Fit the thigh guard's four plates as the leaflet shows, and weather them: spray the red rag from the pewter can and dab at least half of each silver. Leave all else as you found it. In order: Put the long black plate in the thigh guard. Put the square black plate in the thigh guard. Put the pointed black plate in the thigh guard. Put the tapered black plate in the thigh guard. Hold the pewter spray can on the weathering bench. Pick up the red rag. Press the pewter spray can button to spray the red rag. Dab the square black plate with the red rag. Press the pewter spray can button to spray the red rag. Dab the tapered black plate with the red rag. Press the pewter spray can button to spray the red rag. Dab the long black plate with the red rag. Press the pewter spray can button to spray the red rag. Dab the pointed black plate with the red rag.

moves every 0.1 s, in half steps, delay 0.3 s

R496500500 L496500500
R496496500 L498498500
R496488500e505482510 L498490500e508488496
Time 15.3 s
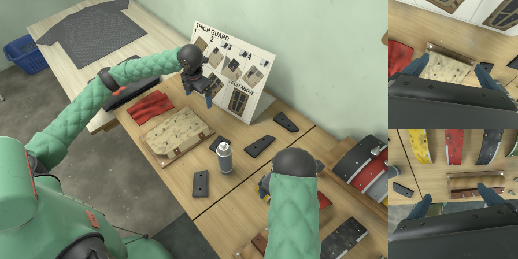C552 R528682320500600500570500428110e493632199 L472705445503600504572501430110e365702491

R498478500e505470510 L498478500e506478496
R498468498e505458510 L496466500e506466498
R496460498e503452510 L496460500e506460498
R496448500e501444512 L496448500e508452496
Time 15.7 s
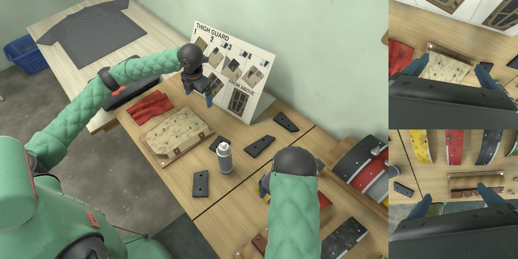C552 R528680320500600500570500428110e493629199 L472702445503600504572501430110e366699491

R496446500e501444514 L496448500e510452497
R496452500e503448512 L498452500e510454497
R498458500e505450512 L498458500e508458496
R498462500e507452510 L498462500e508458496
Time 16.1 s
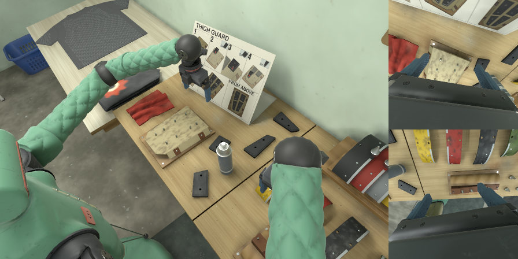C552 R528670320500600500570500428110e492620199 L471692445503600504572501430110e366690491

R496460500e505450510 L496462500e506458496
R496456498e503448510 L496456500e508456496
R496456498e503448512 L496456500e508456496
R496456500e505450512 L498456500e508456496
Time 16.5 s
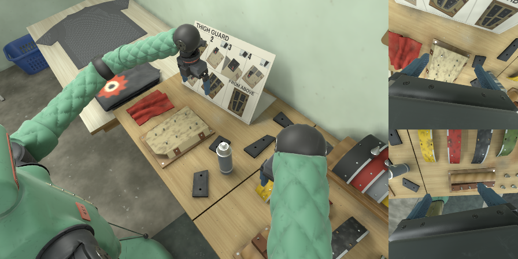C552 R528661320500600500570500428110e492611199 L472684445502600504572501430110e366682491

R496458500e505450512 L498460500e508458496
R498458500e505448512 L498458500e508458496
R498456500e505448512 L496458500e508456496
R496458500e505450512 L496460500e506458496
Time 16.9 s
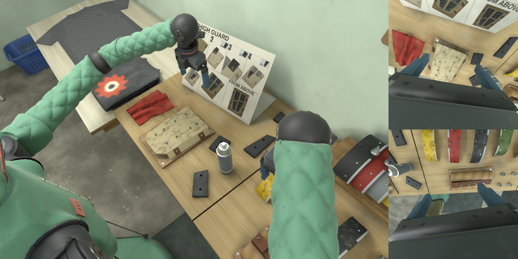C552 R528652320500600500570500428110e492603199 L472675446503600504572501430110e366673491

R496460498e505452512 L496460500e508458496
R496460498e505450512 L496458500e508458496
R496458500e505448512 L496458500e508456496
R496458500e505448512 L496460500e508458496
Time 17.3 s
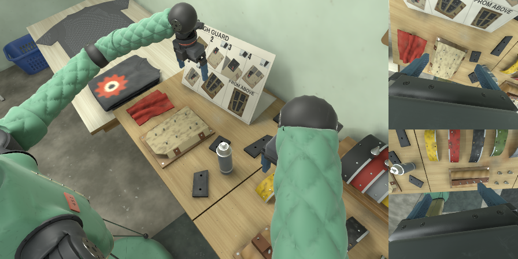C552 R528644320500600500570500428110e492594199 L472666446503600504572501430110e366664491

R496458500e505450512 L498460500e508458496
R496460500e505452512 L498460500e508458496
R496468500e507454512 L496468500e508462496
R496478498e507462510 L496478500e506472496
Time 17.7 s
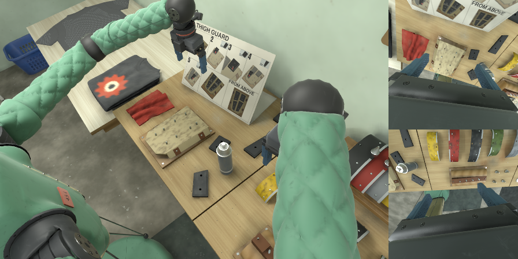C552 R528635320500600500570500428110e492585199 L472657446503600504572501430110e366655491

hold
hold
R496500500
hold
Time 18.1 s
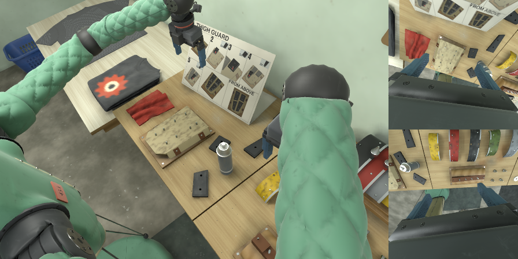C552 R528630320500600500570500428110e492579199 L472652445503600504572501430110e365649491

hold
R481516509500496500466 L478514505500502500480e479476509
R467538522500490500500 L457532512e445456521
R448562537500484498500 L433554522500504498500e406438531
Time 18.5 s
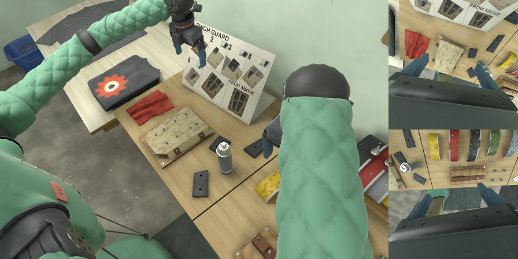C552 R528630320500600500570500428110e492579199 L472652446503600504572501430110e365650491

R433578548500482498500 L416570528500506498500e386434530
R427588552500480500500 L408578533498508500500e389472524
R429590552500478500500 L408580533498508500500e401512517
R433594550502478500500 L410580529498506500500
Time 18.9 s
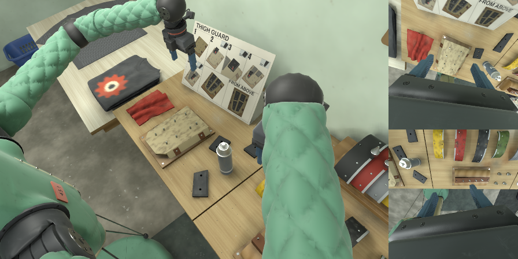C552 R519642327500600500576500435076e496577203 L460663449503600505570501428090e346638497

R431594550502478502500 L406578527500506500500
R431592550502478502500 L406578527500508500500
R429592552500478500500 L404580529500508500500
R427592554502478500500 L404582531500506500500
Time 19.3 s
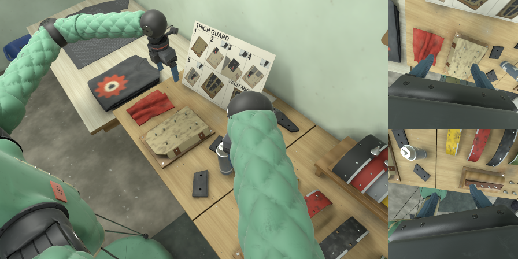C552 R505661338500600500585500448076e502573216 L442679456503600504566501425090e324643500

R427590554502478500500 L406580531500506500500
R429592552502478500500 L410580529500508500500e403520487
R431592550502478500500 L419578526500508500500
R433592552502478500500 L443570517
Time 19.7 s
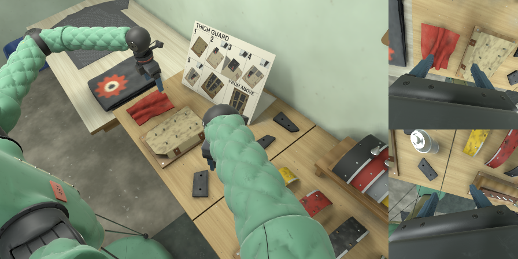C552 R491680349500600500593500462076e509567238 L422696463504600504562501421090e301651499

R433592552502478500500 L470556508500504500500
R437592551500478500500 L492532502
R439594547502478500500e526536652
R460578532502482500500e533558598
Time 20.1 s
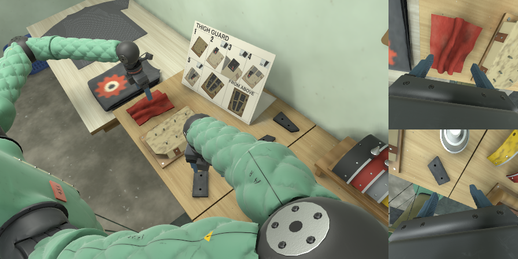C552 R477698360500600500597500477076e515565269 L410710467504600503558500419090e287655497

R479562513502488500500e540572544
R494536502502494500500e529552512
hold
hold
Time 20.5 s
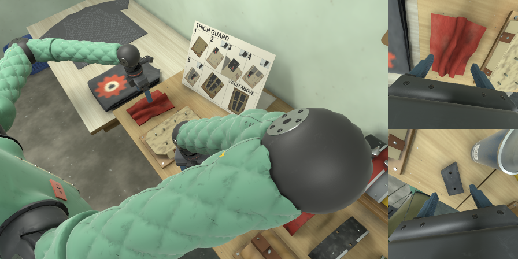C552 R468714367500600499599500490076e521575291 L410712467504600503558500419090e287655496

hold
hold
hold
R502504496
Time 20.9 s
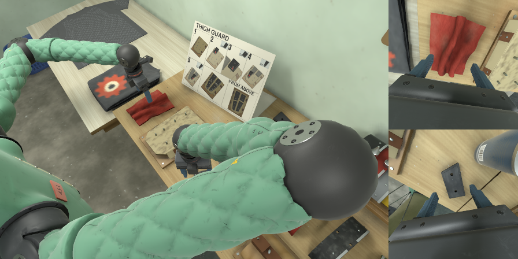C552 R468716367500600500600500491076e523577291 L410711467504600503558500419090e287655496

L502502496
hold
hold
hold
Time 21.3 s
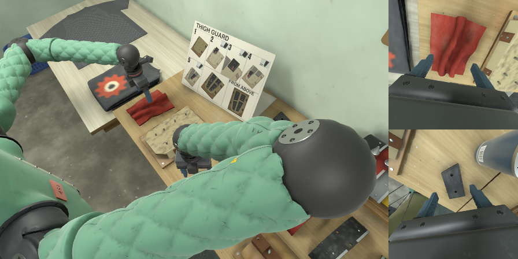C552 R468716367500600500600500490076e523577291 L410711467504600503558500419090e287655496

R500522496e518534499
R502542496e532564498
R502560494e531570512 L500500496
R502560496e521550525
R498556496
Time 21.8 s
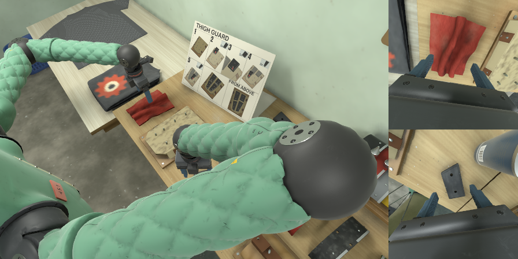C552 R468719367500600500600500490076e526584290 L410712467504600503558500419090e287655496

R498544498
R498524498
hold
hold
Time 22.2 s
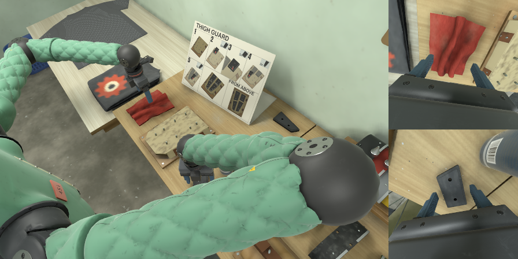C552 R469730367500600500600500490076e529592295 L410712467504600503558500419090e287655496

R500502496
hold
hold
R498502496
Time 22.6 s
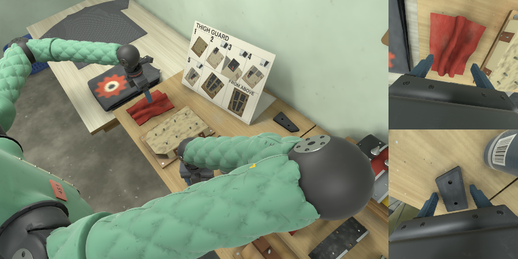C552 R469732367500600500600500490076e529593296 L410711467504600503558500419090e287655496

R498502496
hold
hold
R500502498500500500460
R500502498500500500460
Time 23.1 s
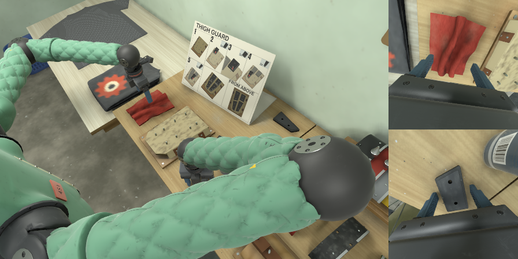C552 R469732367500600500600500490076e530593296 L410712467504600503558500419090e287655496

R500502498500500500460
R500502496500500500460
R498502496500500500490
R498502498502500500490
R500490498502498500490
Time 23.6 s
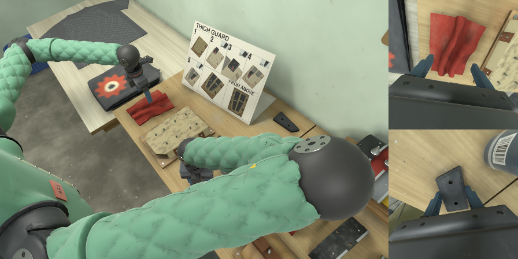C552 R469732367500600500600500490055e529593296 L410712467504600503558500419090e287655496

R500472496
R500444494500494500500
R498420492500486500500e482448455
R507404484500476500500e480448429
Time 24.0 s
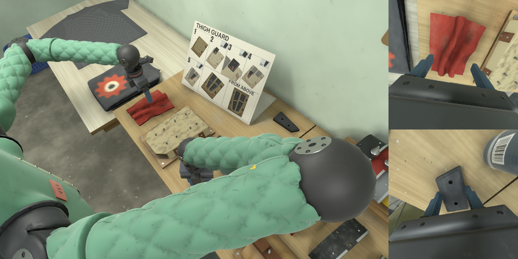C552 R469729367500600501600500491055e529591294 L410712467504600503558500419090e287655496

R520400471498470500500e481452401
R537414450498468500500e483470377
R556436431500470500500e486498353
R569454418500470500500e487524337
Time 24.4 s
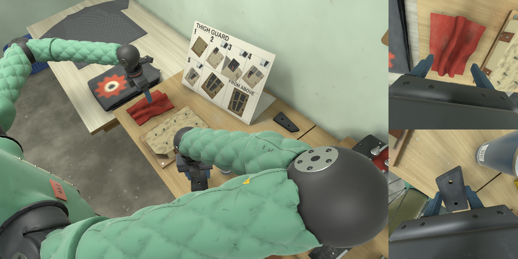C552 R470710364500600500600500506055e525580278 L410712467504600503558500419090e287655496

R573466412498472500500e485542337
R575470410498472500500
R575476410498472498500
R573482412498472498500
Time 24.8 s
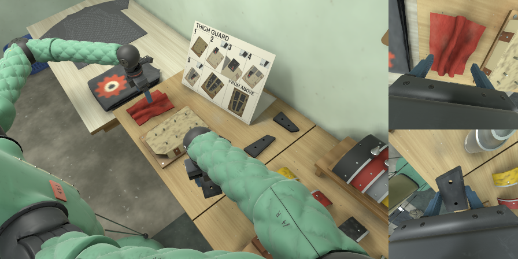C552 R483699348499600501596500528055e521584244 L410711467504600503558500419090e287655496

R562490419498476498500e471602376
R558494427498478498500
R547496436498482498500
R537498448498486498500
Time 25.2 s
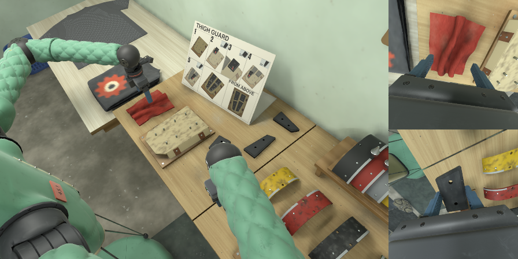C552 R497694331499600501589500546055e514604211 L410711467504600503558500419090e287655496

R533498454498488500500
R530498458498488500500
R528500457498488498500e475630473
R528502455498488498500e475596485
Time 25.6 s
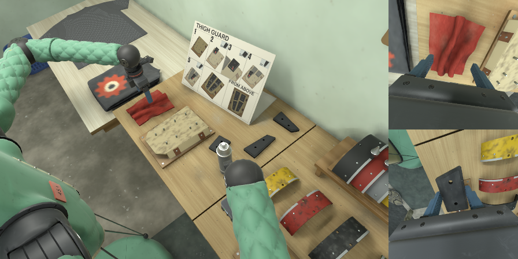C552 R506693320499600501583500556055e508634194 L410711467504600503558501419090e287655496

R522502463
R511500481498496500500
hold
R498502498
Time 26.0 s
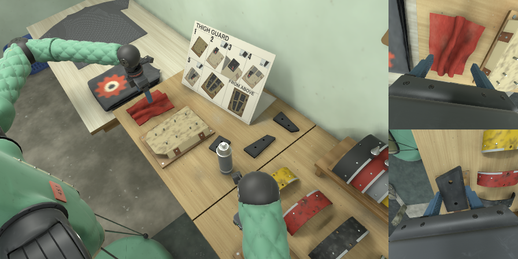C552 R512693312499600501578500563055e501663189 L410711466504600503558501419090e287656496

hold
hold
hold
R494500500
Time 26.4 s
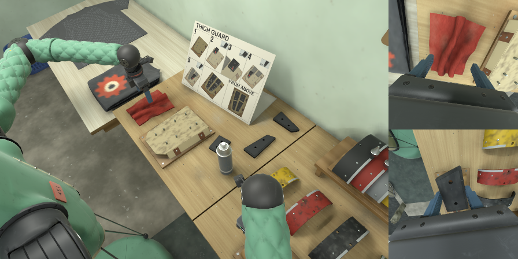C552 R512693311499600500577501563055e501663189 L410711467504600503558500419090e287655496

R494498500
hold
hold
hold
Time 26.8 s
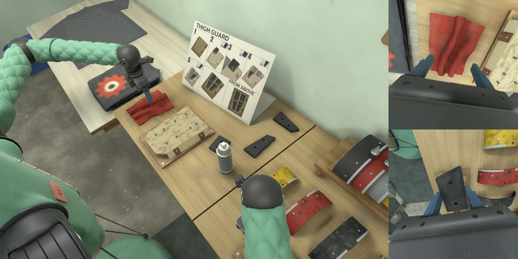C552 R512693311499600500577500563055e501663189 L410711467504600503558501419090e287655497

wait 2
R496502500
hold
R496500502
R494500502e510476505
R494500504e512478509
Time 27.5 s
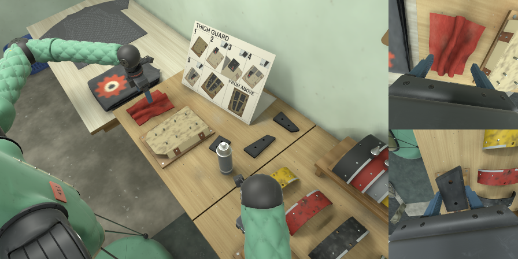C552 R512693311499600500577500563055e501663189 L410711467504600503558501419090e287655497

R494502504500498498500e512478509
R496502504e512474507
R494502504e512474507
R494500504500498500500e512472505
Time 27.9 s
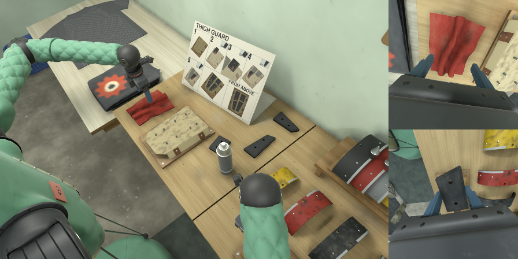C552 R512693312500600500577500564055e502663190 L410711467504600503558501419090e287655497

R494502504e514468509
R494502506e514470507
R494502506500498500500e514468507
R492500506e514468509
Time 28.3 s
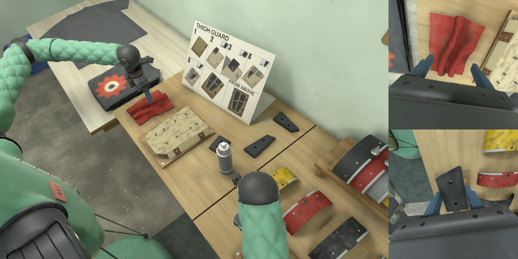C552 R511693313500600500576500565055e502662191 L410711467504600503558501419090e287655497

R492502506500498500500e514464507
R492502506e514466509
R492502504500498500500e512466507
R492500504e512470507
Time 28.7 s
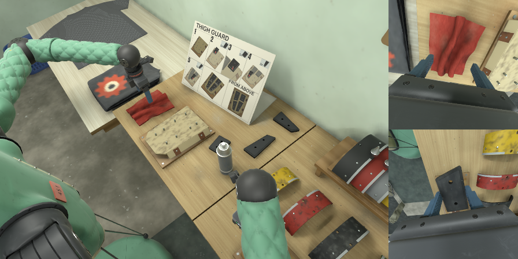C552 R510694315500600500576500565055e504660192 L410711467504600503558501419090e287655497

R494500504500498500500e512474507
R494502502e510482507
R494502502500498500500e509488511
R492502502e509502513
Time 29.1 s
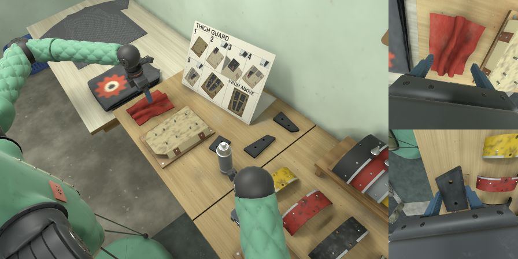C552 R509694317500600500575500566055e506658193 L410711467504600503558501419090e287655497

R492500504502496500500
R492502506
R492502508500496500500
R489500509e514544529
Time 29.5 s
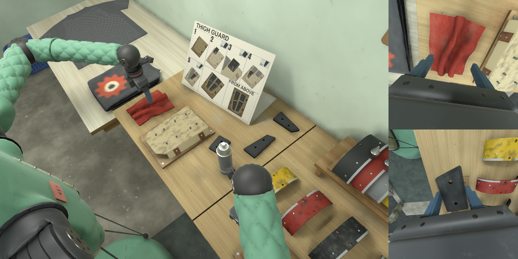C552 R508694318500600500574500568055e507656194 L410711467504600503558501419090e287655497

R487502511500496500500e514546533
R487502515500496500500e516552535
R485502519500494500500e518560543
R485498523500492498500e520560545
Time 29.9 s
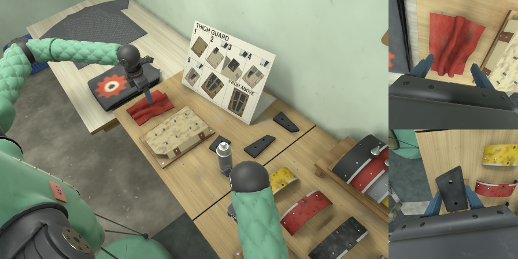C552 R507694321499600500572501569055e509661198 L410711467504600503558501419090e287655497

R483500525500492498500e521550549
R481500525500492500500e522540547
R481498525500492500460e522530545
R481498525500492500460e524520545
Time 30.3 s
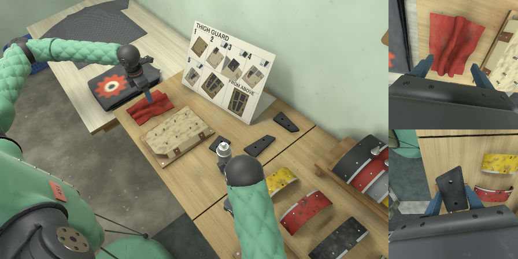C552 R504694326500600500568500573045e512670205 L410711467504600503558501419090e287655497

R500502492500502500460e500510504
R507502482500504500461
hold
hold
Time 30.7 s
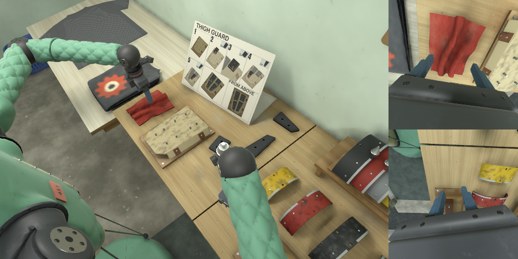C552 R502694329500600500566500575017e514672209 L410712467504600503558500419090e287655497

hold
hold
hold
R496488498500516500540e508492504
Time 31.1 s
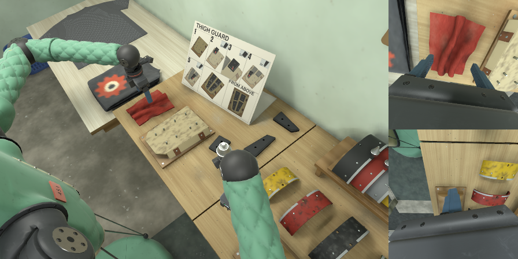C552 R503694328500600500567500575000e513672208 L410711467504600503558501419090e287655496

R494474496500532500540e512468503
R492458494500552500540e514450501
R490448493500566500540e514464505
R491440489500574500532e511484511
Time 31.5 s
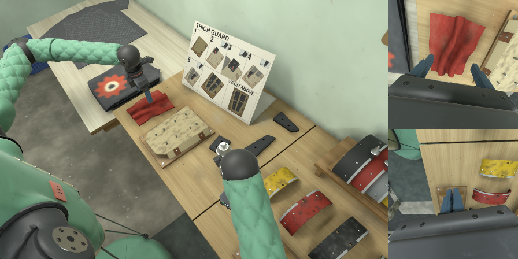C552 R503691327500600499574501567026e514667207 L410711467504600503558501419090e287655496

R489440487500578500500
R489440485500578500500
R489438483500580500500
R487438481500580500500
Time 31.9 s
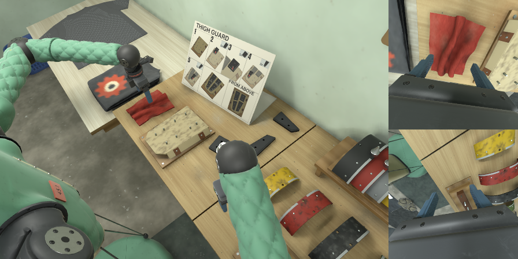C552 R500680326500600500598500522076e515659206 L410712467504600503558501419090e287655496

R485442481500578500500
R487442481500576500500
R489444481500574500500
R491458485500558500500e508484508
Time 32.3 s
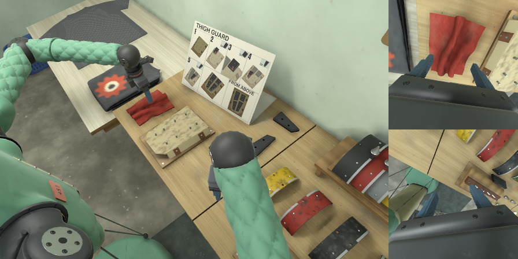C552 R498667323500600500594500466076e516655206 L410711467504600503558501419090e287655496

R493470490500542500500e506480504
R494484494500522500500e508494508
hold
hold
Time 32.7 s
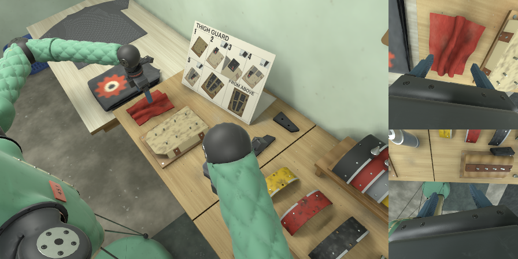C552 R496657320500600500571500430076e515649205 L410711467504600503558501419090e287655496

hold
R508508492500484500534
R521514485500466500500
R537524474500446500500
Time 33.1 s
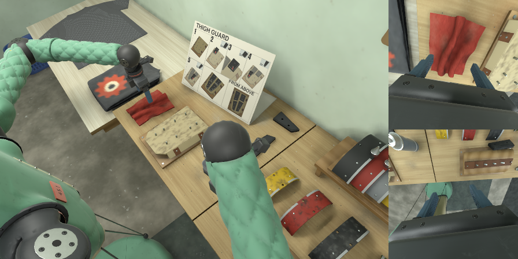C552 R496656320500600500569500428076e516649205 L410711467504600503558501419090e287655497

R550530469500432500500
R556534465500424498500
R558534465502420498500
R558536463500418500500
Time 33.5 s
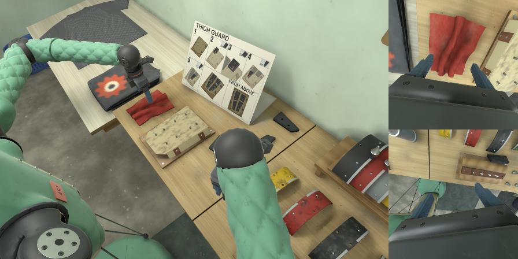C552 R504661315499600500590501456110e508640194 L410711466504600503558501419090e287655497

R558534465500418500500
R558536465500420498500
R558534465502420498500
R556534463500418498500
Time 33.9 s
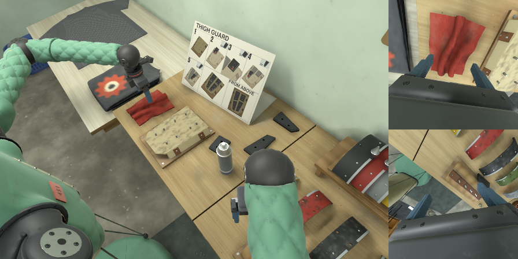C552 R517668308499600500599501513110e498625184 L410711467504600503558501419090e287655496

R556534463500420498500
R556534463500420498500
R556534465500420498500
R556534465500418498500
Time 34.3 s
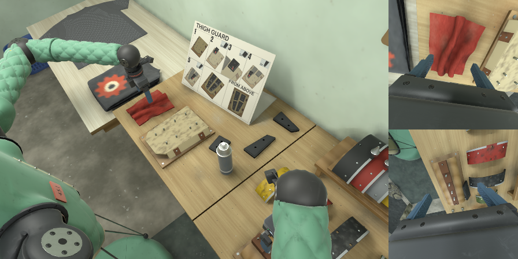C552 R530675300499600500576500565110e492618180 L410711467504600503558501419090e287655497

R558536463500418498500
R558536463500420498500
R556536465500420498500
R552538469500418498500
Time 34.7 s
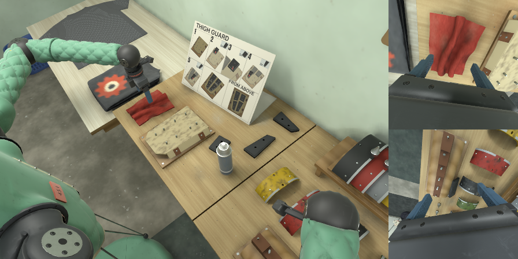C552 R543683292500600500528500596110e489615179 L410711467504600503558501419090e287655497

R545542474500420498500
R529552484500422500500
R510562493500430500500
R498566498500454498500
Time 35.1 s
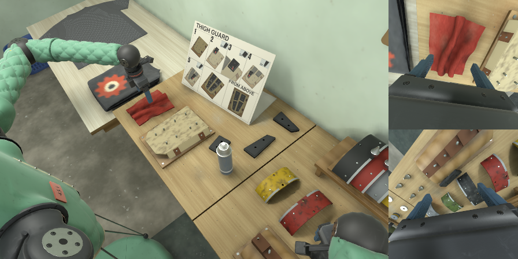C552 R555691286500600500471500596110e490615179 L410711467504600503558501419090e287655496

R496564500500478498500
R496558500
R498548498
R498528500
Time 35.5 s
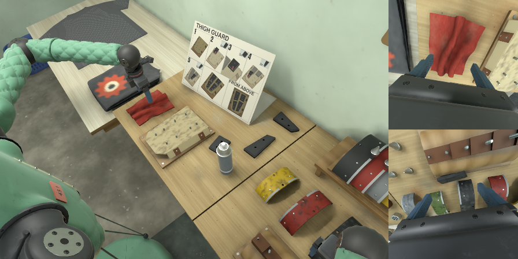C552 R556704286500600500439500579110e492618180 L410711467504600503558501419090e287655496

hold
R496500500
hold
R498500500498500500500
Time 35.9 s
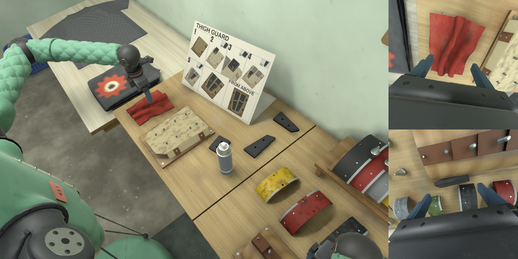C552 R557711286500600500439500579110e493620181 L410711467504600503558501419090e287655496

R500504502494500506500
R500510502489500511500
R502518502483500519500
R504524504479500525500
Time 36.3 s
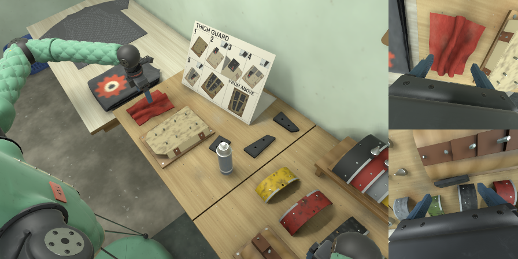C552 R556711286498600498439500579110e494621182 L410711467504600503558501419090e287655496

R502524504481500523500
R498522500487500515500
R492524496
R490530493
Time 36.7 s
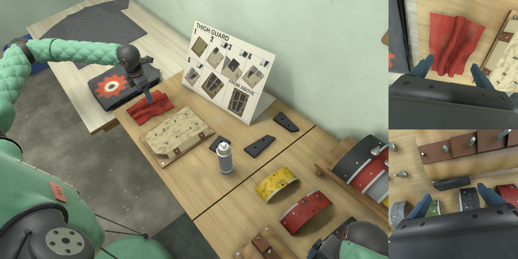C552 R557715286485598488439500579110e500630186 L410711467504600503558501419090e287655496

R490534493
R490536495
R492534496
R492530496
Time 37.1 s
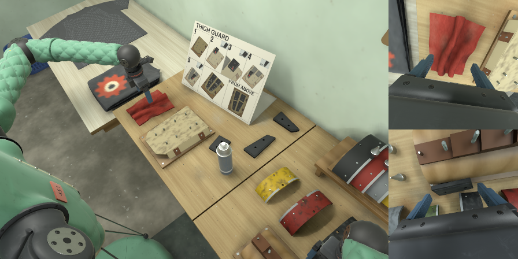C552 R556721285480597484439501579110e503636189 L410711467504600504558501419090e287655496

R494518498
R494508500
hold
hold
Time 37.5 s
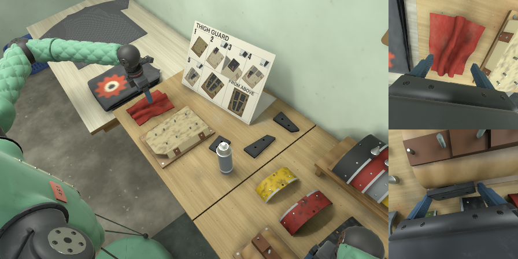C552 R555728285480597484439501579110e504637189 L410711467504600503558501419090e287655496

hold
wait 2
R498498500
hold
hold
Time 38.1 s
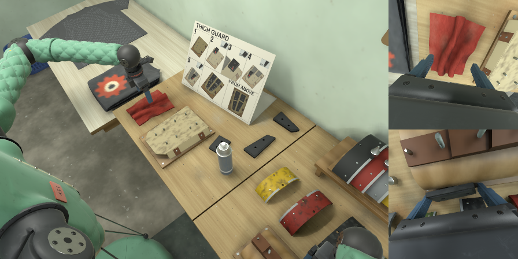C552 R555728285480597484439501579110e504636189 L410711467504600503558501419090e287655496

R498500500
hold
R498500500500500500460
R498500500500500500460
R498500500500500500460
R498500500500500500490
R498490502500500500490
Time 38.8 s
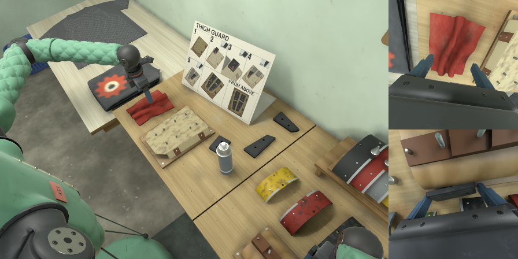C552 R555727285480597484439501579105e504637189 L410711467504600503558501419090e287655496

R498474502500500500490
R498458502
R498450502
R500434504
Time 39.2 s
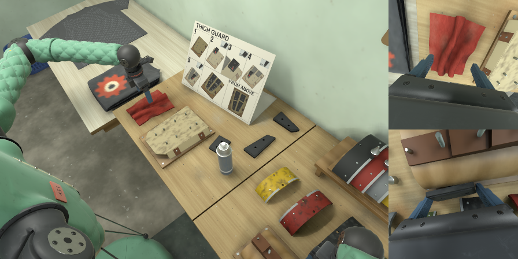C552 R556726285480597484439501579102e504636189 L410711467504600503558501419090e287655496

R502418508
R491420522502500496500
R470440544507500490500
R451466563511502487500
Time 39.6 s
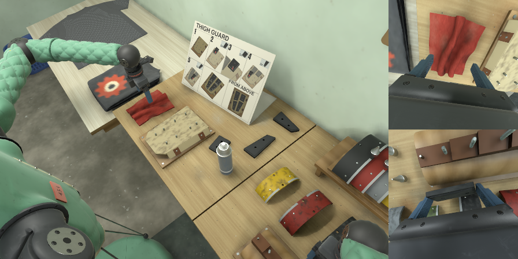C552 R556714286480597484439501579102e502633188 L410711467504600503558501419090e287655496

R440488573513502485500
R434500577515502483500
R432506576515502483500
R434506577515502483500
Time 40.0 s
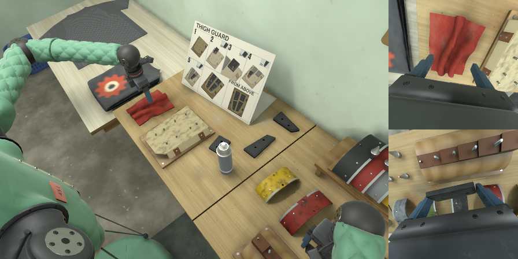C552 R550703296487599489439501580102e503633188 L410711467504600503558501419090e287655496

R432506578515502483500
R434504575515502483500
R432504574515502483500
R434508575515502483500e532558540
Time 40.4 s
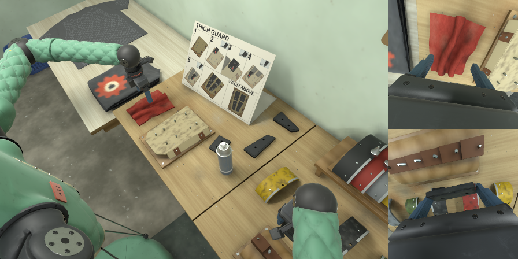C552 R536704312500600499441501580102e505638191 L410711467504600503558501419090e287655496

R434514575515502483500e533564548
R434526571515502481500e533566552
R437542563515502481500e529570554
R443554555515502481500e523572547
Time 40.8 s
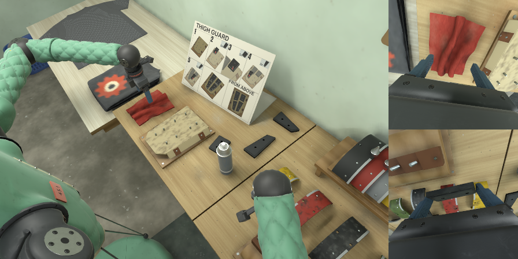C552 R524705328513599509442500581102e511648198 L410711467504600503558501419090e287655496

R449566545515502481500e516572543
R458568536515502483500e506572534
R469560524511502487500e505558526
R481540513507502490500
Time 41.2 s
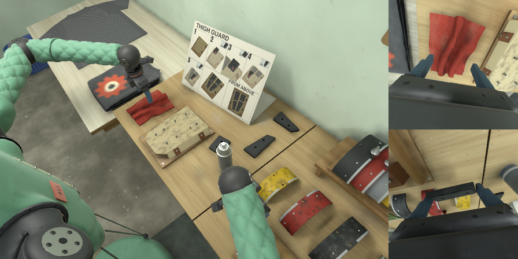C552 R512714341526595519443499582102e515662207 L410711467504600503558501419090e287655497

R490518505
hold
hold
hold
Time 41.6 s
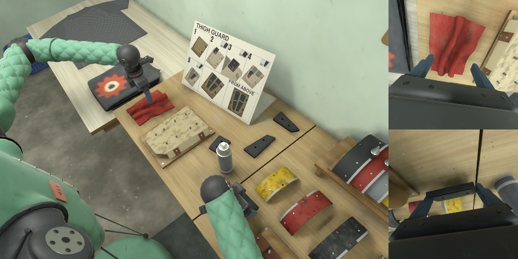C552 R506724346535591524444499583102e515670210 L410711467504600503558501419090e287655496

R498504498
R500508498
R500512498
R498512498
R498514500
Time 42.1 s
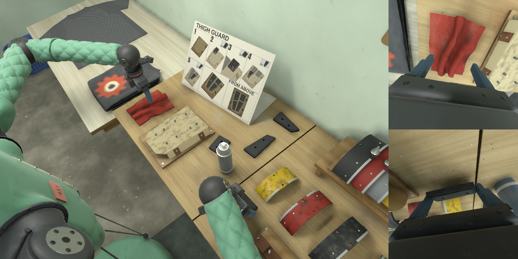C552 R506725346535591524444499583102e515670210 L410711467504600503558501419090e287655496

R498512500
R498512500
R498512498
R498512498
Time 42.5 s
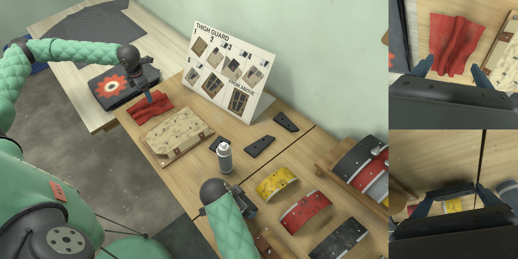C552 R507727346535591524444499583102e515671210 L410711467504600503558501419090e287655496

R498508500
R498508500
hold
R498500500
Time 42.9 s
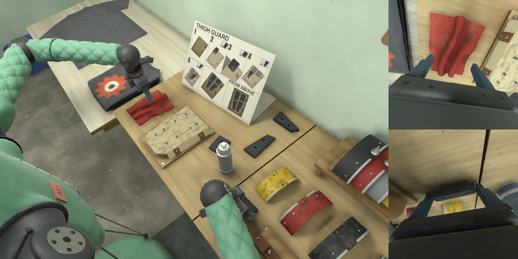C552 R506729346535591524444499583102e515671210 L410711467504600503558501419090e287655496

hold
hold
hold
hold
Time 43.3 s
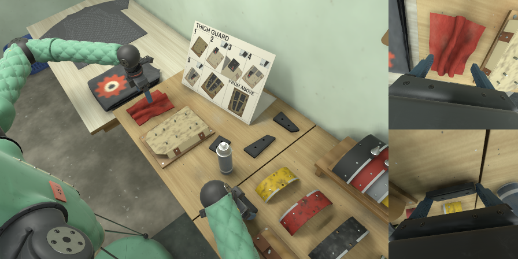C552 R506730346535591524444499583102e515671210 L410711467504600503558501419090e287655496

hold
R498500498500500500514
hold
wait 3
R494486496
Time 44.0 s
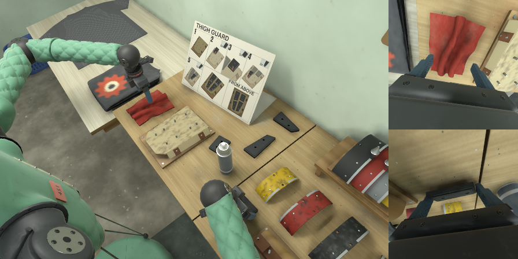C552 R506729346534591524444499583110e515671210 L410711467504600503558501419090e287655496

R490466493
R490456491498508502500
R492462494498520504500
R498474494495542510500
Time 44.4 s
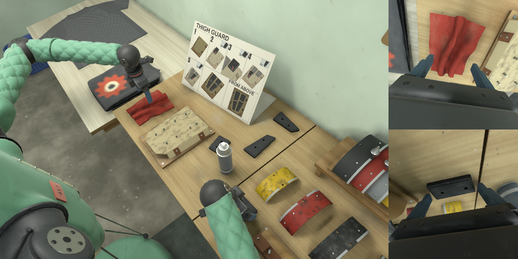C552 R506726345534591524444499583110e515670209 L410711467504600503558501419090e287655496

R500486496493562516500
R498492496493574520500
R496492496495574522500
R498492496499576522500
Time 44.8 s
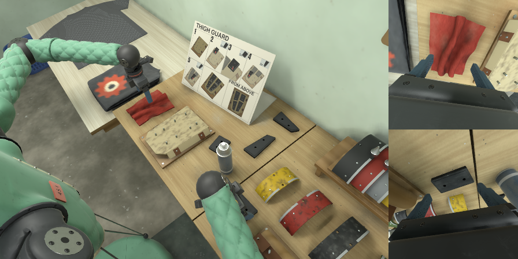C552 R505720343533594512469498595110e517674215 L410711467504600503558501419090e287655496

R498492498501576520500
R498492500503576520500
R498492504507576520500
R498492504509572519500
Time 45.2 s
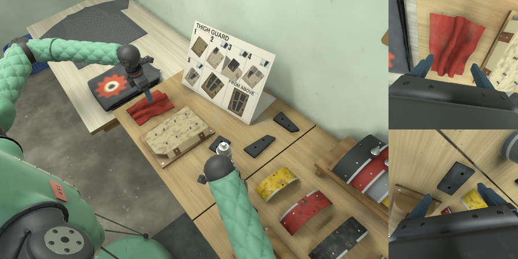C552 R505719342520598497523499597110e519681223 L410711467504600503558501419090e287655496

R500492504511570517500
R500494504511558513500
R500494504510544509500
R498496502506524504500
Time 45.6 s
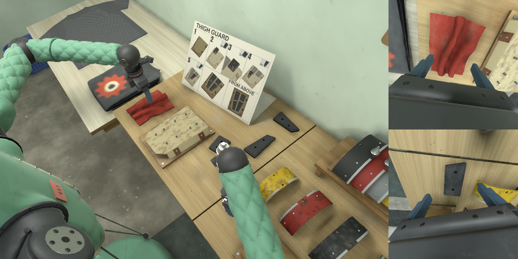C552 R504717343504600496569500572110e519683223 L410711467504600503558500419090e287655496

R498500500
hold
hold
hold
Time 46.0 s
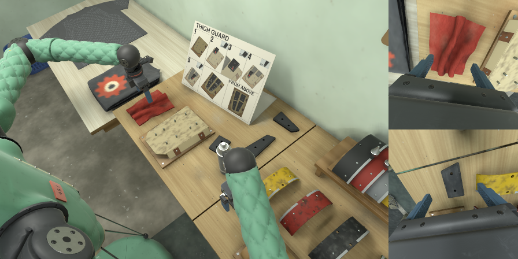C552 R504716344500600500583500556110e518683221 L410711467504600503558501419090e287655496

Re507492510
Re512474507
Re514464507
Re514464507
Re512470507
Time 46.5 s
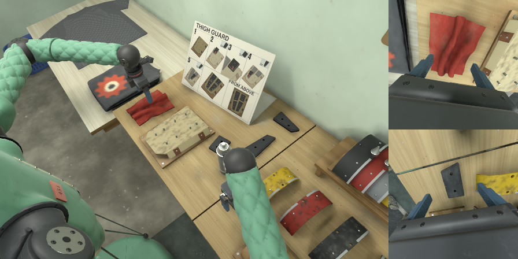C552 R504716344500600500582500557110e519680221 L410711467504600503558501419090e287655496

Re512470507
Re512468507
Re512468509
Re510474509
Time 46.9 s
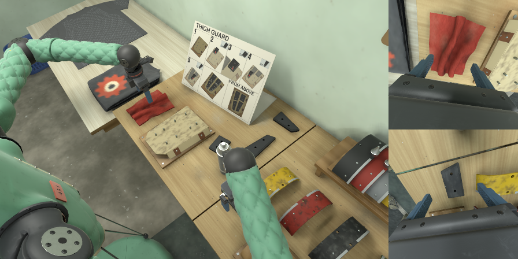C552 R504716344500600500582500557110e521672220 L410711467504600503558501419090e287655496

Re510472509
Re510472509
Re509474511
Re507480510
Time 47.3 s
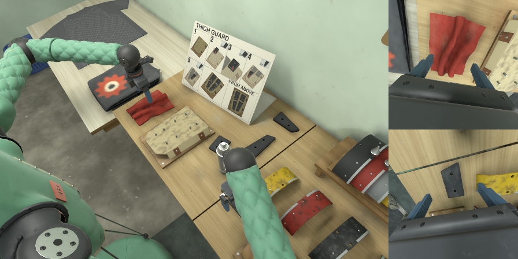C552 R504716344500600500582500557110e522665220 L410711467504600503558501419090e287655496

Re507480510
Re507480510
Re507480510
Re507478510
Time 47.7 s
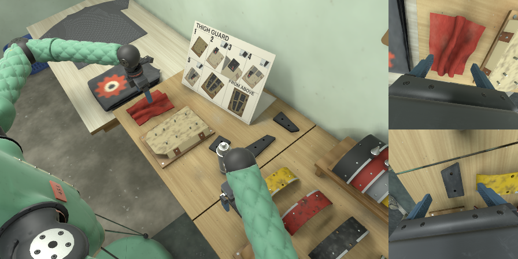C552 R504716344500600500582500557110e523659220 L410711467504600503558501419090e287655496

Re507478512
Re507478512
Re507478512
Re507478512
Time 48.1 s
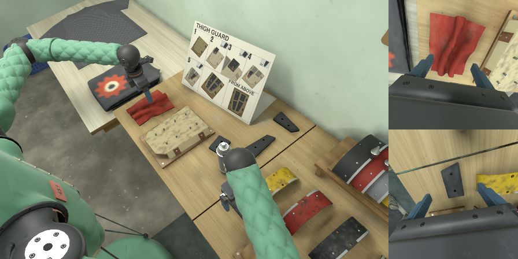C552 R504716344500600500582500557110e524654220 L410711467504600503558501419090e287655496

Re507478510
Re507476512
Re507476514
Re507476514
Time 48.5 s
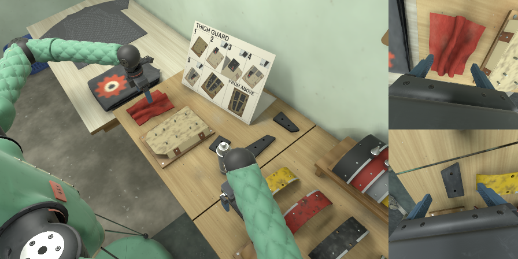C552 R504716344500600500582500557110e525649221 L410711467504600503558501419090e287655496

Re507474514
Re507476514
Re507476514
Re507478512
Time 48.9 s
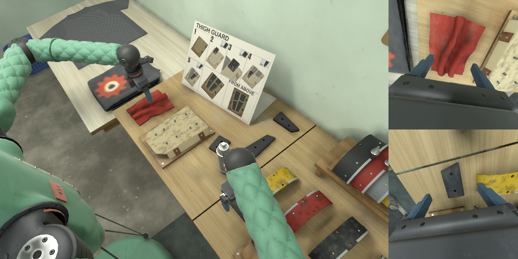C552 R504716344500600500582500557110e525644221 L410711467504600503558501419090e287655496

Re507474514 Le508496502
Re507474516 Le508500502
Re505476514
Re505472516
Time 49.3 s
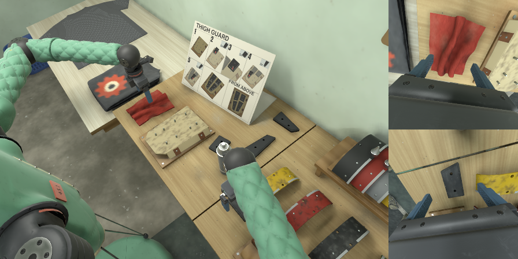C552 R504716344500600500582500557110e526639222 L410711467504600503558501419090e287655497

Re505472516
Re505468516
Re505470518
Re505470518
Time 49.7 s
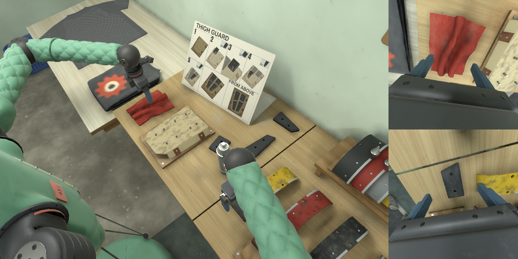C552 R504716344500600500582500557110e526634223 L410711467504600503558501419090e287655497

hold
hold
hold
R498514500500502500466
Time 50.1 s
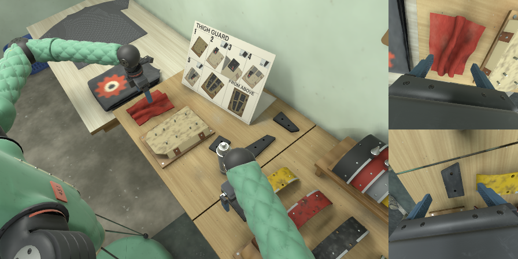C552 R504716344500600500582500557110e526629224 L410711467504600503558501419090e287655497

R498528500
R498538500498504500500
R498538500
R498538502500502500500
R496540500500502500500e509520517
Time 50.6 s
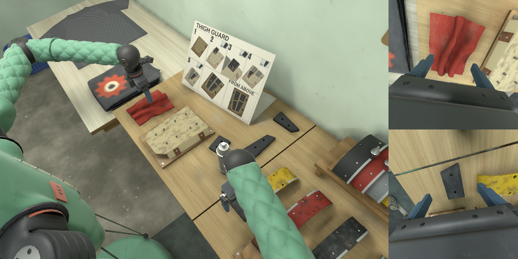C552 R504720344500600500583500556099e527630226 L410711467504600503558501419090e287655497

R496540498e507526514
R498540498e507518516
R498526500e507504514
Re505496510
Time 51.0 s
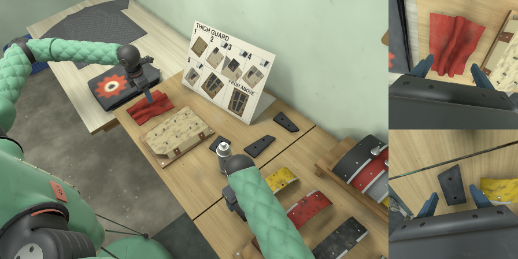C552 R504727344499600499584501554076e528634228 L410711467504600503558500419090e287655497

hold
hold
R498500500500500500460
R498500500500500500460
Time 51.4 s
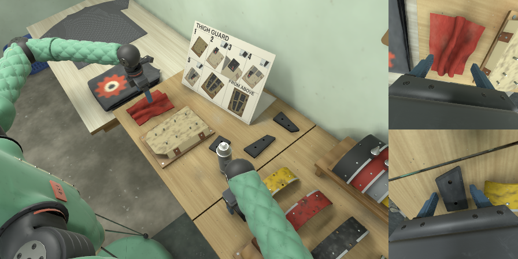C552 R504732344500600499584501554076e529635229 L410711467504600503558500419090e287655497

R498500500500500498460
R498500498500500498460
R498500498500500500490
R498500498500500500490
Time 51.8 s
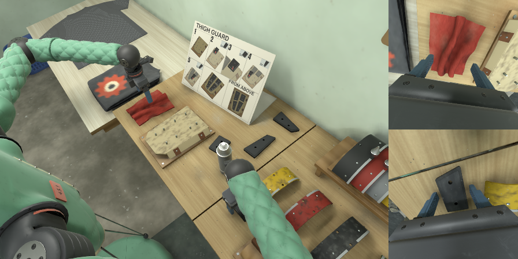C552 R504732344500600499584501554056e529635229 L410711467504600503558501419090e287655497

R498498500500500500490
R498482500
R498458502
R496430502
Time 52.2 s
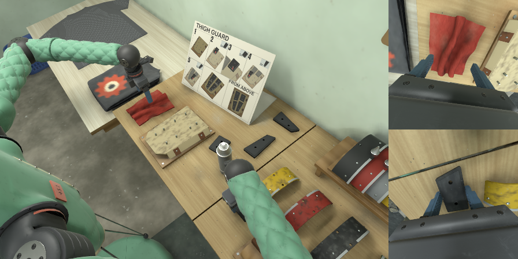C552 R504732344500600499584500554055e529635229 L410711467504600503558501419090e287655497

R490416505500498500500
R461424524500484500500e510468533
R430448544500470500500e526460574
R409474559500460500500e534464606
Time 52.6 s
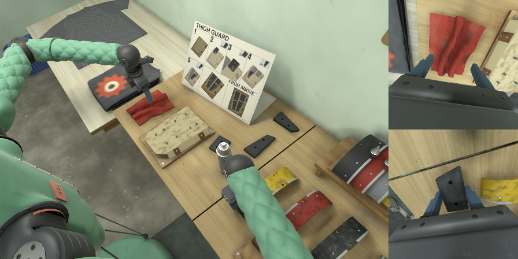C552 R503721344500600500584500554055e527633226 L410711467504600503558501419090e287655497

R400492563500456500500e533470626
R398498565500456500500e531474636
R400496565500456502500e525474640
R404496569500454502500e518476645
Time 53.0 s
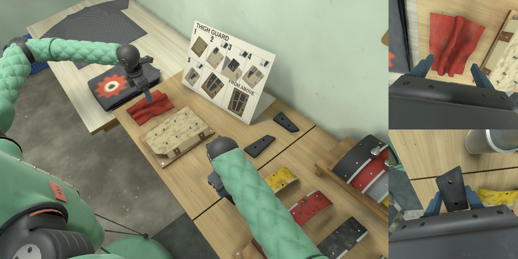C552 R492712352500600500573500568055e531627238 L410711467504600503558501419090e287655497

R410496575500454500500e512480649
R421496584502452500500e500482650
R429498590502452502500e492484646
R441498599500452502500e486490641
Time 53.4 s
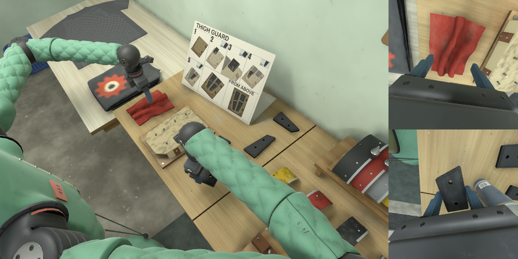C552 R472711367500600499547501588055e537621266 L410712467504600503558500419090e287655497

R450498605500450500500e481494637
R464498610502450500500e475496623
R476498611502454500500e474500607
R486496611502456500500e471504601
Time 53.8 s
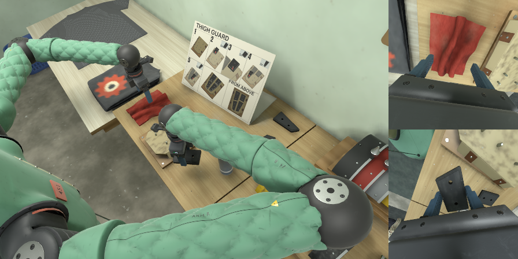C552 R457710389500600499510501600055e535618304 L410711467504600503558500419090e287655496

R492496612502456500500e469506594
R496498614502456500500e469510588
R496502614502456500500e467516586
R496512604502462500500e466522582
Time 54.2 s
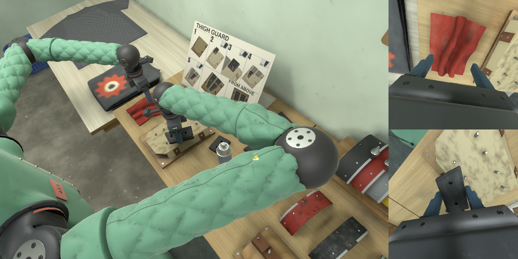C552 R452709413500600499476501597055e529617325 L410711467504600503558500419090e287655497

R496526580502470500500e470530569
R498536546502482500500e482532545
R501538514e493528522
R502528496
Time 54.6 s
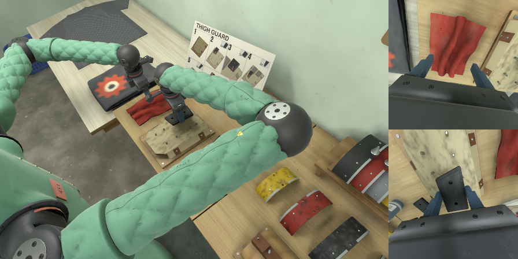C552 R451711436500600499449501586055e523621342 L410712467504600503558500419090e287655497

hold
hold
R500500498
hold
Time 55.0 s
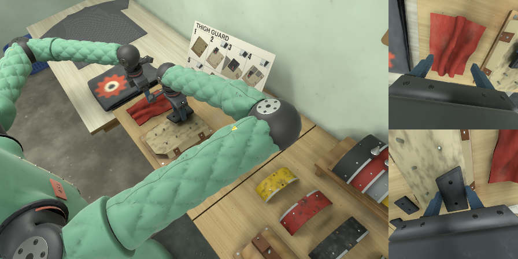C552 R451717441500600500445500583055e522624344 L410711467504600503558500419090e287655497

hold
R502500496
R504500494
hold
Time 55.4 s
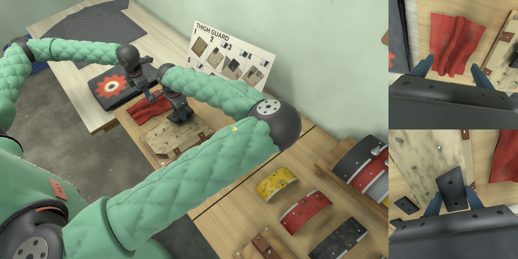C552 R451717441500600499445501583055e522624344 L410712467504600503558500419090e287655497

R500502496
hold
hold
R498502498500498500500
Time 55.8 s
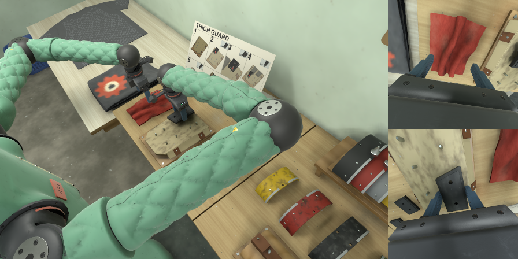C552 R452717440500600500445500583055e522624343 L410711467504600503558500419090e287655497

R496504500
R494506500500498500500
R496508500
R500510498
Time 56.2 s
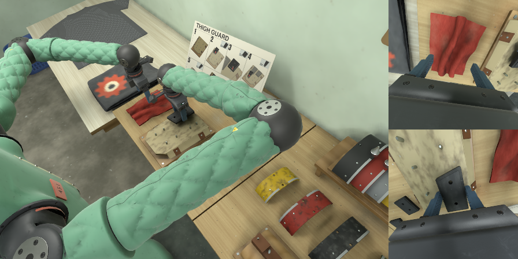C552 R451717440500600499444501583055e522624344 L410712467504600503558500419090e287655497

R502512496
R500512496
R500514496
R500516498
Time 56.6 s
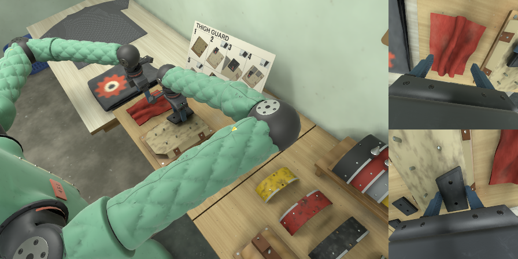C552 R451719441500600499443501582055e522625345 L410712467504600503558500419090e287655497

R502514498
R500512498
R502512498
R502514498
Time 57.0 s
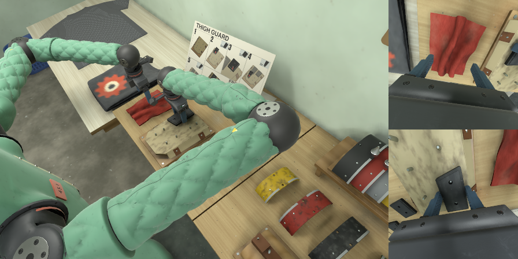C552 R451721441500600499444501583055e522627345 L410712467504600503558500419090e287655497

R502512498
R502506498
R502502498
hold
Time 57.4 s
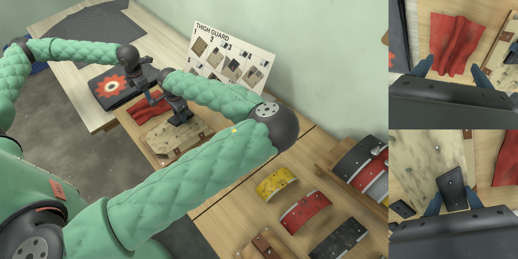C552 R451722441500600499443501582055e522628345 L410711467504600503558500419090e287655497

hold
R500500496
hold
hold
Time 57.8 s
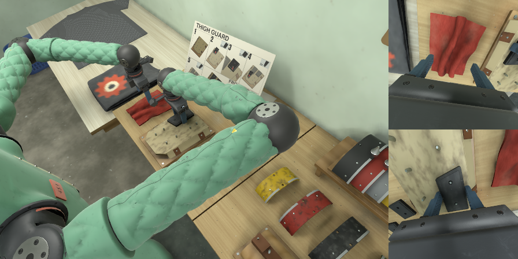C552 R451722441500600499443501582055e522628345 L410712467504600503558500419090e287655497

hold
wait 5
R500500496500500500521
hold
hold
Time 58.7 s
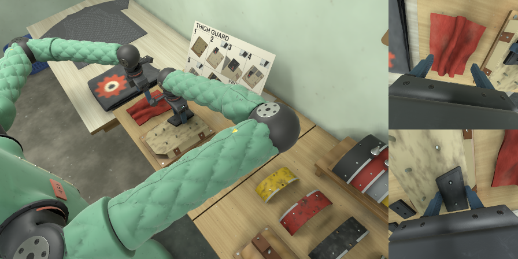C552 R451722441500600500443500582055e522628345 L410712467504600503558500419090e287655497

hold
R500488498
R500468498500498500500
R517456487500496500500
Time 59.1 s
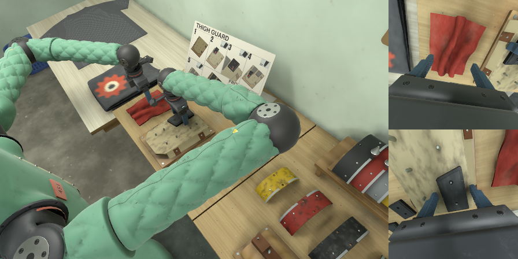C552 R451722440500600500443500582076e522628345 L410711467504600503558500419090e287655497

R544458462500490500500
R573468438500486500500e536482420
R592482423500484500500e541488402
R596494419500486500500e540498396
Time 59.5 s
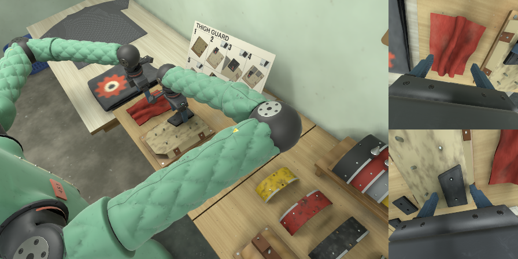C552 R453715439500600499442501581076e525624339 L410712467504600503558500419090e287655497

R599498417500486500500e536504392
R594500421500486500500e530506395
R596502421500486500500e524506397
R578514436498486500500
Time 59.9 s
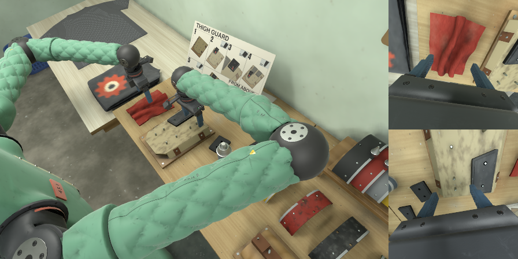C552 R469712426500600500434500575076e531622322 L410711467504600503558500419090e287655497

R552530457498488500500
R521534479500492500500
R506520492
R500504498500500498500
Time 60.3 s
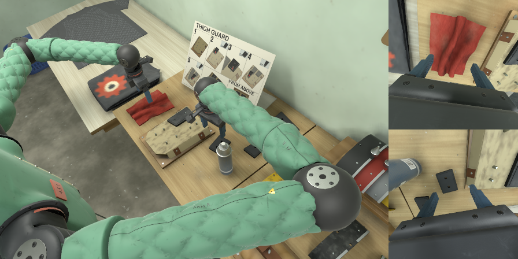C552 R489713410500600500426500567076e537624298 L410711467504600503558500419090e286655496

hold
hold
hold
R500520496
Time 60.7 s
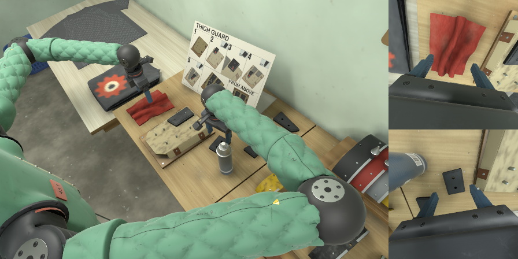C552 R491717408500600500425501566076e537625297 L410712467504600503558500419090e287655496

R498540496
R498556496e499526520
R496558498e499526522
R498552498e499526518
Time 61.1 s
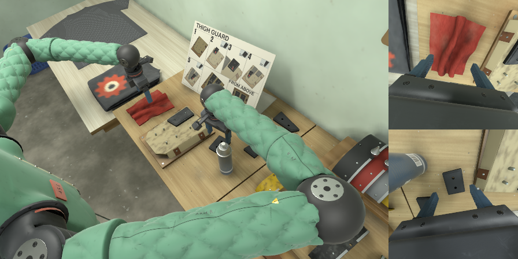C552 R491719408501600500425501566076e537627297 L410711467504600503558500419090e287655496

R498540498e499524516
R500524496e499516510
hold
hold
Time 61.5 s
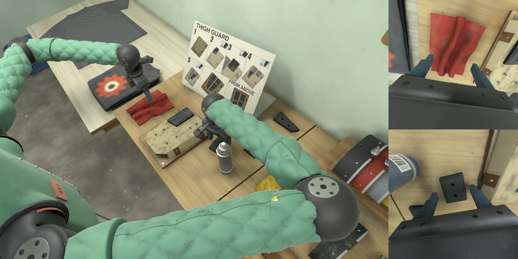C552 R490730408501600499425501566076e537632300 L410712467504600503558500419090e287655496

R498500498
hold
hold
R500502498
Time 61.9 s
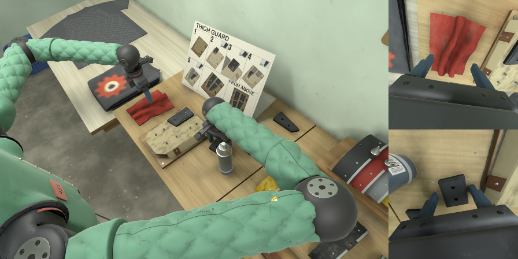C552 R490731408501600500425501566076e537632300 L410711467504600503558500419090e287655496

hold
R498502498
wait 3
R500500496500500500460
R500500496500500500460
R500502498500500500460
R500502498502500500460
R500502498502500500490
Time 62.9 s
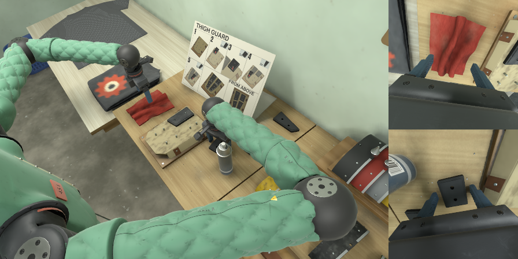C552 R490732408501600499425501566065e537632300 L410712467504600503558500419090e287655496

R500500496500500500490
R500490498500500500490
R500472498
R498446498500504500500
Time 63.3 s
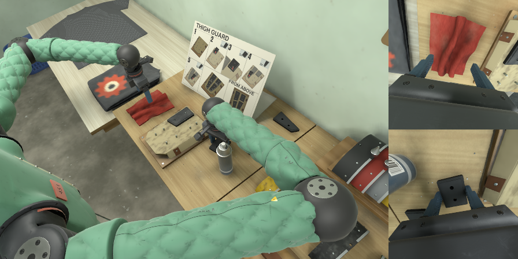C552 R490732408500600500425500566056e537633300 L410712467504600503558500419090e287655496

R498420500500510500500e496460500
R481414515500516500500e493454518
R452432537500518500500e487466555
R425454558498518500500e481478589
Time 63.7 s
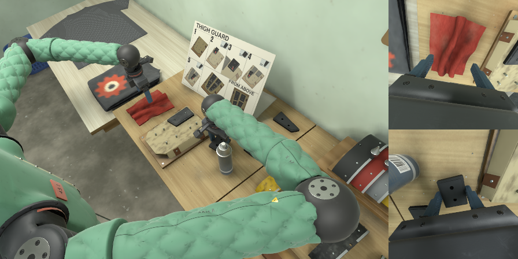C552 R490724408500600500426500567056e537627298 L410712467504600503558500419090e287655496

R412474567500518500500e474486605
R412492567500518500500e472494605
R421508558500516502500e471508599
R446524537502512502500
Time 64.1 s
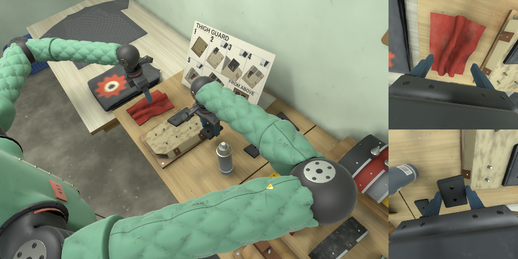C552 R479711417501600499435501576056e534621312 L410711467504600503558500419090e287655496

R477538515502508500500
R496534500
R500520494
hold
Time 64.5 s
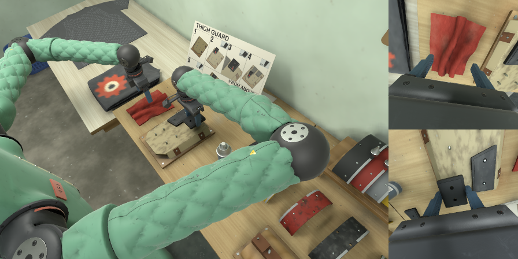C552 R465713428500600499443501582056e530623326 L410712467504600503558500419090e287655497

hold
hold
R500502498500502500500
R498504498
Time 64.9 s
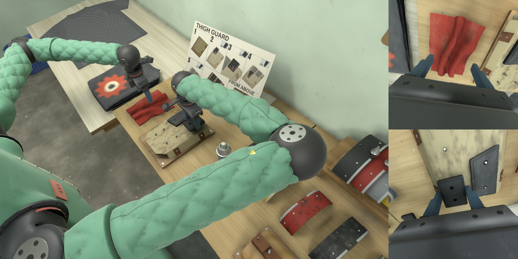C552 R465717428500600500444500583056e530625327 L410711467504600503558500419090e287655496

R498506498500502500500
R498508498
R500510498
R500512496
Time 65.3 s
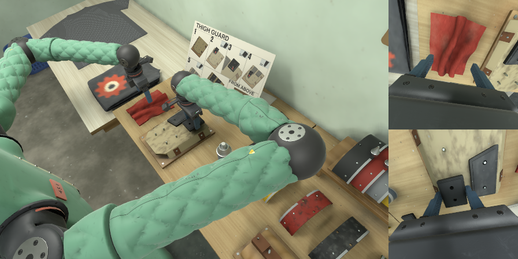C552 R465717428500600499445501583056e530625327 L410712467504600503558500419090e287655497

R500512496
R500514498
R500516498
R500516498
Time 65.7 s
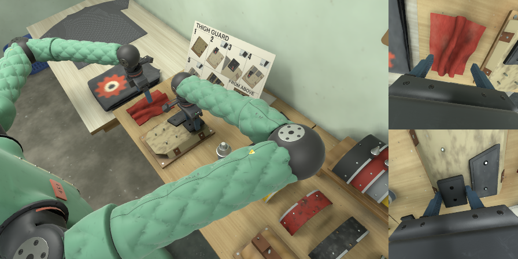C552 R465719428500600499445501584056e530626327 L410712467504600503558500419090e287655497

R500514498e498504508
R500514498
R500516498
R500512498
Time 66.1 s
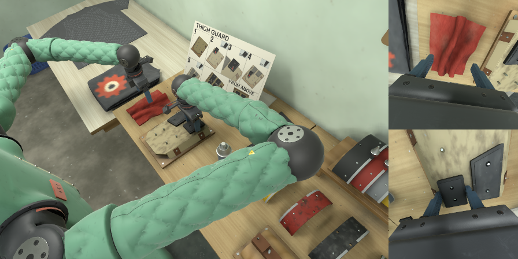C552 R465722428500600499445501584056e530627328 L410712467504600503558500419090e287655497

R500508498
R500502498
hold
hold
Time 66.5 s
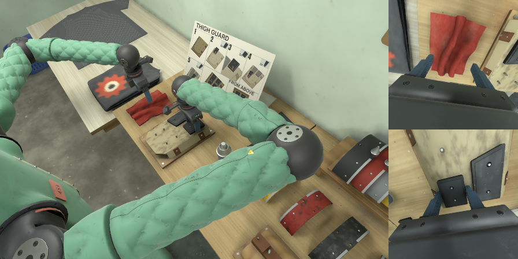C552 R465722428500600499445501584056e530627328 L410711467504600503558500419090e287655497

R500500496
hold
hold
hold
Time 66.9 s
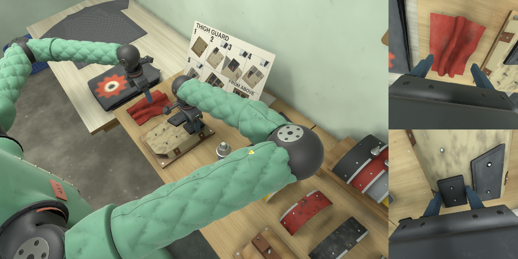C552 R465722428500600499445501584056e530627328 L410712467504600503558500419090e287655497

R498500498500500500514
R498500498500500500508
hold
R500500496
hold
R500486498500502500500
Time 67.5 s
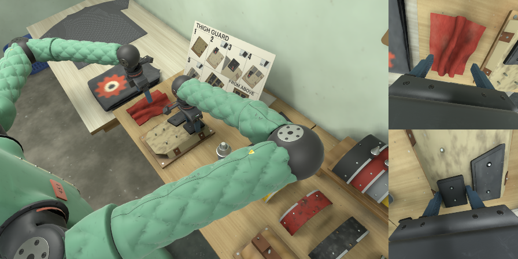C552 R465722428500600499445501584068e530627328 L410711467504600503558500419090e287655497

R500468498500506500500
R522456493502520500500
R553456485502538500500
R583470476500550500500e517488445
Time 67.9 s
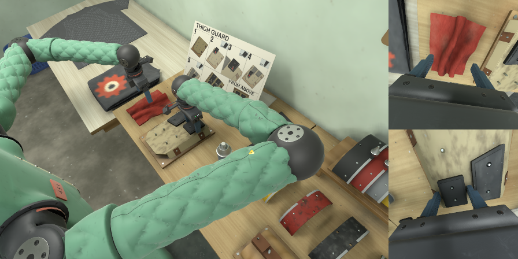C552 R465720428500600499446501584064e530626327 L410712467504600503558500419090e287655497

R604488472500552500500e517492439
R614498470500554500500e518498435
R620500470500556500500e515506439
R620500474500556500500e513508445
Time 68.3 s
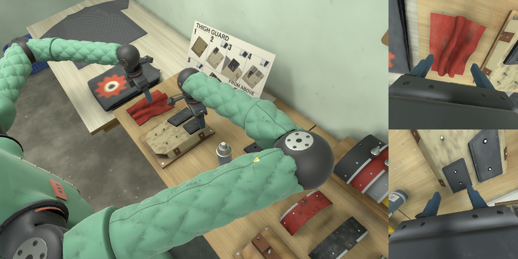C552 R477712424500600500471500596064e533622315 L410711467504600503558500419090e287655497

R617500482500554500500e508506460
R619498492500554500500
R620498500500556498500
R620500508500556498500
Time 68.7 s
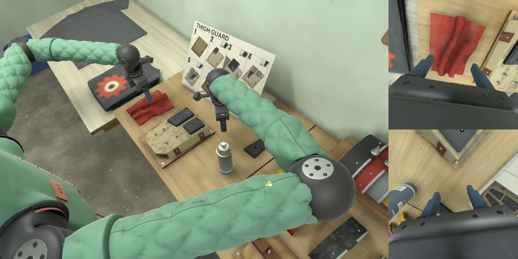C552 R501712419500600500510500600064e536623301 L410711467504600503558500419090e287655496

R615500514500554500500e499508514
R613500520500554500500e497504528
R613500528500554498500
R610502532500554498500
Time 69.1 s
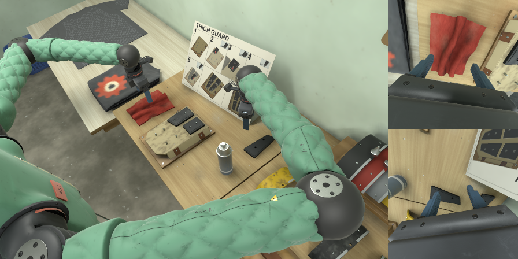C552 R525712419499600500548501588064e537624298 L410711467504600503558500419090e287655496

R607504530500554498500
R583516522500548498500e491518548
R546532510502536498500e494516542
R518528503502522498500e496518530
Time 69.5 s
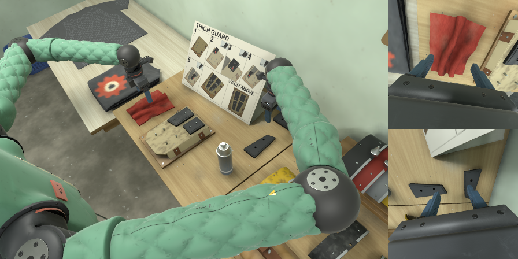C552 R549712425499600499578501563064e536626304 L410712467504600503558500419090e287655496

R504514498
hold
R498502498
R500502498500500500512
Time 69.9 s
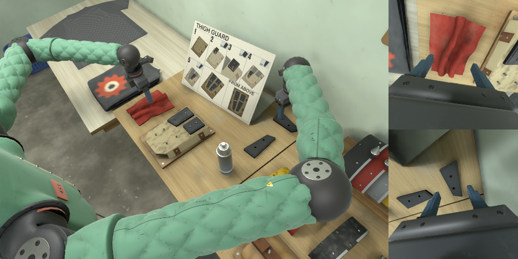C552 R558716427499600500590501543064e536628307 L410711467504600503558500419090e287654496

R500514500
R498530500
R496548498
R498558498e496534530
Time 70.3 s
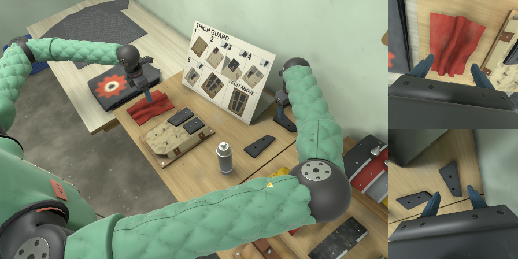C552 R558717427500600500590500543065e536629307 L410711467504600503558500419090e287654496

R500556498e495528528
R500546498
R500528496
hold
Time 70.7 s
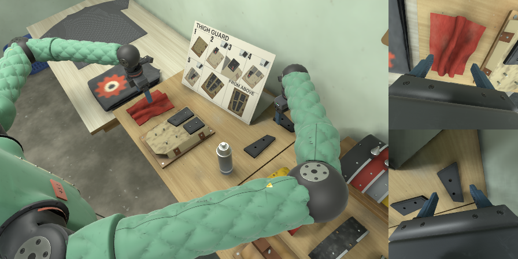C552 R557727428499600500590501543076e536634309 L410711467504600503558500419090e287654496

R498502496
hold
R500502498500500500460
R500500498500500500460
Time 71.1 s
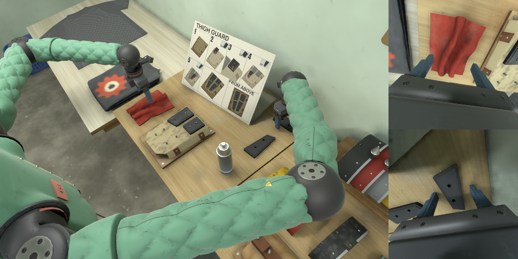C552 R557732428500600500590500543076e536635309 L410711467504600503558500419090e287655496

R500500498500500500460
R500500498500500500460
R500500498500500500460
R498500498500500500490
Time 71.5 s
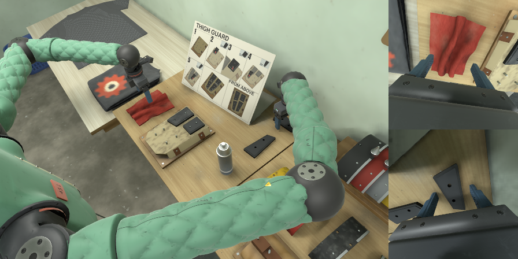C552 R557732428500600500590500543057e536635310 L410712467504600503558500419090e287655496

R498500496500500500490
R500486496500500500490
R500466498500502500500
R500436498500508500500
R500414498500518500500e496462506
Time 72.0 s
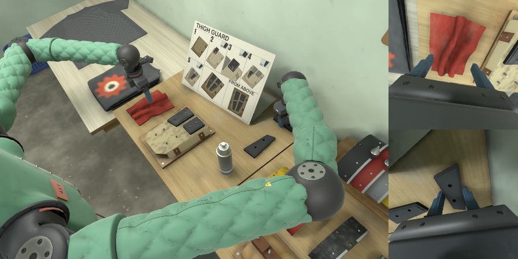C552 R557731428500600500590501543043e536635309 L410712467504600503558500419090e287655496

R498394496500526500500e496452506
R492382496500530500500e494446502
R468396490500532500500e494450496
R439412483500536500500
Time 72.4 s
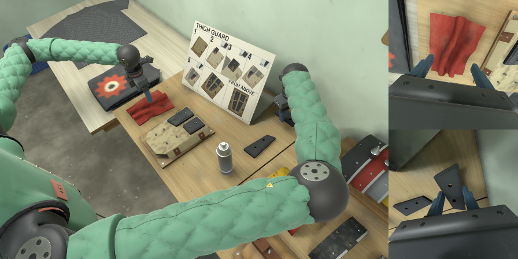C552 R557717428500600500594500535043e536627307 L410712467504600503558500419090e287655496

R409448473500538500500
R394482468500534502500e499480486
R384506468500530502500
R384514468500528502500
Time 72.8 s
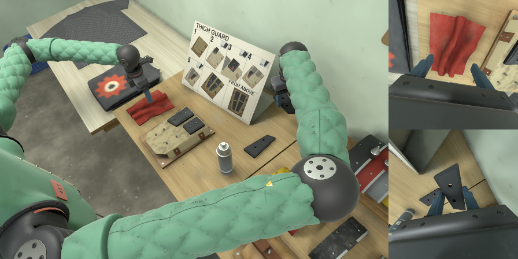C552 R549696426500600500599500511043e535616301 L410711467504600503558500419090e287655496

R381516470500530502500e498492506
R381516474500530502500
R379516477500528500500
R379518481498528500500
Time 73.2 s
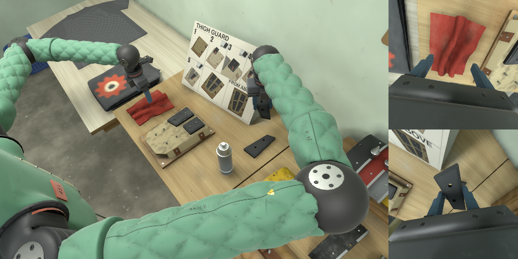C552 R525697420500600501599500489043e535613296 L410711467504600503558500419090e287655496

R383516486500528502500e492494540
R382516490500528502500e489490548
R382514494500528502500e487492557
R380514498500530502500e484498567
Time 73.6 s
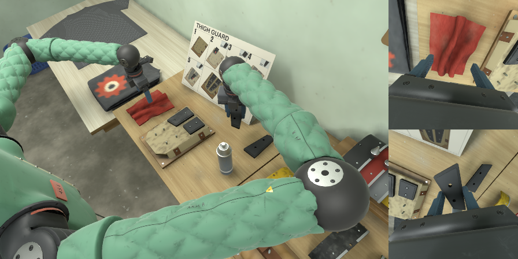C552 R500700417501600500595499468043e534611300 L410711467504600503558500419090e287655496

R378516501500530500500e482496573
R382516506500528500500e478498581
R383514510500528502500e473496585
R383512512502528502500e469496586
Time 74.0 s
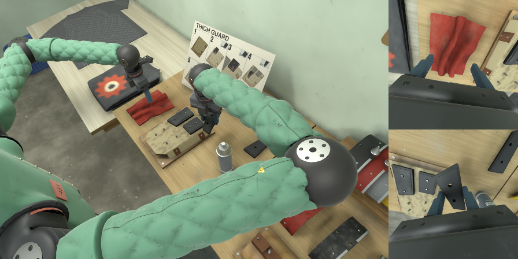C552 R475703416500600500586500449043e531608312 L410712467504600503558500419090e287655496

R379514514502528500500e463498594
R381516514500528500500e459504598
R391524510500528502500e459508590
R407532509502528502500e462516580
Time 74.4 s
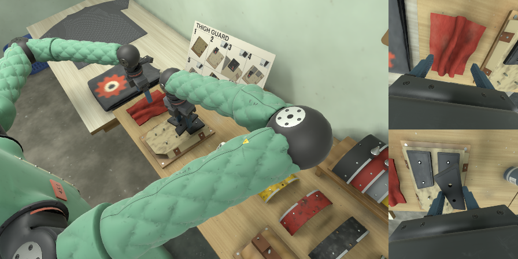C552 R450706420500600500574500433043e525607330 L410712467504600503558500419090e287655497

R440542505502522500500
R474544501500512500500
R498532498
hold
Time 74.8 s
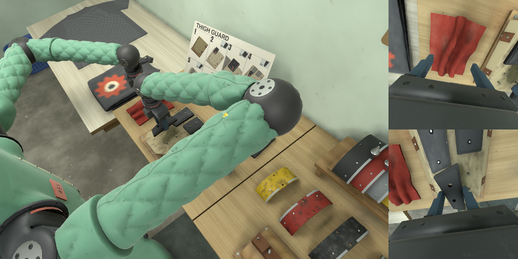C552 R429711423500600500559500419043e517608347 L410712467504600503558500419090e287655497

R500504498502502500500
hold
R498500498500500500500
hold
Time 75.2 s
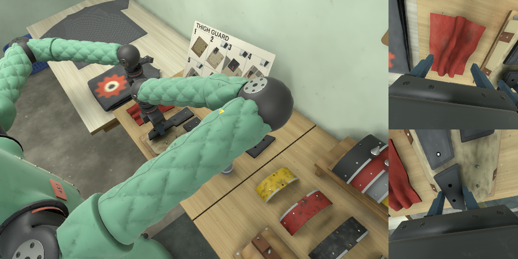C552 R428716423500600500556500417043e517611348 L410712467504600503558500419090e287655497

hold
R500504496500498500500
R498506496500496500500
R496508498
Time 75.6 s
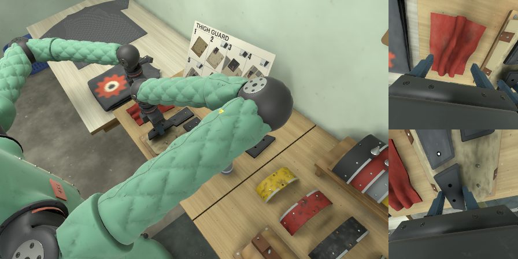C552 R427716423500600500556500417043e517611348 L410712467504600503558500419090e287655497

R498510498
R500512498
R500514496
R500512496
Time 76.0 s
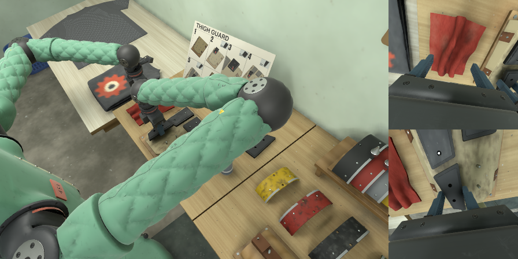C552 R427717423500600500557500418043e517612349 L410712467504600503558500419090e287655497

R500512498
R500514498
R500514496
R500514496
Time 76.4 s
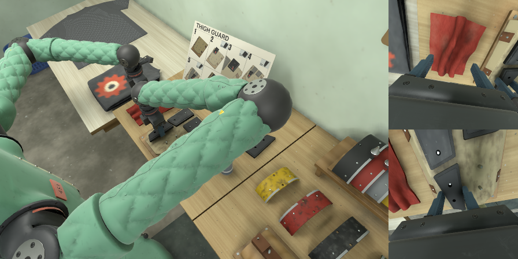C552 R427720423500600500557500418043e517614349 L410712467504600503558500419090e287655497

R500512498
R500512496
R500510496
R500504496
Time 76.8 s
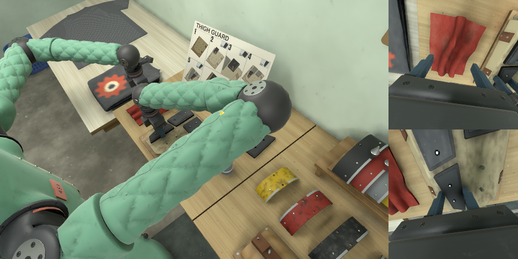C552 R427722423500600500557500418043e517615350 L410712467504600503558500419090e287655497

R500500496
hold
hold
R500500496500500500529
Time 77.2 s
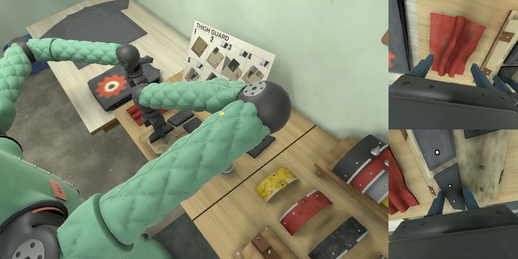C552 R427722423500600500557500418043e517615350 L410712467504600503558500419090e287655497

hold
hold
hold
R500496498e496494504
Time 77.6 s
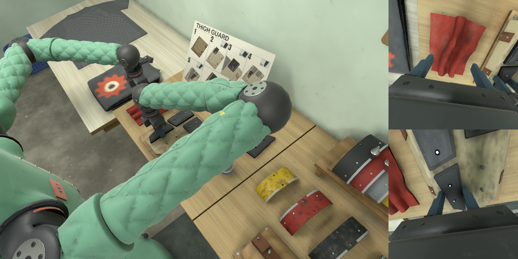C552 R427722423499600500557500418060e517616350 L410712467504600503558500419090e287655497

R500476498
R506458496
R538452492
R573462484500498500500
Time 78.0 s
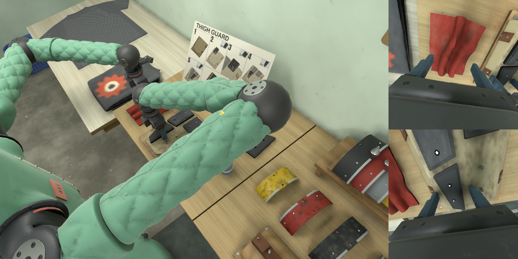C552 R427720423500600500557500418072e517613349 L410712467504600503558500419090e287655497

R603478480500496500500e540490418
R619492476e541498412
R627498477500498500500e541506408
R623500477500498500500e537512412
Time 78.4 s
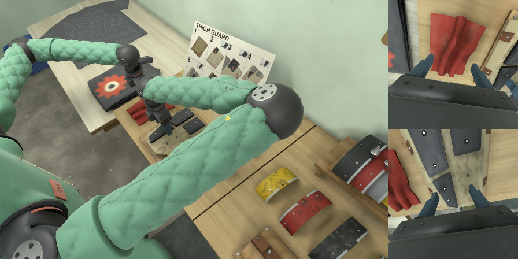C552 R440712421500600500559500419072e523609337 L410711467504600503558500419090e287655497

R619500476500496498500e530508418
R623500477e526512421
R621500476e522514427
R623500477500498500500e520514427
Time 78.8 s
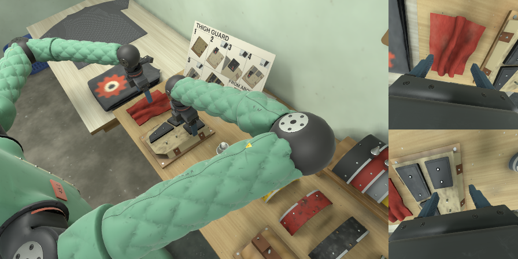C552 R466711416499600500560501420072e530610317 L410712467504600503558500419090e287655497

R622500474500496500500e516514435
R624500475e513516439
R624500475500498498500e511518445
R621500476500498498500e509516452
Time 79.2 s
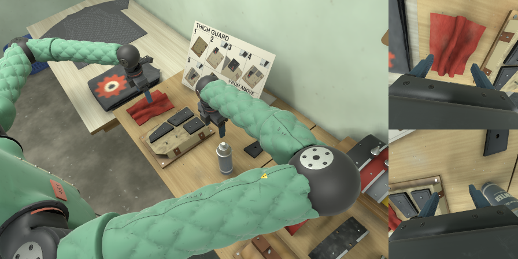C552 R491711411499600500562501421072e535612300 L410712467504600503558500419090e287655497

R621500476500496498500e506514460
R607506478e505516472
R573524484e505522490
R536536492500498500500e504522506
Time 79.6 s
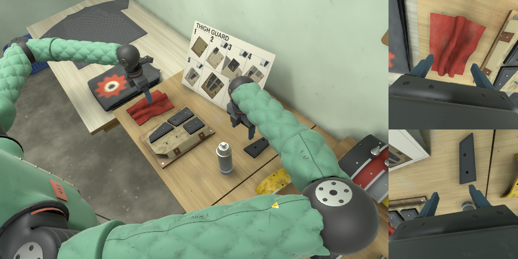C552 R514711407500600500563500422072e536615290 L410711467504600503558500419090e287655496

R512530497e501514516
hold
hold
hold
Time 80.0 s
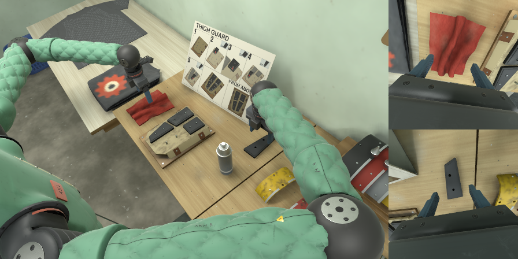C552 R528716404499600500565501424072e537619285 L410711467504600503558500419090e287655496

R500500498
R500500498500500500504
R500512498
R498530498
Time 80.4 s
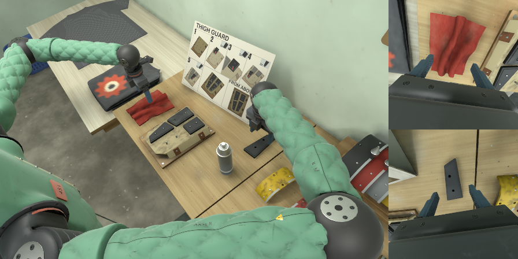C552 R528716404500600500565500424072e537618285 L410711467504600503558500419090e287655496

R498548498
R498558498
R498556498e503528522
R498548498e501520524
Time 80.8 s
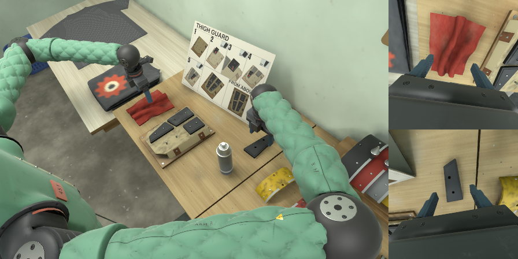C552 R528721404500600500565500424076e537621286 L410711467504600503558500419090e287655496

R498530498
R498514498
hold
hold
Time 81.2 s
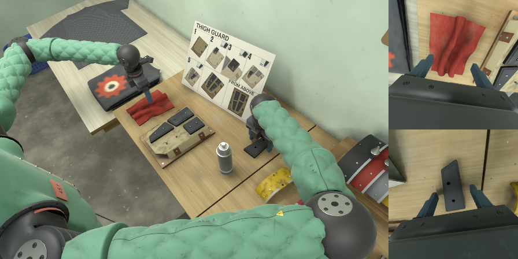C552 R527731404499600500565500424076e538625288 L410712467504600503558500419090e287655496

R500500498500502498460
R500502498500502498460
R498502498500500500460
R498500498502500500460
R500500498502500500460
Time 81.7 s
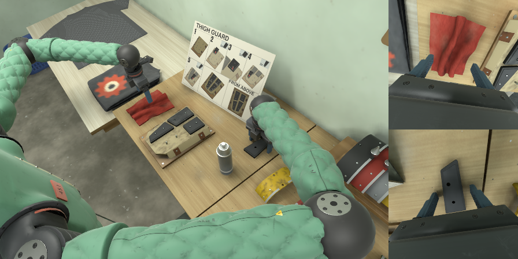C552 R527731405500600500564500423076e538625289 L410711467504600503558500419090e287655496

R500500498500500500490
R500500498500500500490
R498488498500498500490
R498468498500494500500
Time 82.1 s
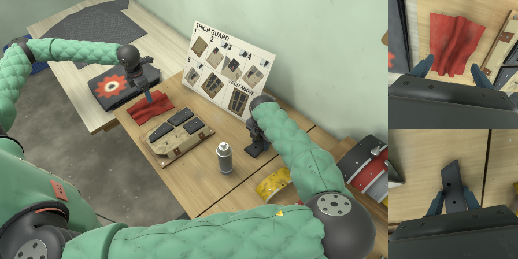C552 R527731405500600501564500423046e538625288 L410711467504600503558500419090e287655496

R498440500500476500500
R496416502500450500500e496468496
R479418513500430500500e495468512
R454440530500420500500e494476540
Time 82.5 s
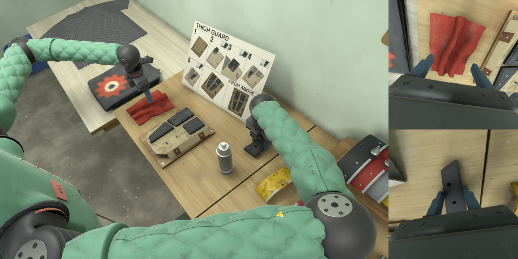C552 R527727404500600500567500425046e538623286 L410712467504600503558500419090e287655496

R429470548498418500500e492488568
R414484566498416500500e489496590
R408494569500418500500e487502595
R404496567500416500500e485504595
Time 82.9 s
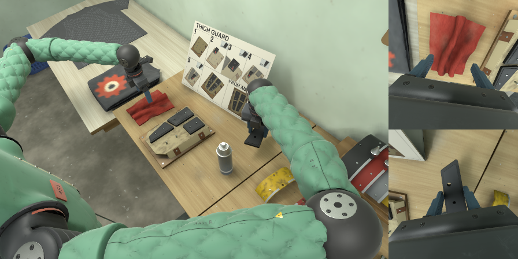C552 R521712408500600500595500467046e536617291 L410711467504600503558500419090e287655496

R403496557502416500500e483504587
R401496545502418500500e482504581
R402498529502418500500e484508565
R399498517500416500500e485508561
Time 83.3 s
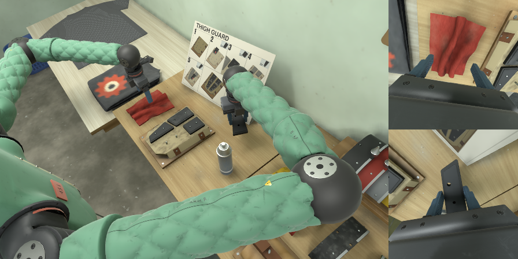C552 R506711421500600499598500519046e535616304 L410712467504600503558500419090e287655497

R402498499500418500500e485508551
R397496484500416502500e488502539
R398496468500418502500e490504530
R394494456500416500500e491500528
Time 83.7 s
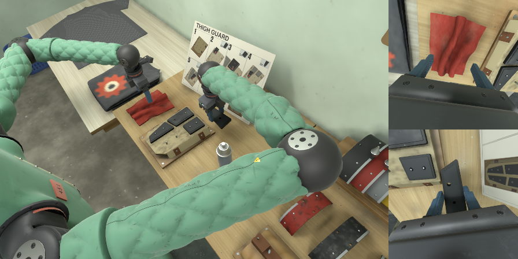C552 R483710428500600500564500576046e531616320 L410711467504600503558500419090e287655496

R395496448500416500500e488500529
R395498446500420500500e491498528
R404506451500420502500e488504531
R416516457500422502500
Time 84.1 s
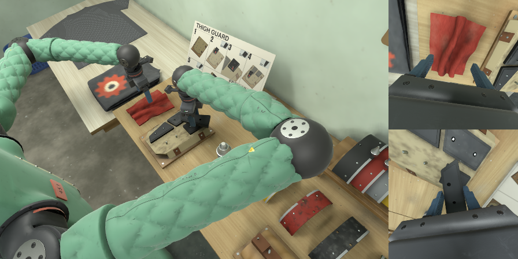C552 R462709422501600500509500600046e529615325 L410711467504600503558500419090e287655497

R445530471498440500500
R477542485500462500500
R496536494500484500500
R502518496
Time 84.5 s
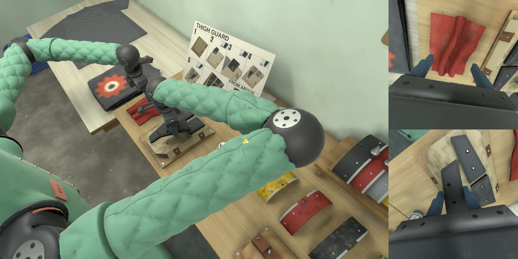C552 R443711414500600500454500589046e527617331 L410711467504600503558500419090e287655497

R500504496500500500500
hold
R498500498
R498502498
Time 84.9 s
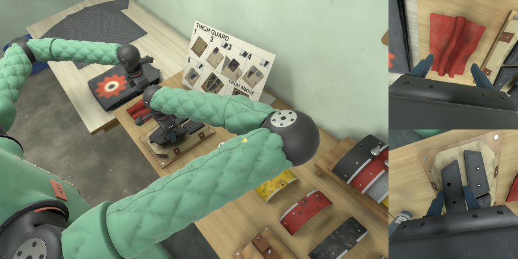C552 R442716413500600500445500583046e527620332 L410712467504600503558500419090e287655497

R500506498
R500508498
R500510498
R498512498
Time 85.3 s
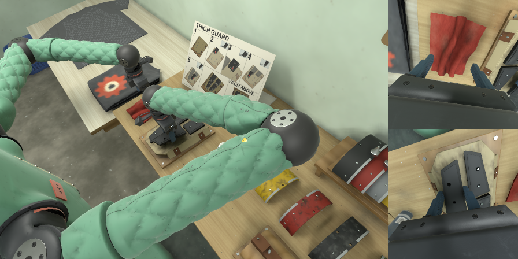C552 R442716413500600500445501583046e527620332 L410712467504600503558500419090e287655497

R498512496
R500512496
R500514498
R500518498
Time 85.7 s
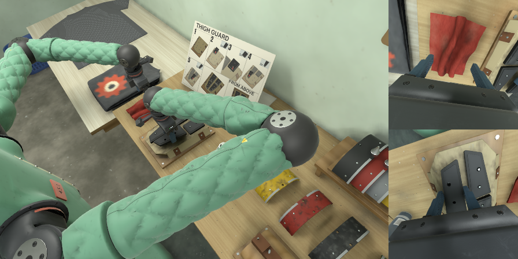C552 R442718413500600500445501583046e527621333 L410712467504600503558500419090e287655497

R500522498e498508508
R500524498
R498514498
R498512498
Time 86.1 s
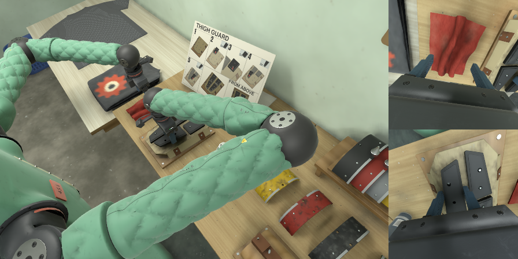C552 R442720413501600499445501583046e527622333 L410711467504600503558500419090e287655497

R498510498
R498504498
R498500498
hold
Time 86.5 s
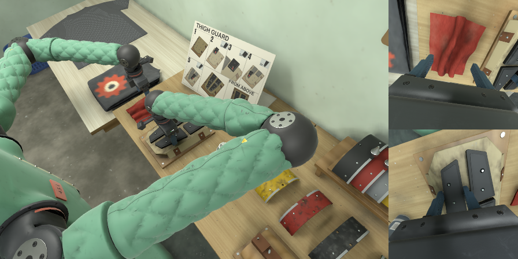C552 R442722413500600500445500583046e527622333 L410711467504600503558500419090e287655497

hold
hold
R500500496
hold
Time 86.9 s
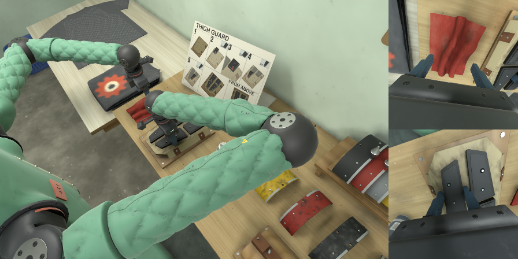C552 R442722413500600500445500583046e527622333 L410712467504600503558500419090e287655497

hold
hold
R500500496500500500500
hold
hold
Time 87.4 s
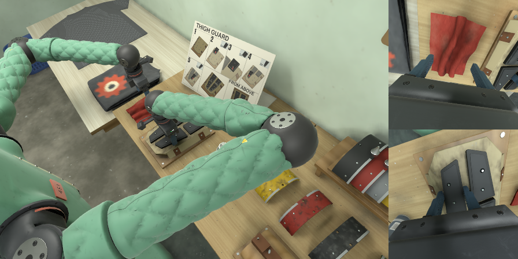C552 R442722413500600500445500583046e527623333 L410712467504600503558500419090e287655497

hold
R500500496500500500514
R500500496500500500507
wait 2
R500496498
R498480500500502500500
R498462500500512500500
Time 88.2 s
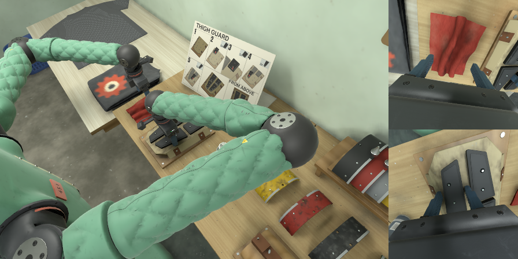C552 R442722413500600500445500583053e527622332 L410711467504600503558500419090e287655497

R504450494500536500500
R517446487500560500500e505468472
R535454476500572500500e510470456
R550460467500576500500e517478439
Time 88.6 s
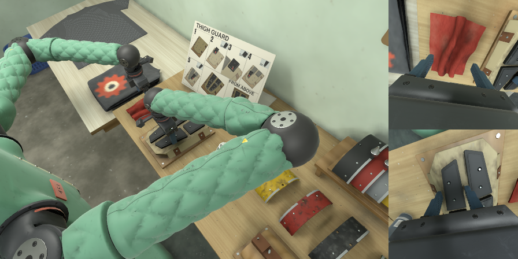C552 R442716413500600500450500587053e528619331 L410712467504600503558500419090e287655497

R558464461500578500500e520482429
R558464463500578500500e518482429
R556464465500578500500e516482429
R554464465500578500500e512480431
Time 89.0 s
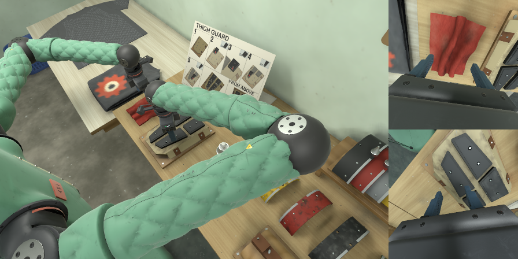C552 R450706408500600500500500600053e531613318 L410711467504600503558500419090e287655497

R556462463500580500500e510482428
R556464463500580500500e508484430
R556464463500580500500e506486432
R556464463500580500500e504484432
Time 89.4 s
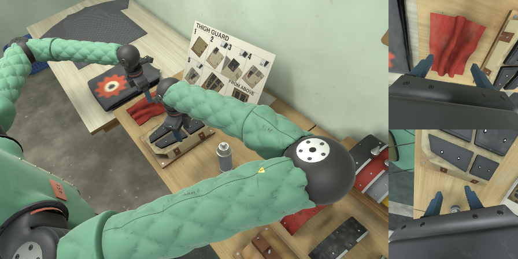C552 R461699400500600500554500584053e533608302 L410712467504600503558500419090e287655497

R556464463498578500500e501484436
R556462463498578500500e499486436
R556464465500578500500e499490436
R556462463500580500500e497490436
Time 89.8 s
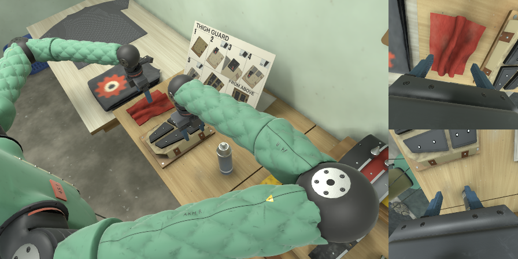C552 R472691393500600501591500541053e534605286 L410711467504600503558500419090e287655496

R556464461500578500500e495490440
R554466463500578500500e493492446
R546482468500576500500e494496458
R535498476500572500500
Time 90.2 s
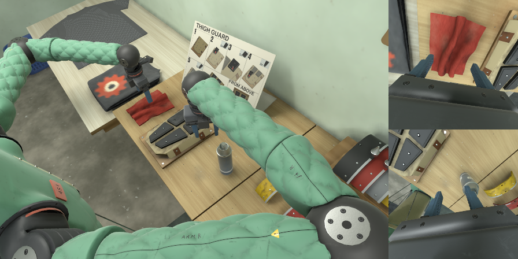C552 R483683386500600500599500486053e533602271 L410711467504600503558500419090e287655496

R523512485500558500500
R510520493500538500500
R502516498498518498500
hold
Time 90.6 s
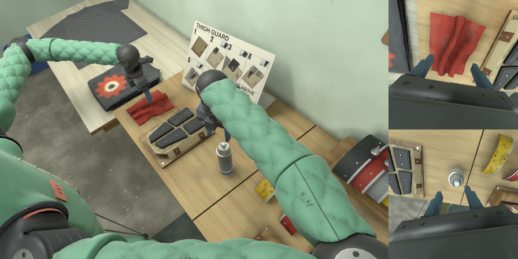C552 R491679381500600501578501437053e532603262 L410711467504600503558500419090e287655496

R496500498500502500500
hold
hold
R502522498500498500523 L500524500
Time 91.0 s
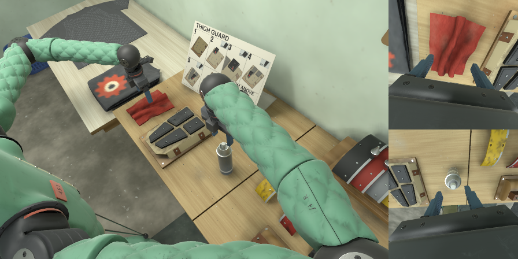C552 R492682381500600500569500428053e533603263 L410712467504600503558500419090e287655496

R502546500e507514516 L502550502500498500500
R502566500e509522521 L504572504
R500572502e509522526 L506576506500496500500
R498576498 L502572504
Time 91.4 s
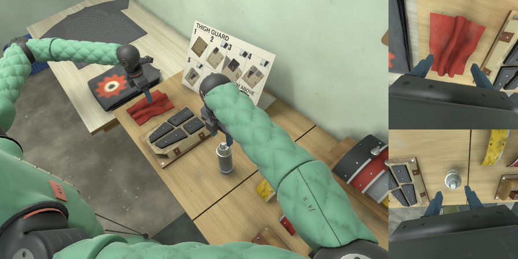C552 R492684380500600500570500428068e533605263 L410714467504600503558500419090e287657496

R498574498 L500554500
R500564496 L500528498
R500548496 L500508498
R498528496
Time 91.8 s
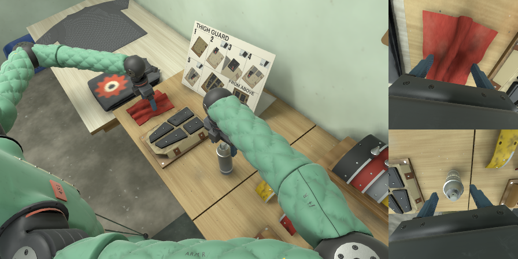C552 R493699381500600500570500428076e535611267 L411729468503600503560500420090e288662496

R498510498
hold
hold
hold
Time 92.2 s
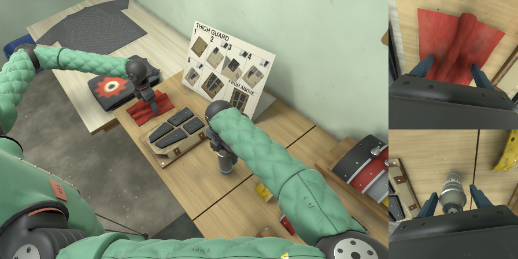C552 R493708381500600500570500428076e536614268 L411731468504600503560500420090e288663496

hold
L498500498
L496500498
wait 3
R500502498500500500470 L500502498500500500490
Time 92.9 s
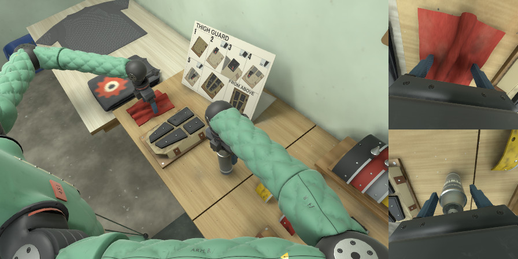C552 R493708381500600500570500428076e536614268 L411731468504600503560500420090e288662496

L500502498500500500490
L500500498500500500490
L498500500500500500490
R498500498500500500491 L498500500500500500490
R498500498500500500490 L498502498500500500490
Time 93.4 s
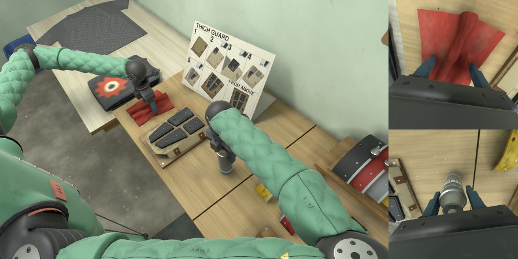C552 R493708381500600500570500428051e536614268 L411731468504600503560500420080e288663496

L500500498502500500490
L500500498502500500490
L500500498500500500490
L498502498500500500490
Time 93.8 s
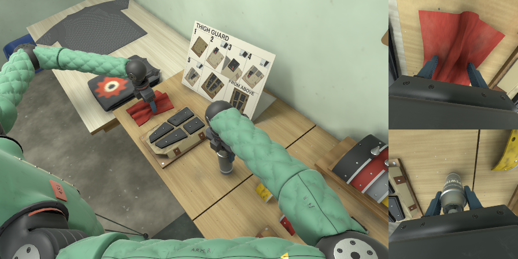C552 R493708381500600500570500428051e536614268 L411731468504600503560501420060e288662496

L498502498500500500490
L498502498500500500490
L498500498500500500490
L498500498500500500490
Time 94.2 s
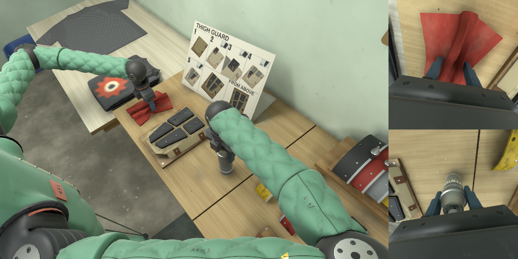C552 R493708381500600500570500428051e536614268 L411731468504600504560501420040e288663496

L500500498500500500490
L500502498500500500490
L500502500500500500490
L498502500500500500490
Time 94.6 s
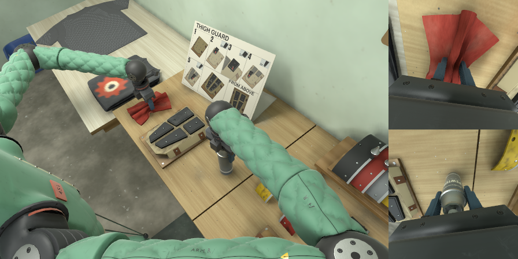C552 R493708381500600500570500428051e536614268 L411731468503600503560501420021e288663496

L498500498500500498494
L498502498500500498494
L498502498500500500495
L500502498500500500495
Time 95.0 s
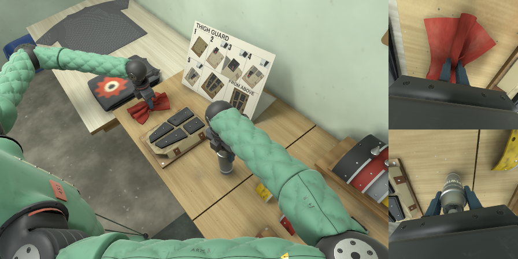C552 R493708381500600500570500428051e536614268 L411731468504600503560500420010e288663496

R500500500502506500500e500496508 L500490498502500500495
R500500500502516500500e500496508 L500470498
R498500498500528500500 L500444498500496500500
R498502496500538500500 L500424500500488500500
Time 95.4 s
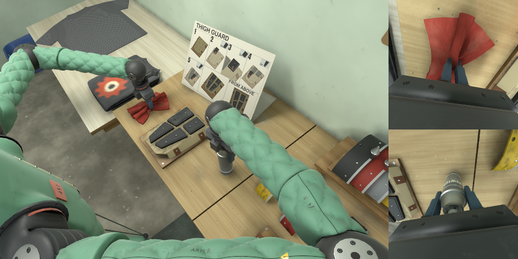C552 R493708381500600500569500428051e536614268 L411731468504600503560500420009e288663496

R498500498500540500500 L521418491500478500500e531468512
R498502498500532500500 L555428475500470502500
R500502498500520500500 L588446463500468502500
L605464456500468500500
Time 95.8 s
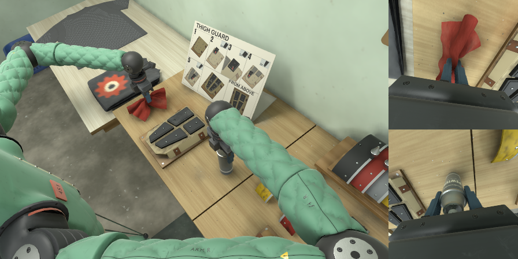C552 R493708381500600500549500413051e536613268 L412716468504600504566500425009e289657497

L609472452500468500500
L609474452500468500500e638498503
L609472452500468500500
L607474452500468498500
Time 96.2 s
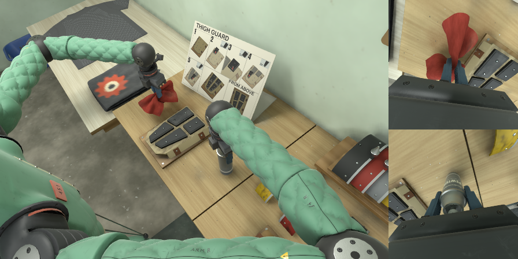C552 R493708381500600500541500409051e536614268 L433707459502600504581500442009e312657499

L607476448502470498500
L605476444502470498500e629494479
L603474439500468498500e628492473
L602472437500468498500e622492468
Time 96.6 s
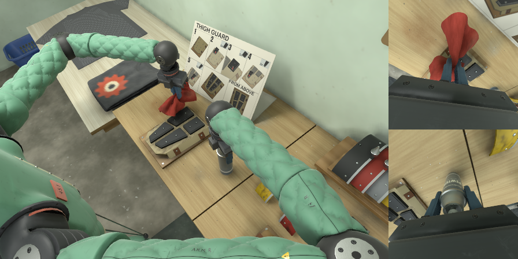C552 R493708381500600500541500409051e536613268 L456702449501600505592501461009e339656498

L600472435500468500500e622490462
L596474435500468500500e616488458
L594474431500468498500e615492452
L592476425500468498500e611492448
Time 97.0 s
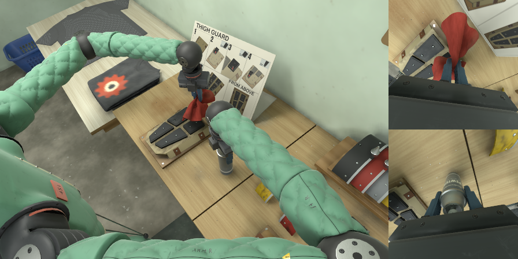C552 R493708381499600500541501409051e536613268 L478696436500600505598501482009e363654491

Re499496512 L590476421500468498500e611488440
L588474421500468498500e610486436
L586474419500468498500e608486430
L584476418500470500500e600486427
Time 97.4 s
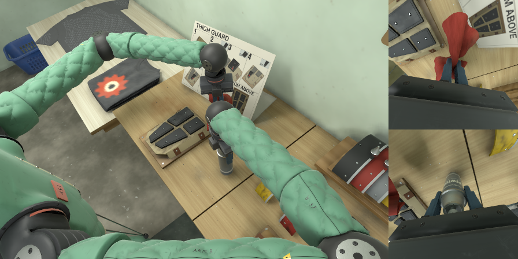C552 R493708381500600500541500409051e536613268 L499691421499600505600501505008e386651481

L584476418500470498500e600482421
L582476420500468498500
L568490434500470498500
L540516460500476498500
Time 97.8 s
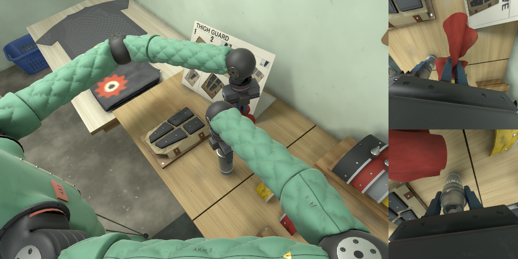C552 R493708381500600500541500409051e536613269 L517686405498600504597501526008e406647467

L517528483500484498500
L502518498500492498500
hold
L496500500500498500500
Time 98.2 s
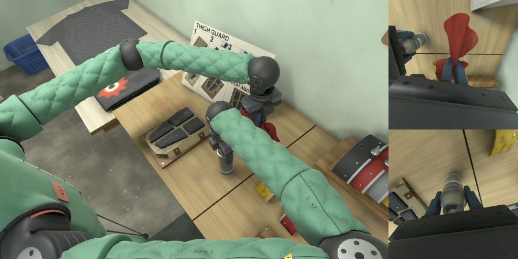C552 R493708381500600500541500409051e535613269 L528687395497600504591501542008e416648457

hold
hold
hold
hold
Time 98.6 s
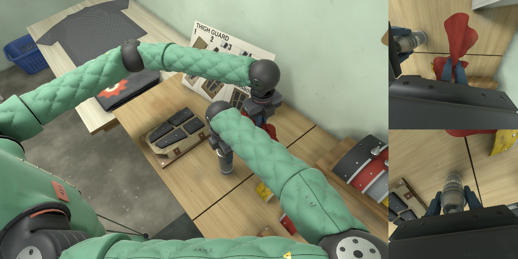C552 R493708381500600500541500409051e535613269 L528688395497600504590501543008e416648457

hold
hold
hold
hold
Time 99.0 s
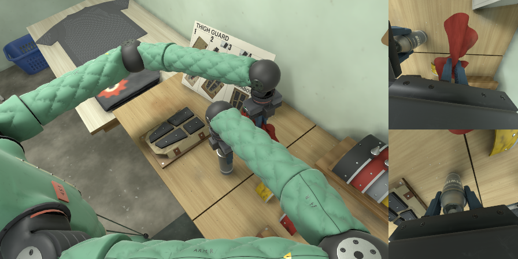C552 R493708381500600500541500409051e536613269 L528688395497600504590501543008e416648457

hold
hold
R498502500500500500515
hold
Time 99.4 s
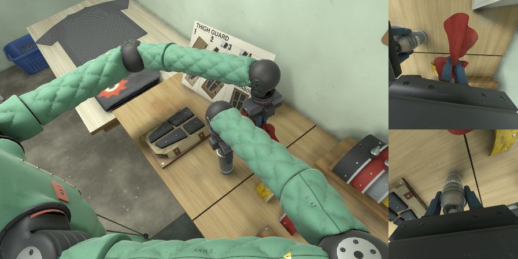C552 R493708381500600500541500409051e536613269 L528688395497600504590501543008e416648457

hold
R496500500
R496500500
R496510500
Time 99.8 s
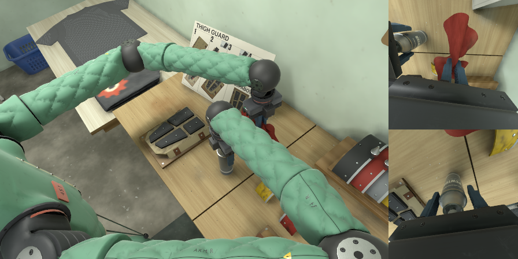C552 R493708381500600500541500409066e536613269 L528688395497600504590501543008e416648457

R496520500
R498524500
R498522500
hold
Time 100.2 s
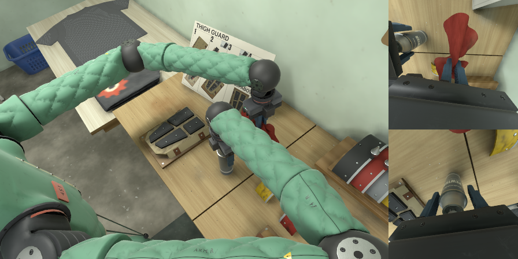C552 R493710381500600500541500409066e536614269 L528688395497600504590501543008e416648457

R498516500
L498500502500498500500
hold
L498500500
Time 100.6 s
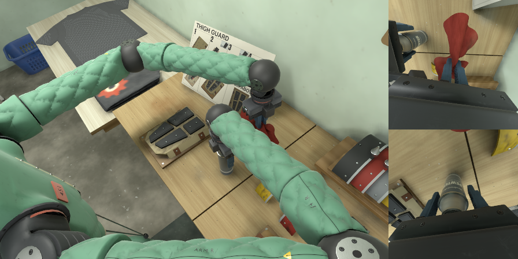C552 R493711381500600501541501409066e536615269 L528688395497600504590501543008e416648457

hold
hold
hold
hold
hold
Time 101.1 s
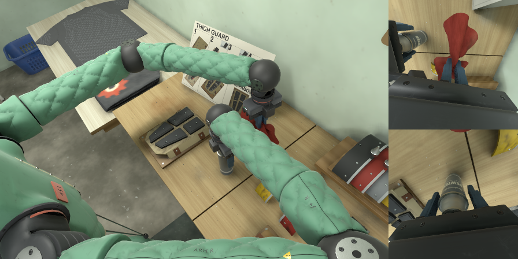C552 R493711381500600501541501409066e536615269 L528688395497600504590501543008e416649457

hold
R496512498
R496498498e500494506
R498482498
R498482500
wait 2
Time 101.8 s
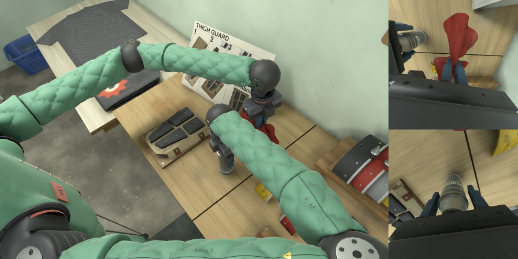C552 R493710381500600500541500409066e536613269 L528688395497600504590501543008e416648457

hold
hold
hold
R496500500
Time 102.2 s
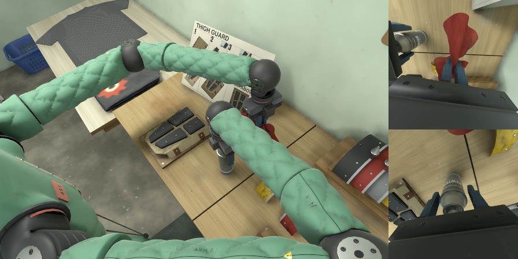C552 R493708381500600500541500409066e536613269 L528688395497600504590501543008e416648457

R494500502
hold
hold
hold
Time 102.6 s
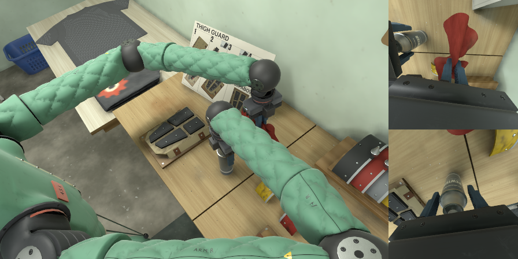C552 R493708381500600500541500409066e536612269 L528688395497600504590501543008e416648457

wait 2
L487504519500506500500
L476508541500516500500
L460512570500526500500
L449516585500536500500e445510549
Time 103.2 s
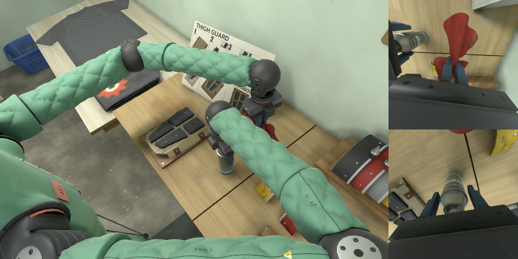C552 R493708381500600500541500409066e536612269 L528688395497600504590501543008e415648458

L443520597500544500500e437504555
L439520597500548500500
L431520586500550500500
L420520576500554500500
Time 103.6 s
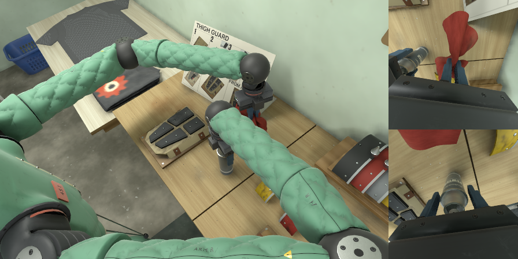C552 R493708381500600500541500409066e536612269 L520691410498600505597501523008e403650469

L407522555500554500500e419512550
L394522536500554502500
L385520512500554502500
L384522492500552502500
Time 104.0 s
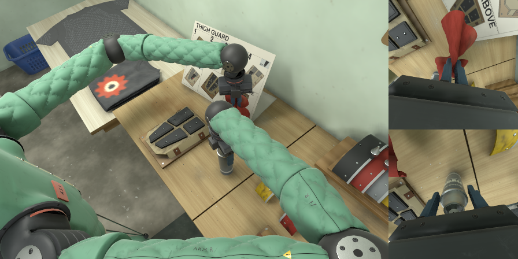C552 R493708381500600500541500409066e536613269 L507694425500600505600500491008e390652478

L389522480500548500500
L393528476500548502500e433514524
L405548477500550502500e437520521
L425566480500550502500e453530512
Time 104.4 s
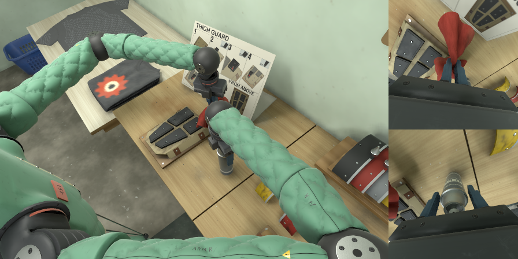C552 R492708381500600500541500409066e536613269 L481699428502600505588500452008e367655490

L455568488498540502500e472532504
L480554495498528500500
L492542498500514500500
L494536498500506500500
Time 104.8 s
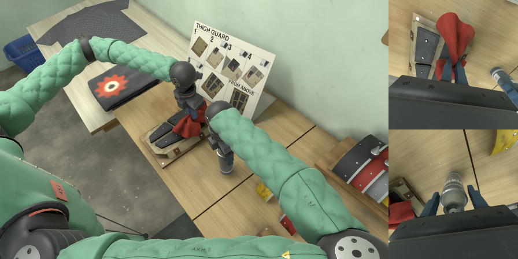C552 R493708381500600500541500409066e536613269 L463710424503600504566501425008e356660493

L496522500
L496512500500502500500
hold
L498508500
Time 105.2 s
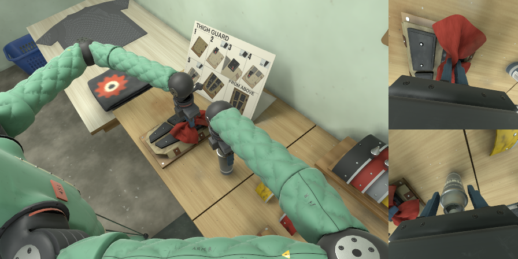C552 R493708381500600500541500409066e536613269 L461717424504600503559501419008e355663493

L500484502
L504460506
L513462511
L519486513
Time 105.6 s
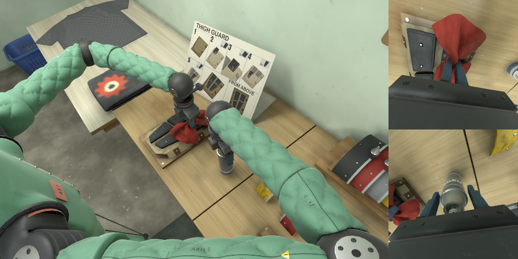C552 R493708381500600500541500409066e536613269 L462717424503600503559501419008e355662493

L515526511
L508550506
L500542502e504516496
L498516502
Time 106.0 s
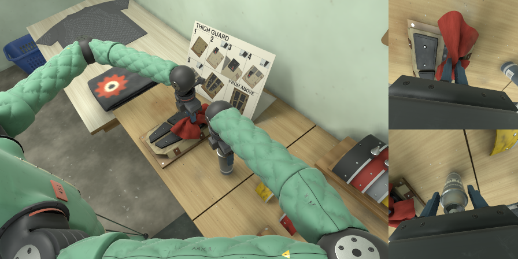C552 R493708381500600500541500409066e536613269 L465712427503600503559501419008e357661493

L496512500
L496506500
L494482498
L490460495
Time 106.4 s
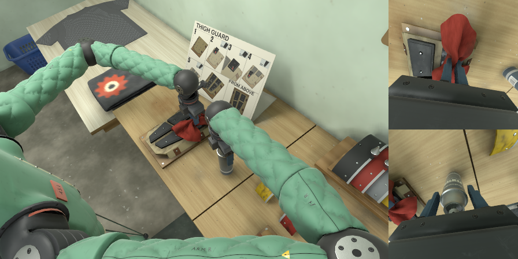C552 R492708381500600500541500409066e536613269 L466717427503600503559501419009e357662492

L483462489
L475488483
L481526487
L488552493500502500500
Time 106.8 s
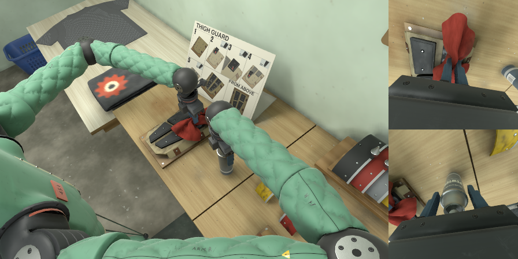C552 R493708381500600500541500409066e536613269 L465712426503600503559501419008e357660493

L496542498
L498518500
hold
L498506500
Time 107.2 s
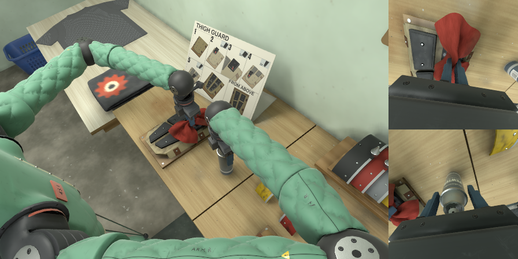C552 R493708381500600500541500409066e536613269 L462717424503600503559501419008e355664493

L500482502e508484500
L504458504
L511462511
L515488511
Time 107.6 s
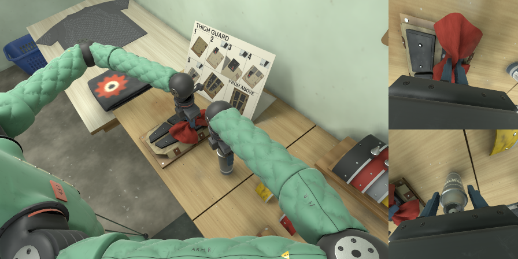C552 R493708381500600500541500409066e536613269 L462717424503600503559501419008e356663493

L511526511
L504550506
L498542502
L498518500
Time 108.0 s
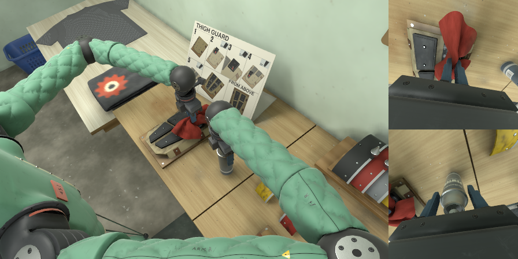C552 R493708381500600500541500409066e536613269 L465712426503600503559501419008e357661493

hold
hold
hold
hold
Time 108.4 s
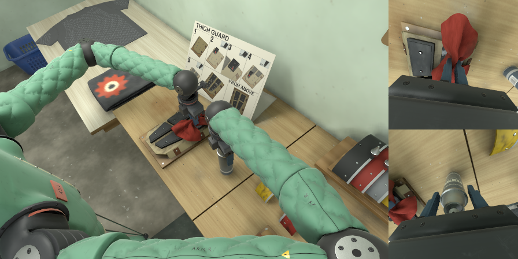C552 R492708381500600500541500409066e536613269 L465717427503600503559501419008e357663492

L496488500
L500462500500498500500
L522440505500482500500e526466497
L548432511500464500500
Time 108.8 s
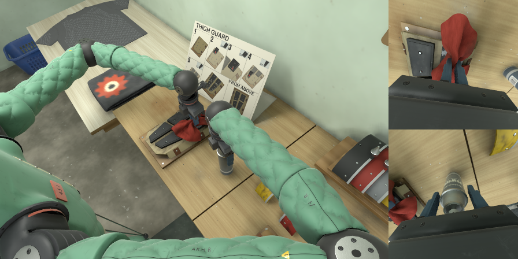C552 R493708381500600500541500409066e536613269 L466717427503600503559501419008e357663492

L579442514500456500500
L603458518500452500500
L613468518502450498500
L612466512502448498500e596476457
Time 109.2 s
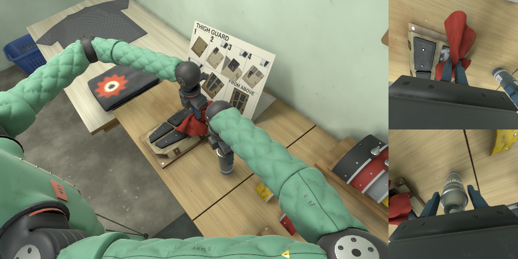C552 R493708381500600500541500409066e536613269 L471707428503600504568501427008e361658492

L608462494502444498500
L606458472502442498500
L595460443502440498500
L578462424500442498500e596480435
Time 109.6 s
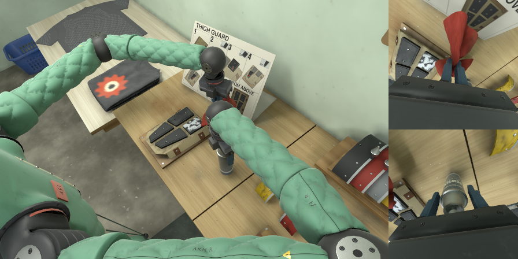C552 R493708381500600500541500409066e536613269 L497698431500600504591501459008e384652482

L563466407500446498500
L552466399500450498500
L544470394500450498500
L537476400500452498500
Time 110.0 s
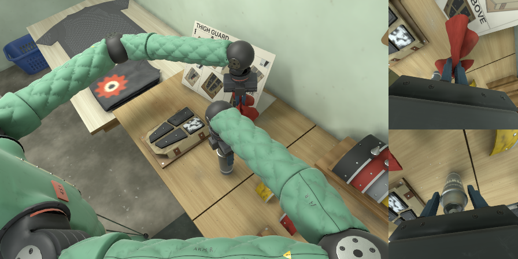C552 R493708381500600500541500409066e536612269 L517690419499600505600501499008e402648470

L526502427500458500500e551502449
R496502500 L514524461500468500500
R496510502 L503524486500480500500
R496520502
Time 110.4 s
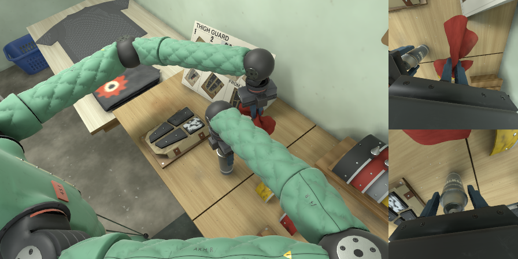C552 R493708381500600500541500409066e536612269 L527684398498600504595501532008e415646458

R498524500 L496502500
R498522500 L498500498500498498500
R498518498 L498500498
R498516498
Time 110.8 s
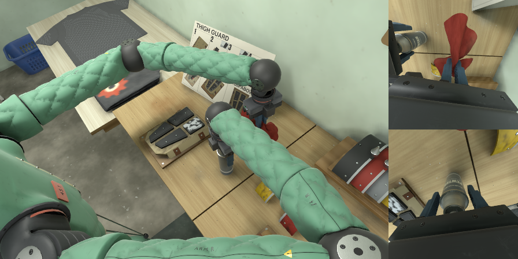C552 R492710381500600500541500409066e536614270 L528688396497600504590501543008e416648457

hold
hold
hold
hold
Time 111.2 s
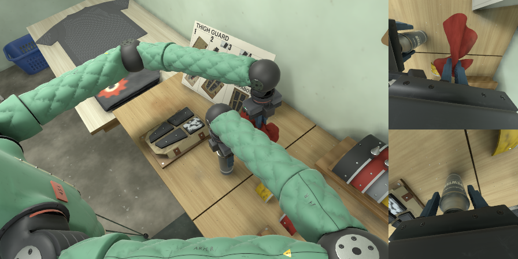C552 R493711381500600500541500409066e536614270 L528688395497600504590500543008e416648457

L498500500500498500500
hold
hold
hold
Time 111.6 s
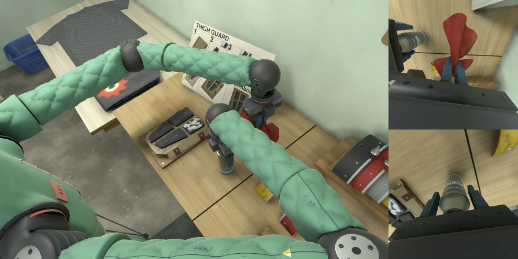C552 R493711381500600500541500409066e536614270 L528688395497600504590501544008e416648457

hold
R496512498
R496496498
R496482498
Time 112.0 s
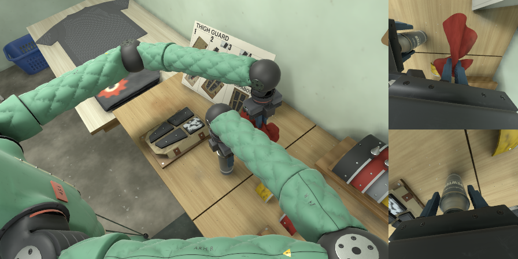C552 R493711381500600500541500409066e536614270 L528688395497600504590501544008e416648457

R496482498e498490498
hold
L494498500
hold
hold
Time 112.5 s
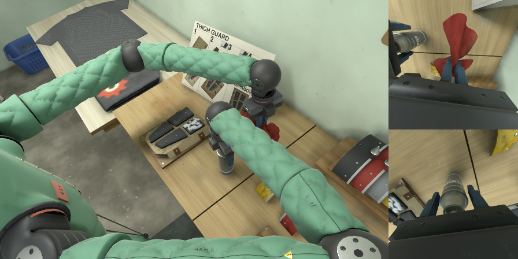C552 R493708381500600500541500409066e536612269 L528688395497600504590501544008e416648457

hold
L496500500
L496500502
L496500502
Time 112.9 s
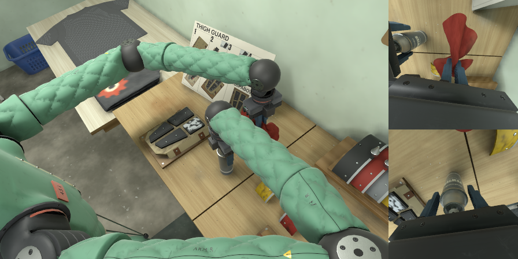C552 R493708381500600500541500409066e536612269 L528688395497600504590501544008e416648457

hold
hold
hold
hold
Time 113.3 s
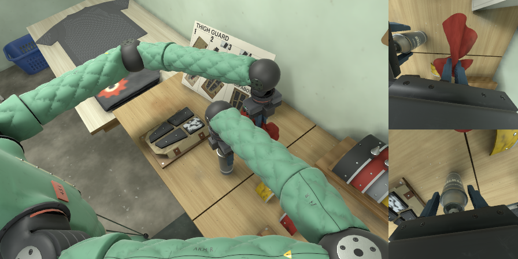C552 R493708381500600500541500409066e536612269 L528688396497600504590501544008e416648457

L496500500
hold
hold
hold
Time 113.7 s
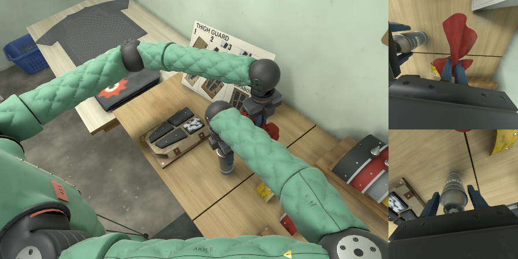C552 R493708381500600500541500409066e536612269 L528688396497600504590501544008e416648457

hold
hold
hold
hold
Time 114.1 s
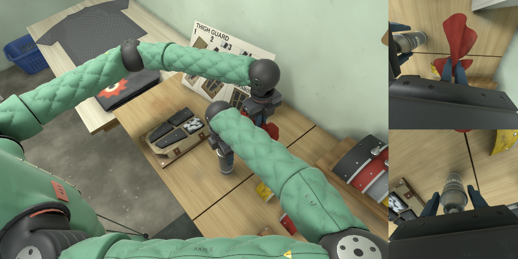C552 R493708381500600500541500409066e536612269 L528688396497600504590501544008e416648457

L494500502500500500500
L479504517500508500500
L460508538500516500500
L436514565500528500500e445510551
L420516580500538500500e426510564
L411518585498544500500e418514566
L405520583500546502500e412516563
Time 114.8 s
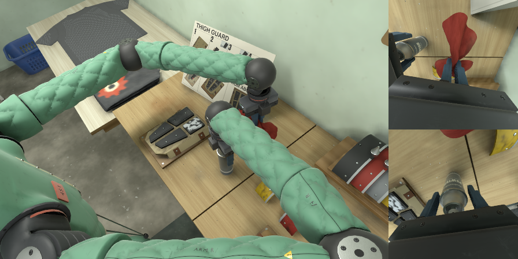C552 R493708381500600500541500409066e536612270 L523689401498600505593501536008e408649464

L398520575500550502500e407514561
L389520558500552500500e403516557
L382520538500554500500e403516551
L377522515500554502500e405514545
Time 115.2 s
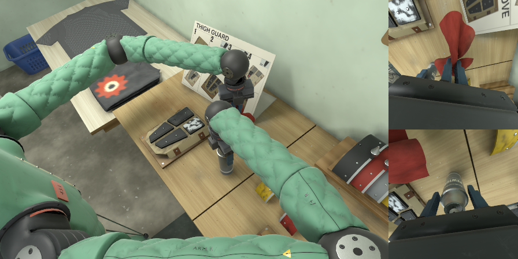C552 R492708381500600500541500409066e536612269 L507692416499600505600500510008e394651476

L376522491500552502500e416514536
L375520473500550502500e424514528
L378518461500548502500e431514522
L380524456500548502500e433512520
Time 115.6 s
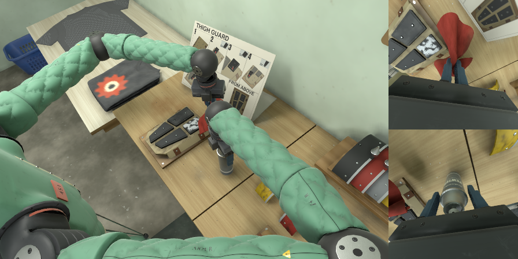C552 R492708381500600500541500409066e536613269 L479697424502600505595500468008e367654490

L390544456498550502500
L410564463498552502500
L445568477500542502500
L474562491500530500500
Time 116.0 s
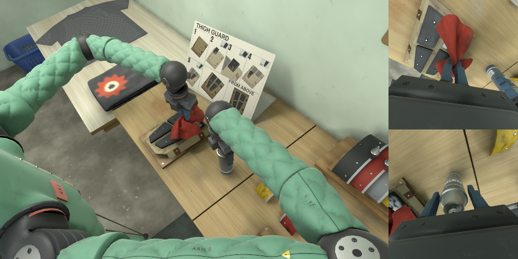C552 R492708381500600500541500409066e536613269 L454702417503600505579501439008e352657495

L492552496500516500500
L496540500500508500500
L496522500
hold
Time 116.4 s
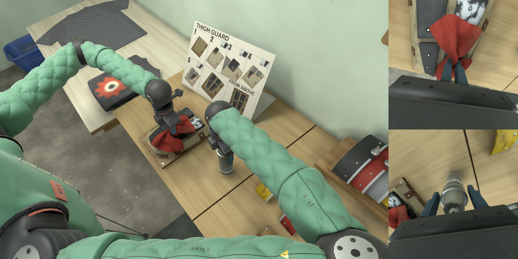C552 R493708381500600500541500409066e536613269 L444715413504600503560501420008e347664495

hold
L496508500
L490484497
L482460493
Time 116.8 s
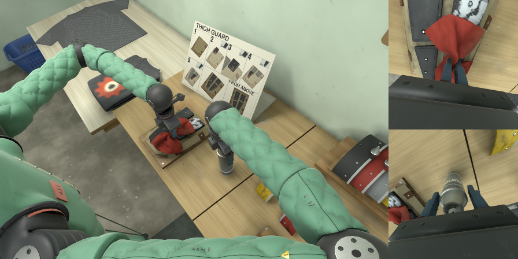C552 R492708381500600500541500409066e536613269 L444717413504600504559501419008e347665495

L469464482e494478506
L459486476e490490503
L467526480e488512501
L480552491
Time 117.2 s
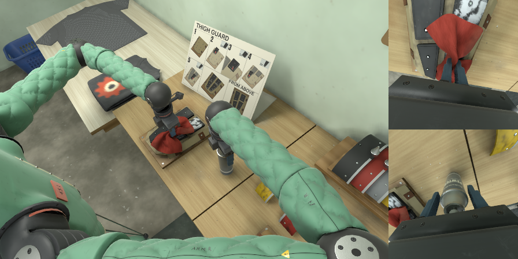C552 R493708381500600500541500409066e536613269 L443713413504600504559501419008e346663495

L492544498
L496518500500502500500
hold
L498504500
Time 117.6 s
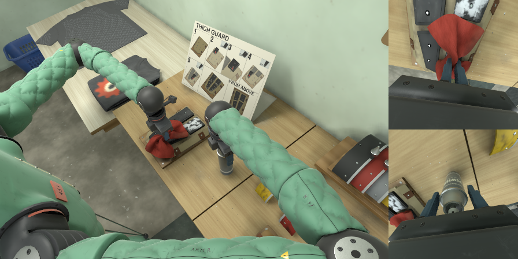C552 R492708381500600500541500409066e536613269 L437716409503600504559501419008e344665496

L504482504
L512458509
L523462515
L529486518
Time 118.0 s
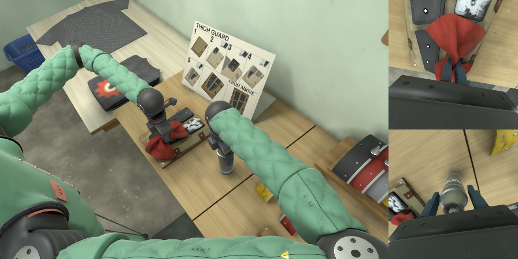C552 R492708381500600500541500409066e536613269 L437717409503600504559501419008e344664496

L523526513
L512552507
L500544502
L496520500
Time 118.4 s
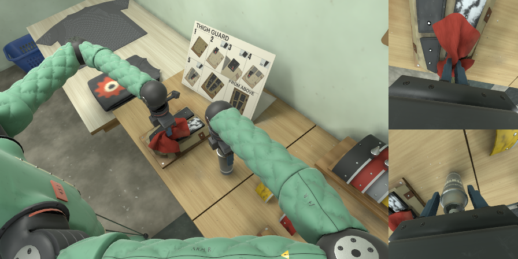C552 R493708381500600500541500409066e536613269 L442712412503600503559501419008e347663495

hold
L496506500
L494482498e504482502
L488458495
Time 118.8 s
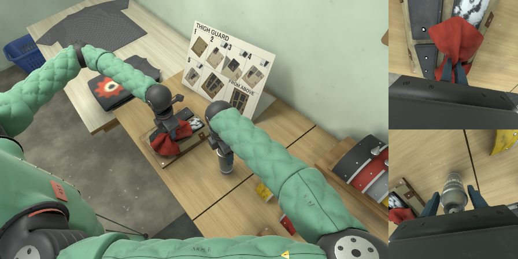C552 R492708381500600500541500409066e536613269 L443717413504600503559501419008e346665495

L477462489
L469486482
L475524485
L486550491
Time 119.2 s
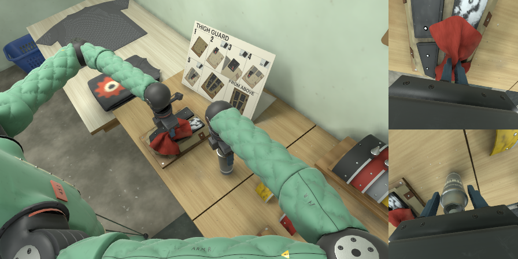C552 R493708381500600500541500409066e536613269 L442712412504600504559501419008e346662496

L494542498
L496520500
hold
hold
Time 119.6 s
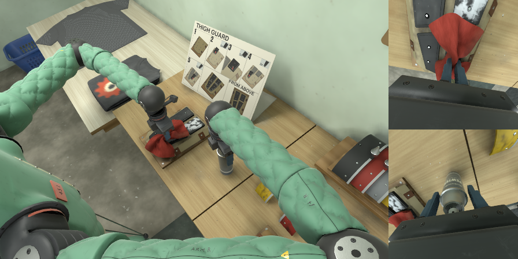C552 R492708381500600500541500409066e536612269 L438717409503600503559501419008e345666495

L498488500
L502464504500500500500
L517442517500488500500
L536436530500476500500e518460503
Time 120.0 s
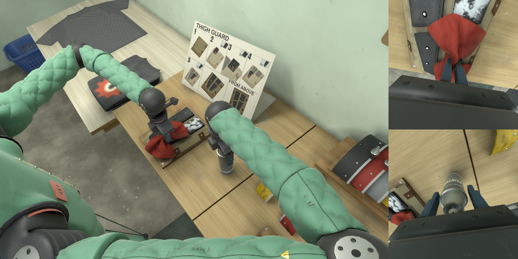C552 R492708381500600500541500409066e536613269 L438717409504600504559501419008e345666495

L561448549500468500500e524464501
L581466564500466500500
L588478571500466500500
L594478573502466498500
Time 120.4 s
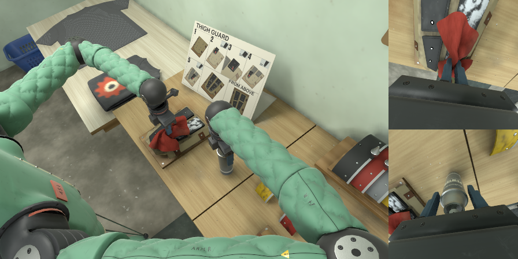C552 R493708381500600500541500409066e536612269 L444706414503600504567501426008e348658496

L593480567502464498500
L593480561502462498500e561482483
L599476549500460498500
L604472534500456498500
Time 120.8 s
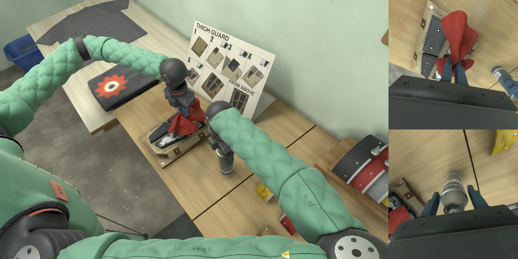C552 R493708381500600500541500409066e536612269 L463701428501600504583501444008e356656494

L610472506502454498500
L607472480502454498500
L599472451502454498500e611480446
L588474431502456498500
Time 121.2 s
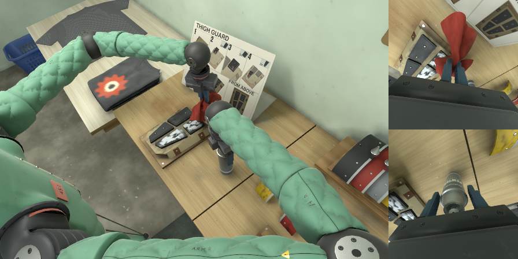C552 R493708381500600500541500409066e536613269 L485696437500600504596501470008e372652488

L577474412502460498500
L567478405500464498500
L563476401500466498500e590488435
L559478405500466498500e586488432
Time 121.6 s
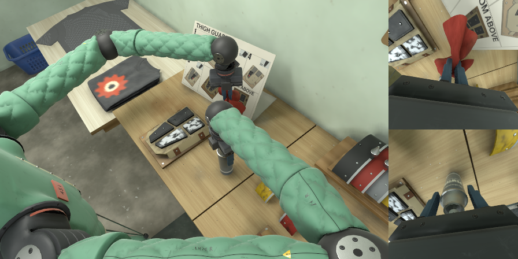C552 R493708381500600500541500409066e536612269 L506690427498600505600501501008e392649477

L559480403500464498500e584488428
L555490413500466500500e580494426
L537510438500472500500e555508445
R498502502 L520526465500478498500e530516468
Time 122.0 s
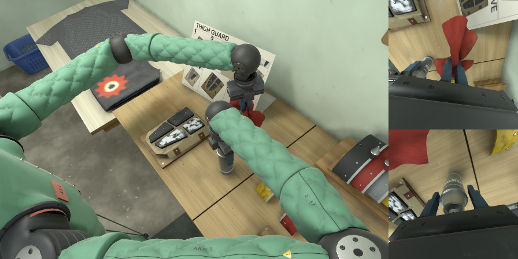C552 R493708381500600500541500409066e536612269 L520685407498600505597501525008e409646464

R496510502 L505526488
R496518502 L498510500500494500500
R496522500 L496500502
R496522500
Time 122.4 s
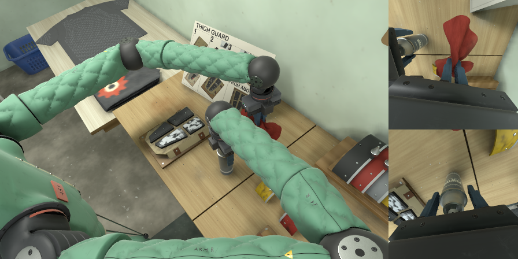C552 R493708381500600500541500409066e536612270 L527687396497600504591501541008e415647458

hold
hold
R498514498
hold
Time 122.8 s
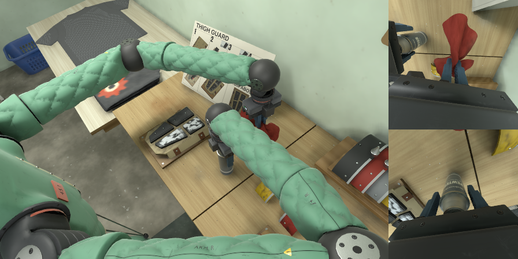C552 R492711381500600500541500409066e536614270 L528688396497600504590501543008e416648457

hold
hold
hold
hold
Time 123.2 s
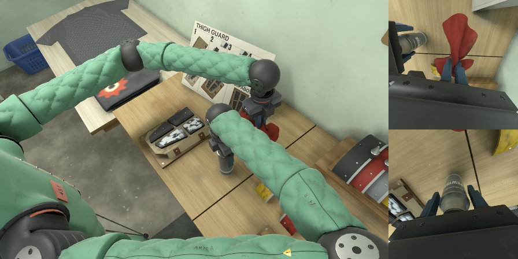C552 R493711381500600500541500409066e536614270 L528688396497600504590501543008e416648457

hold
hold
hold
R496510498
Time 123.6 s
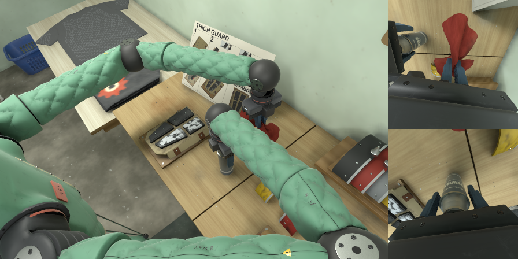C552 R493711381500600500541500409066e536614270 L528688396497600504590501543008e416648457

R496494498
R496478498
R496482500
R496490500
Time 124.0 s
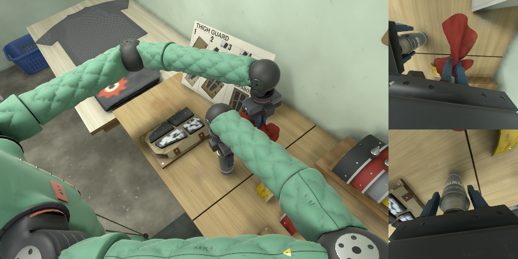C552 R493711381500600500541500409066e536614270 L528688396497600504590501543008e416648457

hold
hold
hold
hold
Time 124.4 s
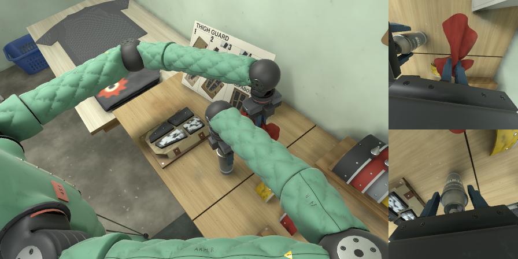C552 R493708381500600500541500409066e536613269 L528688396497600504590501543008e416648457

hold
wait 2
L481504517500506498500
L464508536500516498500
L443514561498530500500
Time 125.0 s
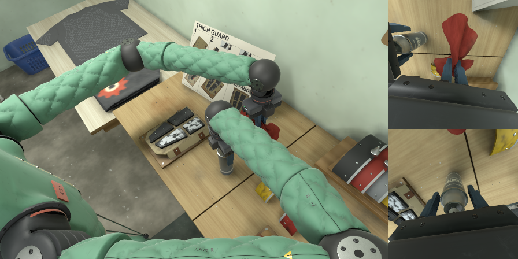C552 R492708381500600500541500409066e536613269 L528688396497600504590501543008e416648457

L430516574500540500500e435512557
L419520586500544500500e425510562
L415520584500546502500e421508560
Re500498504 L410520581500548502500
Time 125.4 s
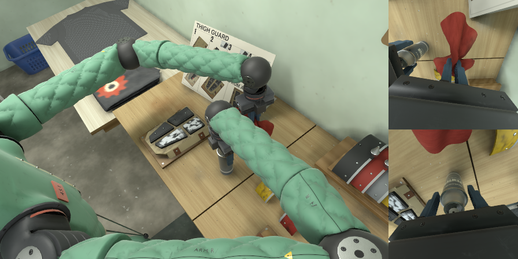C552 R492708381500600500541500409066e536613269 L519690405498600504596501528008e404650468

L406518573500550500500
L398518565500550500500
L393522558500550502500
L389520550500550502500e404508543
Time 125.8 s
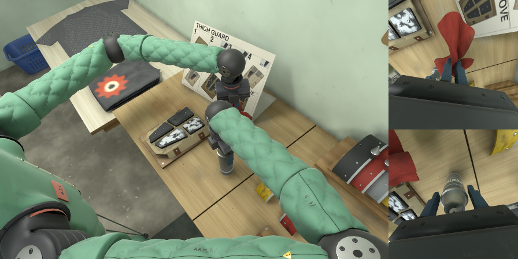C552 R493708381500600500541500409066e535612269 L502694421500600505600500496008e385651481

L388520542500550502500e402504539
L384520536500548500500
L386526530500548502500
L396548526500552502500
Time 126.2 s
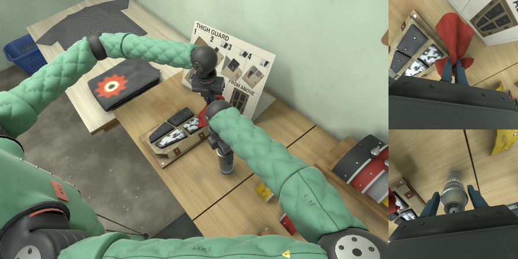C552 R492708381500600500541500409066e535612269 L479698433502600505592500461008e363653492

L415566521500554502500
L447570513500544500500
L478558507500530500500
L494546502500516500500e498516498
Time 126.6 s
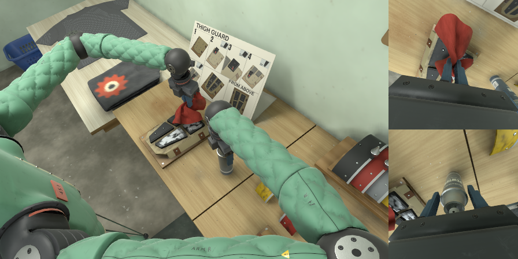C552 R492707381500600500541500409066e536612269 L457705439503600504573501432008e342658497

L498538500500508500500e502512498
L498522500
hold
hold
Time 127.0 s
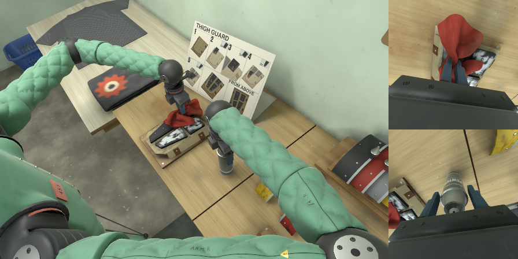C552 R493708381500600500541500409066e536612269 L452717441504600503559501420008e338661497

L496508500
L492484498
L486460493
L475462483
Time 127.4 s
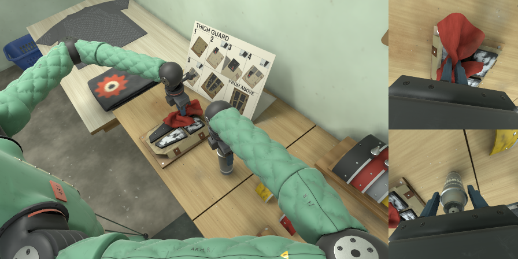C552 R492708381500600500541500409066e536612269 L452717441504600504559501419008e338661497

L463486472
L469528478
L483552489e494522498
L494546498
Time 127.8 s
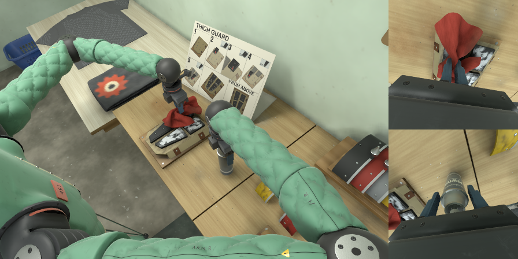C552 R493708381500600500541500409066e535612269 L449711438504600504559501419008e336659498

L498518500500502500500
L496512500
L498506502
L500482504
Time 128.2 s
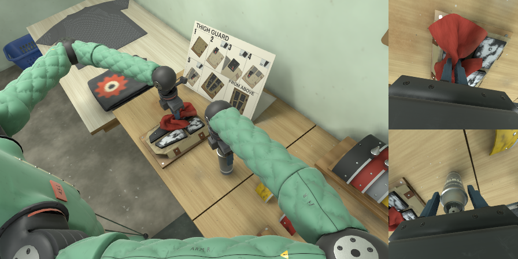C552 R492707381500600500541500409066e536612269 L446717436504600504559501419008e335662498

L506460508
L519462517
L527486519
L521526515
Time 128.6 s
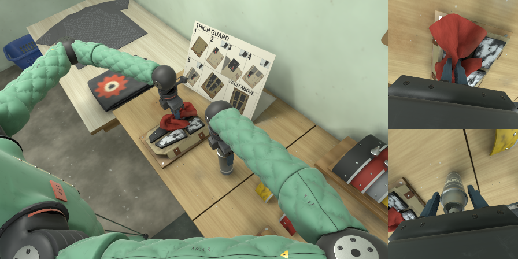C552 R493708381500600500541500409066e536612269 L446715437504600504559501419008e335660498

L510552507e512520495
L502544502
hold
hold
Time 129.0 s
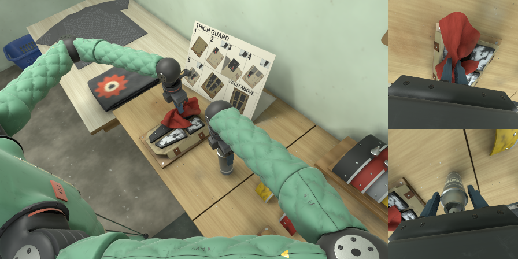C552 R492708381500600500541500409066e536612269 L451713440503600503559501419008e338660497

L496508500
L492484498
L488460493
L479462487
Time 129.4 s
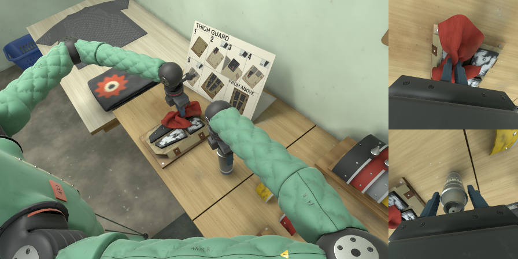C552 R492708381500600500541500409066e536612269 L452717440504600504559501419008e338661497

L471486480
L473526483
L485552489
L494544496
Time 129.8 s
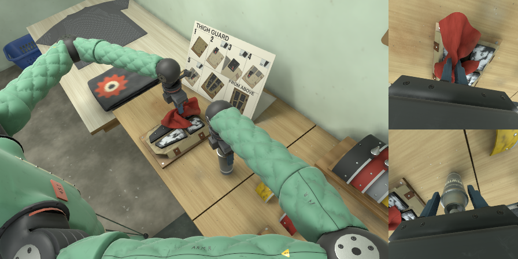C552 R493708381500600500541500409066e536612269 L449711439504600504559501419008e336659498

hold
L498512500
hold
hold
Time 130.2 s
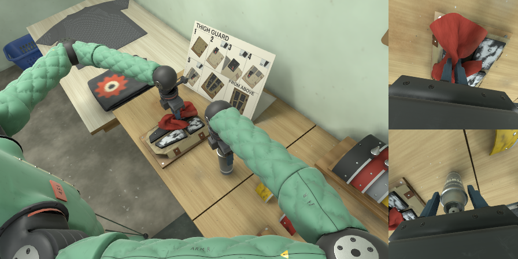C552 R492707381500600500541500409066e536612269 L447717437504600504559501419008e335663497

L498486500e506486502
L502462500500498500500
L526440503500484500500
L556434503500468500500
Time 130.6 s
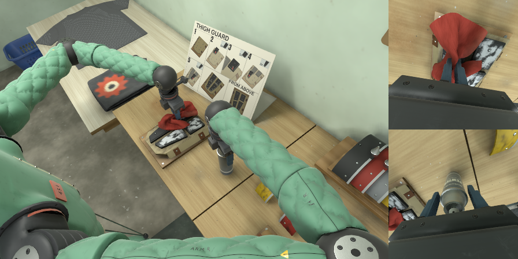C552 R492708381500600500541500409066e536612269 L447716437504600504559501419008e335662498

L590444505500460500500
L612462506500458500500e607480478
L624470507500454500500
L622472503500454498500
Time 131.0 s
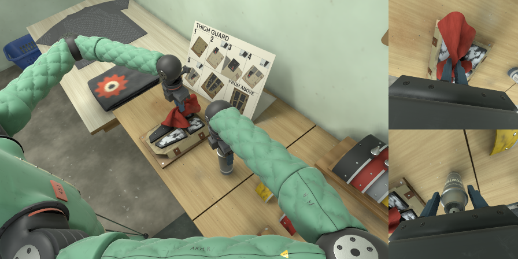C552 R492707381500600500541500409066e536612269 L458704437503600504573501431008e346657496

R496500500 L617472492502454498500
L613470480502452498500
L606468460502450498500e613482448
L601466443500450498500e613480442
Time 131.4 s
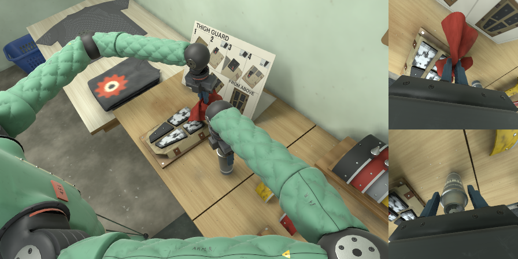C552 R493708381500600500541500409066e536612269 L482699438501600504589501454008e363654492

L592468423500450498500e609482438
L581472412500452498500
L571470400502454498500
L566470395502454498500
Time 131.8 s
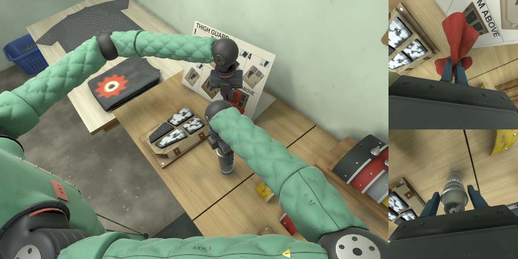C552 R493708381500600500541500409066e535612269 L507692427499600504600502492008e390649479

L562474393500456498500e592486423
L555480403500458498500e578488428
L540502428500462498500e561498441
R496504500 L520528459500470500500
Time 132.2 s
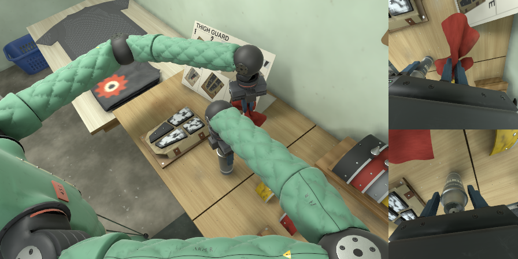C552 R493708381500600500541500409066e535612269 L522686406498600505597501523008e408647465

R496510502 L507526486498482500500
R496520502 L498510498
R498524502
R498520500
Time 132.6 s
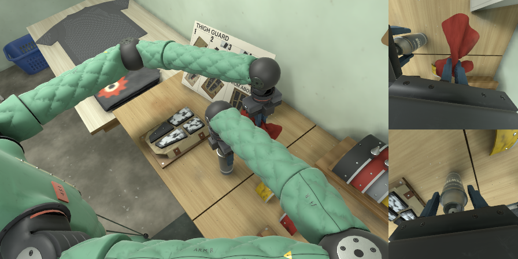C552 R492708381500600500541500409066e536612270 L528688396497600504591501542008e415647458

R498516498
L498502498500498500500
L498502500
hold
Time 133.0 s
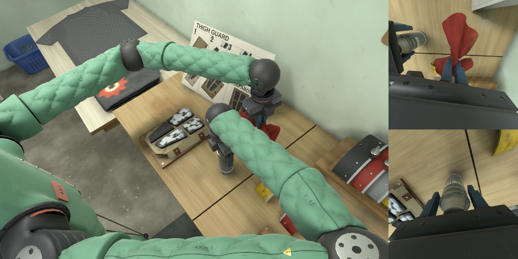C552 R492711381500600500541500409066e536614270 L528688396497600504590501543008e416648457

hold
hold
hold
hold
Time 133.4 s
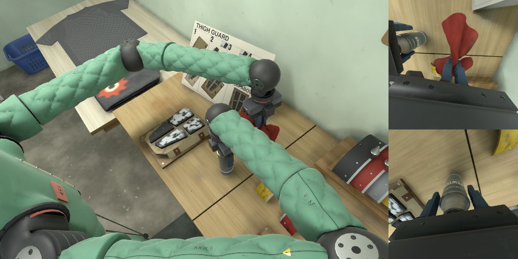C552 R492711382500600500541500409066e536614270 L528689396497600504590501543008e416648457

hold
hold
hold
R498510498
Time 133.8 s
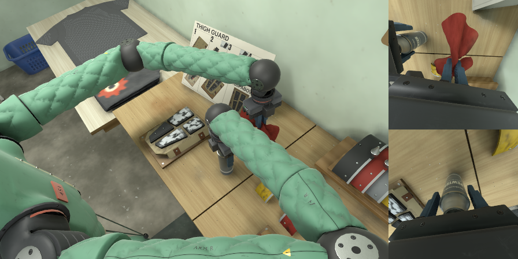C552 R492711382500600500541500409066e536614270 L528688396497600504590501543008e416648457

R498494498
R496480498
R496482498
R496488500
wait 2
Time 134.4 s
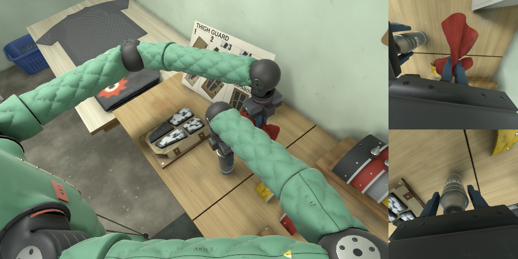C552 R493708381500600500541500409066e536613269 L528689396497600504590501543008e416648457

hold
hold
hold
hold
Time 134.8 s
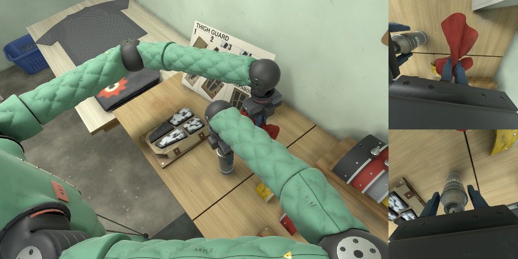C552 R493707381500600500541500409066e536613269 L528688396497600504590501543008e416648457

L481502517500504500500
L460506538500514500500
L436510567500526498500
L424514580500534500500e431510560
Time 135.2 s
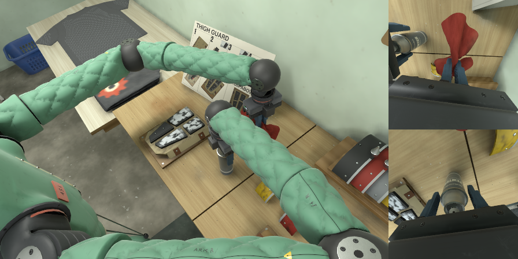C552 R493707381500600500541500409066e536613269 L527689397497600504591501542008e415648458

L415516590500538500500e418508566
L411516587500540500500e417512562
L408518579500542502500e413516557
L400518577500546502500e409510555
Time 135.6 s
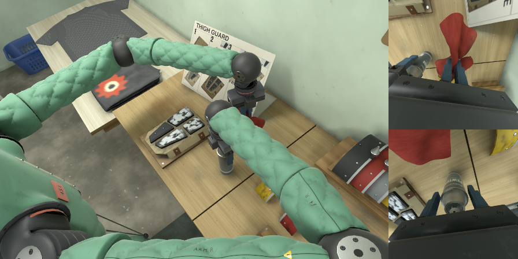C552 R492707382500600500541500409066e536613269 L513691412499600504598500521008e399650472

L393518560500546502500e403510553
L383518550500548500500e399512549
L378518530500546500500e400512543
L377516513500546502500
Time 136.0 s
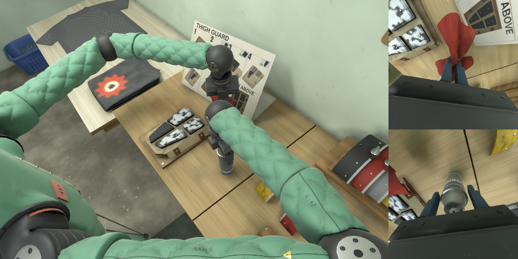C552 R493707381500600500541500409066e536613269 L495694426500600505600501494008e384651482

L374518495500544502500
L373518483500544502500
L371520477500544500500
L377524475500542500500e411508517
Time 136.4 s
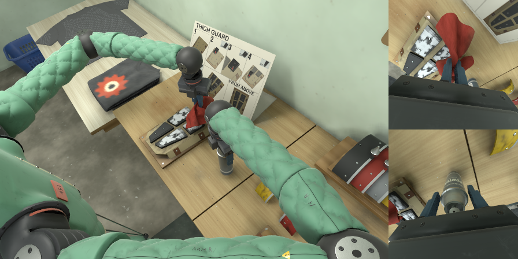C552 R492707381500600500541500409066e536613269 L467698431502600505591500459008e356654494

L389544476500544502500
R498502500 L407564479500546502500
L445568487498538502500
L474560495498528502500
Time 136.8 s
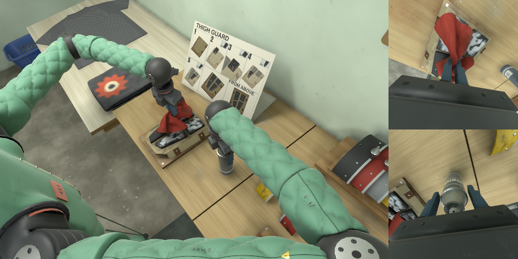C552 R492707381500600500541500409066e536613268 L441704427504600505575501433008e336656498

L494548498500514500500
L498538498502506500500
L498522498500504500500
hold
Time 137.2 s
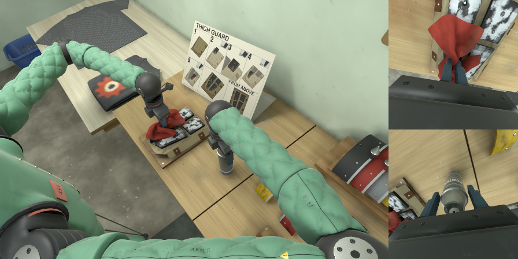C552 R493708381500600500541500409066e536613269 L433716425503600503560501420008e330663498

hold
L496508498500500500500
L490484493
L483460487e504474502
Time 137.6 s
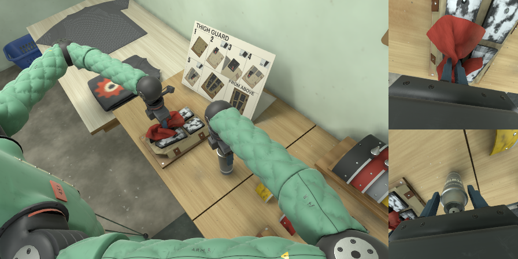C552 R492708381500600500541500409066e536613269 L433717425504600504559501419008e330663498

L469462474
L458486464
L465528472
L483552489
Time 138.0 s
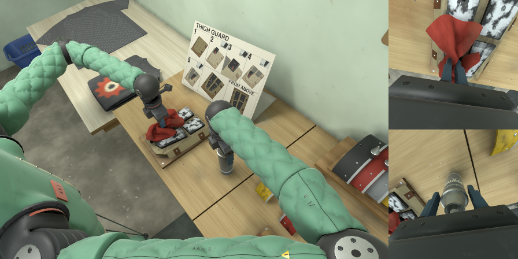C552 R493708382500600500541500409066e536613269 L431712423504600504559501419008e329660499

L494544498
hold
L496512500500502500500
L498506500
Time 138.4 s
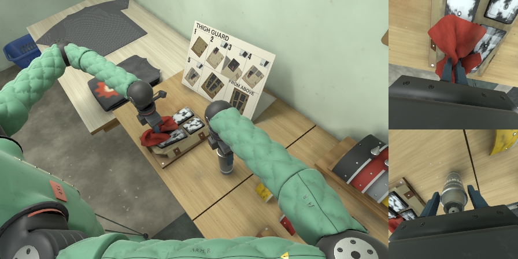C552 R492707381500600500541500409066e536613269 L426717419504600504559501419008e327664498

L502482504
L509458511
L525462523e516472503
L534486530e518484501
L527528523e514508497
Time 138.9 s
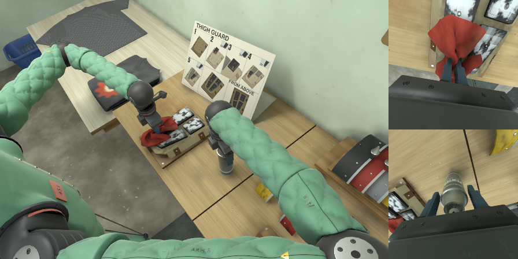C552 R493708381500600500541500409066e536613269 L427715420503600504559501419008e328662498

L513552513e504524496
L502542504
hold
hold
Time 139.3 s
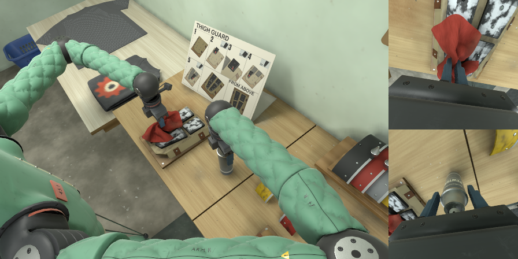C552 R493708381500600500541500409066e536613269 L433715425503600503559501419008e330662498

L498508500
L492484496
L485458489
L471462476
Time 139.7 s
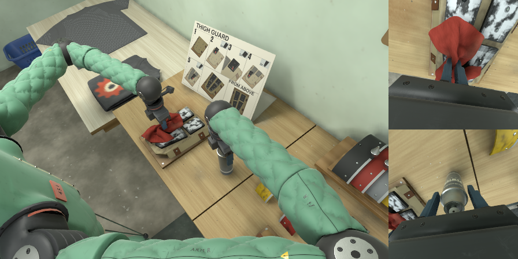C552 R492708381500600500541500409066e536613269 L433717425503600504559501419008e330663498

L462488470
L467526476
L481550489
L492544498
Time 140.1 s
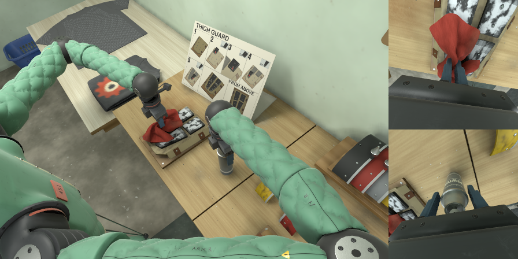C552 R493708382500600500541500409066e536613269 L431712423504600504559501419008e329660498

hold
hold
hold
R498476500500500498510 L496484498e502484504
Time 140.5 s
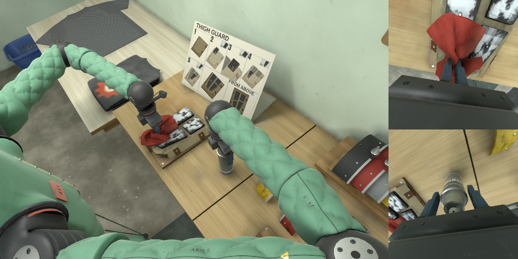C552 R492707381500600500541500409066e536613269 L426717420503600504559501419008e327664498

R498450500e494474498 L494458504e502468504
R496424500e493464490 L489440525
R494414498e491464489 L479440551
R494404500e491464489 L469458584
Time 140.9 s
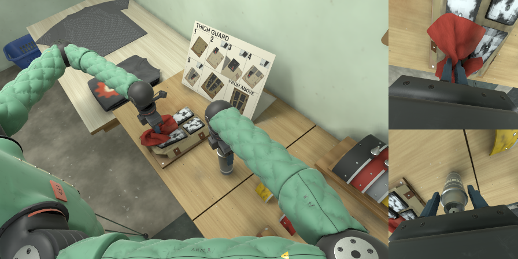C552 R493706381500600500541500409066e536613268 L426716420503600504559501419008e327663498

R498406496e491466483 L460486606500500500500
R515408475e488474459 L457500622
R531420454e487488435 L457504622
R533462452e493508444 L458506618
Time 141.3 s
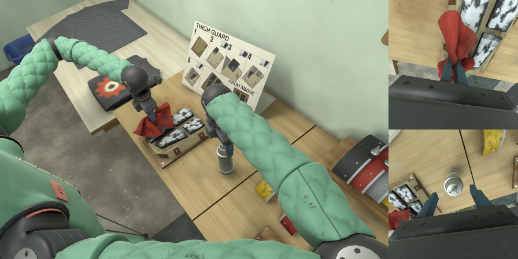C552 R492686381500600501541500409076e533603263 L422705432503600503559501419008e312655500

R524502463e498512470 L458514612
R511518483 L469550586500498500500
R502510496500502500500 L479586559
L491596528
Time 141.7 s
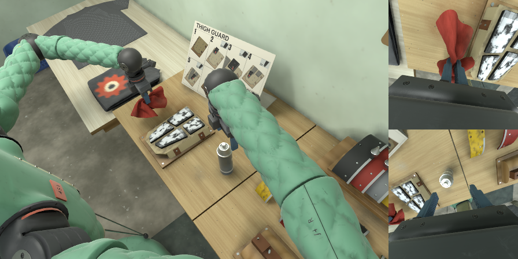C552 R497674373500600501541501409076e530603251 L414706458504600503559500419008e292653498

R498500500500500500500 L496582506
L498564496
L498546496
L500528496e510504503
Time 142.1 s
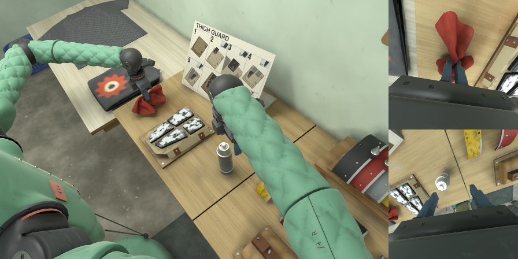C552 R499676372500600500541500409076e530604250 L410721469503600503560500420008e287659496

Le512500503
hold
hold
hold
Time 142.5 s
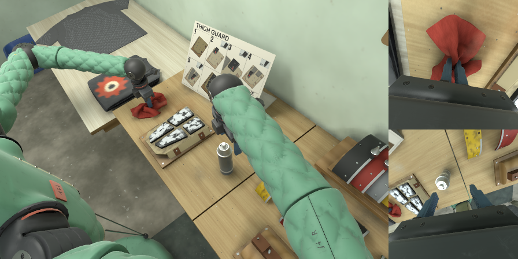C552 R498675372500600501541500409076e530604250 L410730468504600503560501420008e287661496

hold
hold
R500502496 L500502496
hold
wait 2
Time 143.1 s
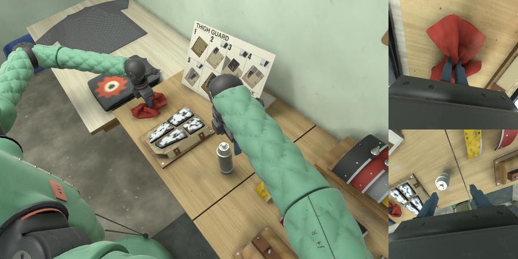C552 R499675372500600500541500409076e530604250 L410730468503600503560500420008e288661496

L498502500500500500540
L498502500500500500540
L498502498500500500540
L500502498500500500540
L500500498502500500540
L498500500502500500532
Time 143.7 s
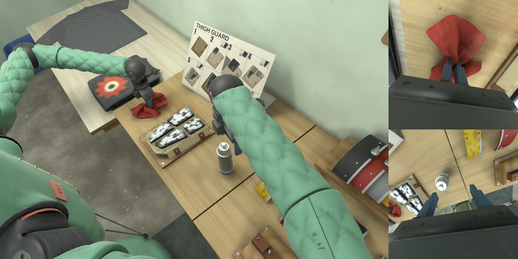C552 R499676372500600500541500409076e530604250 L410730468503600503560501420025e288661496

hold
hold
L498488498
L498466498
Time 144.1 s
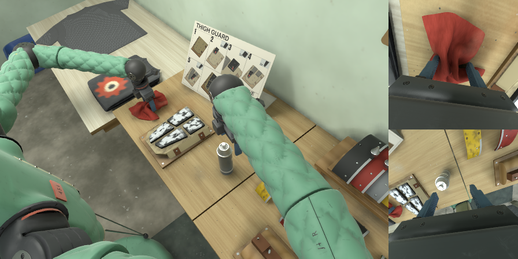C552 R499676372500600500541500409076e530604250 L410730468503600504560501420080e288661496

R498500498 L498438498
L498414498
L494396496e502458506
L487394489e496454506
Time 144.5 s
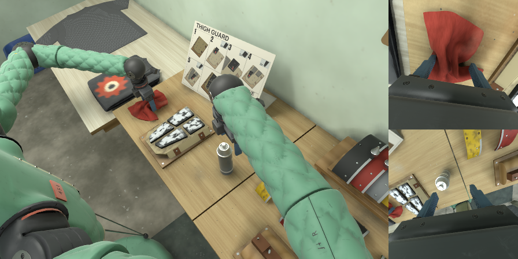C552 R499676372500600500541500409076e530604250 L410725468503600504560501420080e287659496

L479394485e490456503
L469400476
L467416474
L471436476
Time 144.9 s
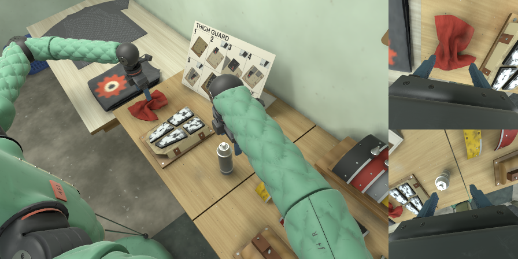C552 R499675372500600500541500409076e530604250 L409707467504600504560501420080e286652497

L481464485
L492484494
hold
hold
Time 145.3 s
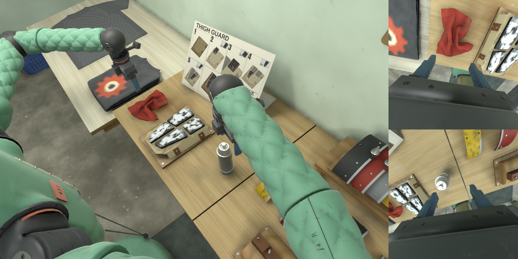C552 R499675372500600501541500409076e530604250 L403688462504600504560501420080e281645496

L498502498
hold
hold
hold
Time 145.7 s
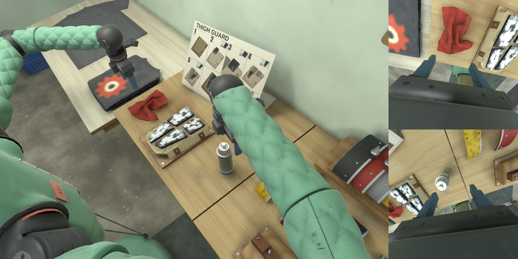C552 R499675372500600500541500409076e530604250 L402687462503600504560501420080e281645496

hold
hold
hold
hold
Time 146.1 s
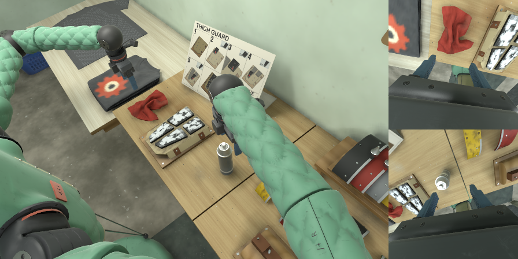C552 R499675372500600500541500409076e530604250 L402687462503600504560501420080e281645496

hold
hold
hold
hold
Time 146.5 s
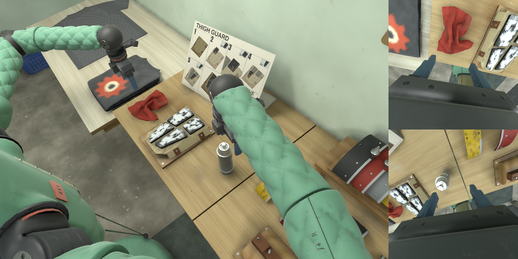C552 R499675372500600500541500409076e530604250 L402687462503600504560501420080e281645496

hold
hold
hold
hold
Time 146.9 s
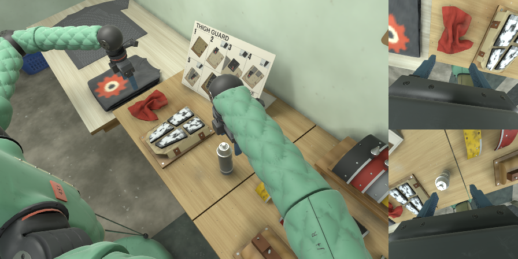C552 R499675372500600500541500409076e530604250 L402687462503600504560501420080e281645496

done
